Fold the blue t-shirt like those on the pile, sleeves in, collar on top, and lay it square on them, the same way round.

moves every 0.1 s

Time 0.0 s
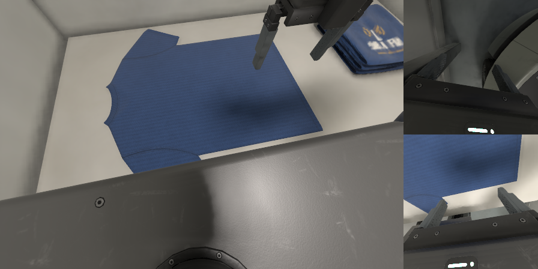C566 R541554314500600500598500520110e604489320 L419759240491599511600509499099e428636199 E488567

hold
R500500500 L500500500500500500511
L500500500
hold
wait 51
E492496
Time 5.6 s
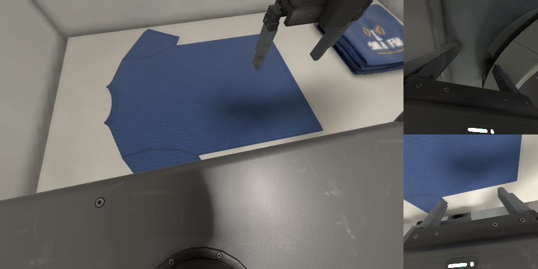C566 R541554314500600500598500520110e604489320 L419759240491599511600509499100e428636199 E488567

E468484
E435468
E403453
E385444
E386444
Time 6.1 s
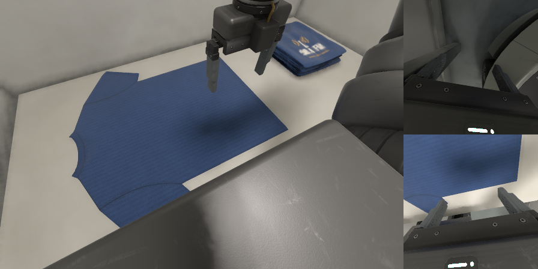C557 R513556321500600500586500551110e571491346 L423762210488599508594509532100e445638174 E469557

E406454
E440470
hold
hold
hold
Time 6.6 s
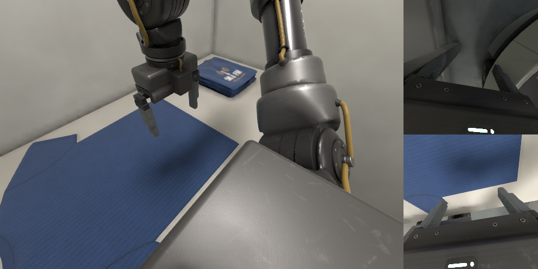C548 R485559318500600500564500577110e531494361 L435764184486599503579509561100e468641157 E450548

hold
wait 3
E506500
E521500
E545499
E572498
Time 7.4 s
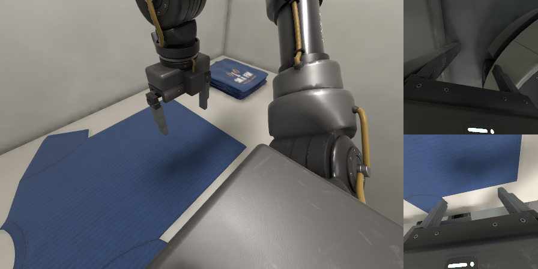C547 R494559319500600500572500570110e544494357 L431765190486599505585509552100e461641161 E456548

E599498
E623497
E644497
E661496
E673496
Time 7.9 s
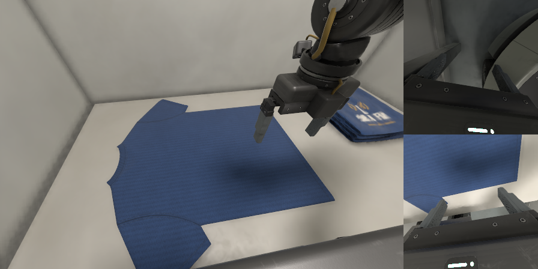C546 R551559303500600500600500507110e614494300 L420765245493599512599509486100e424641203 E496547

E680496
E680496
E676496
E668496
E654496
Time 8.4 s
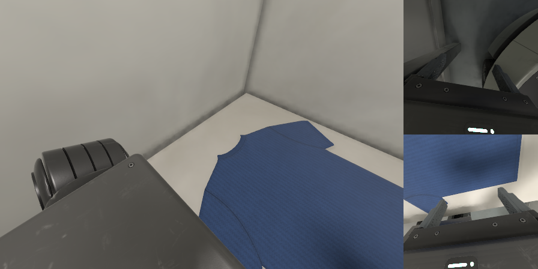C545 R587560234500600500565500424110e622495181 L463765304505599513548509412100e432641276 E549546

E634497
E611498
E584498
E556499
hold
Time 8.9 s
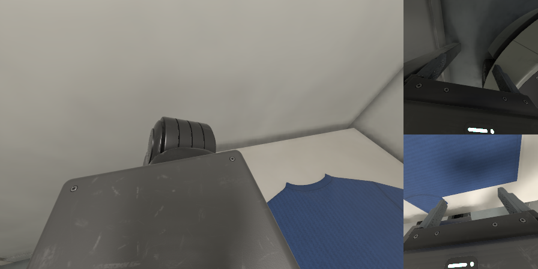C545 R577560191500600500520500402110e583495128 L503765313511599509499509400100e462642304 E579545

hold
hold
hold
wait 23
E498500
E488499
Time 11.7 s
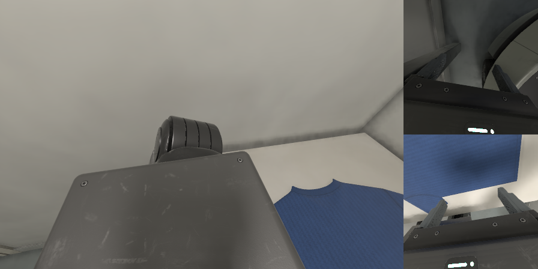C545 R576560189500600500518500402110e580495126 L505765313511599509497509400100e463642304 E580545

E470497
E448495
E424493
E400491
E379489
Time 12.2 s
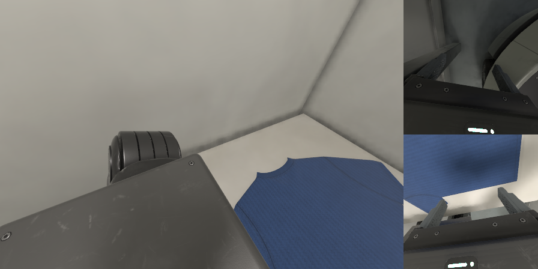C543 R586560217500600500550500413110e611495159 L477766309508599512530509405100e441642287 E560543

E359487
E343486
E330485
E321484
E315483
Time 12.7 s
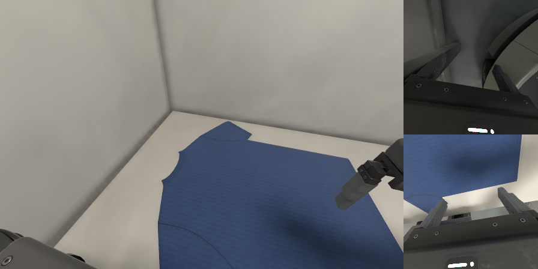C538 R568562285500600500598500481110e627497266 L426767264496599514591509461100e419644222 E511539

E311483
E311483
E317483
E325484
E337485
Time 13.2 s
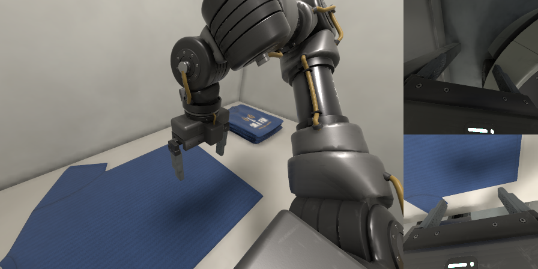C533 R492564316500600500571500571110e542499355 L431769187486599504584509554100e462645157 E455534

E353487
E370488
E391490
E414492
E438495
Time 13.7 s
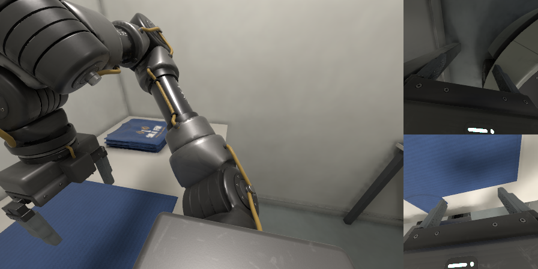C530 R443565294500600500516500599110e461500355 L469770154486599496536509593100e511647148 E419530

E463497
hold
hold
hold
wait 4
E506501
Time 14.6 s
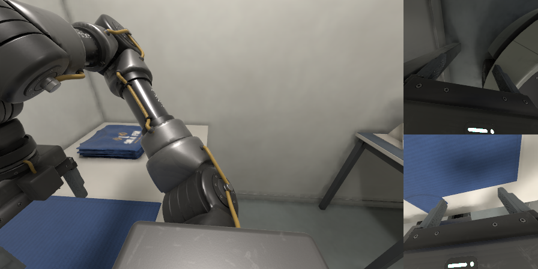C530 R437565288500600500507500600110e449500350 L476771151487599494528509596100e519647149 E414530

E525503
E553507
E585512
E615516
E639520
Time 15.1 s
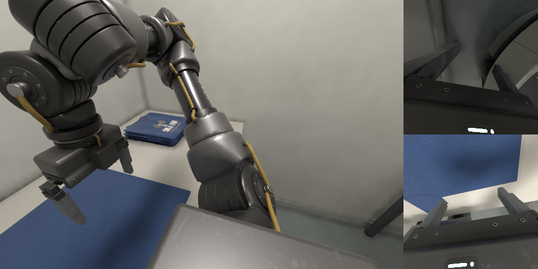C532 R458564305500600500536500593110e487499360 L455770162486599498554509583100e494646148 E431532

E656522
E663523
E660522
E648520
E628518
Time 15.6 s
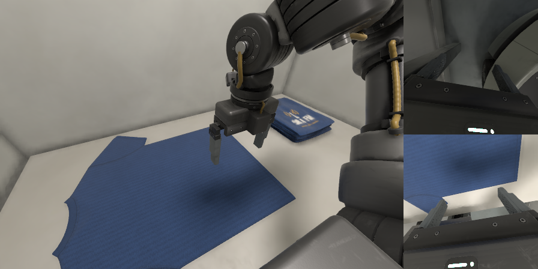C538 R527562313500600500593500537110e588497329 L420767219489599510598509516100e436644180 E479539

E601514
E568510
hold
hold
hold
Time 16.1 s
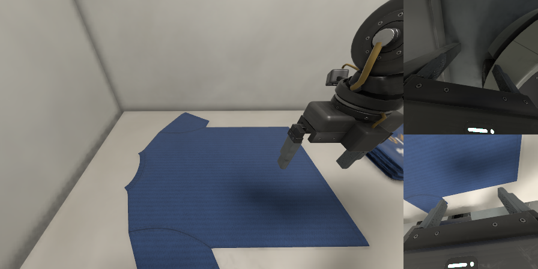C542 R555561298500600500600500501110e618496291 L421766249493599513597509480100e422643207 E500542

hold
hold
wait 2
B497500500
B486500500
B470500500
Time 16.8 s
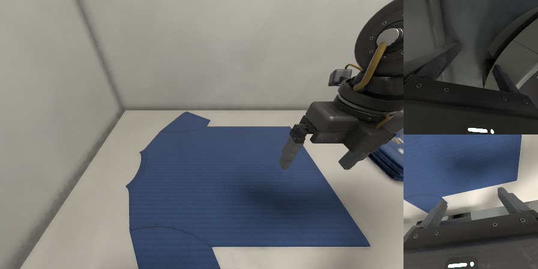C542 R556561298500600500600500500110e618496289 L421766249494599513597509475101e422642206 E500542

B455500502
B446500502
B445500502
B451500500
B463500500
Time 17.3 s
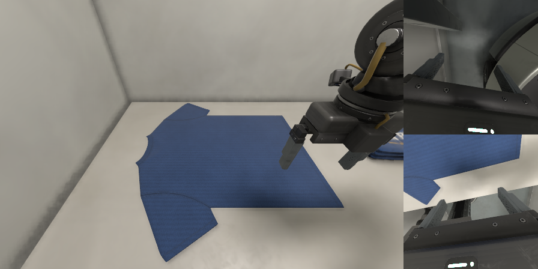C541 R556561298500600500600500500110e618496291 L420766251493599514597510479108e422643208 E500542

B480500499
B492500503
B494500512
B489500525
B482499539
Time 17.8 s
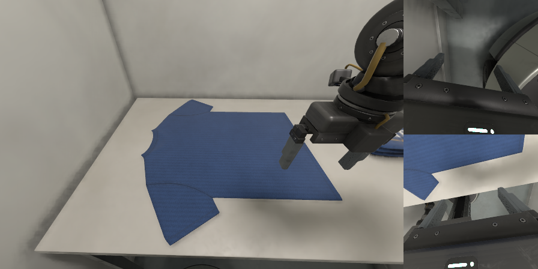C542 R556561298500600500600500500110e618496289 L420766249493599513598509480108e421642206 E500542

B477499551
R499499499 L506502495 B472498561
R499500501 B468498569
B465497575
L505502494 B464497577
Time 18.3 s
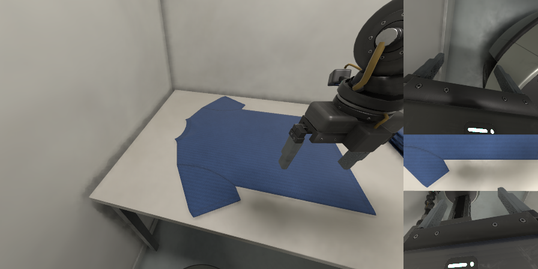C542 R555561298500600500600500500110e618496290 L420766250493599513598509480108e421642207 E500542

B463497578
L506502494499501500500 B463497577
B465498573
R500500500 B468498567
B472498560
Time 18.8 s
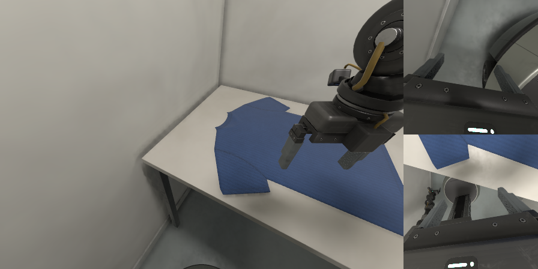C542 R555561298500600500600500500110e618496291 L420766251494599513598509481108e422642208 E500542

L506502495 B476499551
B482499537
R501500500 B488499525
R502500500 L506502496 B494499512
L506502496499502500500 B497499498
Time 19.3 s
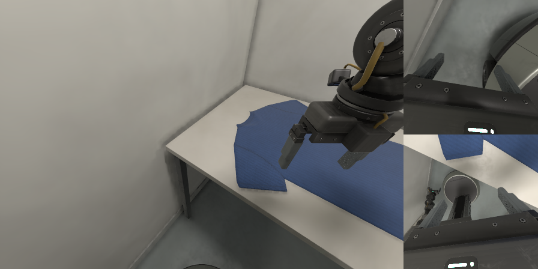C542 R555561298500600500600500500110e618496291 L420766251494599513598509481108e422642208 E500542

B494500484
B487500471
R501499497 L507502496 B481500458
R501499496 B476501446
L507502497 B472501435
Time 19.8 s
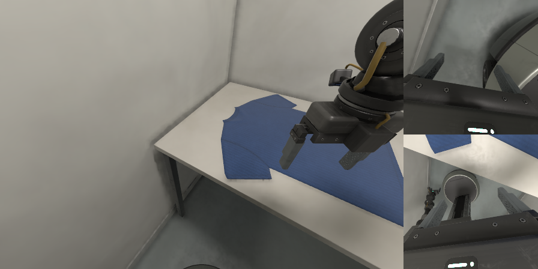C542 R556561298500600500600500500110e618496290 L420766250494599513598509480108e422642207 E500542

B468502428
B466502422
R500499498 L507502497500502500500 B464503418
B464503419
B464503421
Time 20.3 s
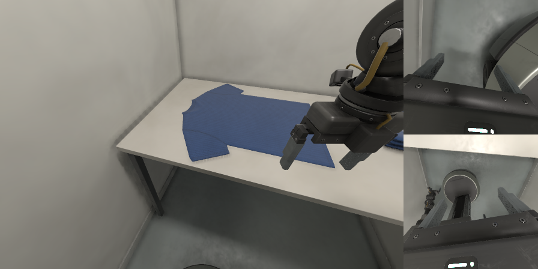C542 R556561298500600500600500500110e618496290 L420766251493599513597509479108e421642208 E500542

L506502497 B467502427
B469502431
B473502440
B477501450
B483501463
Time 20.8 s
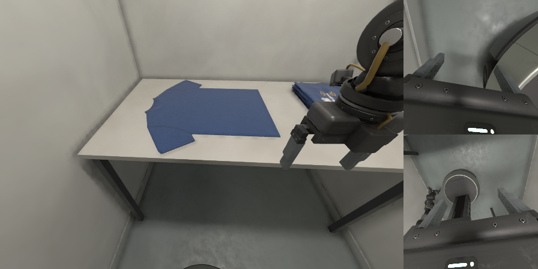C541 R556561298499600500600501500110e618496291 L419766251493599513597510479108e421643208 E500542

R499500502 L506502496 B489501476
hold
R499501502 L506502495499500499500
hold
hold
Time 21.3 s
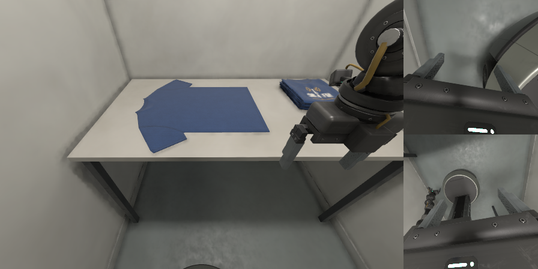C542 R556561298500600500600500500110e618496290 L420766250494599513598509480108e421642207 E500542

hold
hold
hold
L496492502500500500488 B500500500
L492484505500500500478
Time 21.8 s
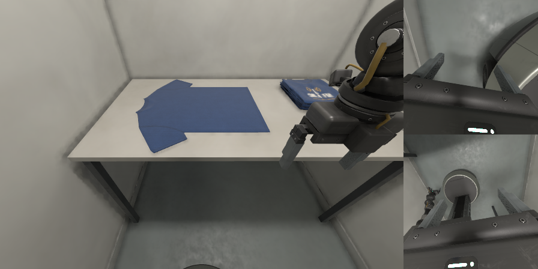C542 R556561298500600500600500500110e618496290 L419766250493599513598509480109e421642207 E500542

L489474508
L488472509500500500464
L488471511
L490470513500500500484
L494467514501500499500
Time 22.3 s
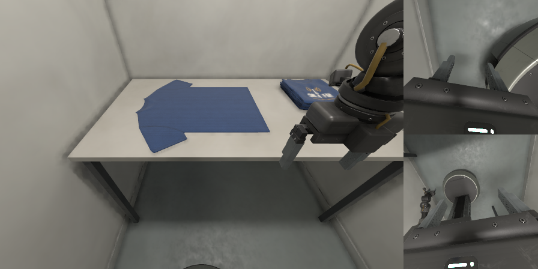C542 R556561298500600500600500500110e618496290 L414752255493599513598509480064e415638198 E500542

L498464515502498499496
L502462518503496498500
L505461520504494497496
L507460522504494497500
L509458522504494497495
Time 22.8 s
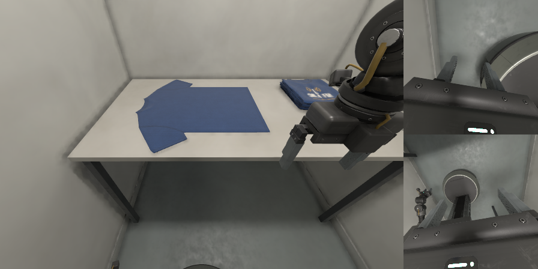C542 R556561298500600500600500500110e618496291 L415734263496598517599506487056e414634191 E500542

L513456525505493496500
L516459524505493496500
L512472517e496499500
L506488508e477496505
Le465494508
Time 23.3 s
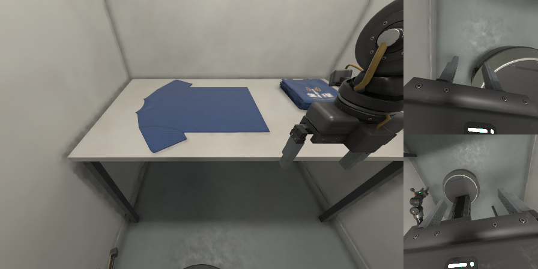C542 R556561298500600500600500500110e618496291 L420718272498598522600503495051e412633190 E500542

Le464493510
L503492505501498499496e473495509
L510477513503496498500
L517466520505495497500
L521462522506497498500
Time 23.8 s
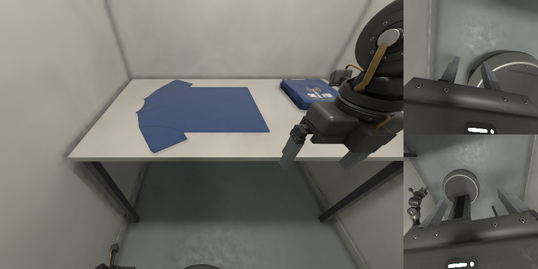C542 R556561298500600500600500500110e618496290 L424711276499597526600501500047e404631192 E500542

L523463523507499499500
L526464524508500500500
L528466523509500500500
L529466522508500500500e520510507
L528469520508500500500e538515509
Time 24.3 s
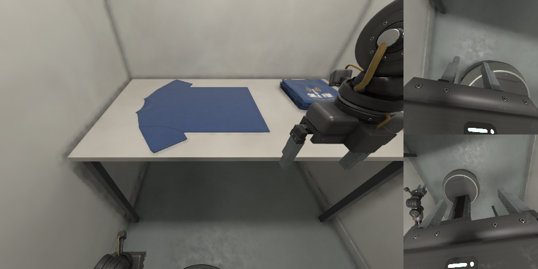C542 R556561298500600500600500500110e618496291 L436694287500593538600500501047e409634194 E500542

L528473518507500500500
L527478515506500500500
L526480514505500501500
L525482513505500501500
L523484513504499501500
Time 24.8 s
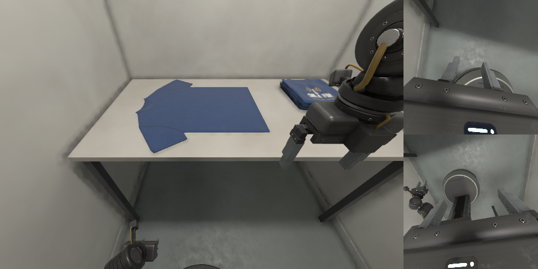C542 R556561298500600500600500500110e618496291 L449682295501588547600499500047e439641200 E500542

L517488510503499501500
L510493506
hold
hold
hold
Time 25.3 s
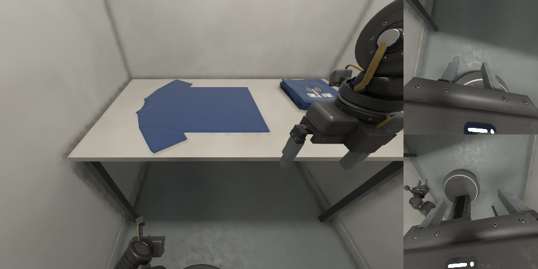C542 R556561298500600500600500500110e618496291 L454679297500587549600500501047e452641203 E500542

hold
R500498500 L500498500e496499500
R500495500 L500495500e496496500
R500491500e500491500 L499491500e497492500
R500487500e500487500 L499487500e499487500
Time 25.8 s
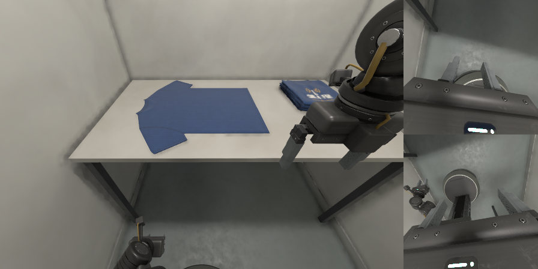C542 R556561298500600500600500500110e618496290 L454679297500587549600500501047e451641203 E500542

R500483500e500483500 L500482500e499483500
R500478500e500478500 L500478500e500478500
R500475500e500476500 L500475500e503476500
R500500500e501497503 L500500500e484495497
Re500510500 Le498510500
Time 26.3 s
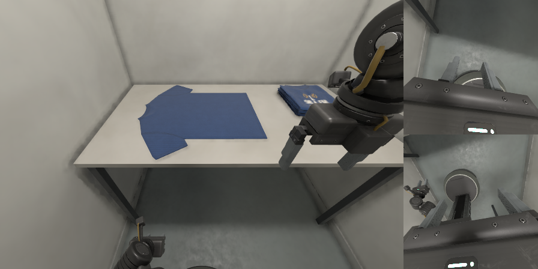C541 R556563298500600500600500500110e618495291 L454681298499587549600500501047e450640204 E500542

hold
hold
hold
L498500500
R499500500 L491501503
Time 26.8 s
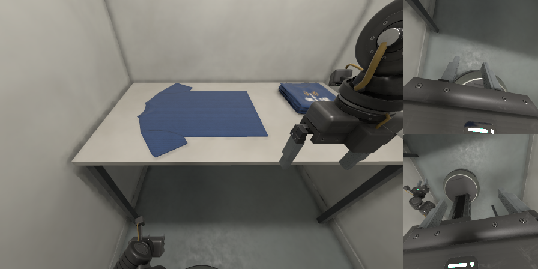C542 R556561298500600500600500500110e618496291 L454679298500587549600500501047e451641204 E500542

L483502507
L475503511
L470502513501500500500
L470502512
L474502510e412491502
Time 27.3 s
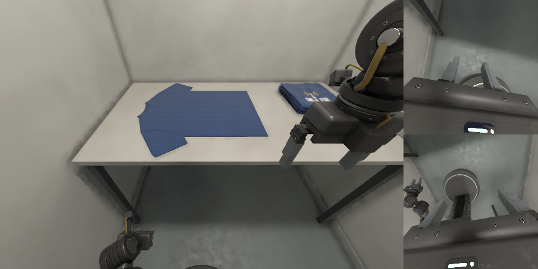C542 R556561298500600500600500500110e618496290 L441680303499587550600500501047e428643206 E500542

L478502508e417485504
L479502508e428482505
L483502506e450484505
L490502502
hold
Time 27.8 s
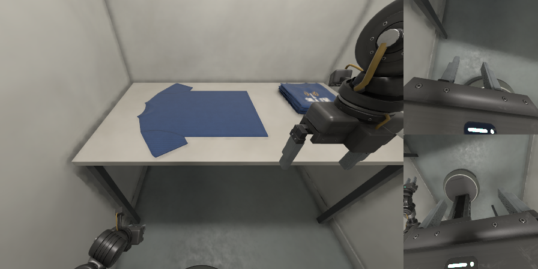C542 R556561298500600500600500500110e619496290 L432681306499587550600501501047e400636208 E500542

hold
hold
hold
hold
hold
R500497500 L501497500
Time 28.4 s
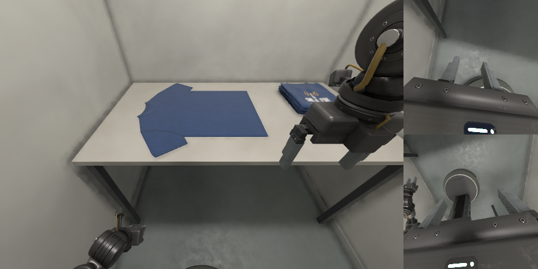C542 R556561298500600500600500500110e618496290 L433682306499587550600500501047e399636208 E500542

R500494500e500494500 L500493500e499494500
R500489500e500489500 L500489500e499489500
R500485500e500484501 L500485500e500483500
R500481500e500481500 L500481500e500480500
R500476500e500477500 L500476500e500477500
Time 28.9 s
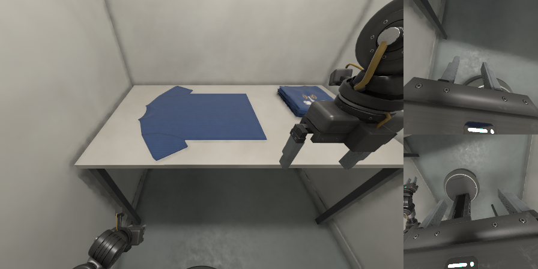C542 R556561298500600500600500500110e618497290 L433681306500587550600500501047e399637208 E500542

R500473500e500475499 L500473500e499476500
R500470500e500474498 L500471500e499476501
R500472499e500474498 L500472500e499476501
R500475499e500475499 L500474500e499476500
R500477500e500476500 L500477500e500476500
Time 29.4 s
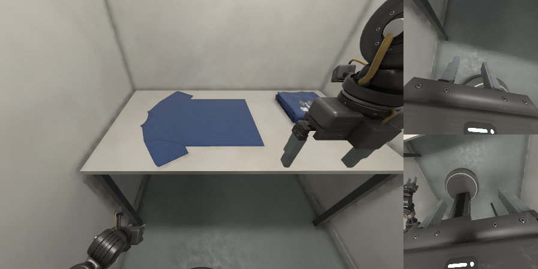C542 R556559298500600500600500500110e618496290 L433679306499587550600500501047e399637209 E500542

R500477500e500477501 L500477500e500476500
R500476500e500477500 L500476500e500476500
R500475500e500476500 L500475500e500476500
R500476500e500476500 L499477500e500476500
R500476500e500476500 L500476500e500476500
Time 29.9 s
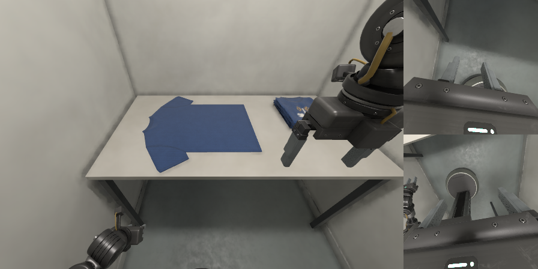C542 R556559298500600500600500500110e618496290 L433680306499587550600500501047e399637209 E500542

R500478500e500477500 L500477500e500476499
R500476500e500476500 L500475500e500476500
R500476500e500476500 L500477500e500476500
R500475500e500476500 L500475500e500476500
R500477500e500477500 L500477500e500476500
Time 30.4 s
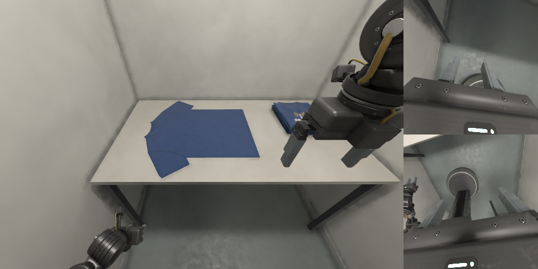C542 R556559298500600500600500500110e618496290 L433679306500587550600500501047e399637208 E500542

R500476500e500476500 L500476500e500476500
R500477500e500477500 L500477500e500476500
R500476500e500476500 L500476500e500476500
R500476500e500476500 L500476500e500476500
R500476500e500476500 L500476500e500476500
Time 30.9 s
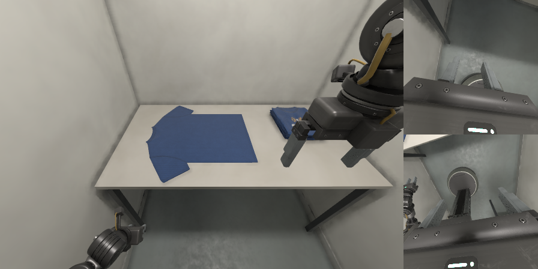C542 R556559298500600500600500500110e618496290 L433680306500587550600500501047e399637208 E500542

R500477500e500477500 L500477500e500476500
R500476500e500476500 L500476500e500476500
R500476500e500476500 L500476500e500476500
R500476499e500476500 L500476500e500476500
R500477499e500477500 L500477500e500476499
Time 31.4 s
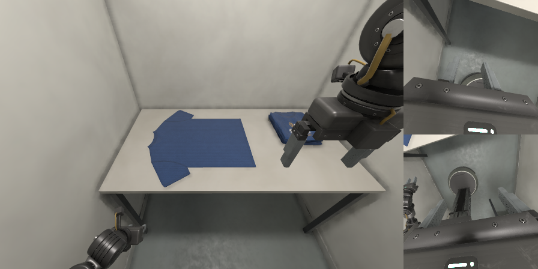C542 R556559298500600500600500500110e618496290 L433680306499587550600500501047e399637208 E500542

R500477500e500477500 L500477500e500476499
R500477500e500477500 L500477500e500476499
R500478500e500477501 L500478500e500476499
R500482500e501479503 L500482500e501476499
R500487500e500484502 L500487500e501482499
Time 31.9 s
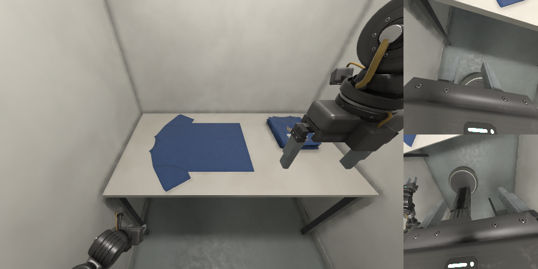C542 R556561298500600500600500500110e618497290 L433681306500587550600500501047e399637208 E500542

R500492500 L500492500
R500496500 L500496500
hold
hold
R500499500
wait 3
R499500500500501500500
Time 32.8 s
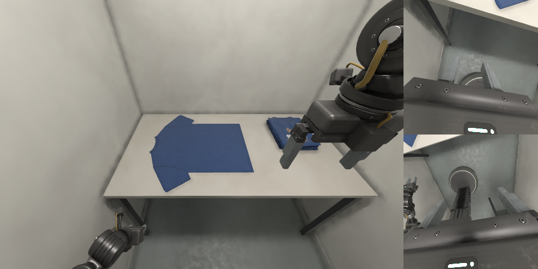C542 R556560298500600500600500500110e618496290 L433681306499587550600500501047e399636208 E500542

R497502500499502501500
R495504500499504502500
R494506500498506502500e500508510
R492508500497507502500
R490510499496509503500e498513516
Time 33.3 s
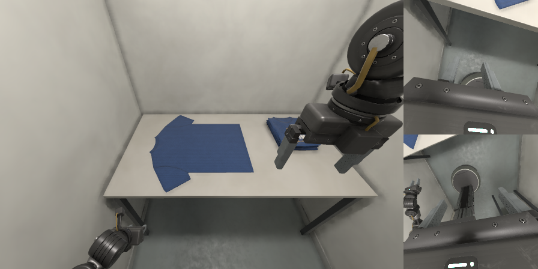C542 R553563298497600498600503493110e618498294 L433681306499587550600500501047e399636208 E500542

R487511498496511504500
R485512498495513505500e499520518
R483514497494515505500
R482515496492517506500e498528521
R480516495491519506500e498530521
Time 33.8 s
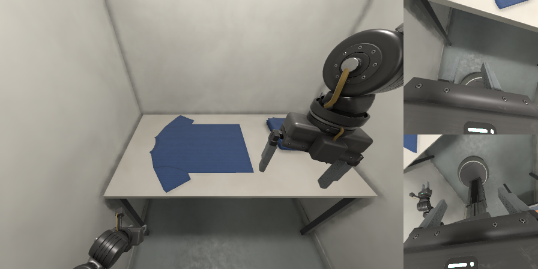C542 R546570297489599490595508470110e617508302 L433682306499587550600500501047e399636208 E500542

R478516493489520506500e498535522
R476516491488522506500e497536521
R475516490486524506500e498540520
R474515488484526506500e498544519
R474514487481527506500e498548517
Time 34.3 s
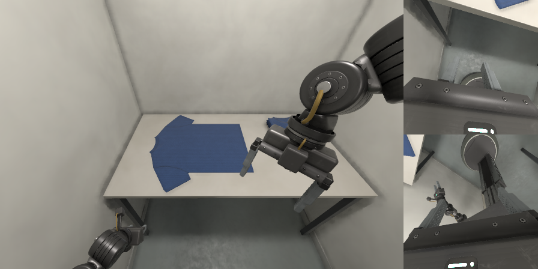C542 R535577292473593477576506435110e615525312 L433681306500587550600500501047e399636208 E500542

R473512485479528505500e498550516
R473510485476529504500e497553513
R472508484474530504500e497556509
R473505484471531503500e499559505
R473502484469531502500e499560501
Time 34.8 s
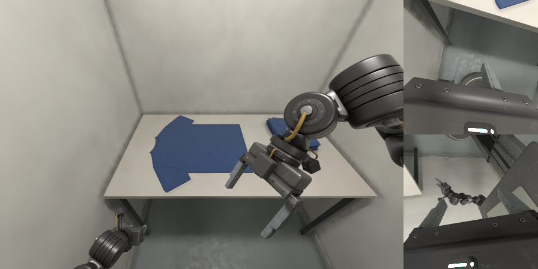C542 R521582285452578460537477410110e614552318 L433682306500587550600500501047e399636208 E500542

R475500485465531500500e497562497
R476497486462531499500e497562493
R475496495460534499500e500563486
R472502523459543500500
R472513558459554500500
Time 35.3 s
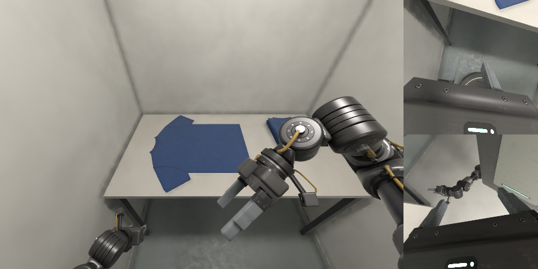C542 R509582283426550455489425434110e613580314 L433682306500587550600500501047e399636208 E500542

R482529584460561498500e524544465
R499542594462563497500
R514554590459563496500
R524560576456560498500
R529562556455555501500
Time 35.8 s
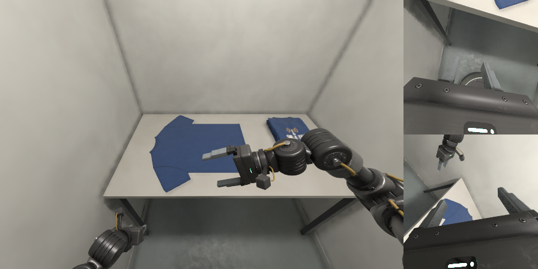C542 R508601323410542512462412527110e623599296 L433681306500587550600500501047e399636208 E500542

R533562543456552504500
R537563533458550506500
R542565526461549506500
R545565517464548506500
R548564510467547505500e509512469
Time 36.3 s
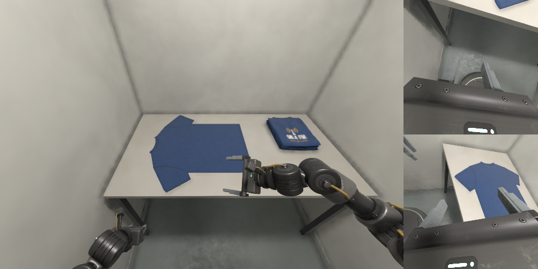C542 R526632338431556546521455587110e628610279 L433681306500587550600500501047e399636208 E500542

R549561503471545505500
R550559497474543504500
R549556491478541503500
R548550487481538502500
R545545483484536502500e506505478
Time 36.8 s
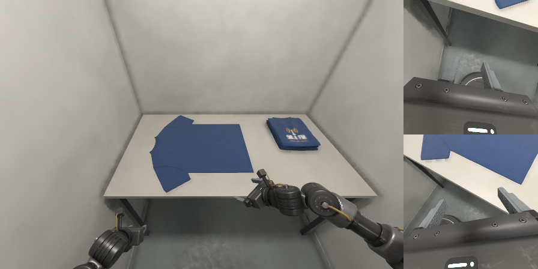C542 R549659336464574556579492561110e631615265 L433682306500587550600500501047e399636208 E500542

R542539482487533501500
R538534481489530500500
R534529481491526499500
R530524482493522499500e503500487
R526520484494518499500
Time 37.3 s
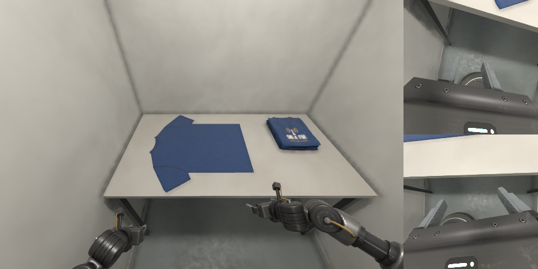C542 R567675328490584553598501518110e633616257 L433681306500587550600500501047e399636208 E500542

R521515486496515499500
R515511489497511499500
R510507493498507499500
R505504497
R502501499500501500500
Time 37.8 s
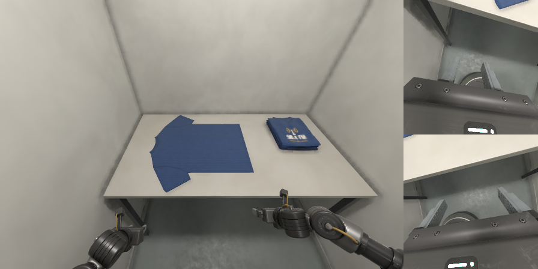C542 R574680323499587550600500501110e634616253 L433681306500587550600500501047e399636208 E500542

R500500500
hold
hold
E500508
E500531
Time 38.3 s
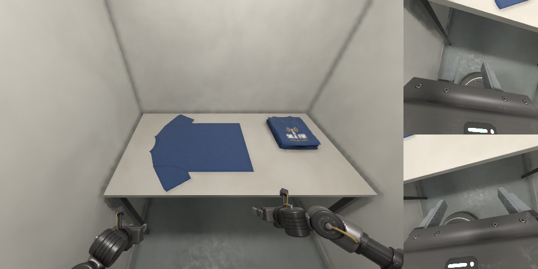C542 R574680323499587550600500501110e634616253 L433681306500587550600500501047e399636208 E500543

E500559
E500576
E500571
E500547
hold
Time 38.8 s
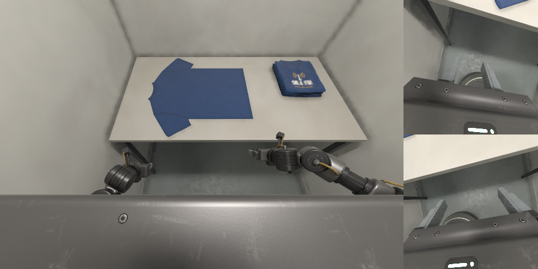C561 R574675328499587550600500501110e634611258 L433676311500587550600500501047e399631213 E500561

hold
hold
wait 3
B501500500
B509500500
B521500500
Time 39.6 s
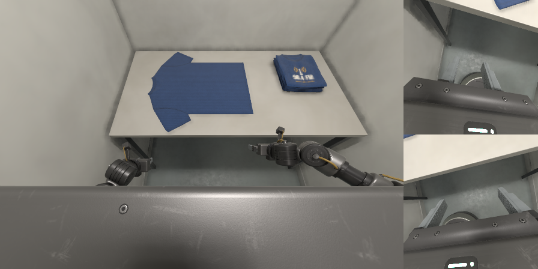C561 R574674329499586550600500501110e634611259 L433675312500586550600500501047e399630215 E500562

B534500500
B545500500
B555500500
B561500500
L500500500 B565500500
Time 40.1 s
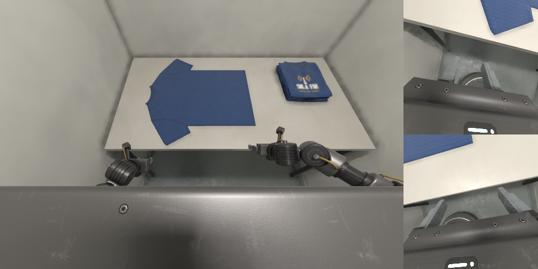C562 R574674328499587550600500501110e634610258 L433676311500587550600500501047e399630213 E500562

B565500500
B563500500
B557500500
B550500500
B539500500
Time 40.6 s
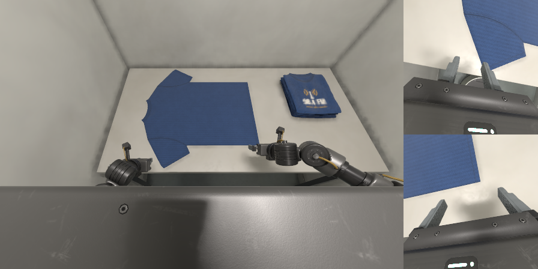C562 R574675328499587550600500501110e634610257 L433676310500587550600500501047e399630212 E500562

B526500500
B512500500
hold
hold
R500499498
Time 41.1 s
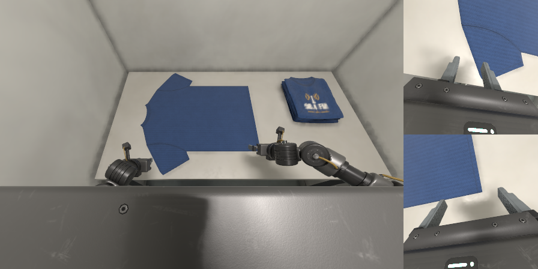C561 R574674329499587550600500501110e634611259 L433675311500587550600500501047e399630214 E500562

hold
hold
R499504505500500500490 L509503501
R499507508500500500475 L519506499
R498511511 L527510498e531514508
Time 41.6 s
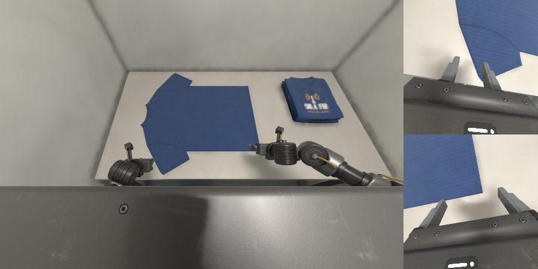C562 R574676330500587550600500501109e634611259 L436677311500587550600500501047e402632214 E500562

R499513513500500500460 L528512499
R498515514500500500472 L529515500
R498515512500500500467 L528517501
R497517509 L525519500
R498518506500501500494 L520518499
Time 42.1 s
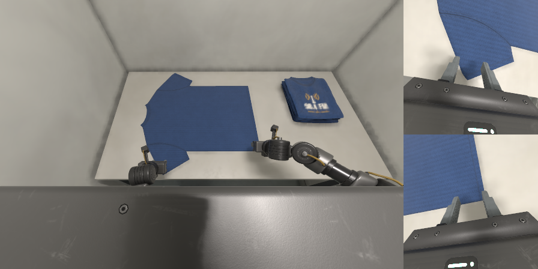C562 R573683335499587550600500501047e629615260 L449684311500587550600500501047e417637218 E500562

R500519504 L515518499
R500519502 L511518500
R499518500 L508518500
R499516500 L505517500
R500514499 L503514499
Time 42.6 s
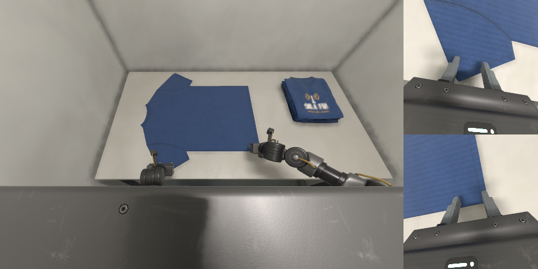C562 R573692337500587550600500500047e626617260 L455692311499587550600500501047e421638218 E500562

R501512499 L501511499
R500507499 L500506499
L500503500
hold
hold
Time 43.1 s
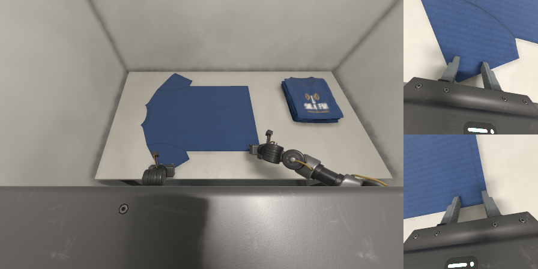C562 R573695337500587550600500500047e625618260 L455696311499587550600500501047e421638217 E500562

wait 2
R500501500 L500500500
R500502500 L500502500
R500504500 L499503500
R500504500 L499504500
R500505500 L499504499
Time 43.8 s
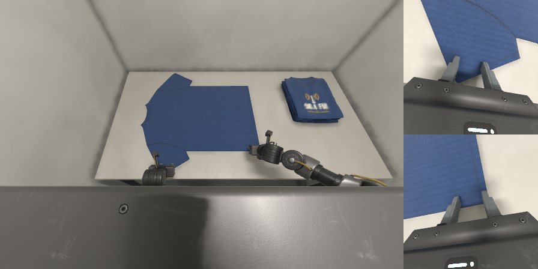C562 R573696337500587550600500500047e625619260 L455696311500587550600500501047e421638217 E500562

R500505500 L499504499
R500504500 L499504499
R500503500
hold
L499503500499500500500
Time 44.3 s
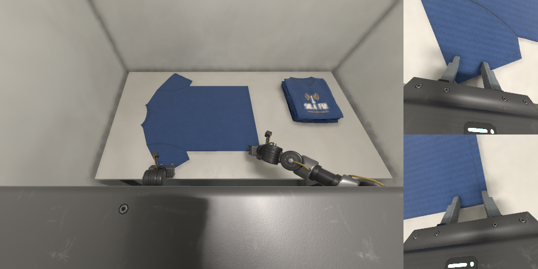C561 R573698337500587550600500500047e624619260 L455698311500586550600500501047e421638217 E500562

hold
hold
R499502500499500500494 L499503500499500500493
R498502499499500500490 L499503500499500500490
R497502499
R497502499500499500494
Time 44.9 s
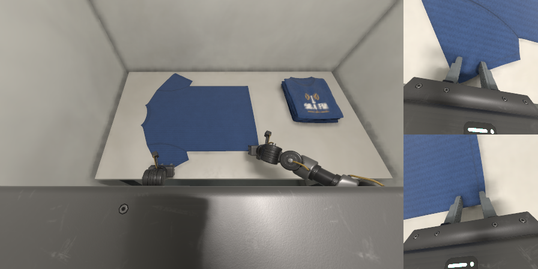C561 R573698337500587550600500500032e624619261 L454697311500587550600500501037e421638217 E500562

R497502499 L500503500500500500494
R497502500500500500495 L500503500500500500490
R497502500
R497502500499500500496 L500503499499500500494
R497502500e500499504
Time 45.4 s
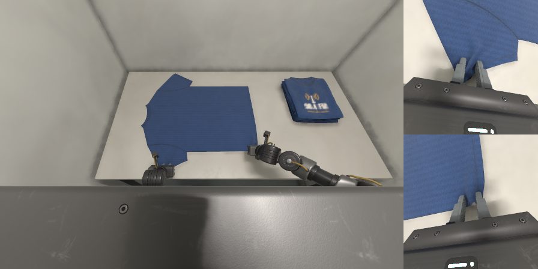C561 R571697337500587550600500500023e624620261 L454697311500586550600500501022e421638217 E500562

R497502500499500500495 L500503500499500500496
R497502500
R497502500500500500495 L500503500499500500494
R497502500
R497502500500500500496 L500503500499500500497
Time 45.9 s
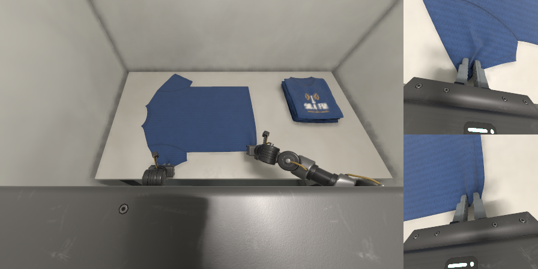C561 R570697337500587550600500500009e623620262 L454697311500587550600500501010e421638218 E500562

R497502500
R497502500499500500497 L500503499499500500497
R497502500
hold
R497502500
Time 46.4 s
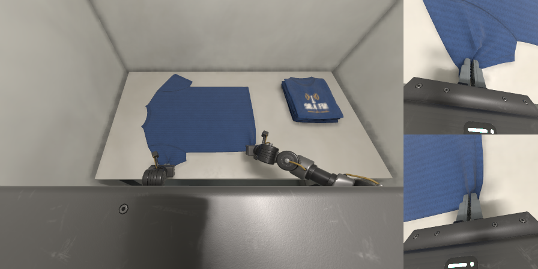C561 R569697337501587550600499500004e623620262 L455697311500587550600500501005e421638217 E500562

hold
hold
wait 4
R499499500 L499499500
R499496500 L500496499
R500493500 L500492499
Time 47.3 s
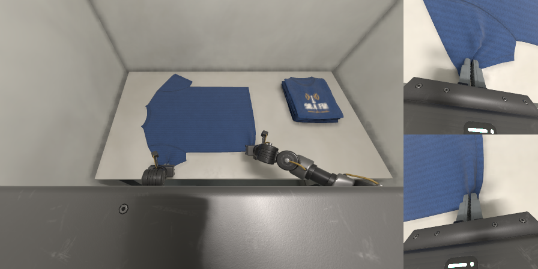C562 R569697336500587549600499500004e622620262 L455696310500587549600500501004e421638217 E500562

R500491499 L500490499
R500491497 L500489497
R500492496 L500489496
R500493495499500500500 L499489494499500501500
R500493493498500500500 L499490493498500501500
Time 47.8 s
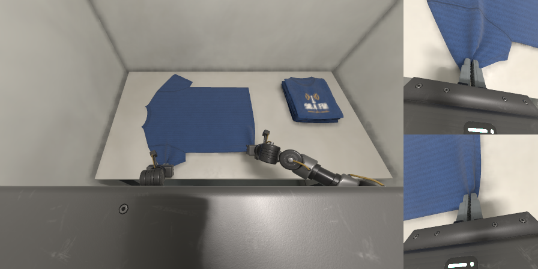C561 R569693335500587549600499500004e624619261 L454691309499587549600500501004e421638217 E500562

R500494490497500500500 L500490490497500500500
R500494487497500501500 L501490488497500500500
R500495484497500500500 L500491484497500500500
R501494481497500500500 L500492481497500500500
R500495479497500500500 L500492479497500500500e506499493
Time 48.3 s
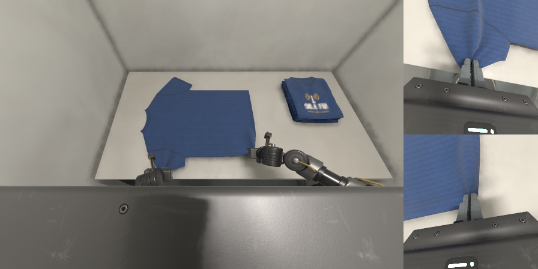C562 R569690327500590545600500500004e626619258 L454687302500590545600500501004e422637214 E500562

R501496477497500500500 L500492478497500500500
R500497476497500500500e506496492 L500494477497500500500e520497484
R500497474497500500500 L500495476497500500500e530494476
R500497474497500500500 L500495476497500501500e533491472
R500498473497500500500 L499496475497500501500e530488471
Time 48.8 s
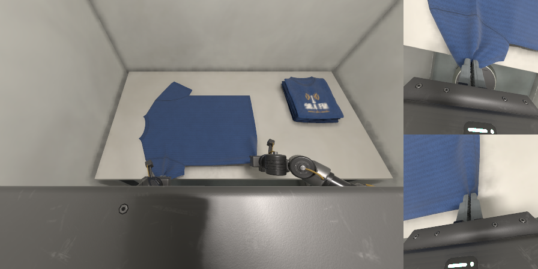C562 R569688316500592540600500500004e629617253 L455683291500592540600500500004e432635206 E500562

R500498475 L499497476e526487471
R500499476498500500500 L499499477498499500500e522487473
R499499478498500500500 L499499480498499500500
R500500482498500500500 L499500482
R500501489 L500500489
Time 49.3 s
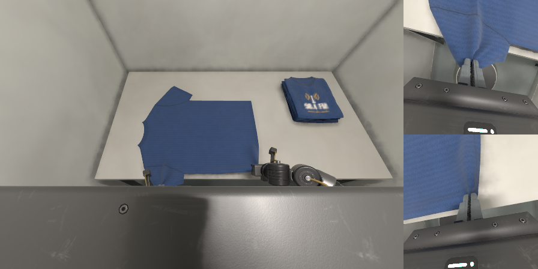C561 R569687305500593537600500500004e631615248 L454683281500593538600500501004e439630194 E500562

hold
hold
R500500500
hold
hold
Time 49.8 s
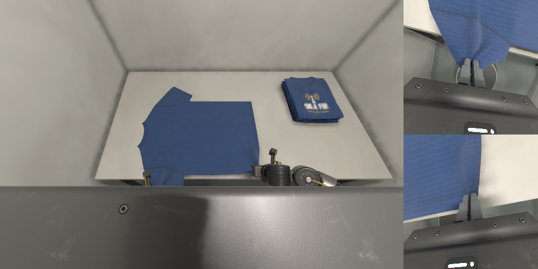C562 R569688305500593537600500500004e632615247 L454683280500593538600500501004e439629193 E500562

hold
hold
hold
hold
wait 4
R499498502499500500500 L499495503501501499500
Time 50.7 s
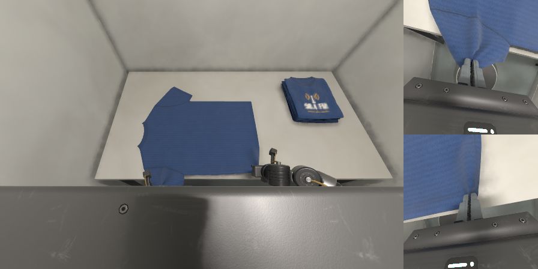C561 R569688305500593537600500500004e632615247 L455682280500593538600500501004e439629193 E500562

R500496503497500500500 L499490505502502497500
R499495505496500500500 L498487508503503495500
R500495506496500500500 L498486510504503494500
R499495506496500500500 L498484513504503494500
R500494507495500500500 L500482515505503494500
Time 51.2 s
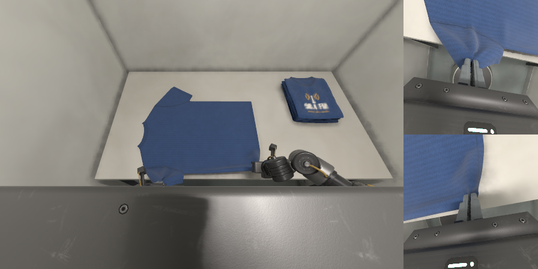C561 R569685307499595532600501500004e628618253 L454676285509590543600492496004e426630195 E500562

R500494508494500500500e490499538 L501482518506504493500
R502494510494500499500e495492545 L502483520506504492500
R500494511494500499500e500483549 L500484521505504492500
R500495512493500499500e503478549 L501485522505504491500
R501496512492500500500e502475548 L502487523504504493500
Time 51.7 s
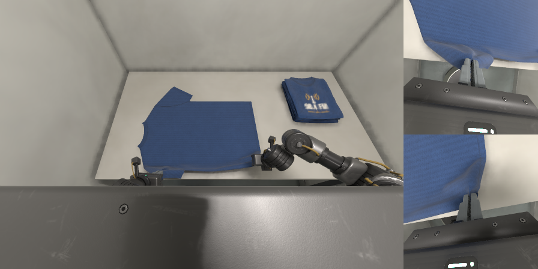C562 R569682312500597523600500501004e626614272 L455669295522584550598481489004e386625220 E500562

R503497512491500500500e500475544 L502489524501503495500
R503496512490500500500e497478538 L503491526499502497500e459467583
R502496512490500500500e495481532 L501492527498501498500e470464582
R500497513491500500500e494483528 L501494528497501499495e483465583
R497500497502500500500e501504493 L499500500500500499500
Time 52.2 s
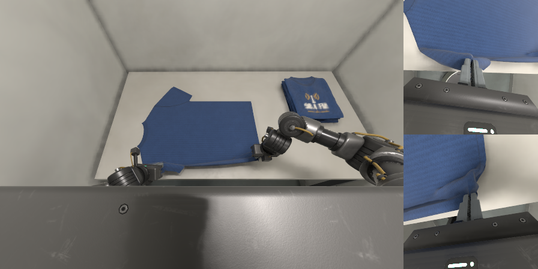C562 R569681318500600509600500501004e624604289 L454666302525583550597478488003e369615245 E500562

hold
hold
hold
hold
hold
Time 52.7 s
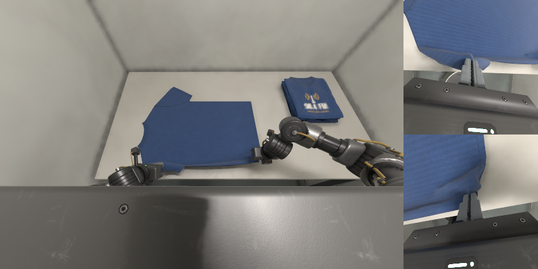C561 R569681316500599514600500501004e625606285 L455666303525583550597478488003e369615246 E500562

hold
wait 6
Le503504491
L499500501e507508481
R499499500 Le511511474
Le513511473
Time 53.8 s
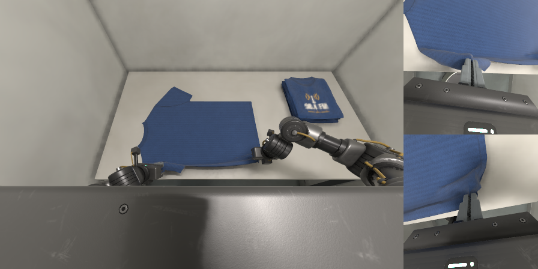C562 R569681315500599514600500501004e626606285 L455666302526583550597477488003e372617240 E500562

Le514511473
L501500500e516511473
Le519512474
Le521513475
Le523513476
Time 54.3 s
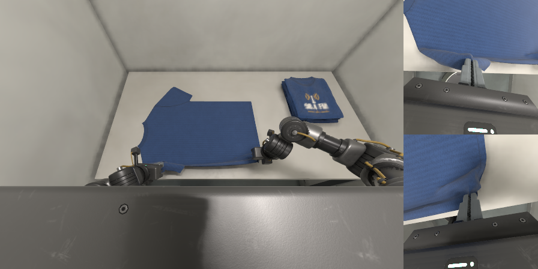C562 R569681315500599514600500501004e626606285 L455666303526583550597477488003e380623228 E500562

Le522511480
hold
L500500500
hold
hold
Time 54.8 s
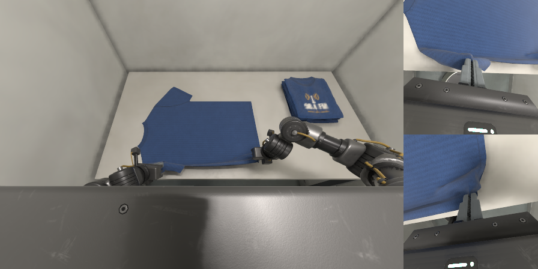C562 R569681315500599514600500501004e625606285 L455666303525583550597478488003e385626223 E500562

hold
hold
hold
R500499503499500500500 L501500507499500502500
R500499506497500500500e497494512 L503500514498499503500
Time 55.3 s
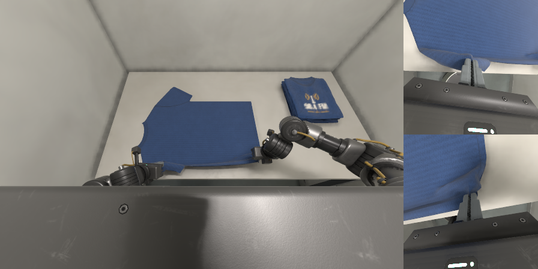C561 R569681316500599513600500501004e625606286 L455666305524583550597479488003e384626226 E500562

R499499508496500500500 L504500517497499503500e474487591
R500500508496500500500 L502503514497498503500e477479599
R500500506496500500500e497493511 L502504510496499503500e489473604
R501499505497500499500 L498505509496499503500e503468605
R501499504496500500500e496492512 L497504512496498504500e517462607
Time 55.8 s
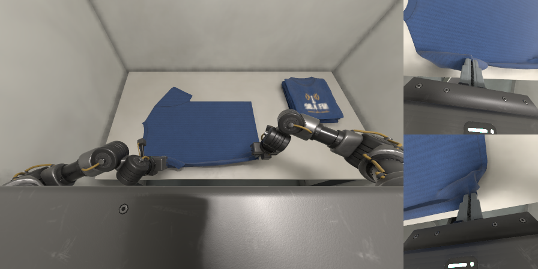C561 R569680319500600507600500501004e624603291 L457665310520586547598482491003e378617270 E500562

R501500506496500500500 L492505518496497506500e524459597
R500500508495500500500e496491513 L492504522496497507500e526461577
R499500510494500500500 L492504527495497507500e522469555
R499499511493500500500e492489519 L495504524495498506500
R500499508494500500500 L497502515
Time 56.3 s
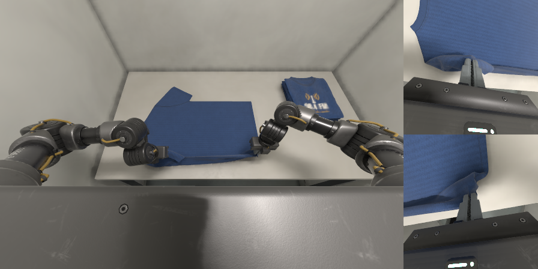C562 R569681323500600497600500501004e621599297 L455667320510590541600491496003e387602302 E500562

R500498504
hold
hold
hold
hold
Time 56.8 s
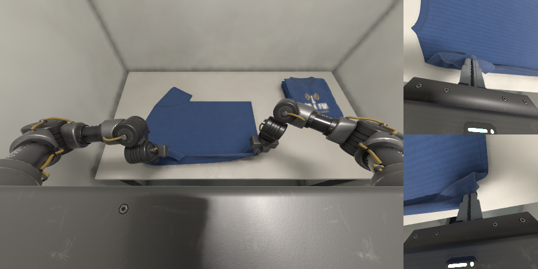C561 R569680324500600496600500501004e620598300 L455667321509591541600492496003e388601303 E500562

hold
hold
hold
hold
hold
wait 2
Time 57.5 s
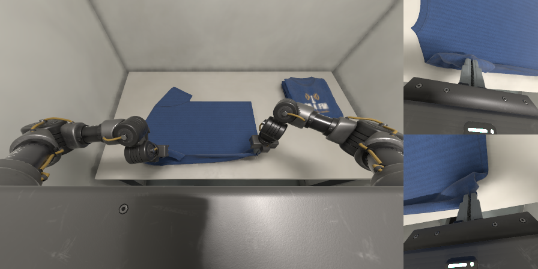C562 R569680324500600496600500501004e620598300 L455667321509591541600491496003e388601303 E500562

hold
hold
R500501502498500500500e498496505 L499501507498500500500e498490507
R500501505497500500500 L499502515495500500500e496483511
R500502509495500500500e493492513 L499503523493499500500e496477515
R500503511494500500500 L500504526492500500500e499478514
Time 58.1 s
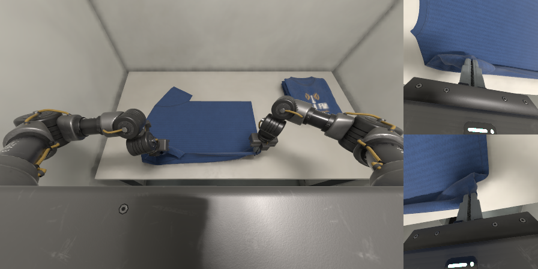C562 R569681326500600491600500501004e619597302 L454668327509593536600492497003e387596306 E500562

R501504512494500500500e488492515 L499505528492500500500
R500504511493500500500 L499507528491500500500
R500504511493500500500e485492517 L499508529490500500500
R500505511492500500500 L499509531489500500500
R501506512491500500500e480493518 L500510532489500500500
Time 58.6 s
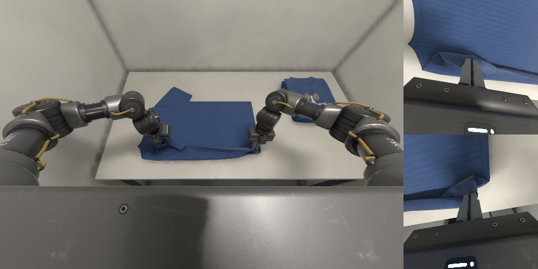C561 R569683332500598479600500501004e612593310 L454672341509598520600491498003e390591312 E500562

R501507512491500500500 L501512530489499500500
R501507511492501500500e476494517 L501513528490500501500
R500507510493500499500 L501515527491500501500
R500508509494500499500 L500516526492500502500
R500509509494500500500e473498514 L500518523493500502500
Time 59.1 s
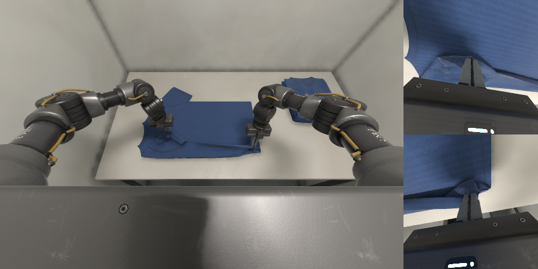C561 R569688337500594467600500500004e600592317 L454680355507600504600493500003e401590318 E500562

R501510508494500500500 L499518521493500502500
R501509508495500500500 L499519518493500501500
R500508506495500500500 L499518516494500501500
R500508505496500500500e466500509 L500518514494500501500
R500507504496500500500 L500516512495500502500
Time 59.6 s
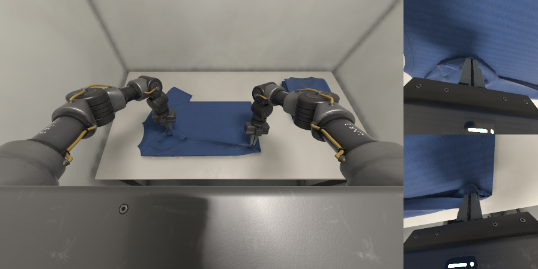C562 R570692340500591458600500500004e585592322 L454689363506599492600494500003e418591323 E500562

R501505505 L500514510496499501500
R500503504e478503503
Re490501502 L499503502
R500500500500500499500e497500501 L499500500
hold
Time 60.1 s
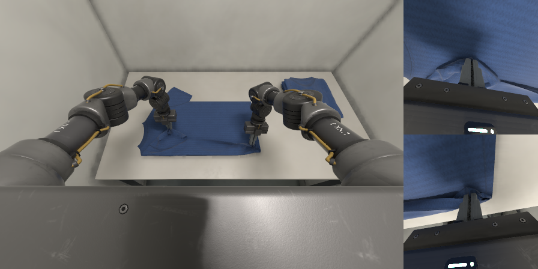C561 R570693341500590457600500500004e576593324 L454692365506599490600494501003e429591325 E500562

hold
hold
hold
hold
hold
R501500498500500500506 L500500499500500501514
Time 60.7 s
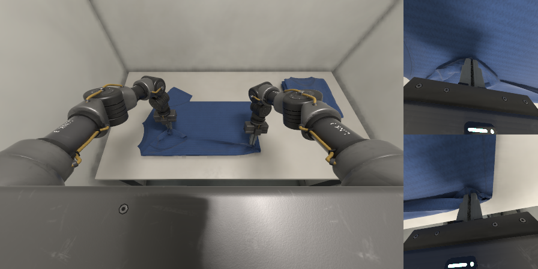C562 R570693341500590457600500500004e576593324 L454691365506599490600495501003e429591325 E500562

R502500496500500500518 L500500498500500501519
R504500495e514497500
R505500495500500500519 L500499499500500500516
R505499497
R505499498500500500511e508496501 L499498500500500500511
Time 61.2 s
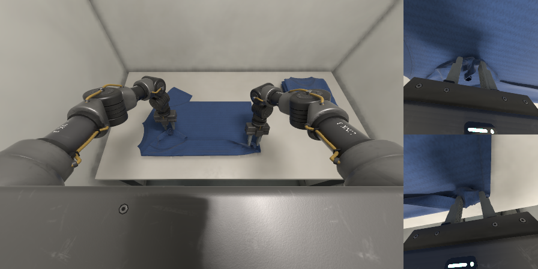C562 R571693339500590457600500500035e581592323 L454691364505599489600495501035e428591324 E500562

R505497501 L499496501
R505495504 L500494503
R504493506e500493504 L501492504
R502491506 L501491505
R501487506e503487506 L500488505
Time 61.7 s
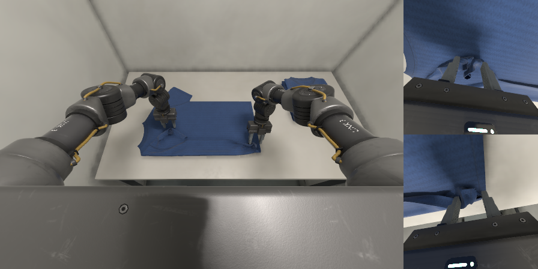C562 R573690341500590457600500500046e582589325 L454688366505599490600495501046e428590325 E500562

R501484506e506484507 L500485505
R501482506 L500483504
R500484503e509482506 L500483503
R500489502 L500488502
R500495500
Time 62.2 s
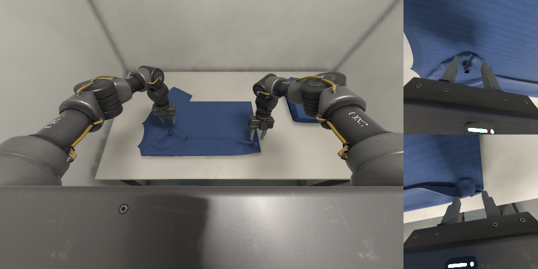C562 R574683343501590457600499500046e586581328 L454681368505599490600495501046e426586327 E500562

hold
hold
hold
hold
R498500498501499501494 L500500496500504499493
R496500497502497501487 L500500493501507499487
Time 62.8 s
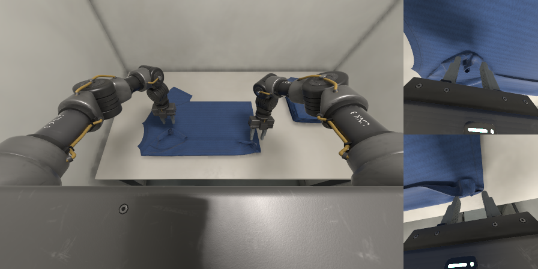C562 R573683343500590457600500501039e586581327 L454681367505599489600495498035e425586327 E500562

R495500496503497501500 L500500491501510500500
R494500496503496501493 L500500490501511500493
R494500495504496501500 L500501490501513500500
R494500495504496501494 L500501489501513500494
R493500495505496501500 L500500489501514500500
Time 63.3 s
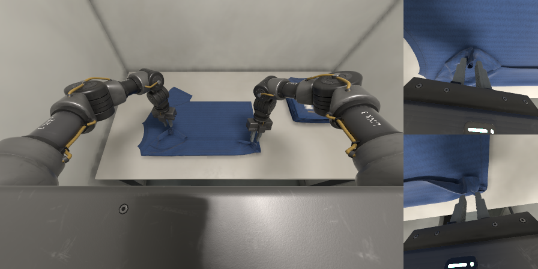C562 R570683341502593463600501508020e592579326 L454681362503600491598495479020e420586326 E500562

R494500495505495501493 L499500488501515499493
R493501494505495501500 L499500488501517499500
R493501494505494501495 L499500488501517499495
R492501494505494501500 L500500489501518500500
R492501494506494502494 L500501489501518500494
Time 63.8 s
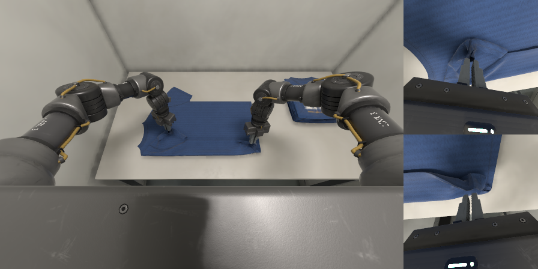C562 R567684338503596471599502517000e597579325 L454682357501600492588495452000e414586325 E500562

R493501495506494502500 L501501489502519500500
R494501495506494502500 L501501489502519499500
R493501495506494502500 L500501489502520499500
R493501495506494502500 L499501490501520499500
R494501495506493502500 L499501490501521500500
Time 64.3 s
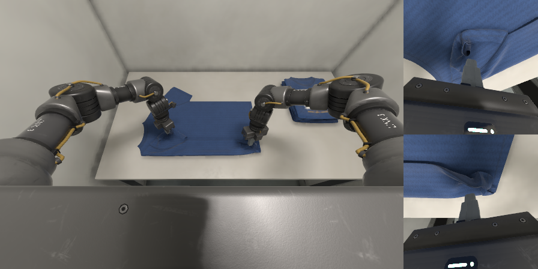C561 R564684336502598482596503527000e602578323 L454682352500600495567496426000e410586324 E500562

R494501496507493501500 L500501491502521500500
R495502496507493501500 L500502492502521500500e494496501
R495502497506493502500e506498498 L500502493502521499500
R496501498506493502500 L500502494501521499500
R496501499506493502500 L500501495502520499500
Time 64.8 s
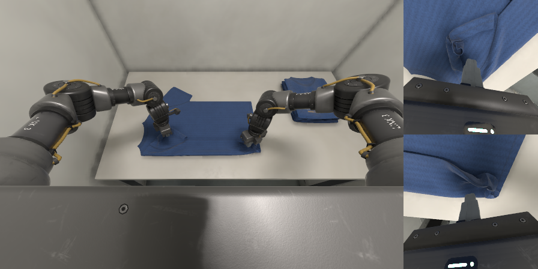C562 R561685334502600493592501539000e605578322 L454683348500600498537498407000e408584324 E500562

R497502498507494501500 L500503496502520500500
R498502499506494501500 L500503497502519500500
R498502499504496501500 L501503498501516500500
R499504499502497501500 L500504498500511500500
R498507499 L500507499500507500500
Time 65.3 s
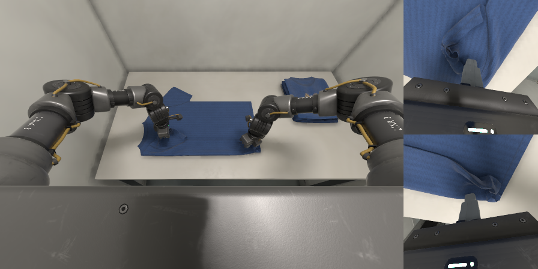C561 R560686334500600500589500546000e607579321 L454685347499600500512500401000e407584324 E500562

R498509500 L500510499500505500500
R499510499 L500512499500504500500
R500510499 L499512500500503500500
R500510499 L500512500500503500500
R500510500 L500512500500504500500
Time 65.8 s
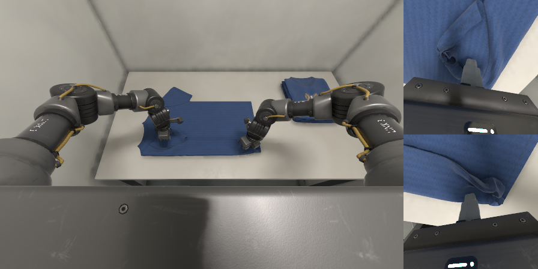C562 R560691334500600500589500546000e606582320 L454690347499600500506500400000e409587323 E500562

R500511500 L501512500
R500510500 L501511500500503499500
R500509500 L500510499500503499500
R500507500 L499508500
R500505499 L500505500501501500500
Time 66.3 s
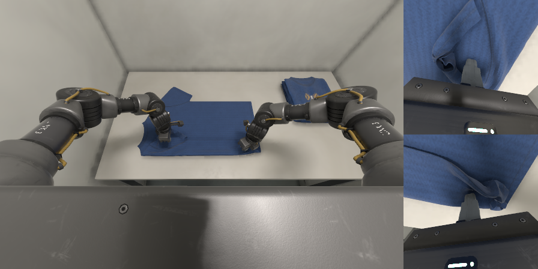C562 R560695334500600500589500546000e604585319 L454695347500600500501500400000e411590322 E500562

hold
hold
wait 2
R500501501 L500502500
R500502501 L500504500
R499504500 L500506500
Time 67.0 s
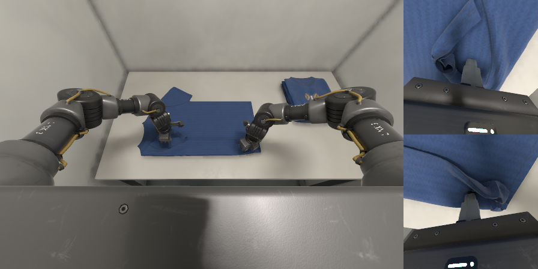C562 R560696334500600500589500546000e604586319 L454696347500600500501500400000e411590322 E500562

R499504500 L500506501
R499504500 L500505501
R499504500 L500504501
hold
hold
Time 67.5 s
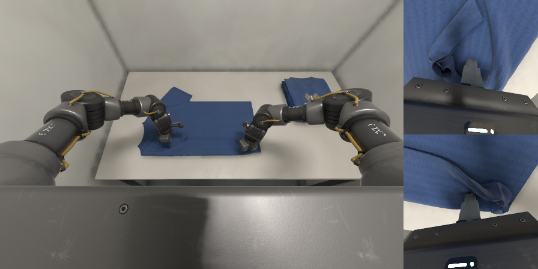C561 R560698334500600500589500546000e603587319 L454698347500600500501500400000e412592322 E500562

hold
hold
hold
R500500500500500500514 L500501501500500500514
R501500501 L500501502500500500516
R502501502 L500501504
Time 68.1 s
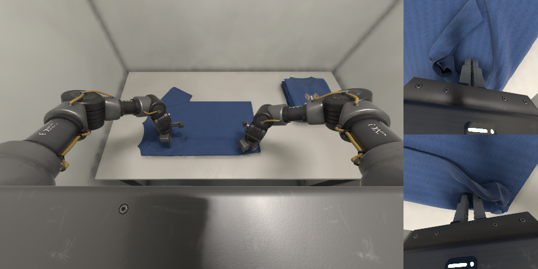C561 R560698334500600500589500546014e603587319 L454698348500600500501500400010e413592322 E500562

R503501502500500500509 L500502505500500500521
R504501502 L500502506
R504500502500500500507 L500502505500500500508
R505501503 L500502506
R504501503500500500506 L500502505500500500508
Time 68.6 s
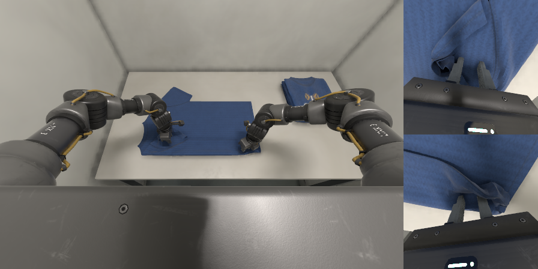C561 R562698335500600500589500546033e604587319 L454698350500600500501500400037e414592322 E500562

R504501503e500497502 L500502506
R503500502500500500508 L500502506500500501508
R503501502 L500502506
R503501503500500500507 L500502506500500500509
R504501503 L499502506
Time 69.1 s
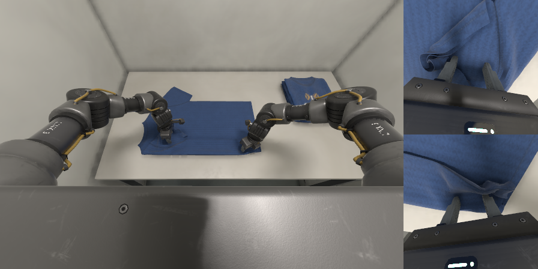C561 R563698336500600500589500546048e604585319 L454698353500600500501500400055e416591323 E500562

R504501503500500500507 L500502505500500500508
R504501502 L500502505
R504501502500500500507 L500502505500500500508
R505501503 L499502506500500500500
R505501503500500500507 L499502506500500500509
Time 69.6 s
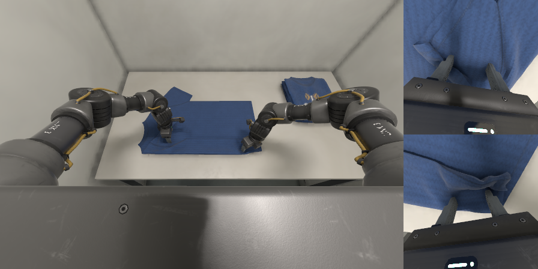C561 R565698337500600500589500546067e606585319 L454698355500600500501500400076e418591323 E500562

R505501503 L499502506
R505501503500500500507 L500502506500500500508
R506502503 L500503506
R505502503500500500507 L500503505500500500508
R505502503 L500503505
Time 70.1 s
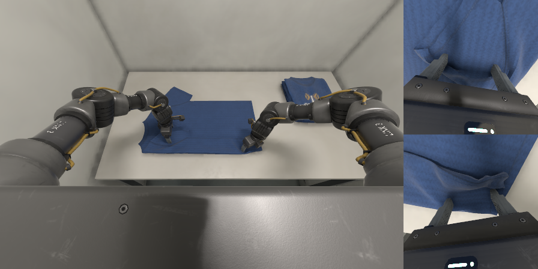C561 R567698338500600500589500546081e607585318 L454698358500600500501500400093e420591324 E500562

R505501503500500499507 L500503505500500501509
R505501503 L499503506
R505501502500500500507 L499503505500500500508
R505501502 L499503505
R504501502 L500502504
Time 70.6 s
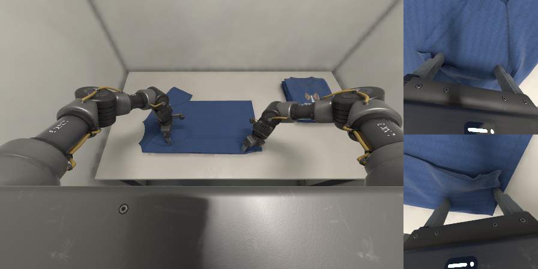C561 R569698339500600501589500546095e608584318 L454698360500600500501500400109e421591324 E500562

R503501502 L500502504
R503501502 L499502504
L499502503
hold
hold
hold
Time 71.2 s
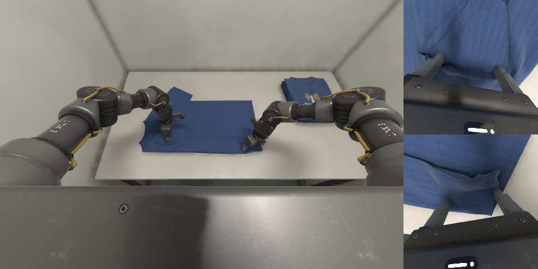C561 R570698340500600501589500546095e608584318 L454698361500600500501500400110e423591324 E500562

R500501499 L499502498
R501501498 L499502496
R501501496 L499502493
R500501495 L499502491
R500501494 L499502490e495499500
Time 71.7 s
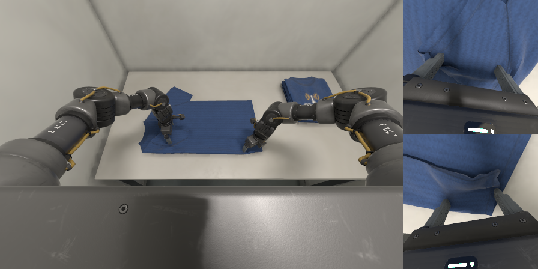C561 R570698338500600501589500546095e609584317 L454698359500600500501500400109e421591324 E500562

R500501494 L499502490
R500501494 L499502490
R501501495 L499502492
R501500497 L499502494
R500499498 L499501496
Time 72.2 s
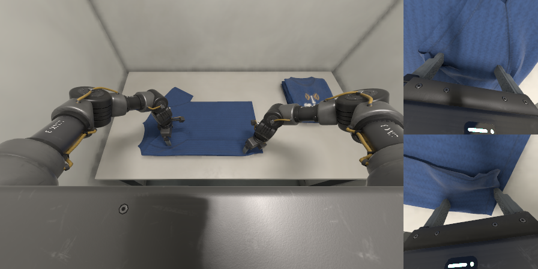C561 R570698336500600501589500546095e610585316 L454698355500600500501500400110e418590324 E500562

R500497499 L499498498
R500493499 L499494499
R500486501 L499487500
R500481502 L500481501
R500476503e505482505 L500476503
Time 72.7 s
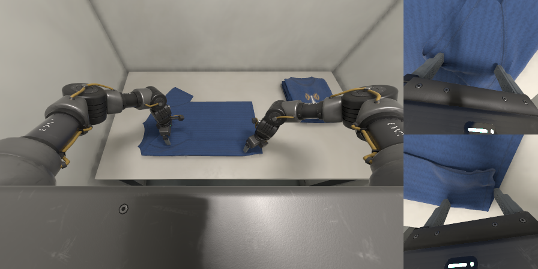C562 R570692336500600501589500546095e612582316 L454693355500600500501500400110e415588324 E500562

R500474504 L500474504
R499475506 L500474506
R499478506 L500478507
R499486504 L501487505
L500494502
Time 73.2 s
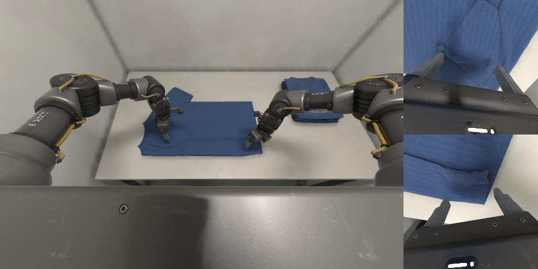C562 R570682338500600501589500546095e614574318 L454683358500600500501500400110e413581326 E500562

hold
hold
hold
R500500500 B501500498
B504500489
B508500476
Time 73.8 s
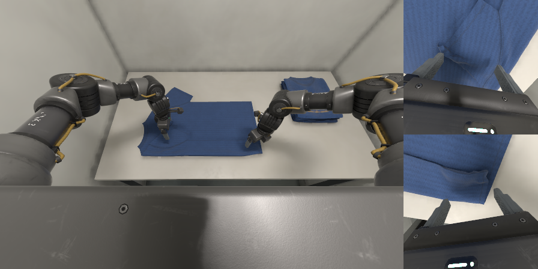C561 R570682338500600501589500546095e614574319 L454683358500600500501500400110e413581327 E500562

L502501501 B512500462
R503501501 L503501502 B516499451
B520499441
B523499434
L501500500 B525498427
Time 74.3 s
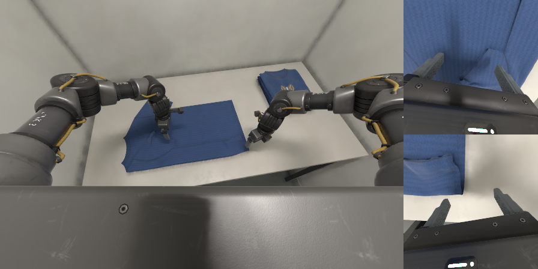C562 R570682338500600500589500546095e614574318 L455683358500600500501500400110e413581326 E500562

R500500499 B527498421
R501500499 B528498419
R502501500500501500500 B527498421
R501500500 B526498422
L500499499500501500500 B525498427
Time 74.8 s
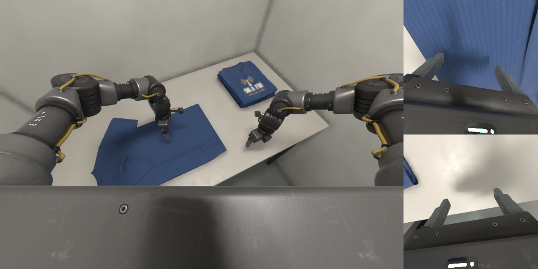C562 R571682338500600500589500545095e614574317 L455683358500600500501500400110e413581326 E500562

B523498434
B519499444
R499500500 B516499454
B512499464
R498499499500499500500 L498499499500499500500 B508499477
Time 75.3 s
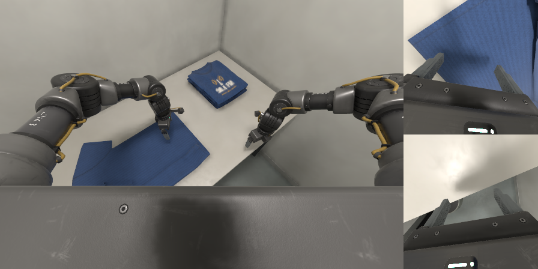C562 R570682338500600500589500545095e614574318 L455683358500600500500500400110e413581326 E500562

R498499499 B504500490
L497499498 B503500504
R498499500 L498500499 B506500518
B511500532
L498502501 B516500545
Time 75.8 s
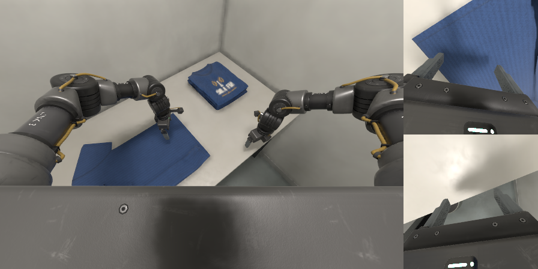C561 R570682339500600501589500546095e613574320 L454682358500600500501500400110e413581328 E500562

R498501503 B520501557
B524501566
L498500500 B527501573
B528502577
R499500500 B528502581
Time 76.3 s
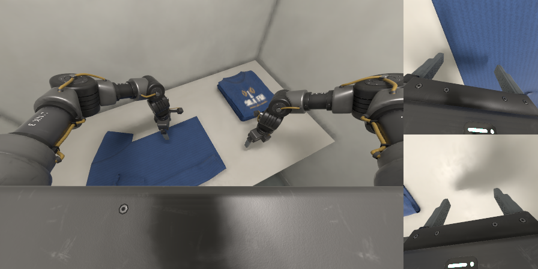C562 R570682338500600500589500546095e613574318 L454683357500600500501500400110e412581326 E500562

B528502579
B528502576
B526502571
B523501563
R501499499 B519501553
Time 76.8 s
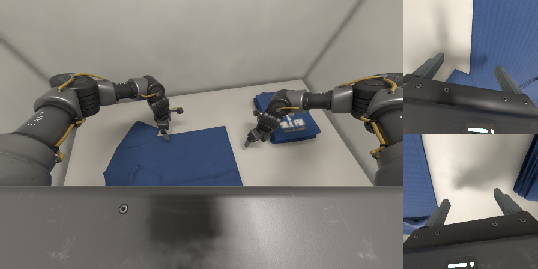C562 R570682338500600500589500546095e613574318 L454683357500600500501500400110e413581326 E500562

B514501540
R502499498 B510500527
L502499499 B505500512
R502500498 L503499499
R502500498
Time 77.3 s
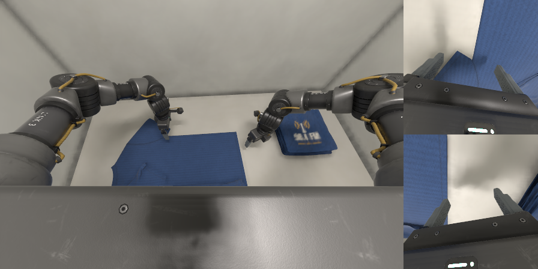C562 R570682338500600500589500546095e614574318 L454683357500600500501500400110e413581326 E500562

hold
hold
hold
hold
R500499500 L500499500
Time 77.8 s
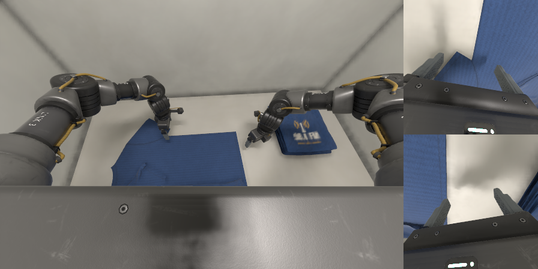C562 R570682338500600500589500546095e614574318 L454683357500600500501500400110e413581326 E500562

Re502501500 Le498502501
Re503503501 Le496504502
Re505506501 Le494506502
Re505506501 Le494507503
Re505507501 Le494508502
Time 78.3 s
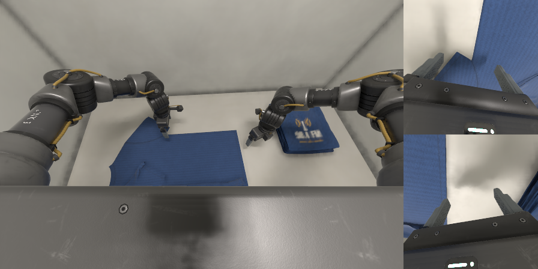C562 R570677338500600500589500546095e615571318 L454677358500600500501500400110e411578327 E500562

Re505507501 Le494508502
Re504507501 Le494508502
R500500500e503507501 L500500499e495508502
Re502506500 Le496506501
Re501504500 Le498504501
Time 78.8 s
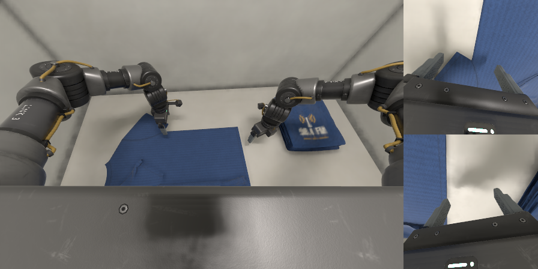C562 R570668338500600501589500546095e617565319 L454668357500600500501500400110e408573328 E500562

hold
R500501499
hold
hold
hold
L500501500
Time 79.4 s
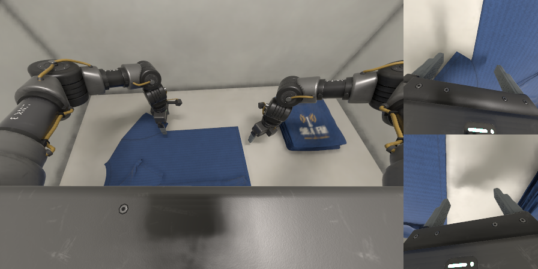C562 R570667338500600500589500546095e618564319 L454667357500600500501500400110e408572328 E500562

R500504500e500504500 L500505500e500505500
R500511500e500511500 L500511500e500512500
R500517500e500517500 L500517500e500517500
R500517500e500517500 L500516500e500516500
R500510500 L500510500
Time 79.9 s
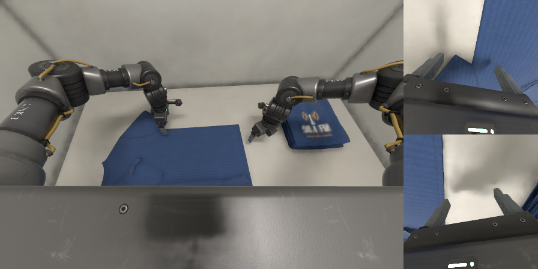C562 R570667338500600500589500546095e617564319 L454668357500600500501500400110e408572328 E500562

hold
L500500500
hold
hold
hold
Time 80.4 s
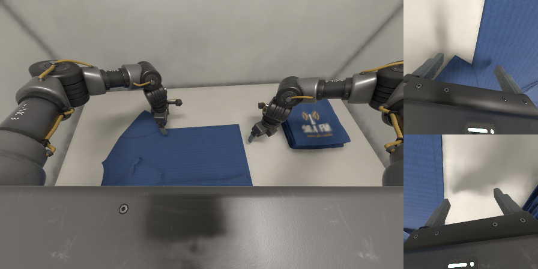C562 R570667338500600500589500546095e617565319 L454668358500600500501500400110e408573328 E500562

R496500504500497500497 L494501505500500500495
R492500508500493500490 L487500509500500500490
R488500511500490500500 L481500513500499500500
R487500513500488500496 L480499515499499500492
R485501513500487500500 L478500517
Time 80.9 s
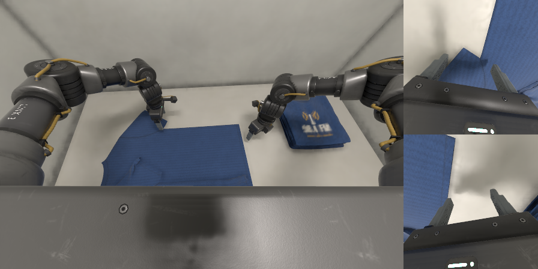C562 R566667343500600500582500558080e613565321 L447668363500600499502499400092e407572328 E500562

R485501513500486500494 L477500518500499500492
R485501513500485500500 L476501517500499500500
R484500514500483500493 L475500517500499500491
R484500514500482500500 L475500517499499500500
R484501515501482500492 L475501518499499500490
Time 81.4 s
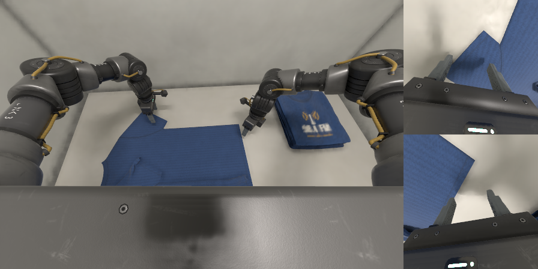C561 R558668349500600500563500578061e604564326 L436668371500600498503498400068e406571328 E500562

R486502514500481500500 L476501518499499500500
R487502513500481500493 L478501517500499500491
R487502512500480500500 L479501515500499500500
R487501511501480500492e481495508 L481502513499499500490
R489501510500480500500 L482502511
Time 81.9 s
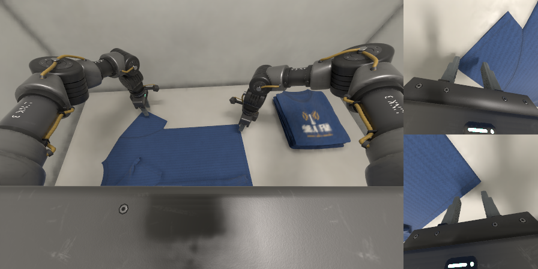C562 R552669355500600500535500594044e595564330 L425669379501600496505496400046e410571329 E500562

R490501509500481500493 L485502509499499501491
R492502507500481500500 L488502507500498501500
R494502506500482500500 L491502505
R495503504500485500500 L493502504500499500500
R496504503499489500500 L495503503
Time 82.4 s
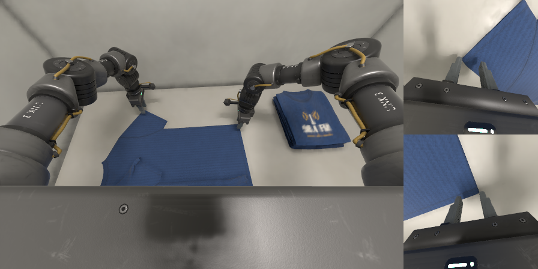C562 R548670358500600499506501600037e589562332 L420670382500600496507496400037e415573330 E500562

R496506503498492500500 L496506502
R497507503498494500503 L497508502500500500503e510507500
R498508502498495500500 L497509502
R499508501499495500500 L498508502
R499507500499495500496 L499507501500500500496
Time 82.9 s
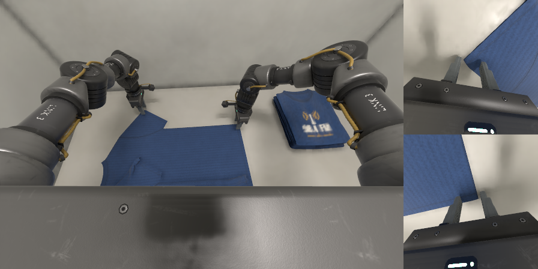C562 R547673359500600496496504600040e585564332 L419673382500600495507495400040e421576330 E500562

R500507499499496500500 L499506500
R500504500 L500504500
R500502500
hold
hold
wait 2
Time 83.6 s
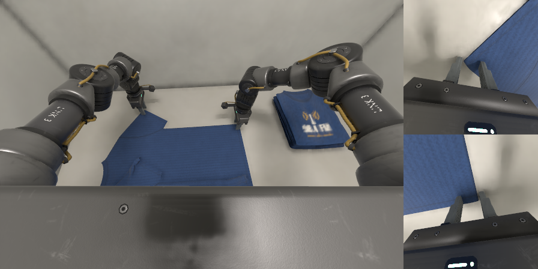C562 R547675359500600496494504600036e583566333 L419675383500600495507495400036e424578330 E500562

R500501499 L500501499
R500502499 L500503499
R500504499 L500504499
R500504499 L500505500
R500504499 L500505500
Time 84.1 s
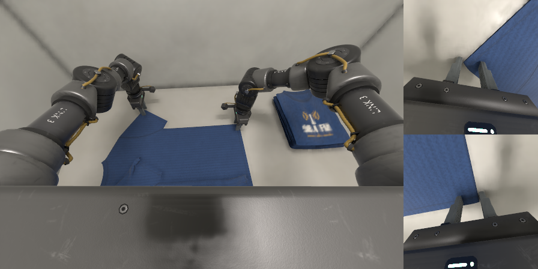C562 R547676359500600495494505600036e583567332 L419676382500600495507495400036e425579330 E500562

R500504499 L499505499
R500504499 L500504499
R499503499 L500503499
R499501499
hold
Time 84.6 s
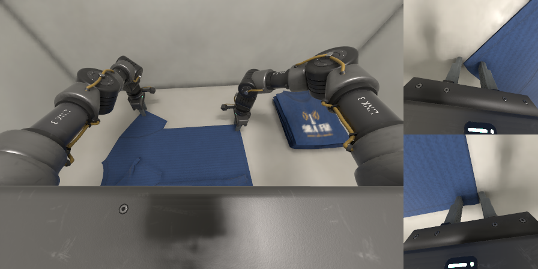C561 R547677359500600496494504600036e583568332 L418677382500600496507495400036e426581329 E500562

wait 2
R500502500500500500494 L500503499500500500495
R500502499500500500490 L500503499500500500491
R500502498 L500503498
R500502497500500500490 L500503498500500500493
R500502498 L500503498
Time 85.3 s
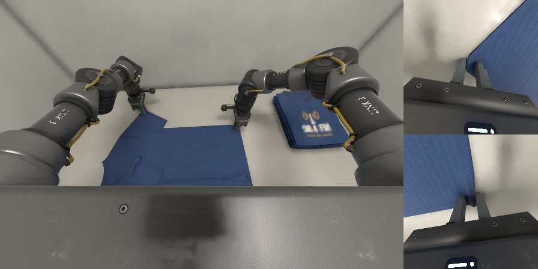C561 R547677358500600495494505600023e583568333 L418677382500600495507495400021e425580330 E500562

R500502498500500500495 L500504498500500500496
R500502498 L500503497
R500503498500500500495 L500503497500500500495
R500503498 L500503497
R500503498500500500497 L500503498500500500497
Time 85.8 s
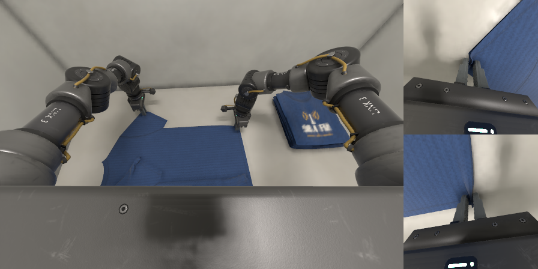C561 R547677357500600496493504600013e584568333 L419677381500600495507495400012e421579330 E500562

R500503497 L500503498
R500503497500500500497 L500503498500500500497
R501503497 L500503497
R501503497 L500503497
R501503497 L500503496
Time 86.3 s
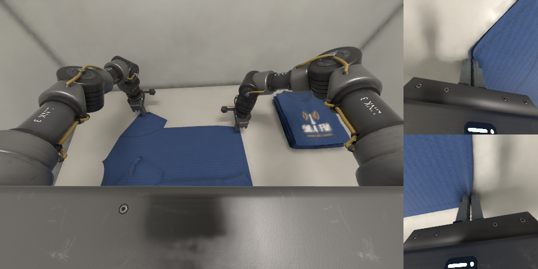C561 R547677356500600496493504600005e585568332 L419677380500600496507496400003e417578329 E500562

R501502497 L501503496
L500504496
R501502498 L500504497
hold
hold
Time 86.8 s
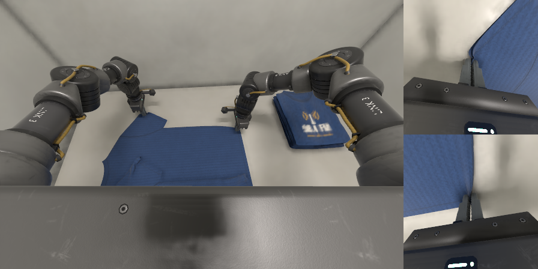C561 R547677355500600496493504600005e585567332 L419677379500600496507496400003e415578329 E500562

hold
R500499499 L500497495
R500496498501500500500e503493501 L501489493
R500492497 L500481492501500500500
R500489497502500500500 L501476492
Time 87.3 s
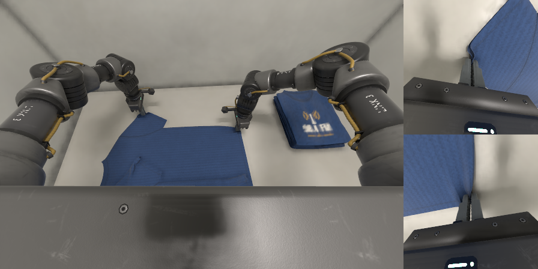C562 R547675354500600497493503600005e586565332 L419672376500600496507496400003e408574327 E500562

R501488496502500500500 L500474490501500500500
R501489496502500501500 L501474489501500500500
R500489495502500501500 L500474486501500500500
R500490495502500500500 L501475485
R499489495503500500500 L501477483501500500500
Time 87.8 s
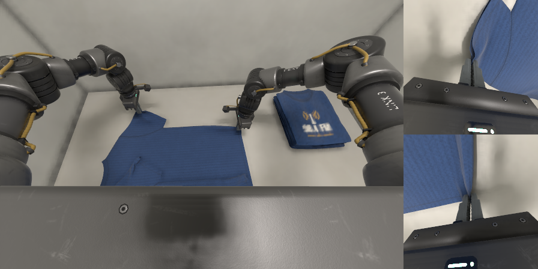C562 R547669352500600500493500600005e590561332 L419660370500600498507498400003e394566324 E500562

R500489494 L502479483
R500490493503500500500 L501480481501500500500e479485491
R501492492 L502482479e481482491
R502493490502500500500 L502484475
R502492489503500500500 L502484472500500499500e481484490
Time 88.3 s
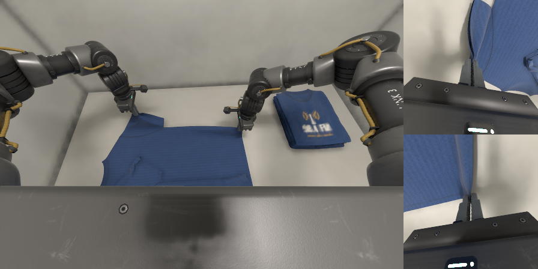C562 R548665348500600505493495600005e593558331 L420651360500600500507500400003e384560319 E500562

R502492487503500500500 L501485469e480483488
R501492486503500500500 L501485466
R501492485503500501500 L502486463e482487487
R501495484 L502488461499500499500e482485487
R501494484503500500500 L502489460
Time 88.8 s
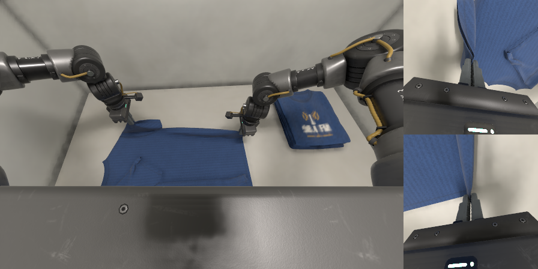C561 R548662341499600509493491599005e598556330 L421645343501600501507501400003e375553314 E500562

R501496484503500500500 L503490459499500499500
R501496484503500500500 L504493459
R501498484503500500500 L503496460500500498500e488498488
R501500485503500500500 L503500460
R501502486504500500500 L502503461499500498500
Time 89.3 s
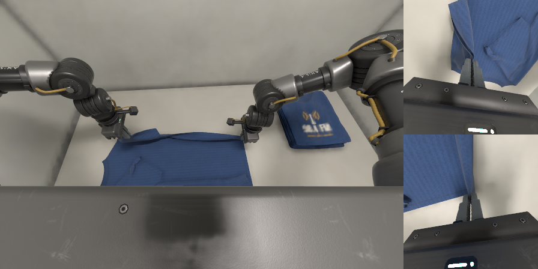C561 R549661334499599515493485599005e600557329 L423642324503600501507501400003e368551307 E500562

R501503486504500500500 L503507461
R501504486504500500500 L504511461498501499500
R501505487504500500500e498507500 L504513462499501499500
R501507487504500500500 L504515463499500498500
R500507487504500501500 L503516465
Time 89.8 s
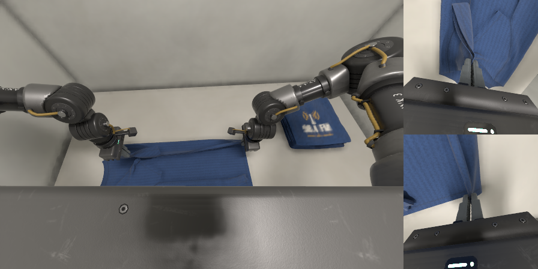C562 R549663327499598522493478597005e599560329 L424648305505600499507499400003e365557303 E500562

R500507487504500501500e501515497 L503516466499500498500
R501506488504500500500e502518496 L502516468
R501507489504500500500 L502516470499500499500
R501506491504500500500 L501516474499500499500
R501507491503500500500 L500516477
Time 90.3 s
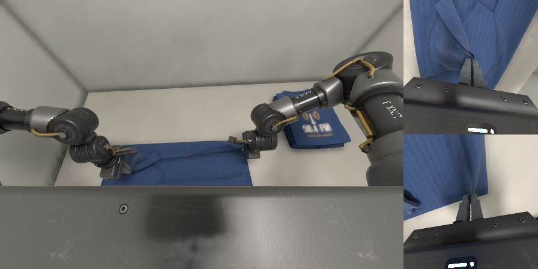C562 R549666322498596528494472596005e599567328 L425656291507600498507497400003e363565300 E500562

R500506493502500500500 L500515479499500499500
R500506493502500500500 L501516480
R501506494502500500500 L501515482
R502506495502500500500 L501515484499500499500
R501506495502500500500 L501514486
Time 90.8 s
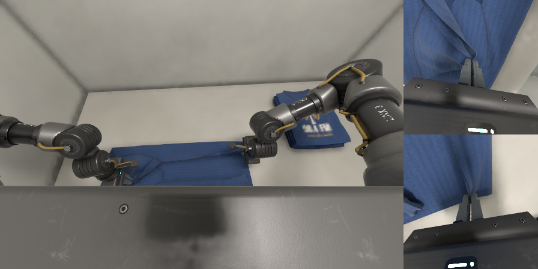C562 R550669319498595531494469595005e598572327 L426663282508600496507496400003e362573296 E500562

R501506495502500500500 L500515487
R500506496e503511495 L500514488
R500505497501500500500 L500513489499500500500
R500505497502500500500e507514493 L501512491
R500505497 L501511492
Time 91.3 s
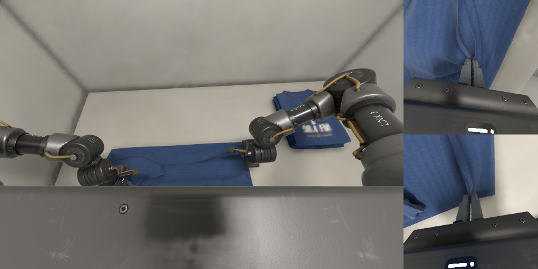C562 R550672317498594533494467594005e599577325 L426670277508600495507495400003e362579291 E500562

L500507494
hold
hold
hold
R501500500
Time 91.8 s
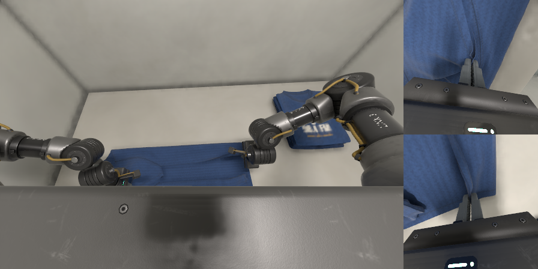C562 R550673317498594534494466594005e600579324 L426672276508600495507495400003e362581290 E500562

hold
hold
hold
hold
R500499498500500500506 L500500499500500499508
R500499497500500501519 L501500497500500499521
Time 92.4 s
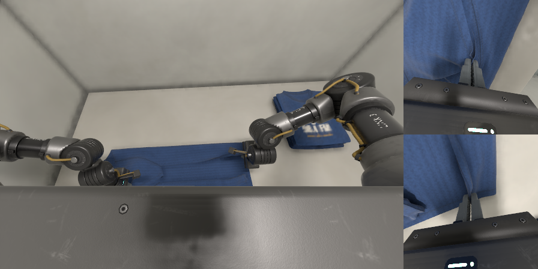C562 R550673317498594534494466594005e600579324 L426672276509599495507495400010e361581290 E500562

R500498494 L501500495
R501498492500500500528 L501500493500500500520
R501497491 L501499492
R500496491500500500509 L500499492500500500509
R500495491 L501498493
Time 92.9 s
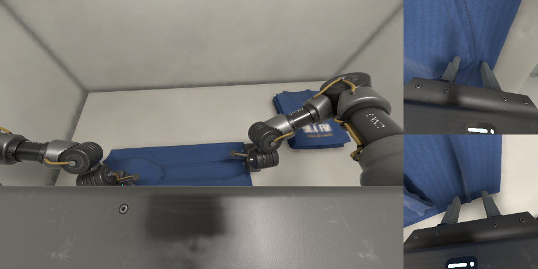C562 R550671313497594534494466594046e598579324 L426671273509599495507495400046e361582288 E500562

R500495492 L500498494
R500495495 L501497496
R500495497 L500497498
L501497500
hold
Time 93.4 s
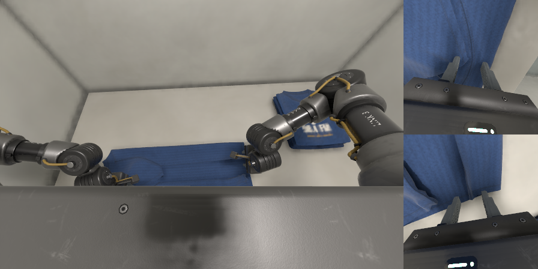C562 R550669311497594534494466594046e595578326 L426670272509599495507495400046e361582288 E500562

hold
hold
R501498500 L500498500
R500492500e497494501 L500492500e501493503
R500483500e496485502 L500483500e501485503
R500475500e494477503 L500475500e502478504
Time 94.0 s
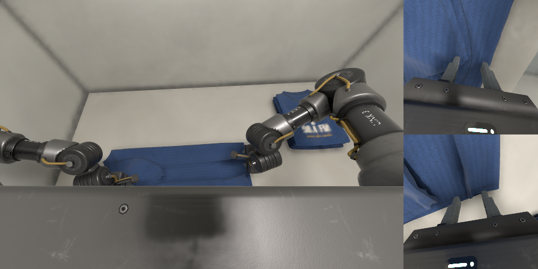C562 R550668311497594534494466594046e594578326 L426669271509599495507495400046e361581289 E500562

R500474499e494475503 L500474500e502477503
R500477499e496478501 L500477499e501479502
R500480499e498480500 L500480500e501480500
R500481500e500481499 L500482500e501481499
R500481500e500481499 L500481500e501480500
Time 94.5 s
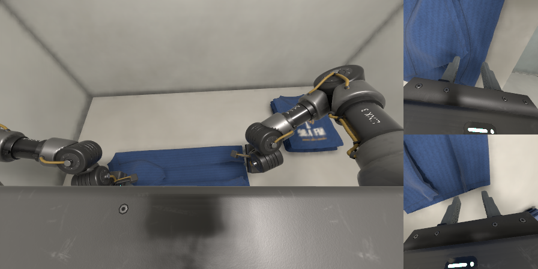C562 R550667311498594534494466594046e593576327 L426667272509599495507495400046e362580290 E500562

R500480500e500481499 L500481500e501480500
R500484500e503484497 L500484500e500482498
Re505491496 Le500489496
hold
hold
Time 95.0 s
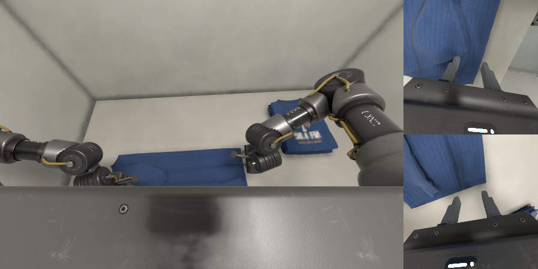C561 R550669311498594534494466594046e594578326 L426669272509599495507495400046e361581290 E500562

hold
hold
L500499500
B500500501
hold
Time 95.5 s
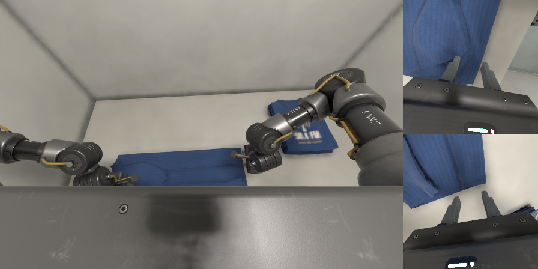C561 R550668311497594534494466594046e595578326 L426669272509599495507495400046e361581290 E500562

L501500501 B500500502
R499500501 L501500502500501500500 B500500503
R498500501500499500500 B499500505
R498500501 L501500502 B499500506
R498499500 L501500502 B499500507
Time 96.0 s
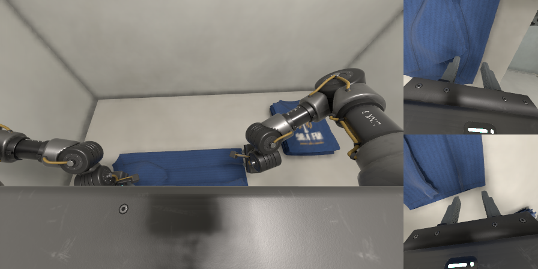C562 R549668311497594534493466594046e595578326 L427669272509599495506495400046e362581291 E500562

L502500504500501500500 B499500507
R498500501 L502500505500502500500 B499500508
R499500501500499500500 L503499506 B499500509
R498500501 L503499505500502500500 B499500511
L504500506500502500500 B499500512
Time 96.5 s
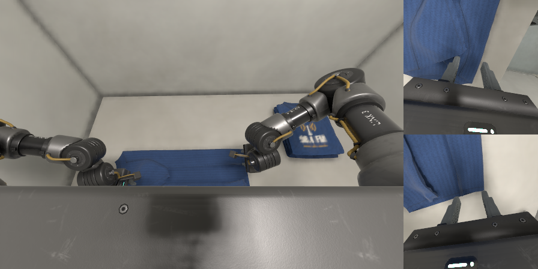C562 R549668312497594534492466594046e595578326 L428669275509599495503495400046e363580293 E500562

R498500501 L504500506500502500500 B498500512
L504500508500502500500 B498500513
R499500501500499500500 L505500508500503500500 B498500514
R499500500 L506500509500503500500 B498500515
R498500501 L506500510500503500500 B498500516
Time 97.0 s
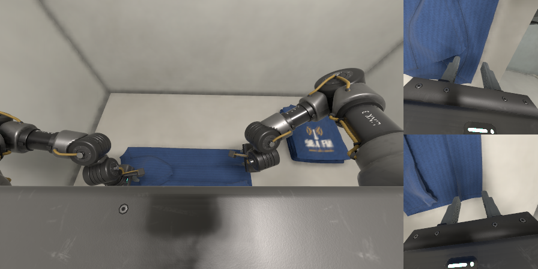C562 R548668312497594534491466594046e595578326 L430669279509599495499495400046e367580297 E500562

L506500510500503500500 B498500517
R498499501 L506500510500504500500 B498500518
L507500511500504500500 B498500518
R499500501 L508499512500504500500 B498500519
R499500501500499500500 L509500512500504500500 B497500520
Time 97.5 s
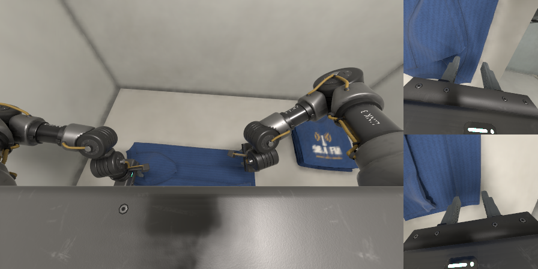C562 R547668313497594534491466594046e594578326 L434669284509599494493494400046e371580302 E500562

L509500512500504500500 B497500521
R499500500 L509500512500504500500 B497500521
R499500500 L509499513500504500500 B498500521
L511500513500504500500 B497500522
R499500501 L511500514500505500500 B497500523
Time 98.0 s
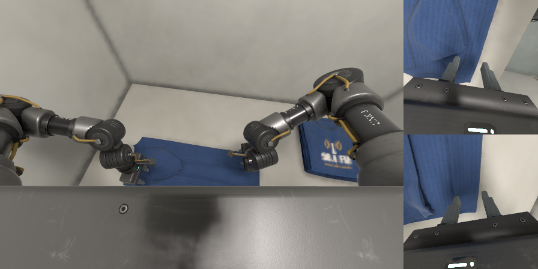C562 R547668313496594533490466594046e594578326 L438669290508599493486494401046e376580308 E500562

L511500513500505500500 B497500523
R499499500501499500500 L512499513501505500500 B497500524
L512500513500505500500 B497500524
R499500500 L513500513500505500500 B497500525
L513500514500505500500 B497500525
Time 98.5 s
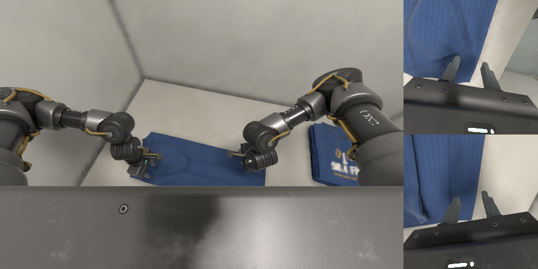C562 R546668313496594534490465593046e594578326 L444669297508599493477494403046e383579313 E500562

R499500501 L514500514500505500500 B497500526
L514500514500506500500 B497500526
L515499513500506500500 B497500526
L516499513501506500500 B497500526
L516500513500505500500e519496512 B497500526
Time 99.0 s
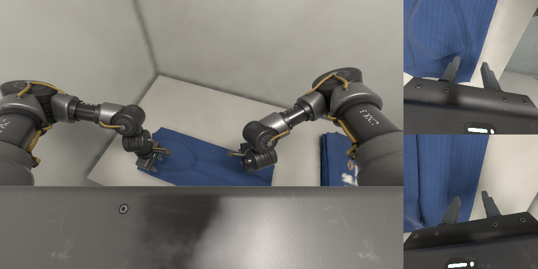C562 R546668313496594534490466593046e594578326 L451669303507599492468495405046e390579319 E500562

L516500513500505500500 B496500526
L516500513500506500500 B496500526
L517500512500506500500 B497500526
L516500512500506500500 B497500526
L517500512500505500500 B497500526
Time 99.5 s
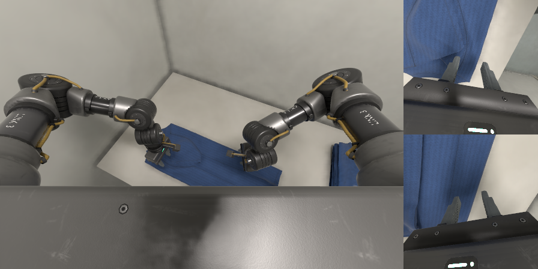C562 R546669313496594534490466593046e594578326 L459669309506599491459494409046e399578324 E500562

L517500512501505500500 B497500526
L518499511501505500500 B497500526
L518499510500506500500 B496500526
L517499510500506500500 B496500525
L517500510500506500500 B497500525
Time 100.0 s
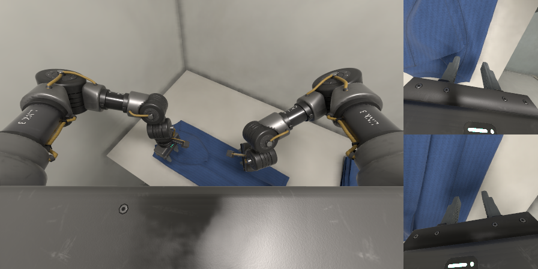C561 R546668313496594534490466593046e594578326 L467669315505599491451495413046e408578327 E500562

L518500509500506500500 B497500525
L518500509500505500500 B497500525
R501500500 L518500509500505500500 B497500524
R501500499 L517500508500505500500 B497500523
L518500507500506500500 B497500523
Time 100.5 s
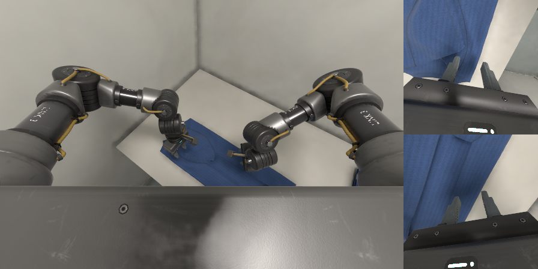C562 R546669313496594534490466593046e594578326 L476669319504599490443494418046e417577330 E500562

R501500499 L518500506500505500500 B497500523
L517500507501505500500 B497500522
R501500499 L516500507501505500500 B497500521
R501500499500501500500 L517499506500505500500 B498500521
L516499505500505500500 B498500520
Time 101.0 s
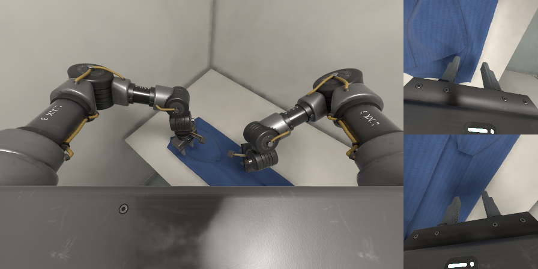C561 R547669313496594534490466593046e594578326 L484669322503599490436494423046e426577331 E500562

L516500505500504500500 B498500519
R501500500 L515500505500504500500 B497500518
R501500499 L515500504500504500500 B498500518
L514499503500504500500e515495502 B498500517
R501500499 L513500503500504500500 B498500517
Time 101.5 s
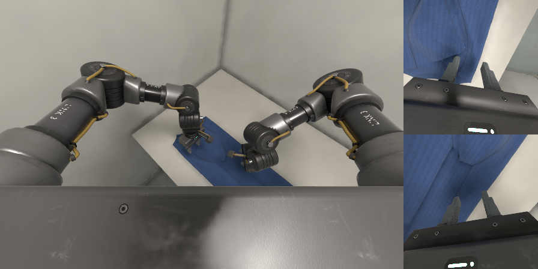C561 R547669313496594534490466593046e594578326 L491669324502599490431494428046e434576332 E500562

L513500504500504500500 B498500516
R502500499500501500500 L513500502500504500500 B498500515
L513499502500503499500 B498500513
R502499499 L512500502500503499500 B498500513
R501499499 L511500502500503500500 B499500512
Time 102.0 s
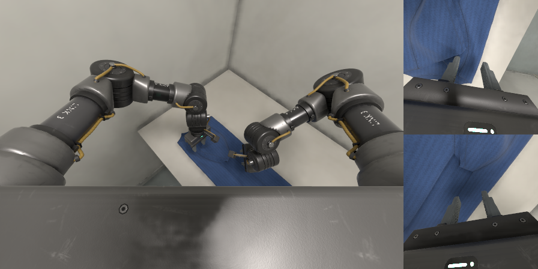C561 R548668312497594534491466593046e594578326 L497669326502599490427495432046e441575332 E500562

R501500499 L510500501501503500500 B499500511
R501500499500501500500 L509500502501503500500 B499500510
R502500499 L509500501500503500500 B498500509
L508500501 B499500508
R502500498 L507500500500502500500 B499500507
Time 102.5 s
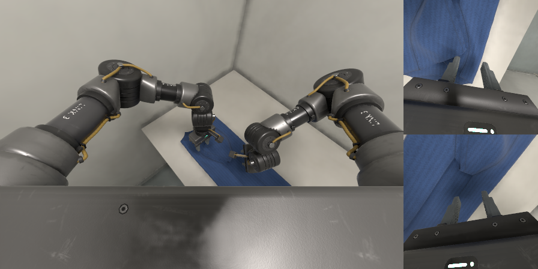C561 R549668312497594534492465594046e594578326 L501669326501599490424494435046e446575331 E500562

L507500500 B499500506
R502500499499501500500 L506500501500502500500 B499500504
R502500499 L505500501 B500500504
R502500499500501500500 L504499500500501500500
L503500500 B500500502
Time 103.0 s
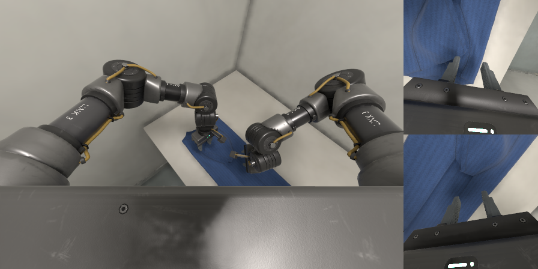C562 R550669311497594534493466594046e595578326 L504669326501599490423494437046e448575331 E500562

R501500499 L503500500500501500500
hold
R502500499 L502500499
hold
hold
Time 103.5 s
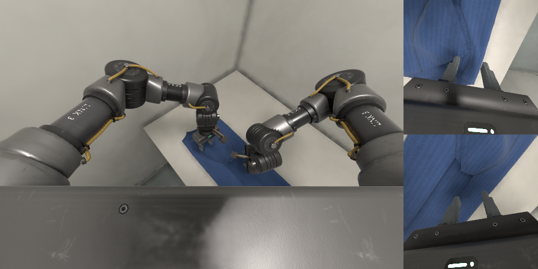C562 R550669311497594534493466594046e595578326 L505669326501599490422494438046e450575330 E500562

R500499500500501500500
hold
L499499500
hold
hold
hold
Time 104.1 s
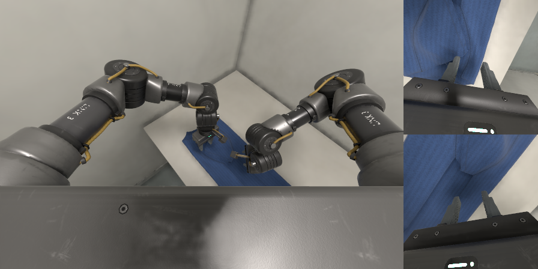C562 R550668311498594534494466594046e594578326 L505669326501599490422494438046e449575330 E500562

R500498505499499499500 L498499501500503500500
R500496509498498499500 L496497502500505499500
R500494514497497498500 L495496503500507499500
R500493515497497498500 L495496504501508499500
R500492517497497498500 L494496504501509499500
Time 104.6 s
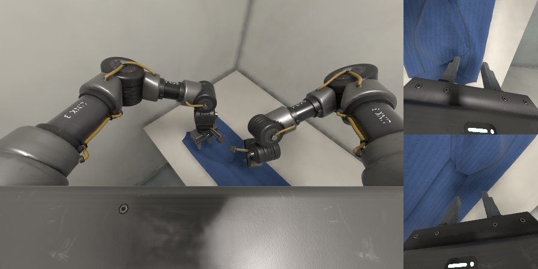C562 R550666316499595530489470595046e598574326 L503668328501600490416496445046e448574331 E500562

R500492518497497498500 L493496505501510499500
R500492519497496498500 L492496504500510499500
R499491520496496497500 L493495504500511499500
R498491521496496497500 L492495505501512499500
R497491523496496497500 L492494506501513499500
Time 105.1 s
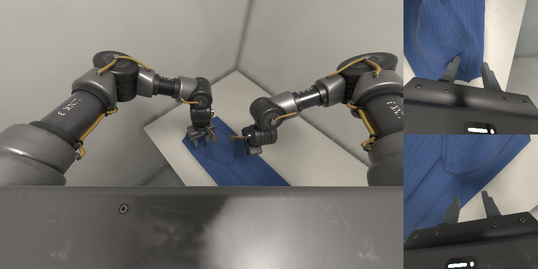C562 R550662326502597525482476595046e600567327 L499666330501600491408498462046e445570332 E500562

R497491523496495497500 L491494506501513499500
R497490523495495497500 L491494505500513499500
R497490524495495497500 L491494505500514499500
R496491525495495496500e490484507 L490494506501514499500
R495491525495495496500 L490494507501514498500
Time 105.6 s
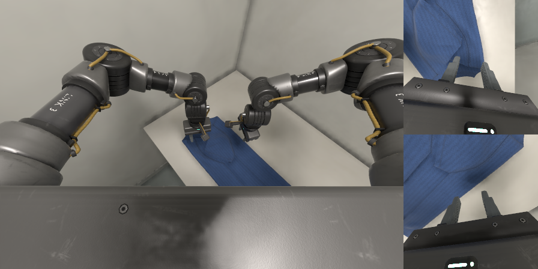C562 R548658338505598517473485595046e598561329 L495663333501600492401500484046e441566334 E500562

R494491525495495496500 L489494507501515498500
R493491526495495496500 L489493507501515498500
R492492525495494496500 L490493506501516499500
R491493525495494497500 L490493506501515499500
R490495524496494498500 L490493507500516499500
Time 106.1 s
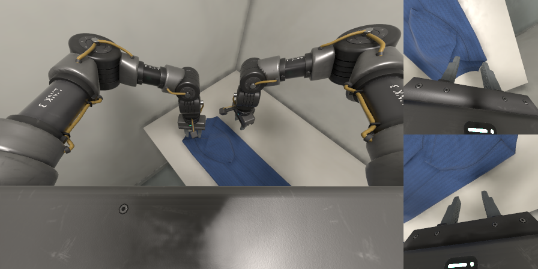C562 R545654350510599509464495593046e590555333 L490659336502600493400502509046e436562335 E500562

R489496524496494500500 L490493507500515499500
R488496524497494501500 L489493507501515498500
R487495524497494501500 L489493506501515498500
R487496524498494501500 L489493506501515498500e490487501
R487495523497494501500 L490493506501515499500
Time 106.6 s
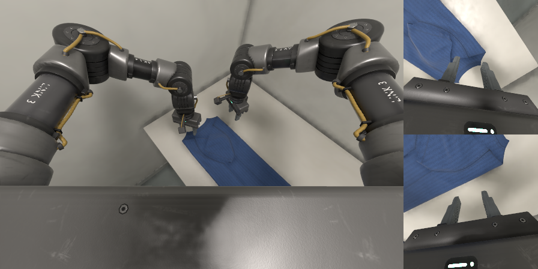C562 R539652361508600504454500589046e581554335 L485656339503600494406505535046e432557335 E500562

R488495522497494501500 L490493506501515499500
R487496522497494501500 L491494505500515499500
R487497522498495501500 L491494505500514499500
R486498521498495501500 L491494506501513499500
R487498520498495501500 L491495506501512498500
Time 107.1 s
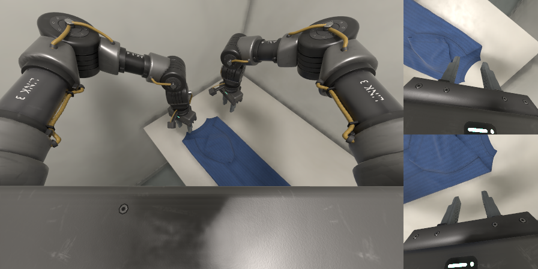C562 R532651372506600500446504584046e570554336 L480654342503600494417506556046e428552335 E500562

R487498519498495501500 L492495506501512498500
R488498518498496501500 L492495505500511499500
R488498517498496501500 L493495505500511499500
R490498516498496501500 L493495504500510499500
R490498514498496501500 L494496504501509499500
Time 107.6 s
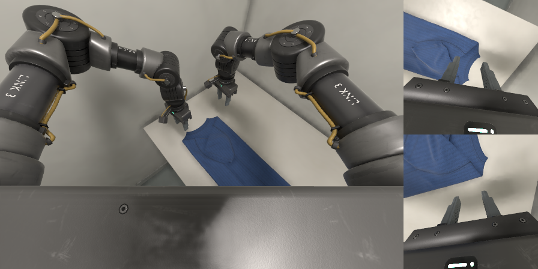C562 R527650380505600496440506580046e555556335 L477651344504600494429507570046e424549335 E500562

R490499513499497500500 L494496504501509499500
R491501511499497500500e465510492 L495496503501508499500
R491500510499497500500 L496497502500507500500
R493499507 L497498501500504500500
R496498504
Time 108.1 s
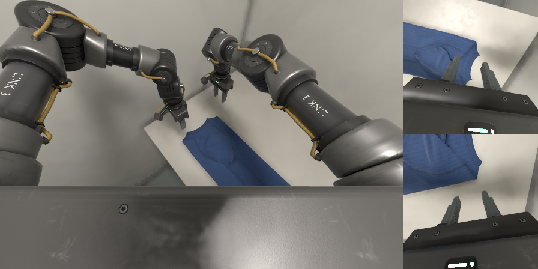C562 R523650385505600494437507577046e539561331 L475650346504600494437507577046e423547335 E500562

hold
hold
hold
hold
hold
R500503500e503503501 L500503500e501502500
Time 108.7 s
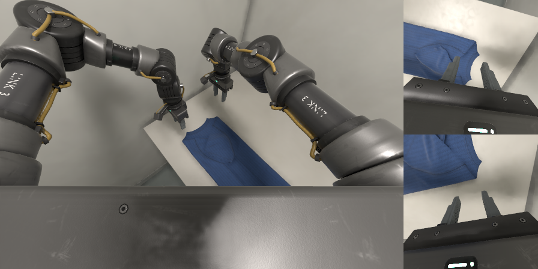C562 R523650385505600495437507577046e538561331 L475650346505600494437507577046e423547335 E500562

R500509500e502509501 L500509500e502508501
R501517500e502516500 L501517500e501516501
R500522500e500522500 L501522500e500522500
R500529500e499529499 L500528500e500528500
R499531500e498532498 L499531500e501530500
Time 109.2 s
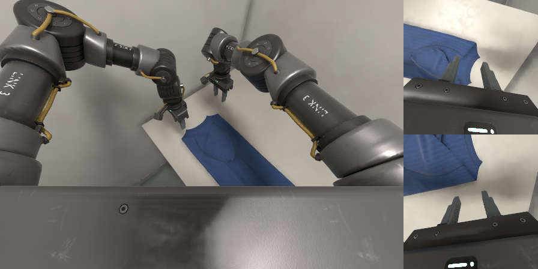C562 R523650385505600495437507577046e538561331 L475650346504600494437507577046e423547335 E500562

R500530500e498530499 L499530500e501529500
R500526500e500526500 L500526500e500526500
R500525500e501526500 L501525500e500526500
R500524500e501525500 L501525499e500525500
R500525500e500526500 L500526499e500526500
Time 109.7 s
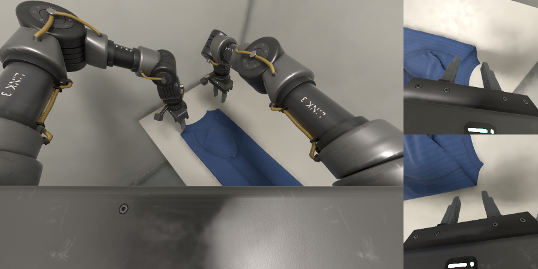C561 R523651385505600495437507577046e538562331 L475651346505600494437507577046e423547335 E500562

R500525500e501526500 L500525500e500525500
R500526500e500527500 L500526500e500526500
R500527500e500527500 L500526500e500526500
R500526500e500526500 L500525500e500526500
R500522500e502523501 L500522500e499523500
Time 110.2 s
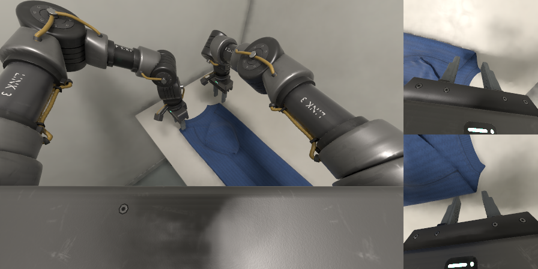C562 R523651385505600495437507577046e538562331 L475651346504600494437507577046e423547335 E500562

R500516500e504517502 L500516500e499519500
R500508500 L500509500
hold
hold
hold
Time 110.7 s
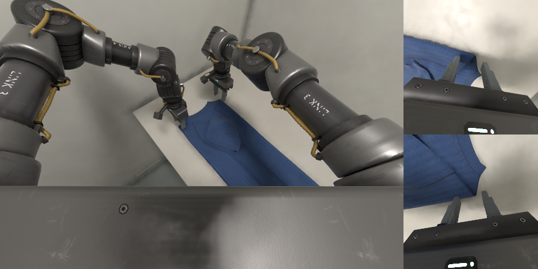C562 R523649385505600495437507577046e539560331 L475649346505600494437507577046e423546335 E500562

hold
hold
R501503500 L500502499
R501504500 L500503499
R501506500 L500506499
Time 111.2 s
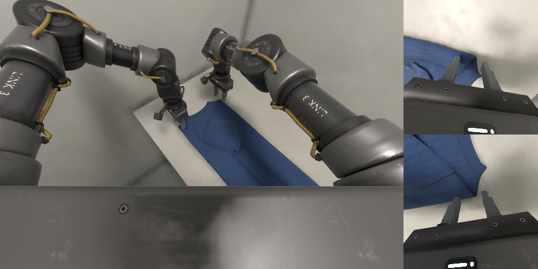C562 R523650385505600495437507577046e538560331 L475650346505600494437507577046e423547335 E500562

R500507500 L500507500
R500509499 L500509499
R501509500 L500509499
R501509500500500501500 L500510499
R501509499 L500509500
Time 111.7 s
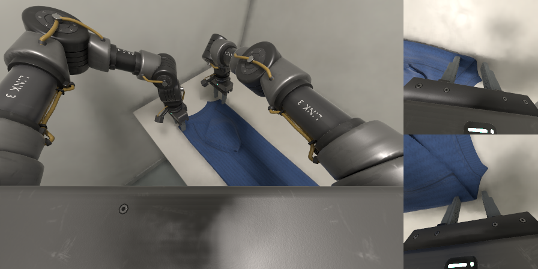C562 R523654385504600494437507577046e537564330 L475655345505600494437507577046e423550335 E500562

R502510499 L501509500
R502509499 L501507500
R501508500 L500506500
R500506500 L500505500
hold
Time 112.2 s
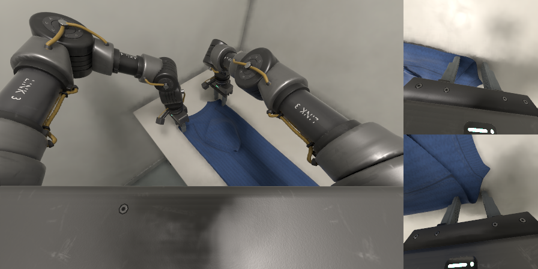C561 R524657385504600494437507577046e537567330 L475657346505600494437507577046e424552335 E500562

hold
hold
R500504500500499500496 L500502500500500500495
hold
hold
R500503500500500501497 L500503500
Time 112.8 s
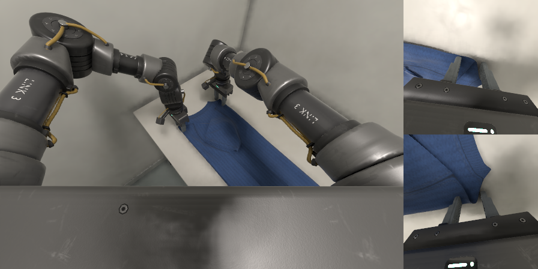C561 R524657385505600494436507577040e537567330 L475657346505600494437508577041e424552335 E500562

R499503500500500501490
hold
R499504501500500500509
hold
hold
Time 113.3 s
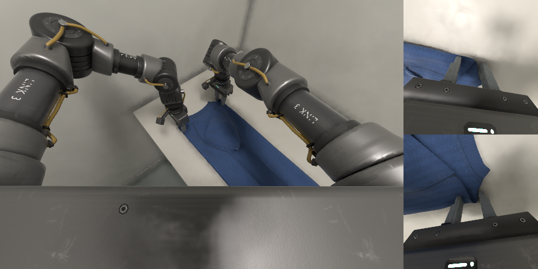C561 R524657385504600494437507577041e537567330 L475657346505600494437508577041e424552335 E500562

hold
R500503500500500501495 L500503500500500501496
hold
R500503499500500500491 L500503499500500501492
R500503499 L500503499
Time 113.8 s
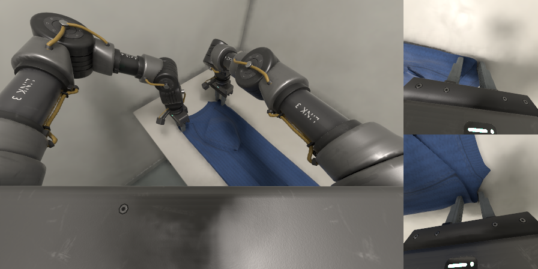C561 R524657385504600494437507577033e537567330 L475657345505600494437508577032e424552336 E500562

R500504499500500500494 L500503499501500500494
R501504498 L501503499
R501504498500500501496 L501504499500500500496
R502504498e507500502 L501504499
R501504499500500500494 L501503499500500501496
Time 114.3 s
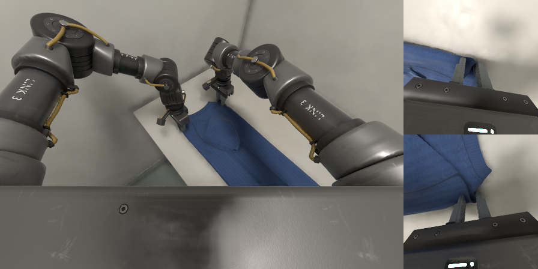C561 R525657384504600494437507577019e540566331 L476657345505600494437508577019e424552335 E500562

R502504498500500500500 L502503498
R502504499500500500496 L502504498500500501493
R502504498
R502504498500500500494 L501504499500500500496
R502504498 L501504498
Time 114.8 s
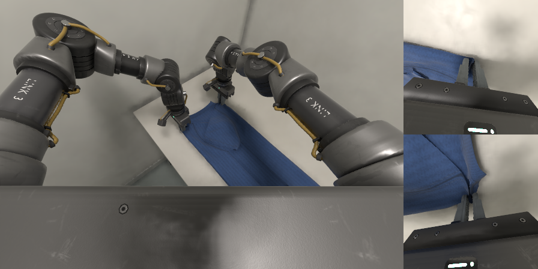C561 R526657383504600495437507577010e542564332 L477657344505600495437507577011e425552336 E500562

R502504498500499501496 L501504498500500500496
R502504498 L501504497
R502505497 L502504498
R502505497 L502503498
R502505497 L502503497
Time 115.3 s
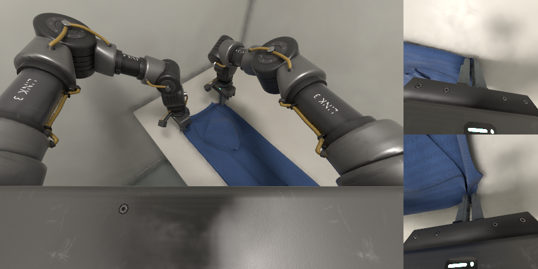C561 R526657382504600495436506577006e547563333 L478657343505600495437507577006e426553336 E500562

R502505497
L501504498
R502505498
R502505499499500499490
hold
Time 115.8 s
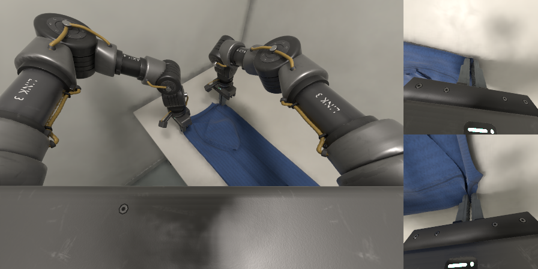C561 R527657382504600495436506577005e548563334 L478657343505600495437507577006e426553336 E500562

L500504499
R501505499500500500500
hold
hold
hold
hold
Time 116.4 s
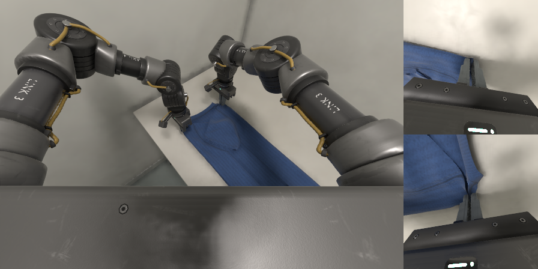C561 R527657382504600495436506577004e548563334 L478657342505600495437507577006e426553336 E500562

R505492493500500501500 L504490494500500501500
R509480488501500502500 L508477488
R513471487503500503500 L511470486501500501490
R514471485504500503500 L512472485501500501500
R513472484504500504500 L512475484501500501500
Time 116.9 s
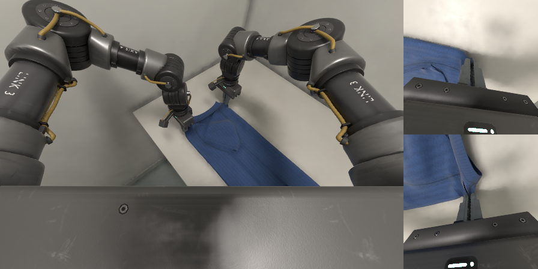C562 R530648377501600498436502577004e566554336 L481648337504600496437505577004e427546335 E500562

R512474484504500504500 L512477484501500502500
R513477483504500504500 L514479483
R515479482504500504500 L516480481501500502500
R516480480504500504500 L517480480e520482499
R517479480505500504500 L516480480502500501500
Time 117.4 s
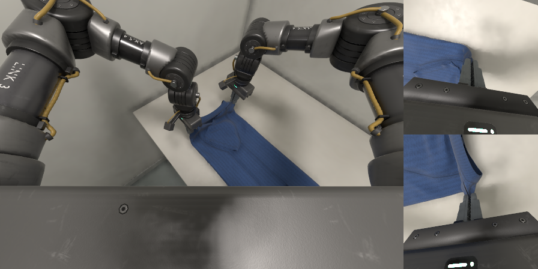C562 R537637368495600506437492577004e588546333 L488637329501600498437502577003e434539335 E500562

R517478479505500504500 L516477480
R517477478504500504500 L516476478
R517476479503500503500 L517474479500500501500
R517476478503500503500 L517474478
R517474479503500503500 L517473478
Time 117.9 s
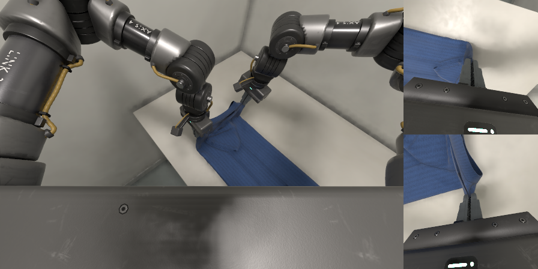C562 R545627358489599513437483576004e606540327 L497626319500600500437500577003e444530334 E500562

R517474479503500503500 L515473478
R516473481503500502500e527482482 L515474479
R515473481503500502500 L515475480
R514475482502500502500 L515477482499500500500
R514477482502500503500 L514477484
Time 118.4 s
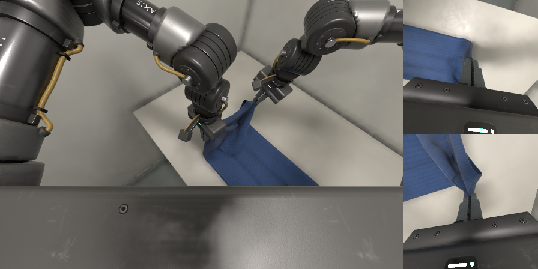C561 R553613349485597519438476575004e620533318 L504613309500600500437500577003e452520330 E500562

R514479484502500502500 L514478485
R513481486502500502500 L513481485
R511482488502500502500 L511483486
R509486489502500502500 L508486488
R505491493 L505491493
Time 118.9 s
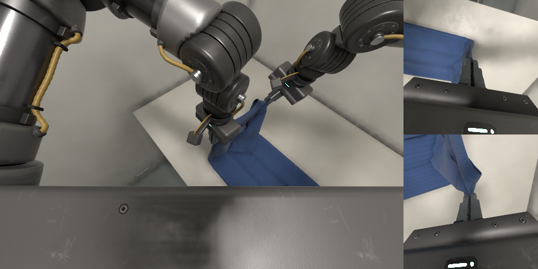C561 R559604342481596522439471574004e629529309 L510604303500600499437501577003e457513327 E500562

hold
L500500500
R499500501
hold
hold
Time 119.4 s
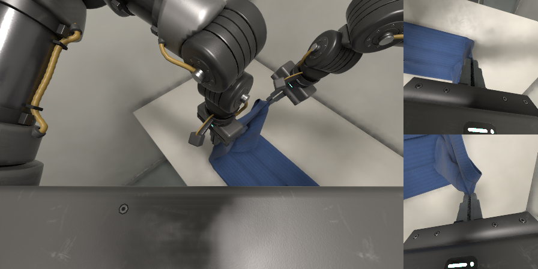C562 R560603341481596522439471574004e630528308 L511603302500600499437501577003e458513326 E500562

hold
R500499499
hold
hold
hold
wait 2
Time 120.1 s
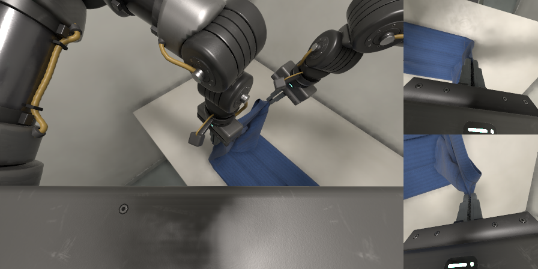C562 R560603341481596522439471574004e630528308 L510603302500600499437501577003e458513326 E500562

R499500501
R498500502 L499500501 B499500499
R498500503 B498500497
R498499503500499500500 L498500502 B497500494
R498499504 L498499503 B497500492
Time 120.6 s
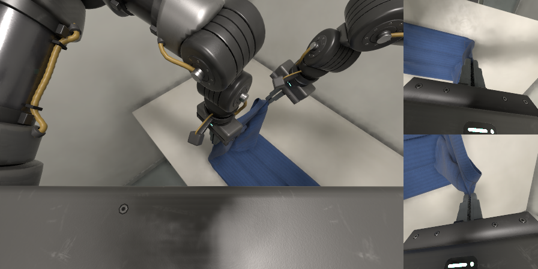C562 R559603342481596522439471574004e629528310 L510603302500600499437501577003e457513326 E500562

R497500506 L497499505500499500500 B496500491
R494500508501499500500 L496500506500498500500 B495500489
R492500510501498500500 L495500507 B494500487
R491499512501498500500 L494500508500498499500 B493500486
R489500513500497500500 L493500509500497500500 B492500484
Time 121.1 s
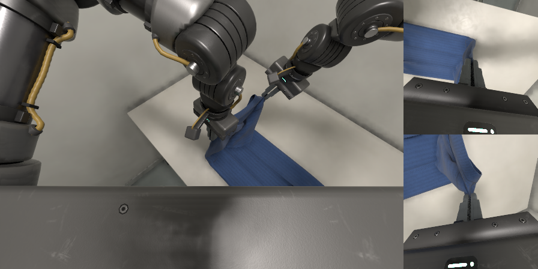C562 R556603347481596522437471572004e626528313 L508603306501600499434501575003e454513328 E500562

R487499515500497500500 L492500509500497500500 B491500483
R486499516500497500500e486496511 L491500510500497500500 B491500481
R485499517500497500500 L489499511500497500500 B491500480
R483500518501496500500 L488500512500496500500 B490500479
R482500518501496500500 L487500513500495500500 B489500478
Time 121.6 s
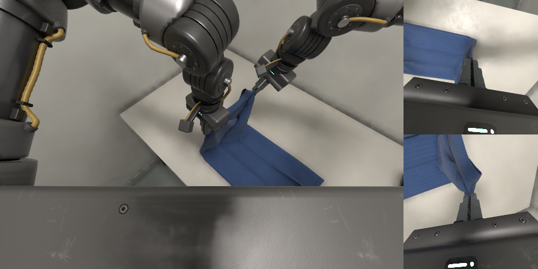C562 R548604355479596520433471568004e618528319 L503604311501600499430502572003e447514329 E500562

R480500519501496500500 L487500512500495500500 B489500477
R479499519500496501500 L486499512500496500500e484497500 B488500476
R478500520500495501500 L486500512500496500500 B488500476
R477499520500495500500 L484500513500495500500 B488500475
R475499520501495500500 L484500513500495500500 B488500474
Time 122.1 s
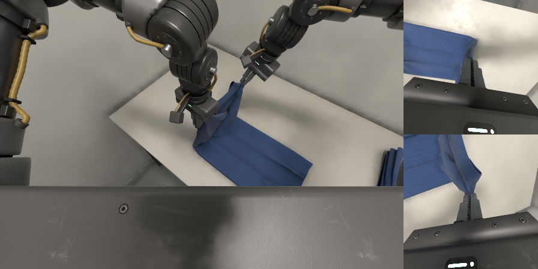C561 R538604364478596519428471563004e607528325 L496604317501600499425502566003e439513330 E500562

R474500520501495500500 L483500513500495500500 B487500474
R474500520501495500500 L483499512500495500500 B487500474
R473499519500495500500 L482499511501494500500 B488500475
R472499519500495500500 L482500511501494500500 B488500475
R472500519500494500500e468497509 L481500511500495500500 B488500475
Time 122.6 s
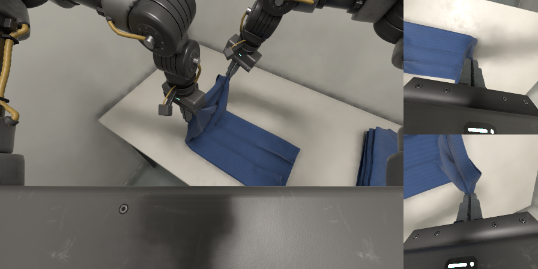C562 R525604374476596516422471556004e593528331 L488604323501600500419501558003e430514330 E500562

R472500518501494500500 L481500511500495500500 B488500475
R473499516501495500500 L482499510500495500500 B488500476
R472499515501495501500 L482500509500495500500 B488500477
R473500514500495501500 L482500508500495500500 B489500478
R474500514500495500500 L482500507500495500500 B490500479
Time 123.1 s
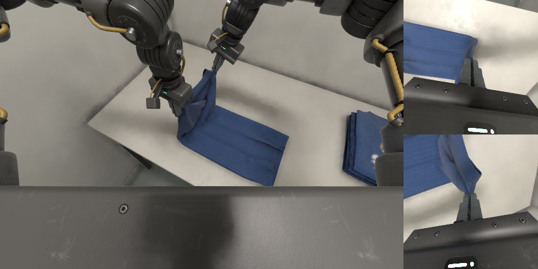C561 R512603382474596514418471549004e578528335 L479603328501600499414502551003e420515329 E500562

R474500513500496500500 L483500507500495500500 B491500480
R475500511501496500500 L483500506500495500500 B491500482
R476500510501496500500 L484500505500496500500 B491500483
R477500508501496500500 L485500504500496501500 B492500485
R479499507500497500500 L487500503500496501500 B493500486
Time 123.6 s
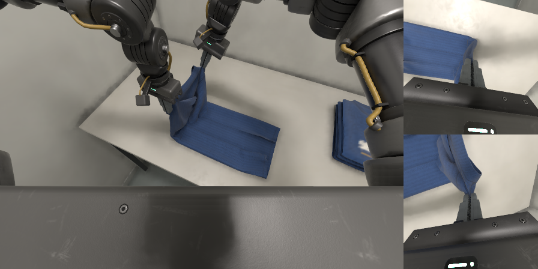C561 R500603386474596513414471543004e563528335 L471603330501600499411501545003e413515328 E500562

R480500507500497500500 L488500504500497500500 B494500488
R483500506500497500500 L489500503500497500500 B495500490
R484500505501497500500 L489500502500497500500 B496500491
R486500503 L491500500 B497500493
R488499502500498501500 L493499500500498500500 B498500495
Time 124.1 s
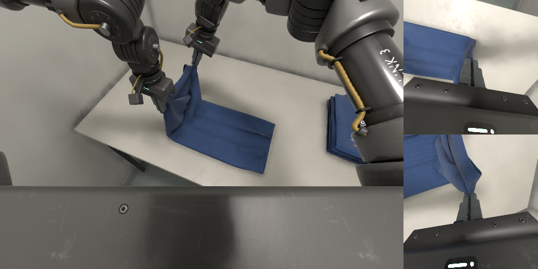C561 R492603389473596512413471539004e552529334 L466603331501600500409501541003e408516326 E500562

R491500501500498500500 L494499500 B498500497
R493500501500498500500 L495500499
R494500500 L496500498500499500500
R495499499 L497500498
hold
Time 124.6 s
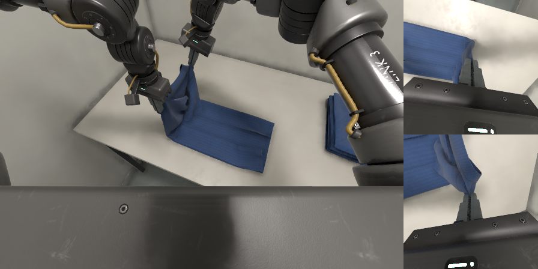C562 R489603389473596511412471537004e547529333 L464603331501600500408501539003e406516325 E500562

R499500500 L499500500
Le500496499
hold
hold
hold
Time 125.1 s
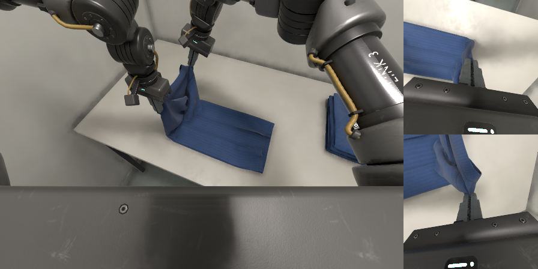C562 R489604389473596511412471537004e547530333 L464603331501600500408501539003e406515325 E500562

R504494498501500503500 L506494499e508488498
R508488496503500506500 L512487497500499501500e516478496
R514482494503500507500 L517482495
R517481492502500506500 L519481493
R518481492501499505500 L519481492
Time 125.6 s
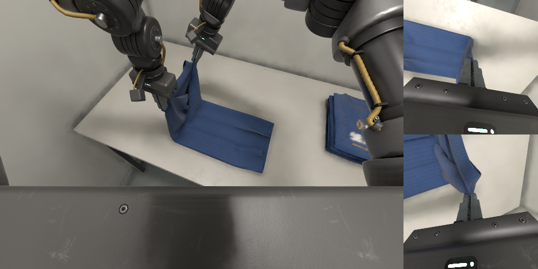C561 R493597386465593515415463536004e560527334 L470597329500600500408500538003e411508324 E500562

R517482492502499504500 L517481492
R518481492502500504500 L518482491
R520480491501500504500 L521482490
R523481489501500504500 L524482490
R524485489501500504500 L524484489e521485495
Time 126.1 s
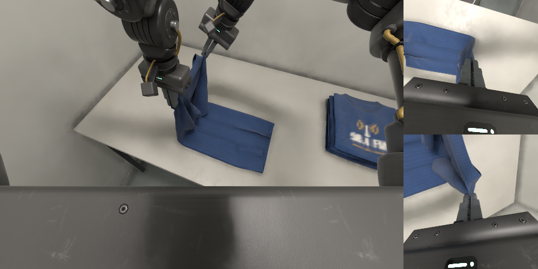C562 R504588382460590517417456535004e578524332 L480588325500600500408500538003e420501323 E500562

R524491490501500504500 L523490491
R524497491501500503500 L523497491500500500500
R524505490 L524505491
R525512490 L525511489501500501500
R525517490500500501500 L526517489
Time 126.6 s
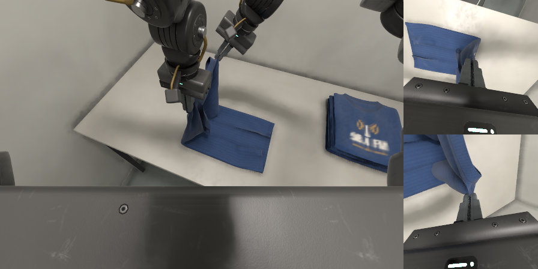C562 R515589377457588518419453534004e594526329 L492589320499600500408499538003e432499323 E500562

R525519490 L525520489501500501500
R525521490 L525522489
R524523490 L524523489500500501500
R523524490 L524524489
R523523490e524512490 L524524490501500501500
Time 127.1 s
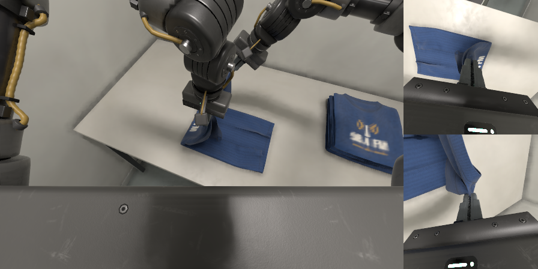C562 R527600373456588518419453534004e607533325 L504600315497600501408497538003e448506326 E500562

R523522491 L523524490
R522521491 L522523490
R521522491500500501500 L521521491500500500500
R519521491 L520520492500500501500
R518520491 L518518493
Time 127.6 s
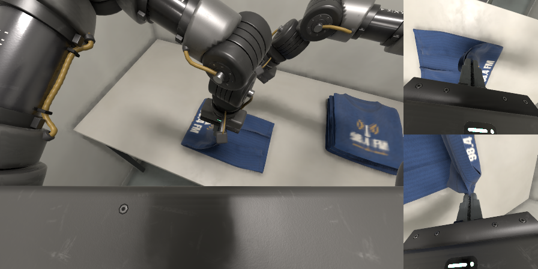C562 R537611368455588518419452534004e617539320 L514611311496600501408496538003e463515326 E500562

R517518491 L517517493
R516516492 L516515493501500500500
R513514493 L513514493
R508508496 L508509495
R504504498
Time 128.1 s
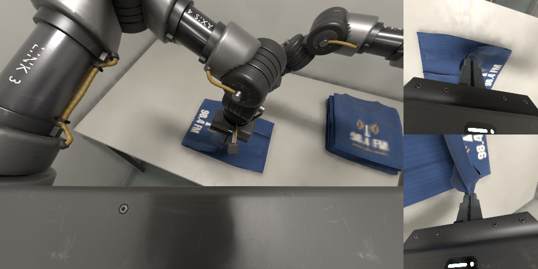C561 R543617365455588518419452534004e623544317 L520617308495600502408495538003e471520324 E500562

L500500500
hold
hold
hold
hold
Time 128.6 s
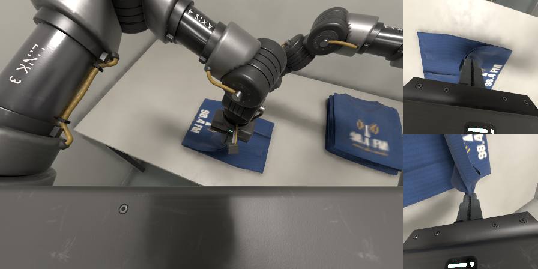C562 R544617365455588518419452534004e623544316 L520617308495600502408495538003e472520324 E500562

hold
R499500500
R498500500 L499500500 B500500499
R498500500 L499500500 B500500497
R498499501501499500500 L498500500 B500500495
R497499501 L498500500 B500500493
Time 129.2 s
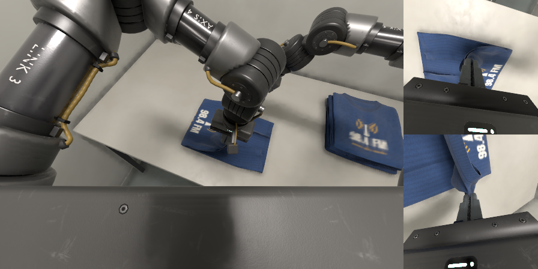C562 R543617365455588518419452534004e623544317 L520617308496600502408495538003e471520324 E500562

R495499501 L498500500500499500500 B500500491
R493500501500499501500 L497500501e499496500 B500500489
R492500502500498500500 L495499501500498500500 B500500488
R490500503500497500500 L493499501500498500500 B500500486
R488500503 L492500501500497500500 B500500485
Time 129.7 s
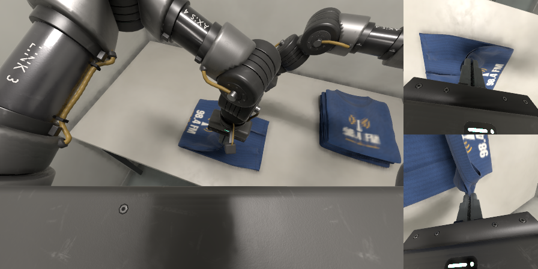C561 R540618366455588517418452531004e620545319 L518618309495600502407495536003e470520325 E500562

R486500503500498500500 L491500502500497500500 B500500483
R484500504500497500500 L491500502500497501500 B500500482
R483500504500496500500 L490500501500497500500 B500500480
R481499504500496501500 L489500501500496500500 B500500479
R480499504500496501500 L488500502500496500500 B500500478
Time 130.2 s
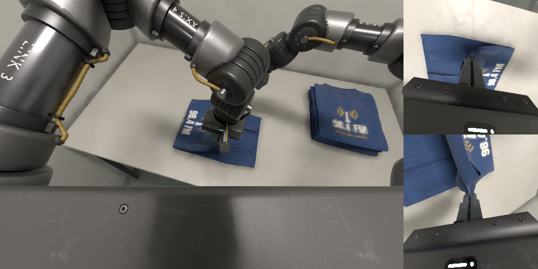C562 R532618368454588515417452527004e614545323 L513618309495600502405495531003e466520327 E500562

R478500504500496500500 L487500502500496500500 B500500477
R477500504500496500500 L486499502500496500500 B500500476
R476500504500496500500e479496511 L485499501500495500500 B500500476
R475499504500495500500 L485500501500495501500 B500500475
R474499504501495500500 L485500501500495501500 B500500475
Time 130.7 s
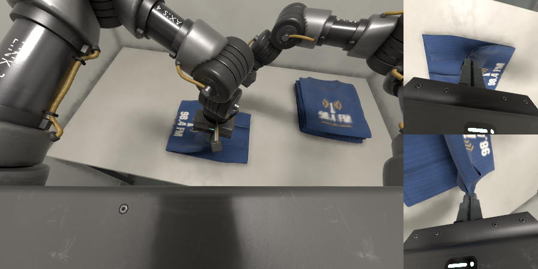C562 R521619370453588511415452521004e604545328 L507619310495600501403495523003e460521329 E500562

R474500503500495500500 L485501500500495500500 B500500475
R473500503500495501500 L484499500500495500500 B500500475
R473500502500495500500 L484500500500495500500 B500500475
R472500501501495500500 L484500500500495500500 B500500475
R472499501501495500500 L484500500500495500500 B500500475
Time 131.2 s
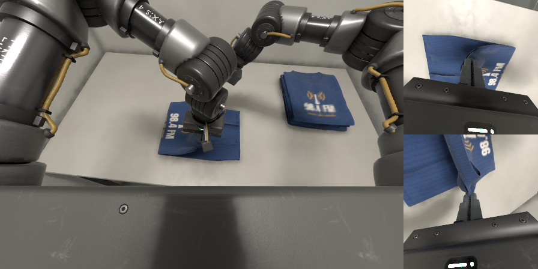C562 R508619371452588507413452513004e592545332 L499619310495600501401495515003e453521330 E500562

R473499501500495500500 L484499499500495500500 B500500476
R474500500500495500500 L484499499500495500500 B500500477
R474500500500495500500 L485500499500495500500 B500500478
R474500499500495501500 L485500499500495500500 B500500478
R475499499500495501500 L486500498500495500500 B500500479
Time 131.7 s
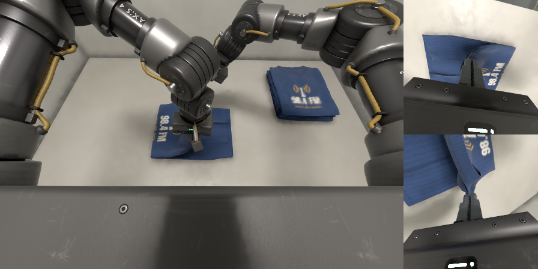C562 R495619372452588503413452506004e579545335 L492619310495600501400495507003e446521331 E500562

R477499498500495500500 L486500498500495500500 B500500481
R477499499500496500500 L487500497499496500500 B500500482
R478500498500496500500 L487500498499496500500 B500500484
R479500498500496500500 L488500498500496500500 B500500485
R482500498500496500500 L489500498500496501500 B500500487
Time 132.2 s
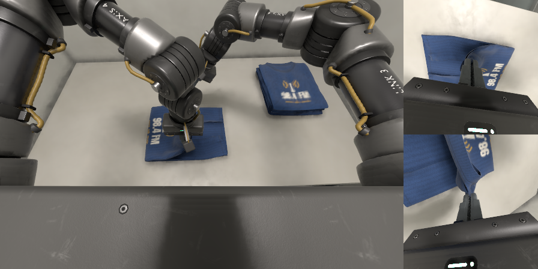C562 R485619371452588499412452499004e568545336 L486619309495600500400495499003e440521332 E500562

R484499498500497500500 L491499498500497501500 B500500488
R486500498501497501500 L492499498500497500500 B500500490
R487500498 L492500498 B500500492
R488500498500498500500 L493500498500498500500 B500500494
R490500498 L494500498500498500500 B500500496
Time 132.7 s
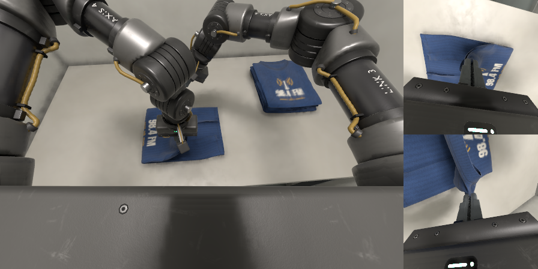C562 R478619370451587498413451495004e561545336 L481619308495600500400495495003e437521332 E500562

R492500499500498500500 L495500499500498500500e497497497
R494500499e494497499 L496500499
R496499499
R497498500 L499499499500499500500
L499501499
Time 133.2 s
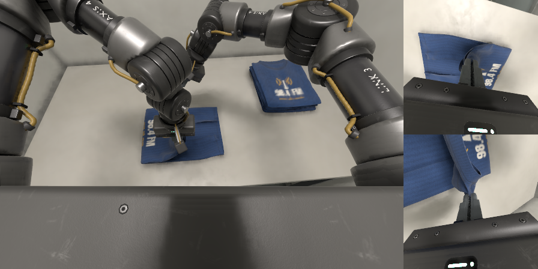C561 R475619369452587497413452494004e558544336 L480619308495600500400495493003e436520332 E500562

R499500500 L499500500
hold
hold
hold
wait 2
R502494500 L502495500
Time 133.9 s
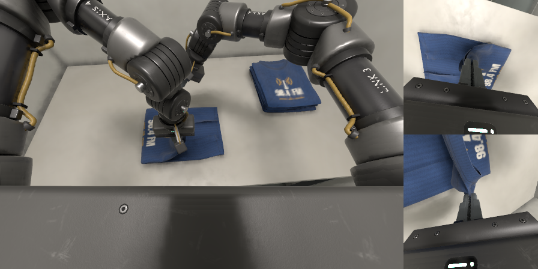C562 R475618369452587497413451494004e558544336 L480619308495600500400495492003e436520332 E500562

R504489499 L504490499
R506484499 L506485499
R508484499500499501500 L507483500
R509484500 L509483501500500499500
R511486501 L511486501
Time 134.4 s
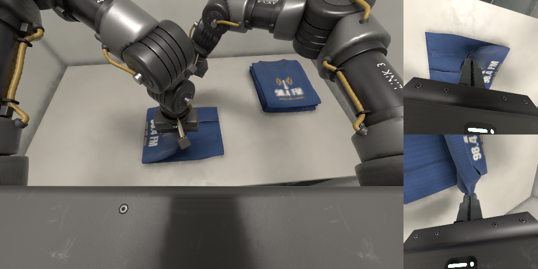C561 R478611369451587497413451493004e562540336 L483611308496600500400496492003e436515330 E500562

R512490501499500501500 L513490501
R514494501 L514493501
R515499500 L515498501
R517502501 L516503501
R517508501 L517508501
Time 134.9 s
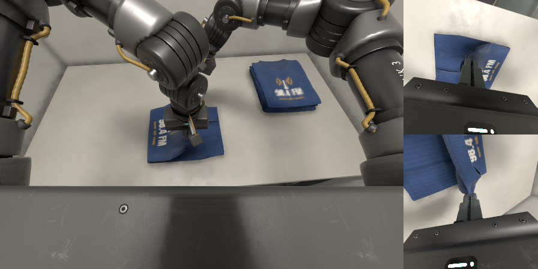C561 R485610370450587496414450493004e569539336 L490610309496600500400496492003e441513329 E500562

R517513502 L516512502
R515517501 L516515502500500501500
R515517502 L516517502
R514517502 L515517501
R513516502 L512515501
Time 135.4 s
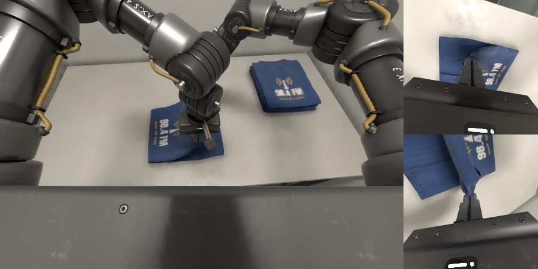C562 R492618371450587496414450493004e574543336 L497618309495600499400495492003e450520330 E500562

R507510501 L507509501
L503504500
R499500500
hold
hold
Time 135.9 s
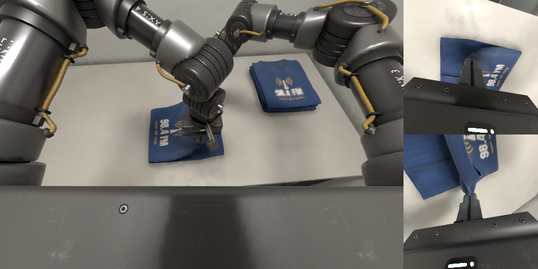C561 R494620371450587496414450493004e576545336 L499619310495600500400495492003e453522331 E500562

hold
hold
hold
R503503500501500501500 L502504500500500501500
R507508500 L505509500
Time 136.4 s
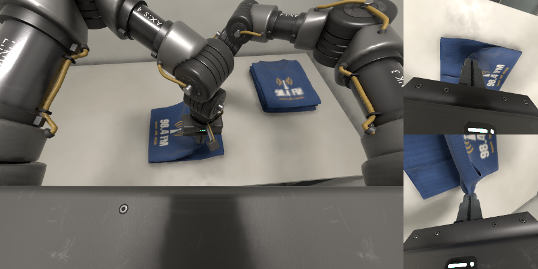C561 R494620371450586496414450493004e577545336 L499620310494600500400494492003e453522331 E500562

R510513500500500502500 L508513500500500501500
R512516501 L510515500500500501500e515509499
R512518501500500502500 L510517501500500502500
R511519500500500502500 L510519502500500502500
R512521500500500502500 L510521501500500502500
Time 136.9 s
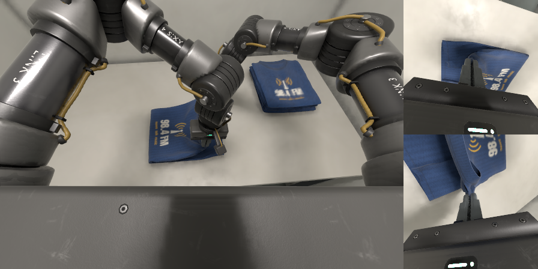C561 R500629371448585496415447493004e581551335 L504629310492600499401492492003e460528330 E500562

R511521502500500503500 L510522501500500502500
R512522502 L509522501500500502500
R511522502500500503500 L509522500500500502500
R510522501500500503500 L508522500500500503500
R508521500500500503500 L507522500
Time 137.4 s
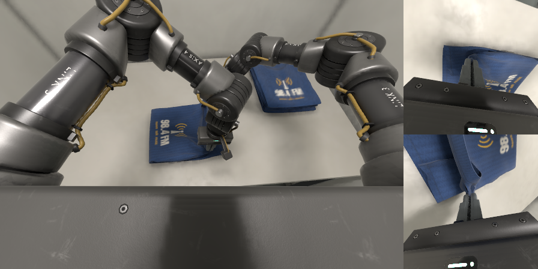C562 R505640372444583496418444493004e585559333 L508640310487599499401487492003e468537329 E500562

R508520500500500502500 L506521500500500502500
R507520500500500502500 L506519500500500502500
R505517500500500502500 L505517500
R504514499 L504514499500500502500
R502508499500500501500 L503508499
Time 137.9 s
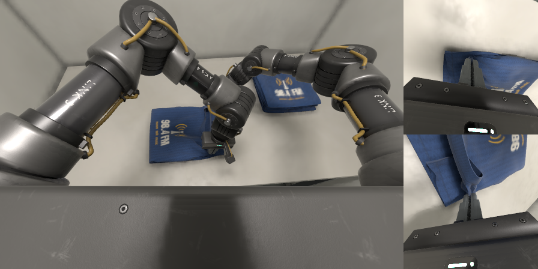C562 R507648372442581495419441493004e587565332 L510648310484599498402484492003e473544328 E500562

R500503500
hold
L499500500
hold
hold
hold
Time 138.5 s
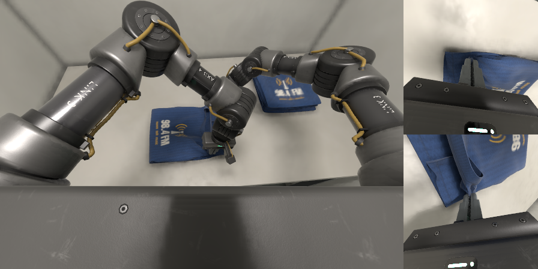C562 R507648372441581496419441493004e587566332 L511648310484599499402484492003e474545327 E500562

R502500500500500500515 L502500500501500498514
R505499500500500500530 L505500500501500496530
R508498500 L508499500500500494500
R510496500500500500529 L510499501500500494539
R512495501 L510497501500500494500
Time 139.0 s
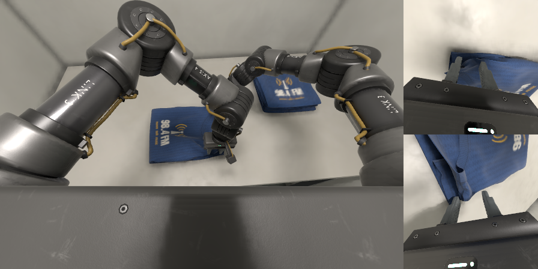C562 R511647372441581496419441493049e589565331 L514648311491600499401491492045e472545328 E500562

R512493501500500500508 L510496501501500494517
R509491501 L508494501501500494500
R506488500 L506492500500500495500
R503484500 L504487500500500495500
R500479500 L503481500500500494500
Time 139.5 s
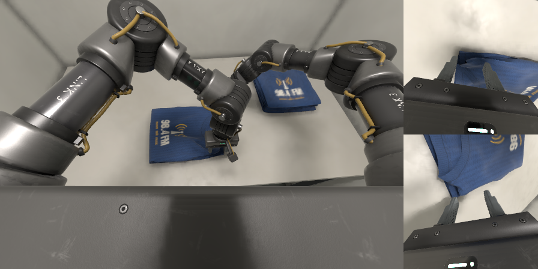C562 R514642373441581496419441493056e593562331 L517644311501600500400501492055e469543330 E500562

R497473500 L501475499501500494500
R495470500 L498471499501500494500
R493470499e501479502 L496470499501500495500
R493474499 L495473499500500495500
R495484499 L496482499
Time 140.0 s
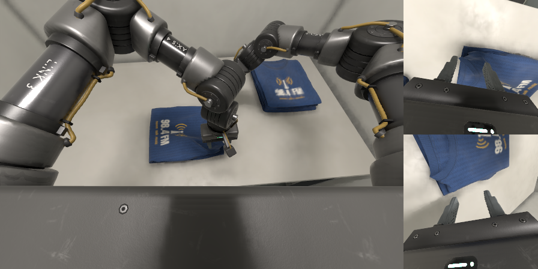C561 R512628373441581496419441493056e594552332 L516630311510600501401510492055e460534332 E500562

hold
R500499500
L501501500500500500500
R500500500
hold
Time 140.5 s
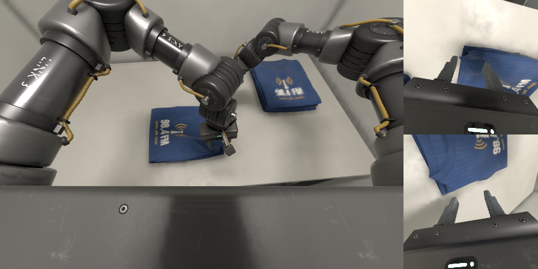C562 R511627373441581496419441493056e594551332 L516629311510599501401510492055e459533332 E500562

hold
hold
hold
hold
R504501499499502499500 L491498501500502500503
R509501498498504497500 L481497503500505501500
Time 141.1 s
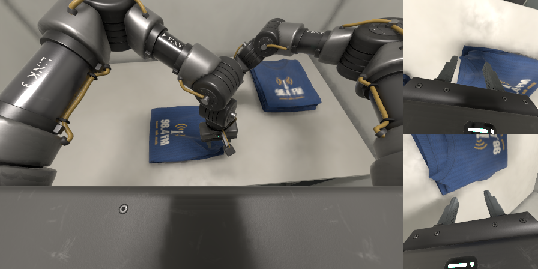C562 R512627372442581496419441494056e594552332 L515629311510599501401510493056e458533332 E500562

R514501497497505495500 L473495505500507501497
R516500497497506495500 L470495505500508502493
R518501496497507494500 L467496506500509502500
R520501495497507494500 L465498508500510502500
R520502493497507493500 L463497510500511502500
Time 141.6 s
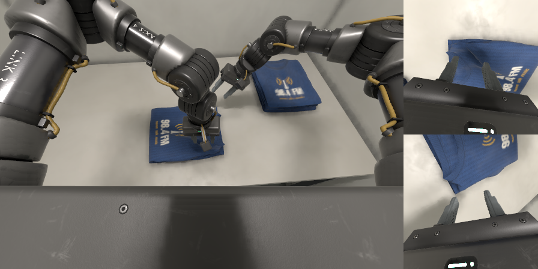C562 R520628371448586497414449505056e598550330 L500627314508600500401508507051e445530334 E500562

R520503491496508493500 L461496511501511503497
R520503488496509493500 L459496511501512503507
R521503487496510492500 L457497512501513503500
R521503485496510492500 L455497515500513503500e458492496
R520503485495510491500 L454498517500513503496
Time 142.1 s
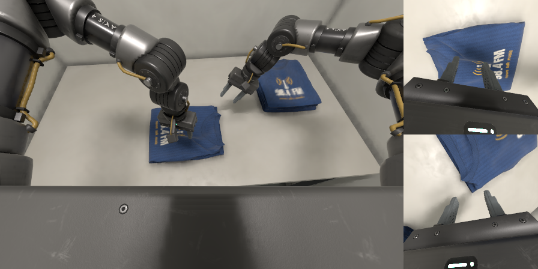C562 R529629365459591499411460521056e603548328 L480626319503600500404503527048e426527333 E500562

R519503484495510491500 L453500519500514503500
R517502483495510491503 L452501519501514503494
R516503481496512491500 L452500520501514502500e456496488
R515503479497513491495 L452499520500514501500
R514504476498514492500 L453499521500514500500
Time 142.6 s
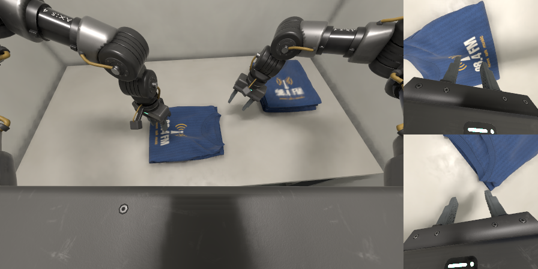C562 R538631357473596499412476541058e607546327 L457625329500600500413500548042e405525328 E500562

R512503476498513492495 L455500521500514500496
R512503475498513492500 L457501521500513500500
R512503474498513492500e500495500 L458501522500513501500e470498484
R511503473499512492500 L460501522500513501500
R509502474499512493500 L463501522501512500497
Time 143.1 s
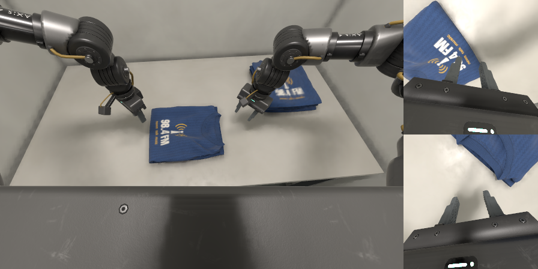C562 R544632345486599501421488560053e609544326 L437626339500600500425500567038e388525320 E500562

R508502474499511493503 L466502519501511500507
R507503474498510494500e494493503 L467503519501510500500
R506504476498509494500 L471503518500510500500e486506492
R505504478498509494494e490491504 L473504517500509500500e487511493
R504505479499508495500 L477505514500508501500
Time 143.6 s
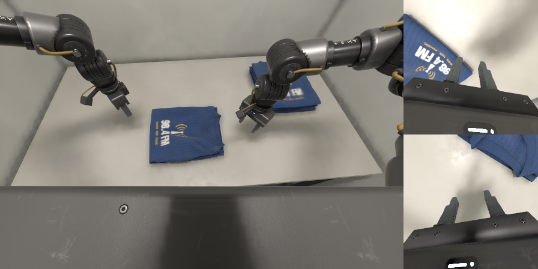C561 R547635333496600501432497573056e606543327 L421628348500600500438501578035e379528315 E500562

R503501482499507496500e489488504 L480501515501506500503
R502501488 L487501509500504500500
R501500495 L495500504500502500495
hold
hold
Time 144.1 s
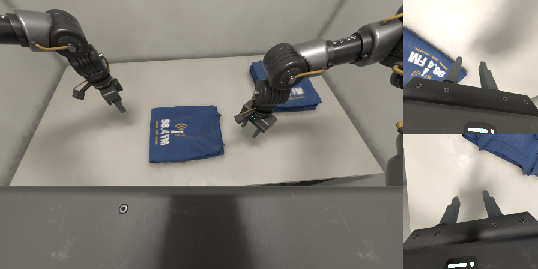C561 R548634328500600500436499577050e603540328 L416628352500600500443500582033e378529314 E500562

hold
hold
hold
hold
R500500500 L501500500 B500500498
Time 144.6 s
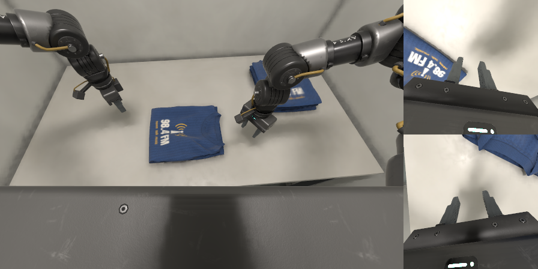C562 R548634328500600500436500577050e603540328 L416628352500600500443500582033e378529314 E500562

R499500500 L502500501 B500500496
R498500501 L503500502 B500500494
R497500501500499500500 L504500503500501500500 B500500492
R496500502 L505500503 B500500490
R495500502500498500500 L505500503 B500500488
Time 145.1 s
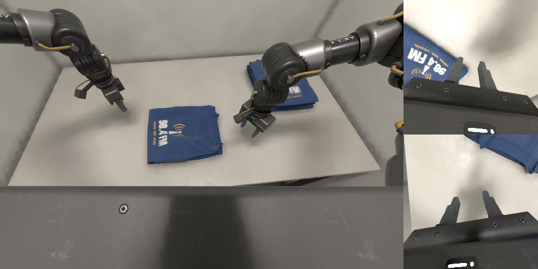C562 R547634329500600500435500576050e602540329 L418628353500600500444500583033e379529315 E500562

R493500503500498500500 L505500502500501500500 B500500487
R491500503500497500500 L504500502 B500500485
R490500504500497500500 L504500502500501500500 B500500484
R489500505500497500500 L504500503500501500500 B500500482
R488500505500497500500 L504500503 B500500481
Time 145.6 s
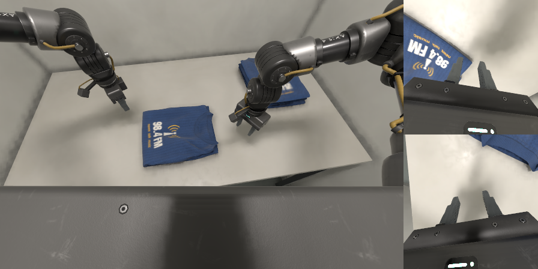C561 R543634330500600500432500573050e598540330 L420628354500600500445500584033e381529317 E500562

R486500505500497500500 L504499502500501500500 B500500479
R485500505500496500500 L503499501 B500500478
R484500505500495500500 L503500501 B500500478
R483500506500495500500 L502500501 B500500477
R482500506500495500500 L502500501500501500500 B500500476
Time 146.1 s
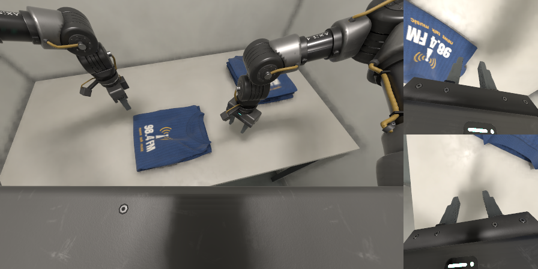C562 R535635333500600500427500569050e590540333 L421628355500600500446500584033e382529317 E500562

R481500506501495500500 L502500501 B500500475
R480500505501495500500e480497505 L502500501 B500500475
R479499505500495500500 B500500475
R479499505500495500500 B500500475
R479500504500495500500 L500500500 B500500475
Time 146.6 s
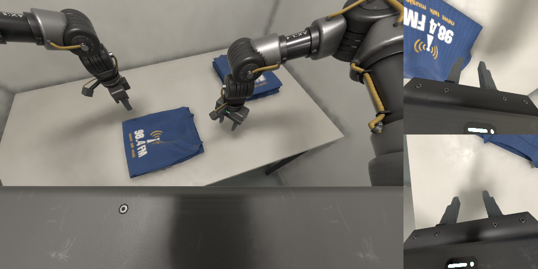C561 R526635336500600500422500562050e580541335 L422629355500600500447500585033e383530318 E500562

R479500504500495500500 B500500475
R479500504500495500500 B500500476
R479500504500495501500 B500500476
R479500503500494501500 L499500499 B500500477
R480500502500494500500 B500500477
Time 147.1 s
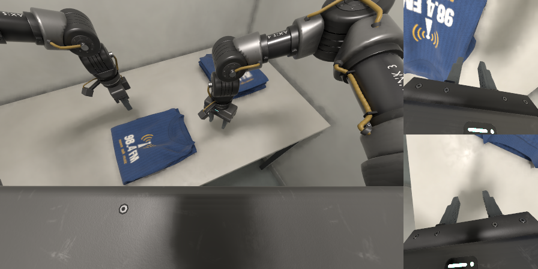C562 R515635337500600500417500555050e571541336 L422629355500600500447500585033e383529318 E500562

R481500502500495500500 L498500499 B500500479
R481499502500496500500 L498500499 B500500480
R481499501500495500500 L497500498500499500500 B500500481
R482500501501495500500 B500500482
R483500500501496500500 L497499498 B500500484
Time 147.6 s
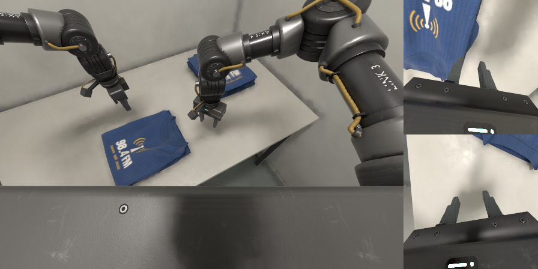C562 R506635338500600500412500548050e562541336 L421629355500600500446500584033e382530317 E500562

R484500500500497500500 L497499498 B500500485
R485499500500497500500 L496500498500499500500 B500500487
R487500501500496500500 L497500497 B500500489
R488500500 L496500497500499500500 B500500490
R490500500500497500500 L496500497 B500500492
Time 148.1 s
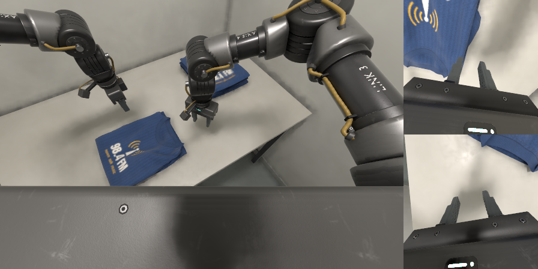C562 R500635338500600500410500543050e555542335 L419629354500600500445500583033e381530316 E500562

R492500499 L496500497500499500500 B500500494
R493500500500498501500e494496499 L496500497 B500500497
R494500500 L495500497500499500500
R495499500500499500500 L495500497500499500500
L496500497
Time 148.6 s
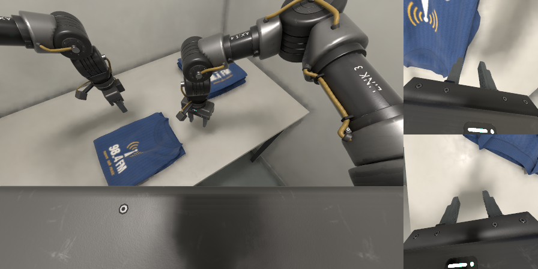C562 R496636338500600500408500540050e551541335 L417629352500600500444500583033e379530315 E500562

R498500499500499500500 L497499498500499500500
R499500500
hold
hold
hold
L498501497498499498506
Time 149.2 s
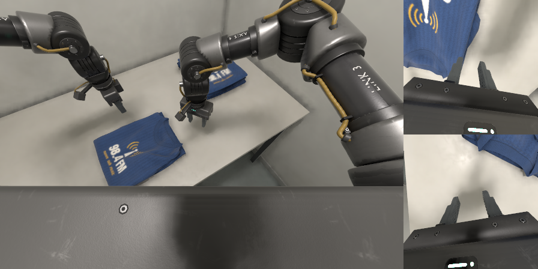C562 R495636338500600500408500539050e551541335 L416629352500600500443500582033e378530314 E500562

L495502495496498496515
L493503493494497495500
L491504492493497494523
L491505491492497493500
L491505491491496493512
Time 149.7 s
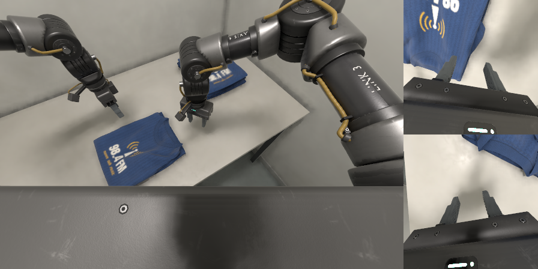C562 R496636338500600500408500539050e551541335 L412631348510599489440515579066e374532312 E500562

L492506491490496492500
L491506491490495492513
L491507491489495491500e493517496
L491507491489495490513
L492508491488495490500
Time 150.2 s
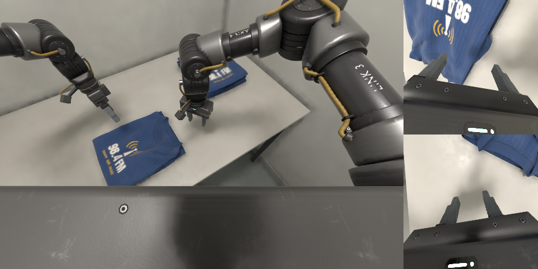C562 R495634338500600500408500540050e551540335 L408632344526593473438537569097e371537310 E500562

L493507493489495490513
L496509493488495490500
L497509494489495491500
L497510496490496492500
L497511497493496493500
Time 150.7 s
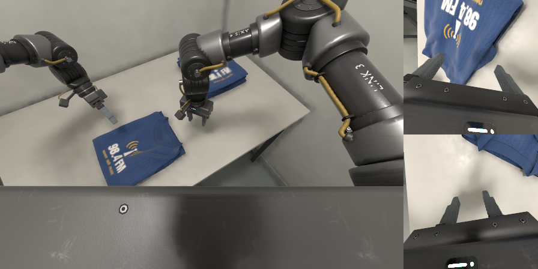C562 R496634338500600500408500540050e551540335 L406637341542581460440558555110e375544313 E500562

L498512498494497494500
L499512498495497494500
L499511499495497494500
L499510500496497495500
L499509500496498495500
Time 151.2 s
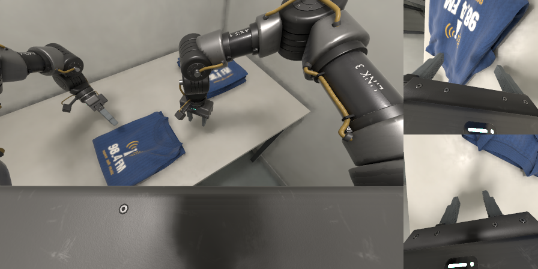C562 R496634338500600500408500539050e551540335 L405642341552573456444568547110e379551317 E500562

L500509501496498496500
L500508500496498496500
L500507501497498497500
hold
L500502500
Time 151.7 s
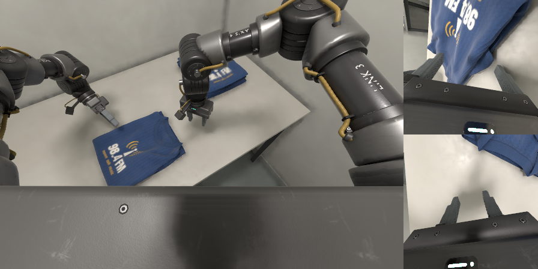C562 R496634338500600500408500539050e551540335 L405645341557568454446573542110e385557320 E500562

hold
hold
L503499496
L507499493
L509498491
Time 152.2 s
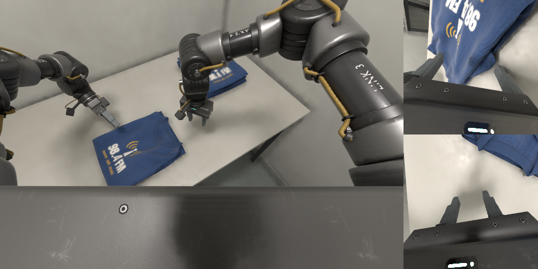C562 R495634338500600500408500539050e551540335 L407645339557568454446573542110e383556319 E500562

L509498490e488502491
L509497490
L509497490
L510497491
L510498491
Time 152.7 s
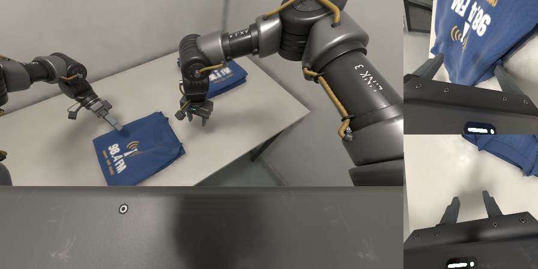C562 R496634338500600500408500539050e551540335 L411644335557568454446573542110e377557314 E500562

L510498491
L510499491
L510499490
L509500491
L507499492
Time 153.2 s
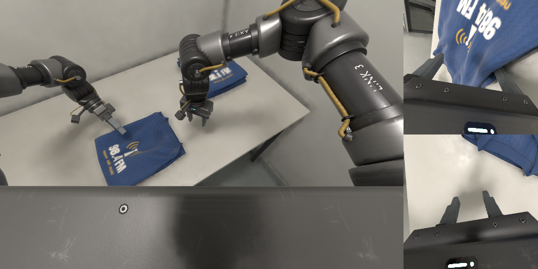C562 R496634338500600500408500539050e551540335 L416644331557569454446573542110e372557310 E500562

L505499495
L503499497
L502500499
hold
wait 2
L498500502
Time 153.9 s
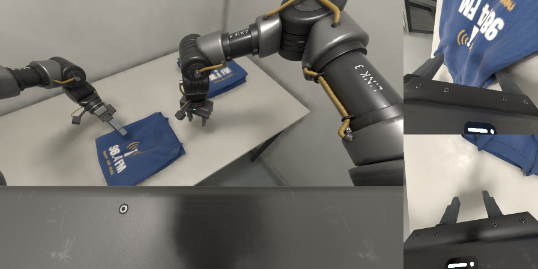C562 R496634338500600500408500540050e551540335 L417644330557568454446573542110e370558309 E500562

L495500506
L491500509
L490500510
L488500511
L488500512
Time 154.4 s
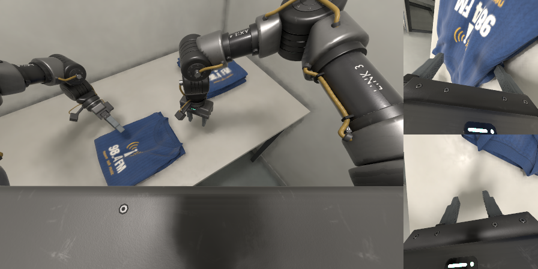C562 R496634338500600500408500539050e551540335 L413644333557568454446573542110e374557313 E500562

L488498513
L490496512
L496494511502501502500
L504493510504502504500
L511491511506504507500
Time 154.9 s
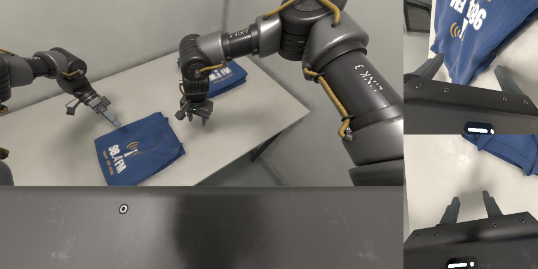C562 R496634338500600500408500539050e551540335 L409642339555571455445571544110e379555317 E500562

L514488514507505508500
L516487516508505509500
L516487516508504509500
L514488514507504508500
L511490511506503506500
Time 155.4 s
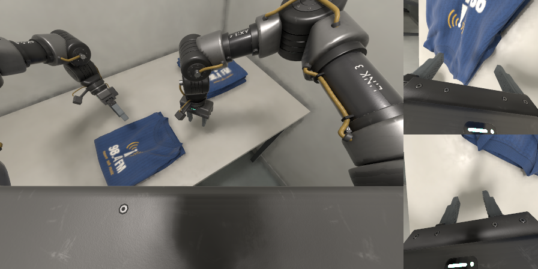C562 R495634338500600500408500539050e551540335 L416636346541582461440557556110e380548318 E500562

L506494506
L503497503502501501500
hold
L500500500
hold
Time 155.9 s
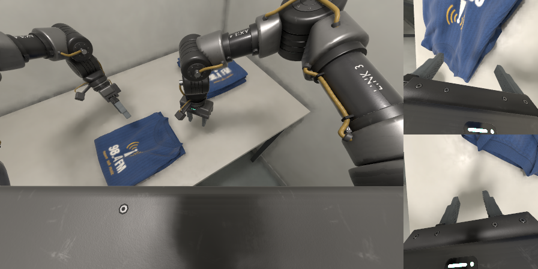C562 R496634338500600500408500539050e551540335 L418635348538585463440553560110e381546318 E500562

R499500498500499500512 L501500500500498501495
R497500496500497500500 L504500501500496503500
R495500494500495500500 L507500503500494504489
R494500492500494500500 L509500504500493505500
R494500492500493500500 L510500505500492506495
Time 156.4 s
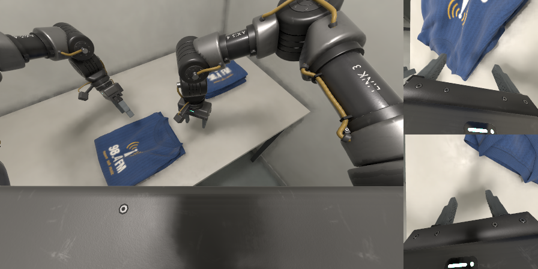C562 R494634336500600500406500533062e549540334 L420635349536587466432549554094e380546318 E500562

R493501491500492500500 L510501505501491507500
R492501491500491500500 L511501505501490507494
R491502490500491500500 L511501505501489507500
R491502489500491500500 L512501505501488507495
R491502488500490500500 L512501505501487508500
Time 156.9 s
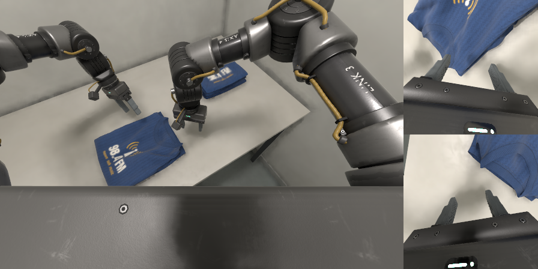C562 R490635331500600500402500519062e545540334 L426636352531591473418540541083e381547318 E500562

R491502489500490500500 L512501504501487509494
R491502489500489500500 L513500505501487509500
R491503488500489500500 L513501505501486509495
R492503488500488500500 L512501506500486509500
R492504489500488500500 L512501506500486510494
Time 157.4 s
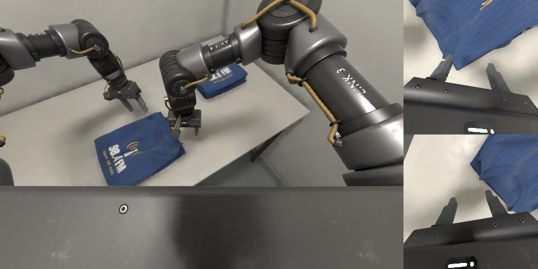C561 R485637326500600500400500500062e540540332 L432636354522596480406526521066e384548320 E500562

R492504489500488500500 L512501506501486510500e515493509
R492504490500489500500 L512502505501486510495
R492503490500488500500 L512501505501485510500
R492502490500488501500 L511501505501485510500e519495510
R492504491500489502500 L510503504502485509500e517491509
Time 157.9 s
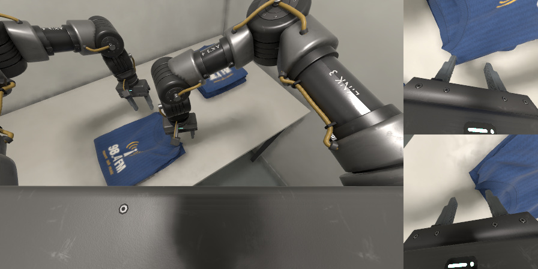C562 R482638321500600500402500481062e535541331 L437637357510598485400509497061e392545325 E500562

R493505490499490503500 L510504504502486508500
R494506491499490503500 L510505503502486508500
R494505491499490503500 L509506504502486507500
R493506492499491504500 L508508504502487507500
R494507493498491504500 L507508504502487507500e518501507
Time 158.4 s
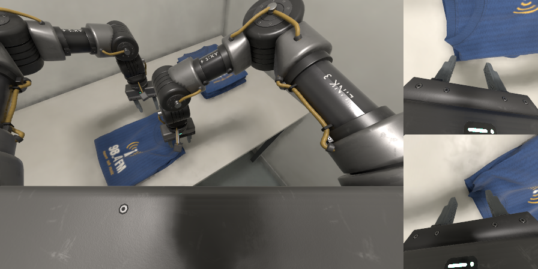C562 R478641317494600498406494465062e534543331 L441640359500599489403498474061e399545329 E500562

R494507494498492503500 L508508504503488507500e521497507
R495507494499492503500 L508508504503488506500
R495507493499493503500 L506508503502489506500
R496507494499493503500 L505509502501490505500
R496506496499494502500 L505508502502491505500
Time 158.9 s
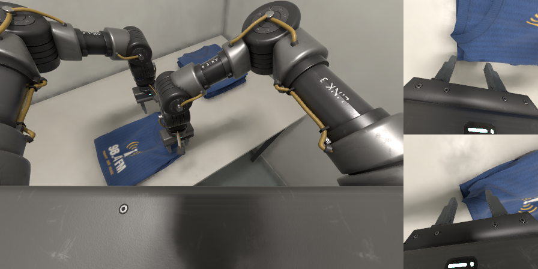C561 R476644314490599495412489454062e535546331 L444644360492599492411489457061e408546332 E500562

R497505497499494502500 L505507502502492504500
R497505496499495502500 L504506501501493504500e513502504
R498504497500496502500 L502505501501494503500
R499502498500498501500
hold
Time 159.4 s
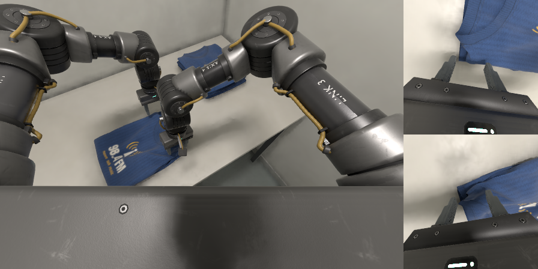C562 R475646313488599493416486448062e535548331 L445646361488599493416486448061e413548333 E500562

hold
hold
R500500500
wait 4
R501502500500500500503 L501502500
R502505500 L501505500
R502508500 L501508500
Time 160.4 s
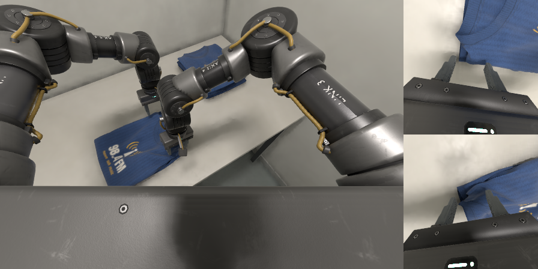C561 R475647313488599493415486448065e535549331 L446647361488599493416486448061e413548333 E500562

R501509500500500500496 L500510500
R501510501 L499511499
R501511501 L499511499
R501512501500500500506 L500511500
R500511500 L501511500
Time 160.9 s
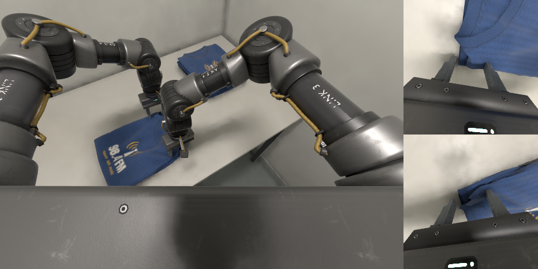C562 R475652313489599493415486448065e535552331 L445652361488599493416486448061e414552333 E500562

R500511500 L500511500
R501510500 L499510500
R501508500e503512500 L499509500
R501506500 L500507500
L501504500
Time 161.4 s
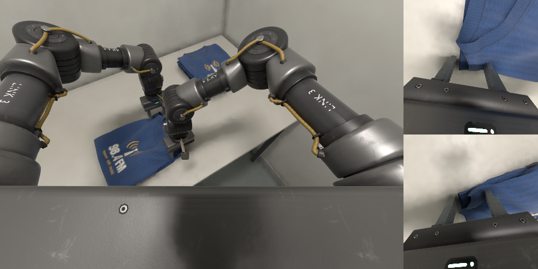C561 R476656313488599493416486448061e536557331 L445656361488599493416486448061e415555333 E500562

hold
R500501500
hold
hold
R500502500500500500495 L500502500500500500495
R500503500500500500490 L500503500500500500490
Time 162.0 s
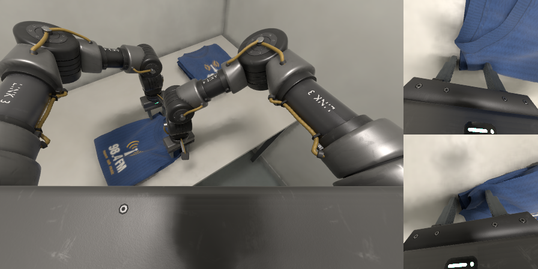C561 R475656313488599493416486448055e536557331 L445657361488599493416486448052e415555333 E500562

R499503500 L499503499
R499502500500500499493 L499502499500500500493
R499503499 L498502498
R498503499500500499495 L498503498500500499495
R498503499 L497503498
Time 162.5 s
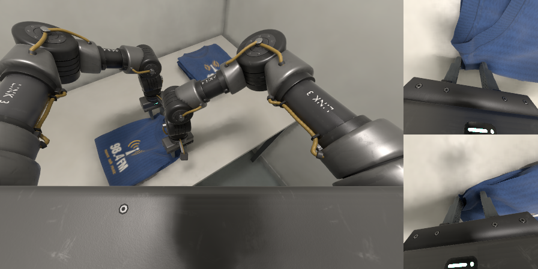C561 R474656313488599492416486448040e535558331 L444657361488599493416486448039e414555333 E500562

R498503499501500499494 L498503498500500499494
R498504499 L498503498
R499504499500500499494 L498504499500500500495
R498504499 L498504499
R499504499500500499495 L498504499500500500494
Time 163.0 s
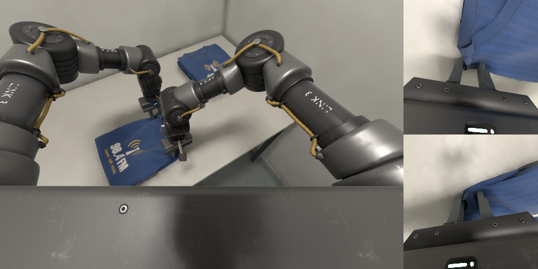C561 R473656312488599493416486448026e534558331 L443656360487599493416485448025e413555333 E500562

R499504499 L497504499
R499505499500500499493 L496505499499500499494
R498505499 L496505498
R498505499500500499493 L496505498500500499493
R498505499
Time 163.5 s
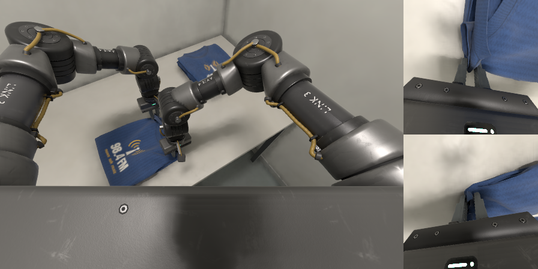C561 R472656312488599493416486448016e532558330 L442656359488599493415486448016e411555333 E500562

R498506499500500499493 L496506499500500500493
R497506498 L496506499
R497506498499500499493 L497506499500500500495
R497506498499500500494 L496506499
R498506498
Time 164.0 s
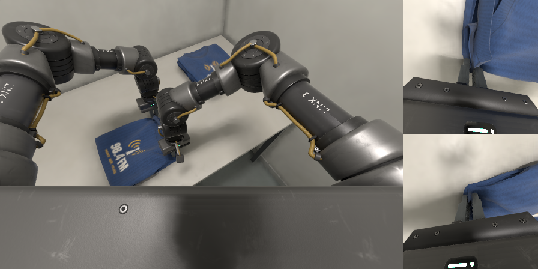C561 R471656311488599493416486448009e531558330 L442656359488599493415486449008e410555333 E500562

R498506498 L495506498
R497506498 L495506498
R497506498e498509498 L495506498
R497506498 L496506498
hold
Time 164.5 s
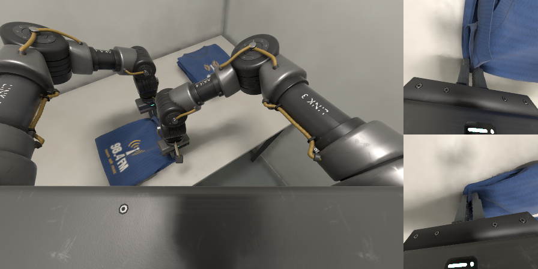C561 R470656311488599493416486448009e531559330 L441656358488599493415486448008e409555332 E500562

Re498508498 L497506499
hold
hold
hold
hold
R495491495499499500500 L492492494499499500500
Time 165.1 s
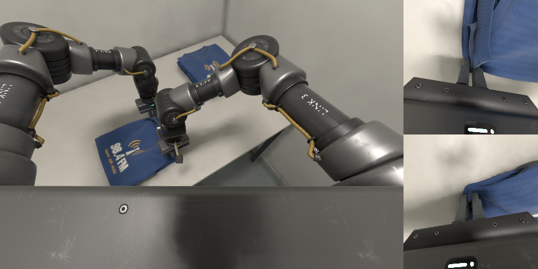C561 R470656311488599493416486448009e531560329 L441656358488599493415486448008e409555332 E500562

R491476490499497500500 L486478489499497500500
R488465488499496501500 L483466486500496499500
R489462487499496501500e497485501 L484461485501496499500e474470491
R492462487499496502500e498476500 L485460484500496500500e480463491
R494464488498497502500 L487463485500496500500
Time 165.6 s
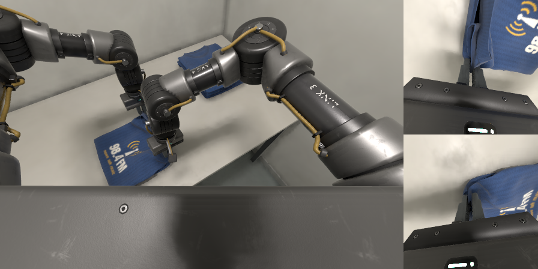C561 R466640305486599491419483443008e530552329 L434640351489599493419487443007e398543328 E500562

R496476493499498501500 L492475490
R498491497499499500500
hold
R500500501
L500500501
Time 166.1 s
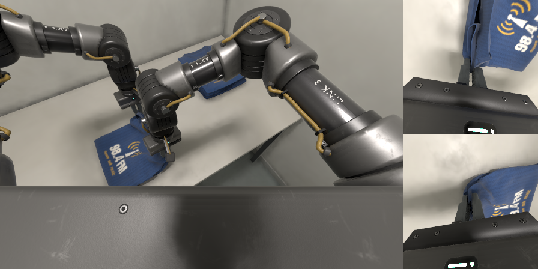C562 R465636303486598490420483442008e529547329 L432636349489599493420487442007e395538326 E500562

Le504497501
hold
hold
R498484496500498501500 L496484495500498500500
R496467492499496502500 L493467490500496500500e489471490
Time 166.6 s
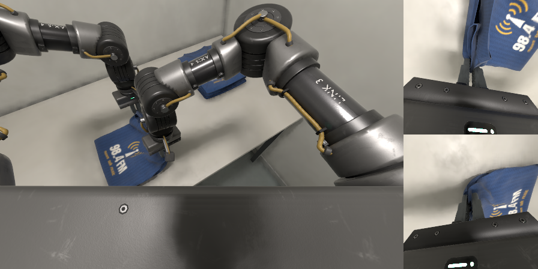C562 R465632302485598489421482441008e529546328 L431633348490599492420487441007e394537325 E500562

R495456489499495502500 L490456485500495500500e486459485
R496456488498495501500 L489455482500495500500
R497456489498494501500 L489455482500494500500e485462480
R497456491498494502500 L488455483500494500500e487460478
R499457493499494502500 L489456483499494500500
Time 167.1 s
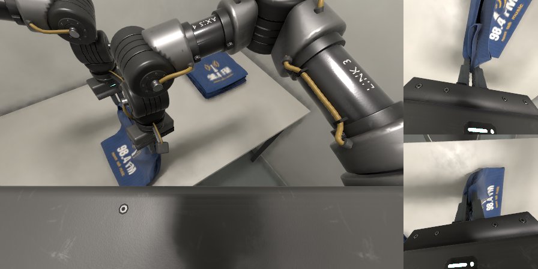C562 R463611298483598486427478435008e531532328 L426611340491599492426488434007e387518317 E500562

R501457494499494501500 L490456483499494500500e487468477
R502458493498493501500 L491457482499493500500e490466475
R503460493498492501500 L491459482500492500500
R504463495498492501500e510466492 L493463483500492500500e492472476
R505466496499492501500 L495467484500492500500
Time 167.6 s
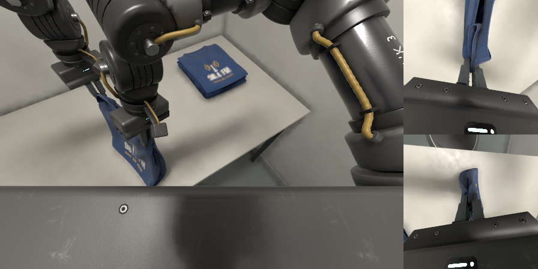C562 R464591295484597482436475427008e534518326 L422592332492599491434488426007e381503305 E500562

R506469497499492501500 L495470484499492501500e496476479
R507474496499492501500 L496474485499492501500e498477479
R508479498499492500500e509483495 L498479486499492500500
R509484499499491500500 L500483486499491500500
R510488501499491500500 L501487486500491500500
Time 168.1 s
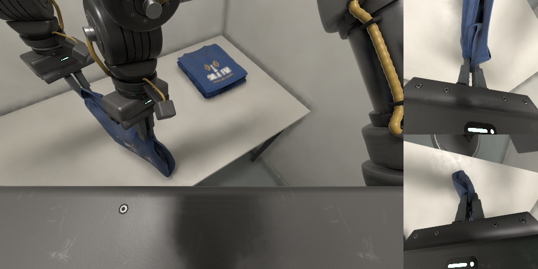C561 R468580294486597478447474419008e538507323 L420581325493599490445488417007e379494295 E500562

R511491502499490500500 L502490486500490500500
R515492505500490500500 L505492487500490500500
R517492506500490500500 L508492489499490501500
R520492508500490500500 L511492491499490501500
R523493510500490500500 L514492492499490500500
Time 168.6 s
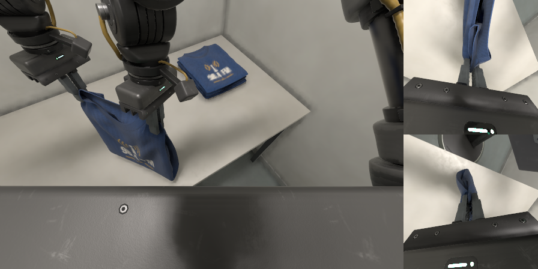C561 R475576297489596476461474412008e544503323 L424577320494599488460487409007e378492293 E500562

R526494512500490500500 L517493493499490500500e507492500
R527494513500489499500 L519493494499489500500
R529495514501489499500 L521493495499489500500
R530495515501489500500 L524494496499489500500
R532495516500489500500 L527495497500489500500
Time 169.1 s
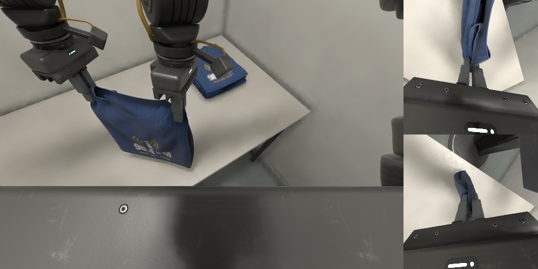C561 R489574304494597475477474406008e555500323 L433574317496599487477486404007e383489294 E500562

R534494518500489500500 L529495498499489500500
R535494521500489499500e526486493 L530496500499489500500
R535495522501489499500e525480488 L532497501499489500500
R535495523501489500500 L533498501499489500500
R537495524501488500500 L535497501499489500500
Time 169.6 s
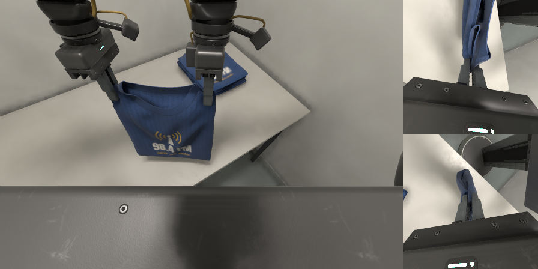C561 R506572314499597475495475403008e568494320 L449572317499599485495485401007e393486300 E500562

R537495525501489500500 L536497502499489500500
R536496525501489499500e518487489 L538497503499489499500
R536497525501489499500e515482485 L538497504499489499500
R536497525501489500500e513482484 L539497504499489499500
R536497526501490500500 L539498504499489500500
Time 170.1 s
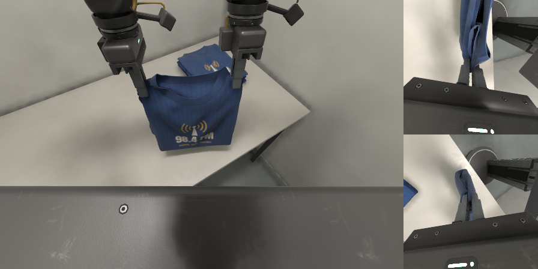C562 R523570326503597476513476404008e577487314 L467571319502599483513483402007e406486307 E500562

R535497527501490500500 L541498505499490500500
R536498527502490500500 L541498506499490500500
R536499526502490500500 L540498507499490499500
R535499524502490500500 L539499506500491499500
R533499522501491500500 L538500505500491499500
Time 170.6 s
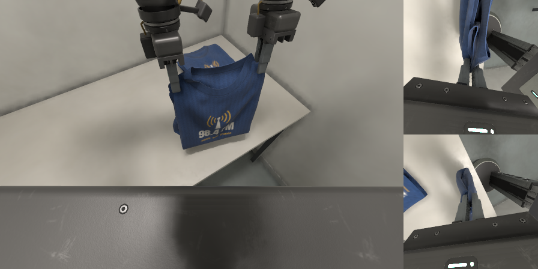C562 R540569339506598479528478407008e582485311 L486570322505598482528482406007e421487313 E500562

R531499522502491500500 L537500505500491499500
R531500521502492500500 L536500506499491499500e530503505
R530500521502492500500 L535500507499492499500
R528500520501493500500 L532499507499493500500
R519500513501495500500 L521500504500495500500
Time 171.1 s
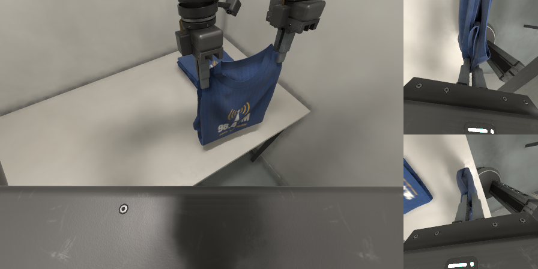C562 R554569349508598482540480411008e584484310 L503570325507598482540480411007e436489316 E500562

hold
hold
R498499499500500499500
hold
L500499500
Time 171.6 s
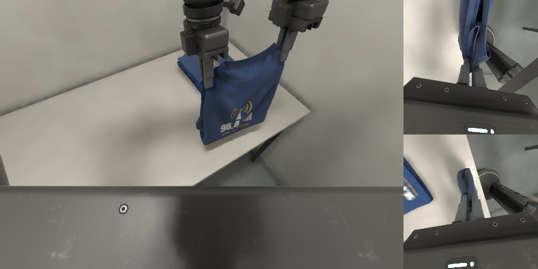C561 R555569349509598482541480411008e585484310 L504570325508598482541481411007e438489316 E500562

hold
hold
hold
hold
hold
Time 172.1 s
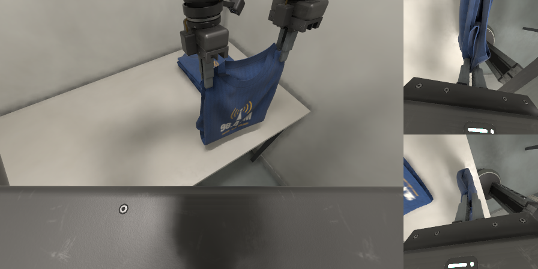C562 R555569349509598482541480411008e584484310 L504570325508598482541481411007e438489316 E500562

hold
L500500500
hold
hold
hold
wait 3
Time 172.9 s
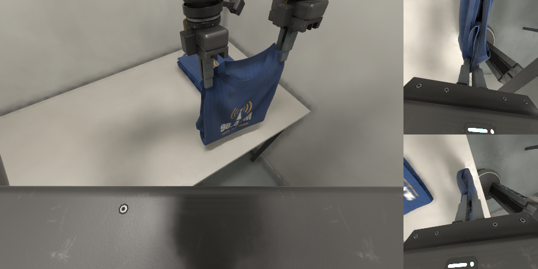C562 R555569349508598482541480411008e584484310 L504570325508598482541481411007e438489316 E500562

B500500498
B501500491
B503500480
B504500467
L503500500 B505500456
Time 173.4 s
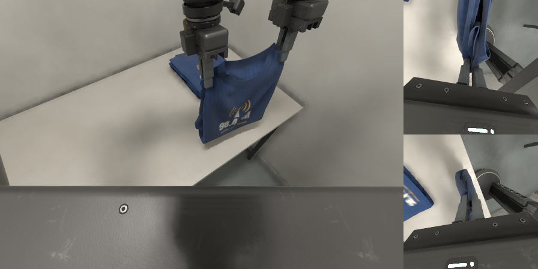C562 R555569349509598482541480411008e584484311 L504570325508598482541481411007e437489315 E500562

R503500499 B507500446
B508500438
R502500499 B509499431
B509499424
B510499420
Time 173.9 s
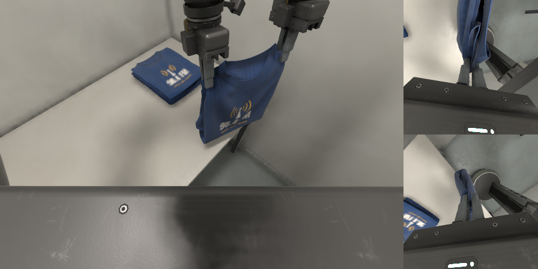C562 R556569349509598482541480411008e583484312 L504570325508598482541481411007e436489314 E500562

L502500500500501500500 B510499419
B511499419
B510499421
L499499499 B509499425
B509499430
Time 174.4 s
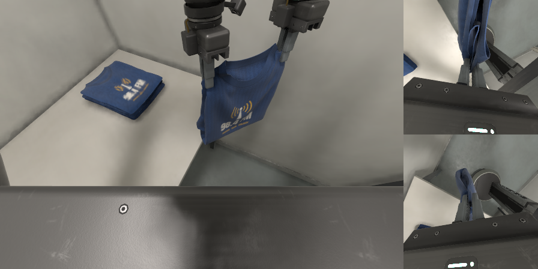C562 R556570349508598482541480411008e583484311 L504570325508598482541480411007e436490314 E500562

B508499438
B507500448
B505500457
R498499500 B504500467
L498499499 B503500479
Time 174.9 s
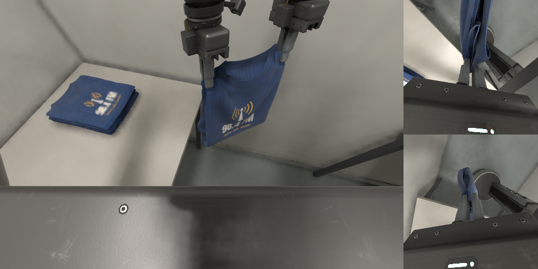C562 R555569349508598482541480411008e584484310 L504570325508598482541481411007e437489315 E500562

R498499499 L498499499
R497499500 L497500500 B502500504
B506500515
L498500500 B511500527
L498500502500499500500 B515500538
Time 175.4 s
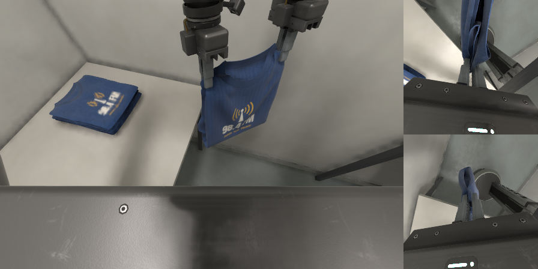C561 R555569350508598483541481411008e585485309 L504570326508598482541481411007e439490317 E500562

R498501503 B519501548
B523501556
B527501564
L498500500 B530502571
L498500500 B532502577
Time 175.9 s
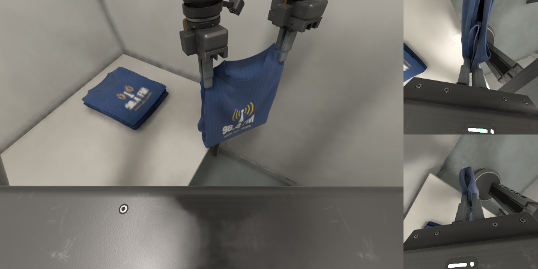C561 R555569350508598482541481411008e586485306 L503570326508598483542481411007e440489317 E500562

R498500501 B533502580
B534503581
B535503585
R499499499500499500500 B535503583
B534503579
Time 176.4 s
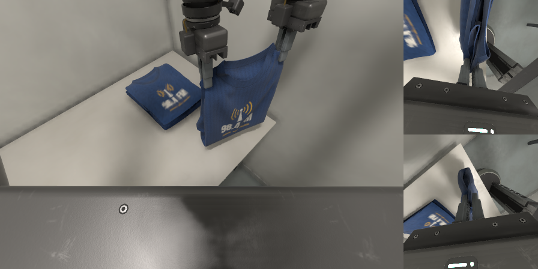C562 R555569350508598482542480411008e586485306 L503570325508598482541481411007e440489316 E500562

B533502577
B530502570
B527502565
B524502557
L500499498 B520501548
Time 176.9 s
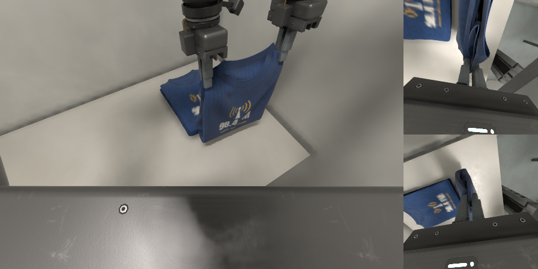C562 R555569349509598482542480411008e586485307 L503570325508598482541481411007e439489316 E500562

R501499498 B516501538
B512501529
L502499498500500500500 B508501517
R502499498 L502499498
R502499498
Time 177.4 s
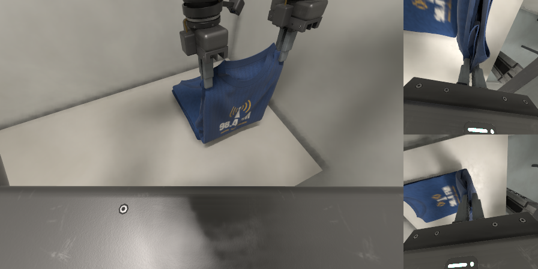C562 R555569349509598482542480411008e584484310 L504570325508598482541480411007e438489316 E500562

hold
hold
hold
hold
B500500500
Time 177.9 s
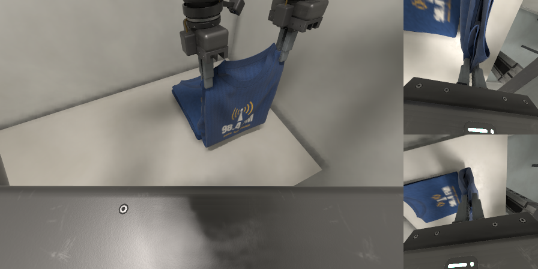C562 R555569349509598482542480411008e585484310 L504570325508598482541481411007e438490316 E500562

hold
hold
hold
hold
hold
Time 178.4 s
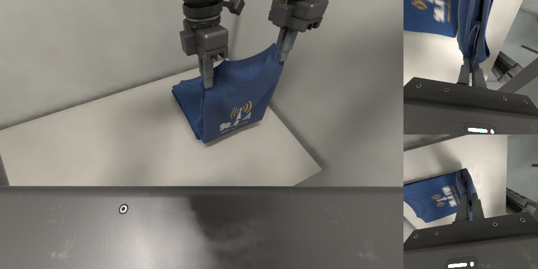C562 R555569349508598482542480411008e584484310 L504570325508598482541481411007e438490316 E500562

hold
hold
hold
hold
hold
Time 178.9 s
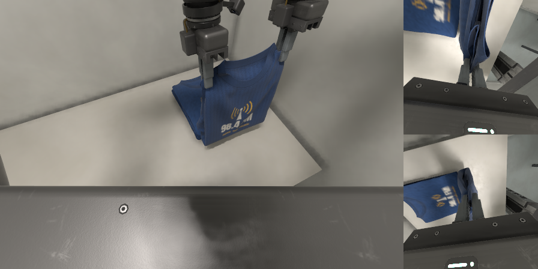C562 R555569349508598482542480411008e584484310 L504570325508598482541481411007e438490316 E500562

hold
hold
hold
hold
hold
hold
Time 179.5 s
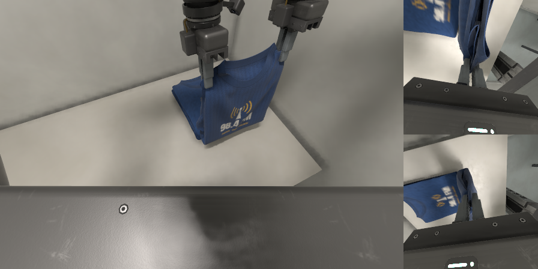C562 R555569349508598482542480411008e584484310 L504570325508598482541481411007e438490316 E500562

hold
hold
R499500500
R496501503 L497500504
R492502507 L493500509
R489502511 L489501513500499500500
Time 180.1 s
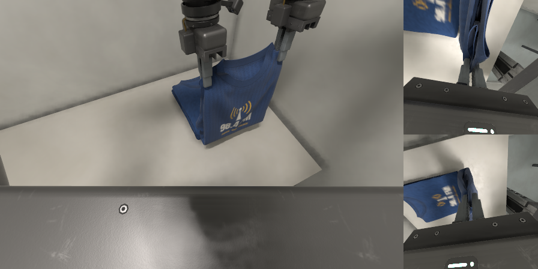C561 R554570351508598482542480411008e582485311 L502570327508598482541481411007e437490317 E500562

R488503513 L488503514
R489504515 L489505514
R490506516 L491506514
R491508516 L491507516
R491511517 L491509517
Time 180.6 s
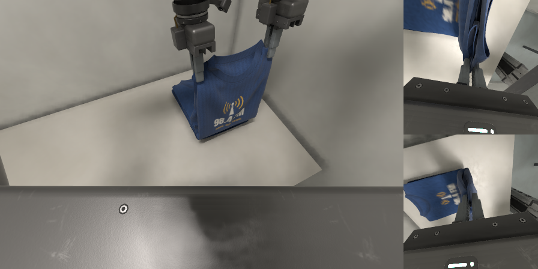C562 R549572358508598482542480411008e574488315 L498573334508598482542480411007e435491318 E500562

R491514517 L490513518
R490517518 L490516518
R491520518 L490519519
R491521519501500500500 L491520519
R492522520 L491521520
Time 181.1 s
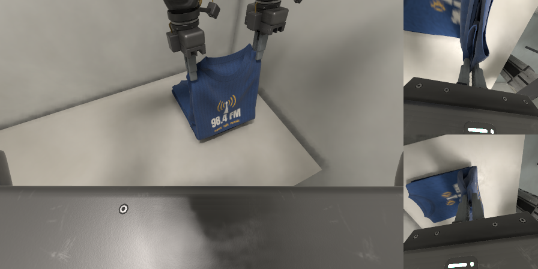C562 R544581366509598482542480411008e566496321 L493581343508598482542480411007e434497321 E500562

R491522522502500501500 L492521521501500500500
R490522523504500502500 L491522522502500500500e504511506
R490522523505500502500 L490523523502500501500
R491522523506500502500 L490523523502500501500
R491521522507500503500 L490524523503500501500
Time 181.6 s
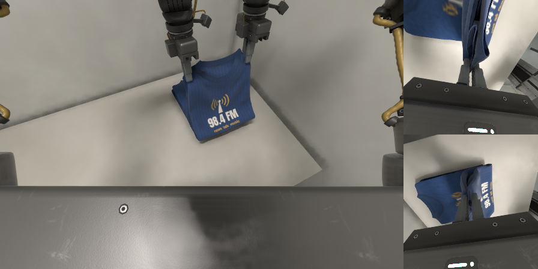C562 R540591377506599487542486410008e560506327 L488591353507598484542482411007e436503325 E500562

R489522523507500503500 L489525524503500501500
R489522521507500503500 L489523523503500501500
R492516514 L493515515
hold
hold
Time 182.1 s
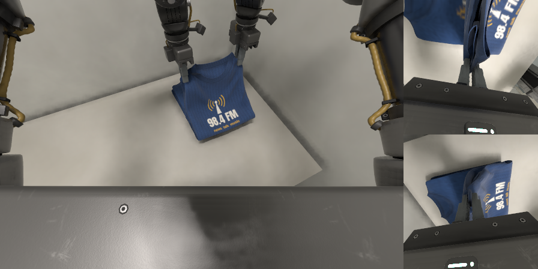C562 R536600385503600495542494409008e559513329 L485600362506599487542485410007e437509327 E500562

hold
hold
hold
R500500501 L499500501
hold
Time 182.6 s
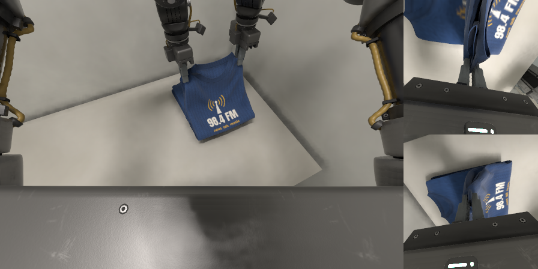C562 R536599385503600496542495409008e559513329 L485600362506599487542486410007e437509328 E500562

hold
hold
hold
hold
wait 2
R498503505501500501500 L498503505501499501500
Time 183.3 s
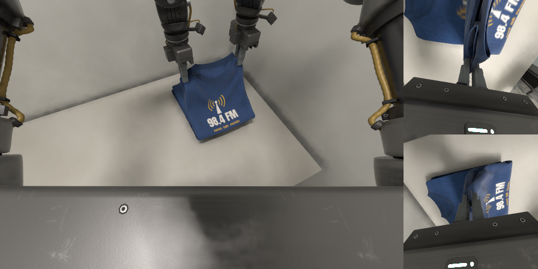C562 R536599385503600496542495409008e559513329 L484600362506599487542486410007e437509328 E500562

R495507511503500502500 L496507510
R494511515504499502500 L494511514501500501500
R493513516504499502500 L493512516
R493513516504500502500 L492513516502500501500
R493513516505500502500 L493513516503500501500
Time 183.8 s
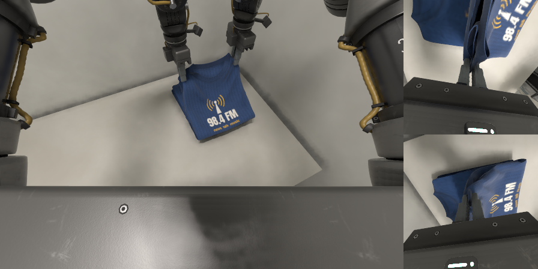C562 R533604391500600501543501409008e557519331 L482605368505599489542488410007e439513329 E500562

R494514517505500502500 L493514516503500501500
R494516517506500502500 L493516516502500501500
R494519518506500503500 L493517517502500501500e503519506
R493520518506500503500 L493519517503500501500
R493520517506500503500 L494520517503500501500e503524507
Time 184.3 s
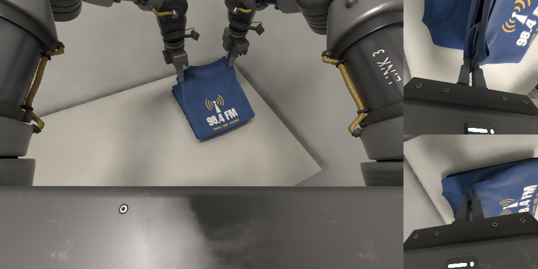C562 R530613400496599509542510410008e555527333 L478613376503600492542492410007e441521332 E500562

R492521516507500503500 L493521516503500501500
R493522516508500503500 L493522515503499501500
R495524516508500503500e503525504 L493522515503500501500e505524504
R495523515507500503500 L494523513503500502500
R496523514506500503500 L495522512503500502500
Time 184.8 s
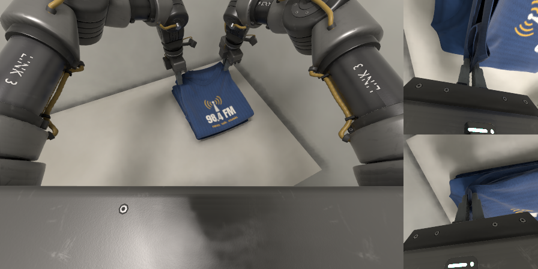C562 R527624407491598520541522412008e555538335 L475624384502600497542496409007e444533334 E500562

R496521512506500503500 L495521511504500502500e504522502
R496520509506500503500 L496520510504500501500
R496518508506500503500 L496520509504500501500
R496518508506500502500 L497519509503500502500
R497518508505500502500 L497519508503500502500
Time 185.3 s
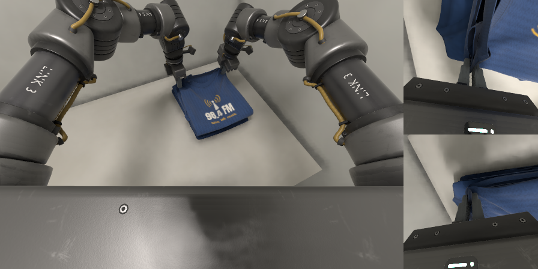C562 R525633412487595529540532414008e556546336 L473633388499600502542502409007e446541335 E500562

R498516506504500502500 L498516506503499501500e502517500
R499510504 L499510503
R500504502502500501500
L500501500501500501500
L500500500
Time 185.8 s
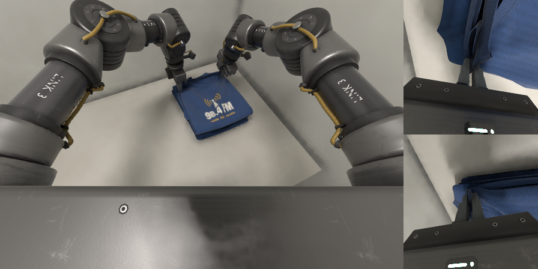C561 R525638414485593533540536416008e557551336 L473638390498600505543505410007e447547335 E500562

R500500500
hold
hold
R499501501 L499502501
R499503502501500500500 L499504502501500500500
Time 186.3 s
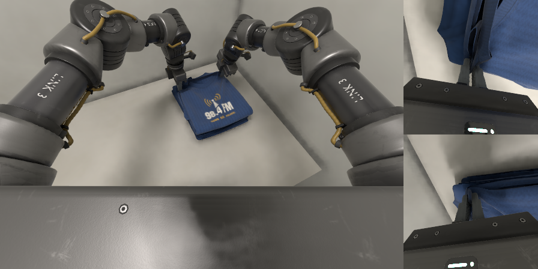C561 R524638414485593533540536416008e557550336 L472638390497600505543506410007e447547335 E500562

R499505503502500501500 L499505503
R499506503 L499505504
R498506503502500501500 L499505503
R498506503502500500508 L499505503501500501509
R498505503 L498504503
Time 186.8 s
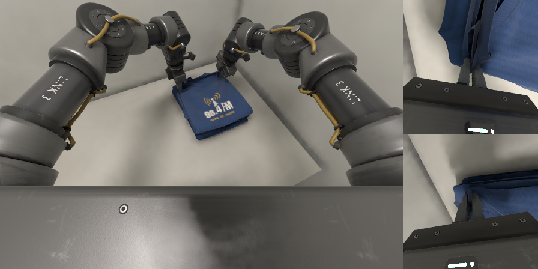C561 R524640415484592535539539417008e557552336 L472640392497600506543507410007e448549335 E500562

R498503503501500500516 L498503503501500501517
R498502504501500501500 L498502504
R498502503501500501510 L498500505501500500509
R498501503502500501500 L498500506502500501500
R498503503501500501510 L498500506502500501509
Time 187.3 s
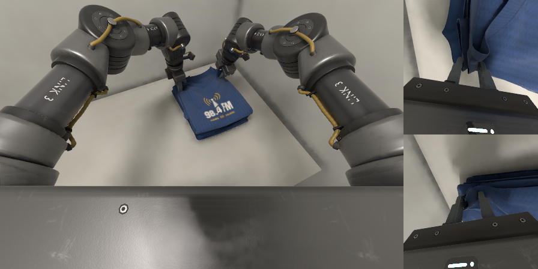C561 R523639417483591538539542418032e557553336 L471641393496600508542509410033e449549335 E500562

R497502504502500501500 L497500506502500501500
R497503503501500501509 L498500505502500501509
R497501504502500501500 L497500506502500501500
R498503503501500501510 L498500506502500501509
R498501504502499501500 L498500506
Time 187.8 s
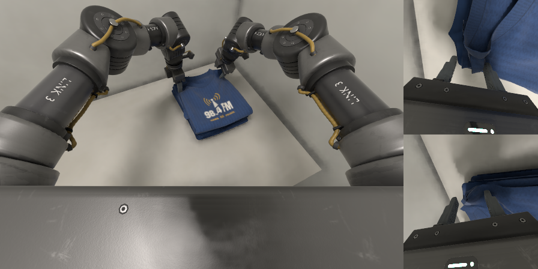C561 R522637420481589541538545419059e556553336 L470640396495599511542512410059e449550335 E500562

R498503503502499501510 L498500506502500501509
R498502504502500501500 L498500506
R498503503501500501500 L498500506502500501500
R498503504501500501500 L499500505
R498502504502500501500 L499500505
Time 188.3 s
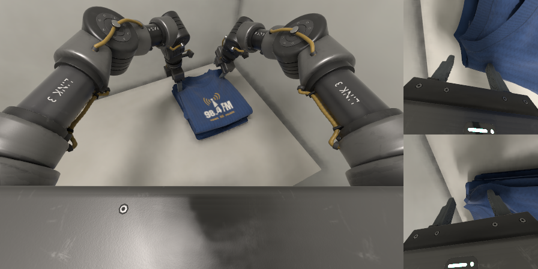C561 R521637421480588543537547420069e556553336 L469640398494599514542515411068e450550335 E500562

hold
hold
R499503502
hold
L499501501501500500500
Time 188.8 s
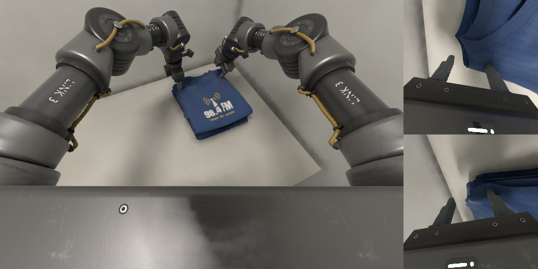C561 R521636422480588544537548421069e557553336 L469640399493599514542515411068e450550335 E500562

hold
hold
hold
R499497501 L500496501
R499491501 L500489501
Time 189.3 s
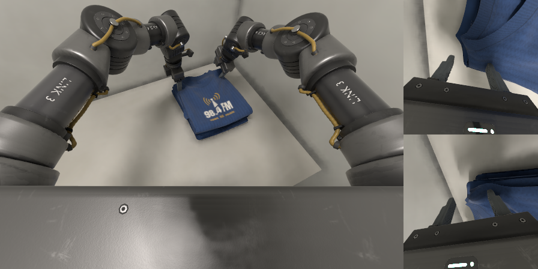C561 R521635421480588544537548421069e557553336 L468638399493599514542516411068e449549335 E500562

R500485500 L500484500
R501482497 L501481498
R503479495 L501480496
R503478492 L502480495
R504478489497500498500 L501483492499500500500
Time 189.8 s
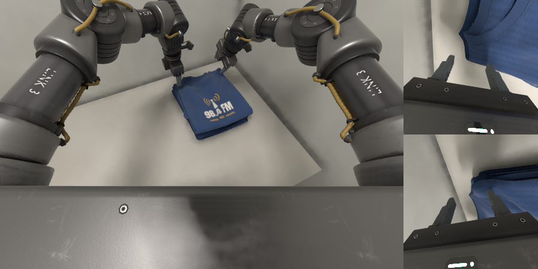C561 R522627419480587544537549421069e562544336 L469630397493599515542516411068e446542335 E500562

R506479486493500497500 L500485488498500500500
R508480481491500496500 L500487482498500499500
R511480475491500496500 L501487476498500499500
R514480469491500496500 L501487468498500499500
R517480465491500496500 L502487463498500499500
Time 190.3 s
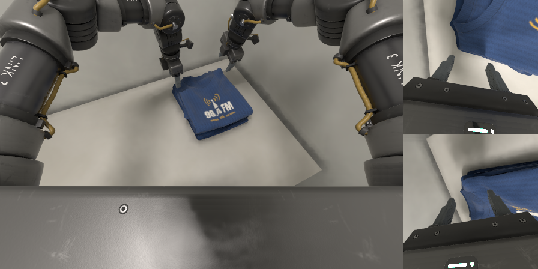C562 R527617408486594532540535415069e566532335 L470623386494599512542513410068e437534335 E500562

R518482462491500496500 L502489459498500499500
R518484461491500496500 L501492459498500499500
R519487461492500496500 L501496459497500499500
R519489462492500497500 L501498461e484489496
R518492465493500498500 L501499465e490485495
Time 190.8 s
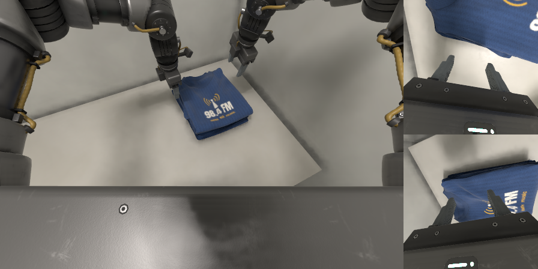C562 R536610390491598520541521411069e577519331 L470620367496599510543510410068e425529333 E500562

R516494470494500498500 L501499469
R510496481 L501499480498500500500
hold
hold
hold
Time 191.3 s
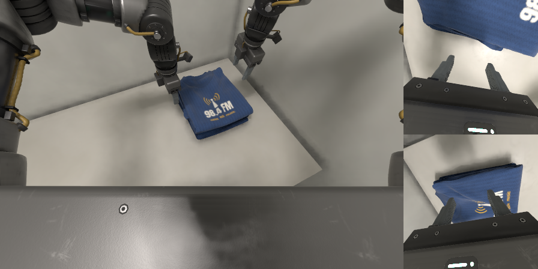C562 R539608384493598516542517411069e582515329 L470619361496600508543509410068e423525332 E500562

hold
L500502496502501497495
L498505492503500494489
L497507490504500491500
L496509491505500489492
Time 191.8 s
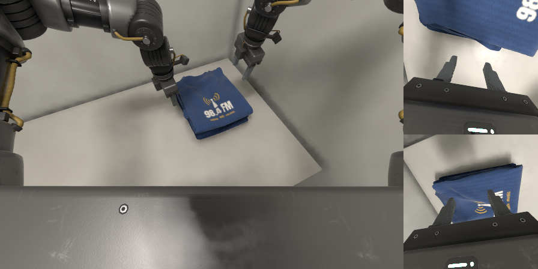C561 R539608384493598516542517411069e582515329 L470621358504599512543509410051e416527332 E500562

L497510491505500488500
L499511490506500487491
L500511489506500486500
L500512489507500485490e459521487
L500512490507500484500
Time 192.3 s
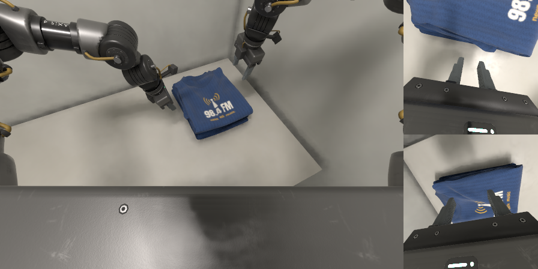C562 R539608384493598516542517411069e582516329 L469627353526594522545509411030e398536327 E500562

L501512489507500483491
L502512491508500483500
L503511492508500483492
L504511493508501484500
L505510494507501484500
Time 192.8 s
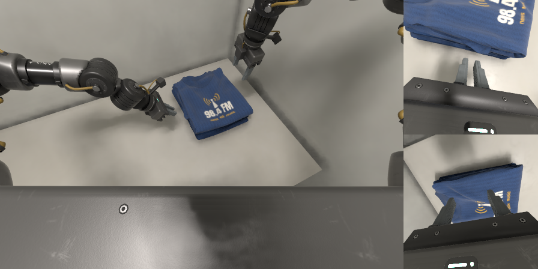C562 R539608384493598516542517411069e582516329 L471632349550580533547507412013e380552317 E500562

L506511495507500486500
L506510496506500487500
L506509496505500489500
L506508498505500489500
L506507499504500490500
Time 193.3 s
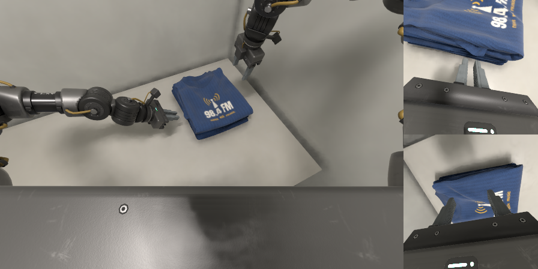C562 R539608384493598516542517411069e582516329 L474637348564566540548506413013e371567308 E500562

L506507499504500491500
L505505500504500493500e498514492
L504505499503500494500
hold
hold
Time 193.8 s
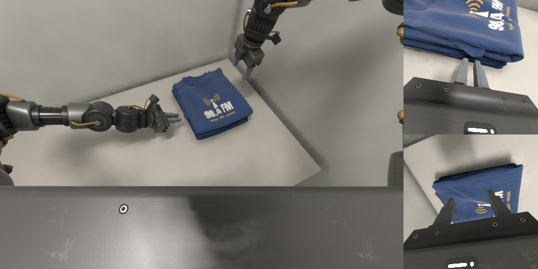C562 R539609384493598516542517411069e582516329 L475640348570558542549505413013e370574304 E500562

hold
L500500500
hold
L501500501
L503500501
L505501502
L506501503
L507501503
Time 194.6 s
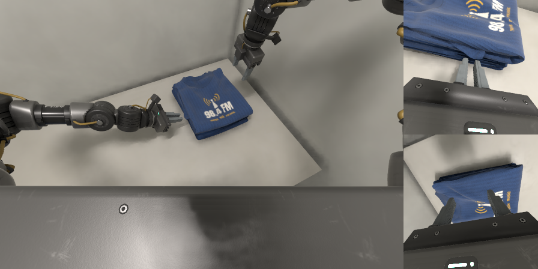C562 R539609384493598516542517411069e582516329 L477640348570558542549505413013e371575305 E500562

L508501503
L508501503
L509500503
L510499503
L510499503
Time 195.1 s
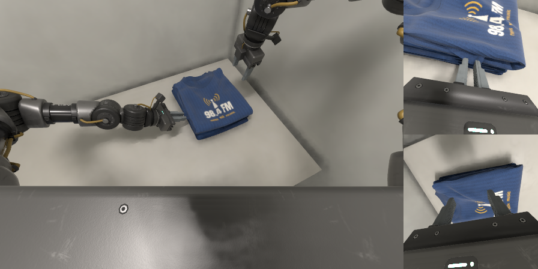C562 R539609384493598516542517411069e582516329 L481640350570557542549505413013e375576308 E500562

L509499504
L509499505
L509498504
L508498504
L507497503
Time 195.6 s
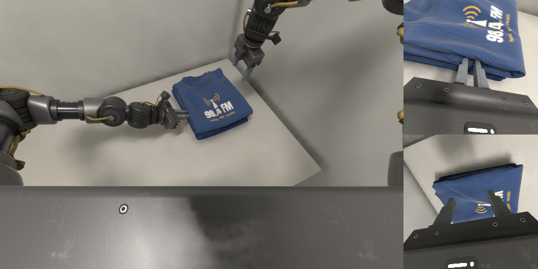C562 R539609384493598516542517411069e582516329 L485640352570558542549505413013e378576310 E500562

L506497502
hold
L498498498
L493497496
L489496495
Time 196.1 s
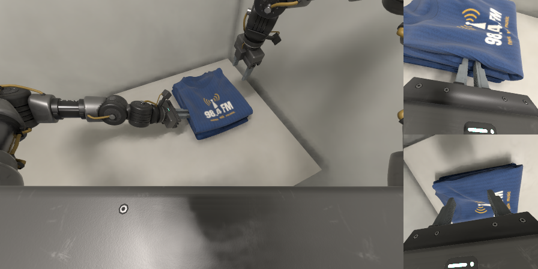C562 R539609384493598516542517411069e582516329 L485638352570558542549505413013e378576311 E500562

L488496495e489494494
L487496494
L487496493
L487496493
L488496494
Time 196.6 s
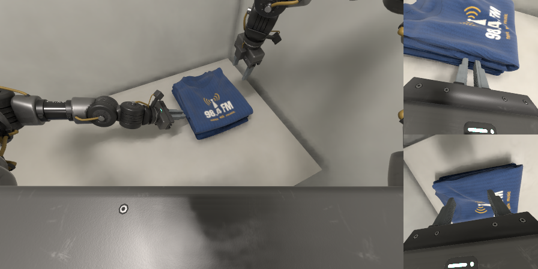C562 R539608384493598516542517411069e582516329 L479636349570558542549505413013e372573307 E500562

L490496495
L493497497
hold
hold
hold
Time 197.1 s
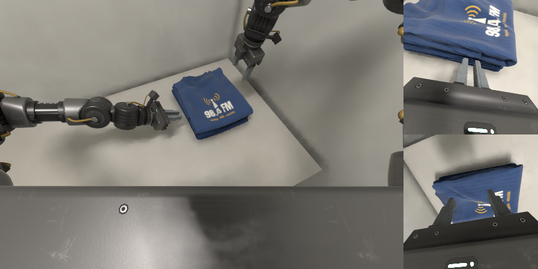C562 R539608384493598516542517411069e582516329 L477635348570557542549505413013e370572305 E500562

R499497497500500500503 L498495499500500501508
R498493494499500499508 L495490499499500503519
R497489492 L493485499498500505500
R497488490499500499508 L493482500497500506525e500473508
R496487489498500500500 L493479500497500507500
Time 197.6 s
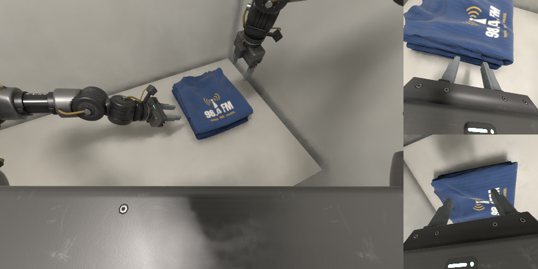C561 R538605381494599515542516411082e582513328 L474629348566563541549506413046e369566306 E500562

R496485489498500500507 L492476500496500508515
R496484487498500499500 L491475499496500508500
R496483486498500499507 L489473499496500509516
R495483485498500499500 L488474499496500509500
R495483485498500499506 L488473499496500509516
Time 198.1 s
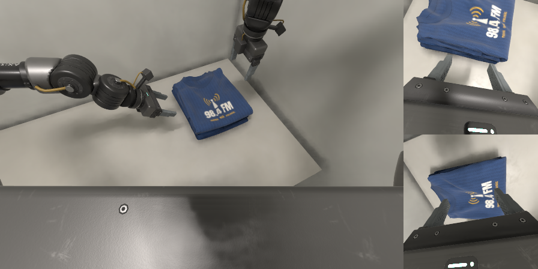C561 R536597374495599512542513410102e582507326 L469617347557574537548507412083e370550310 E500562

R496484486498500499500 L489475499496500509500e507460505
R496484488498500499504 L490475500496500509512
R497486489 L491478500496500508500
R497487490499500499504 L493480500496500507507
R497490491498500500500 L493483499497500506500
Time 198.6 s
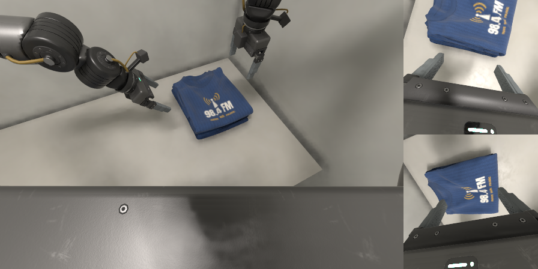C561 R534589369497600509542510410110e582501323 L464605347547582532547507412109e373533311 E500562

R497491493 L494485500498500505500
R499495496499500500500 L496491500
hold
hold
hold
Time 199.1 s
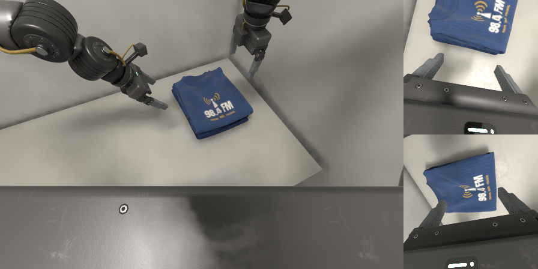C562 R534587367496600508542509410110e581500322 L463602347544584531547508412109e374528311 E500562

hold
R500500499
hold
hold
hold
hold
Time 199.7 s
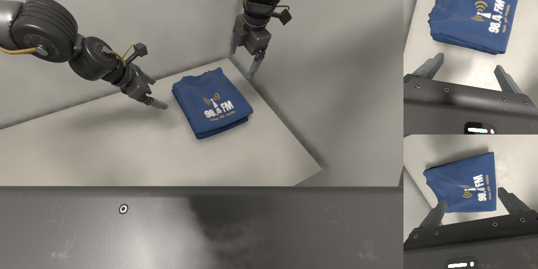C562 R533587367496600508542509410110e581500322 L463602347544584531547508412109e374528311 E500562

hold
hold
hold
hold
hold
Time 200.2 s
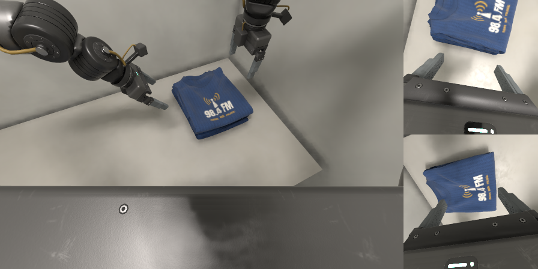C562 R534587367496600508542509410110e581500322 L463602347544584531547508412109e374528311 E500562

done
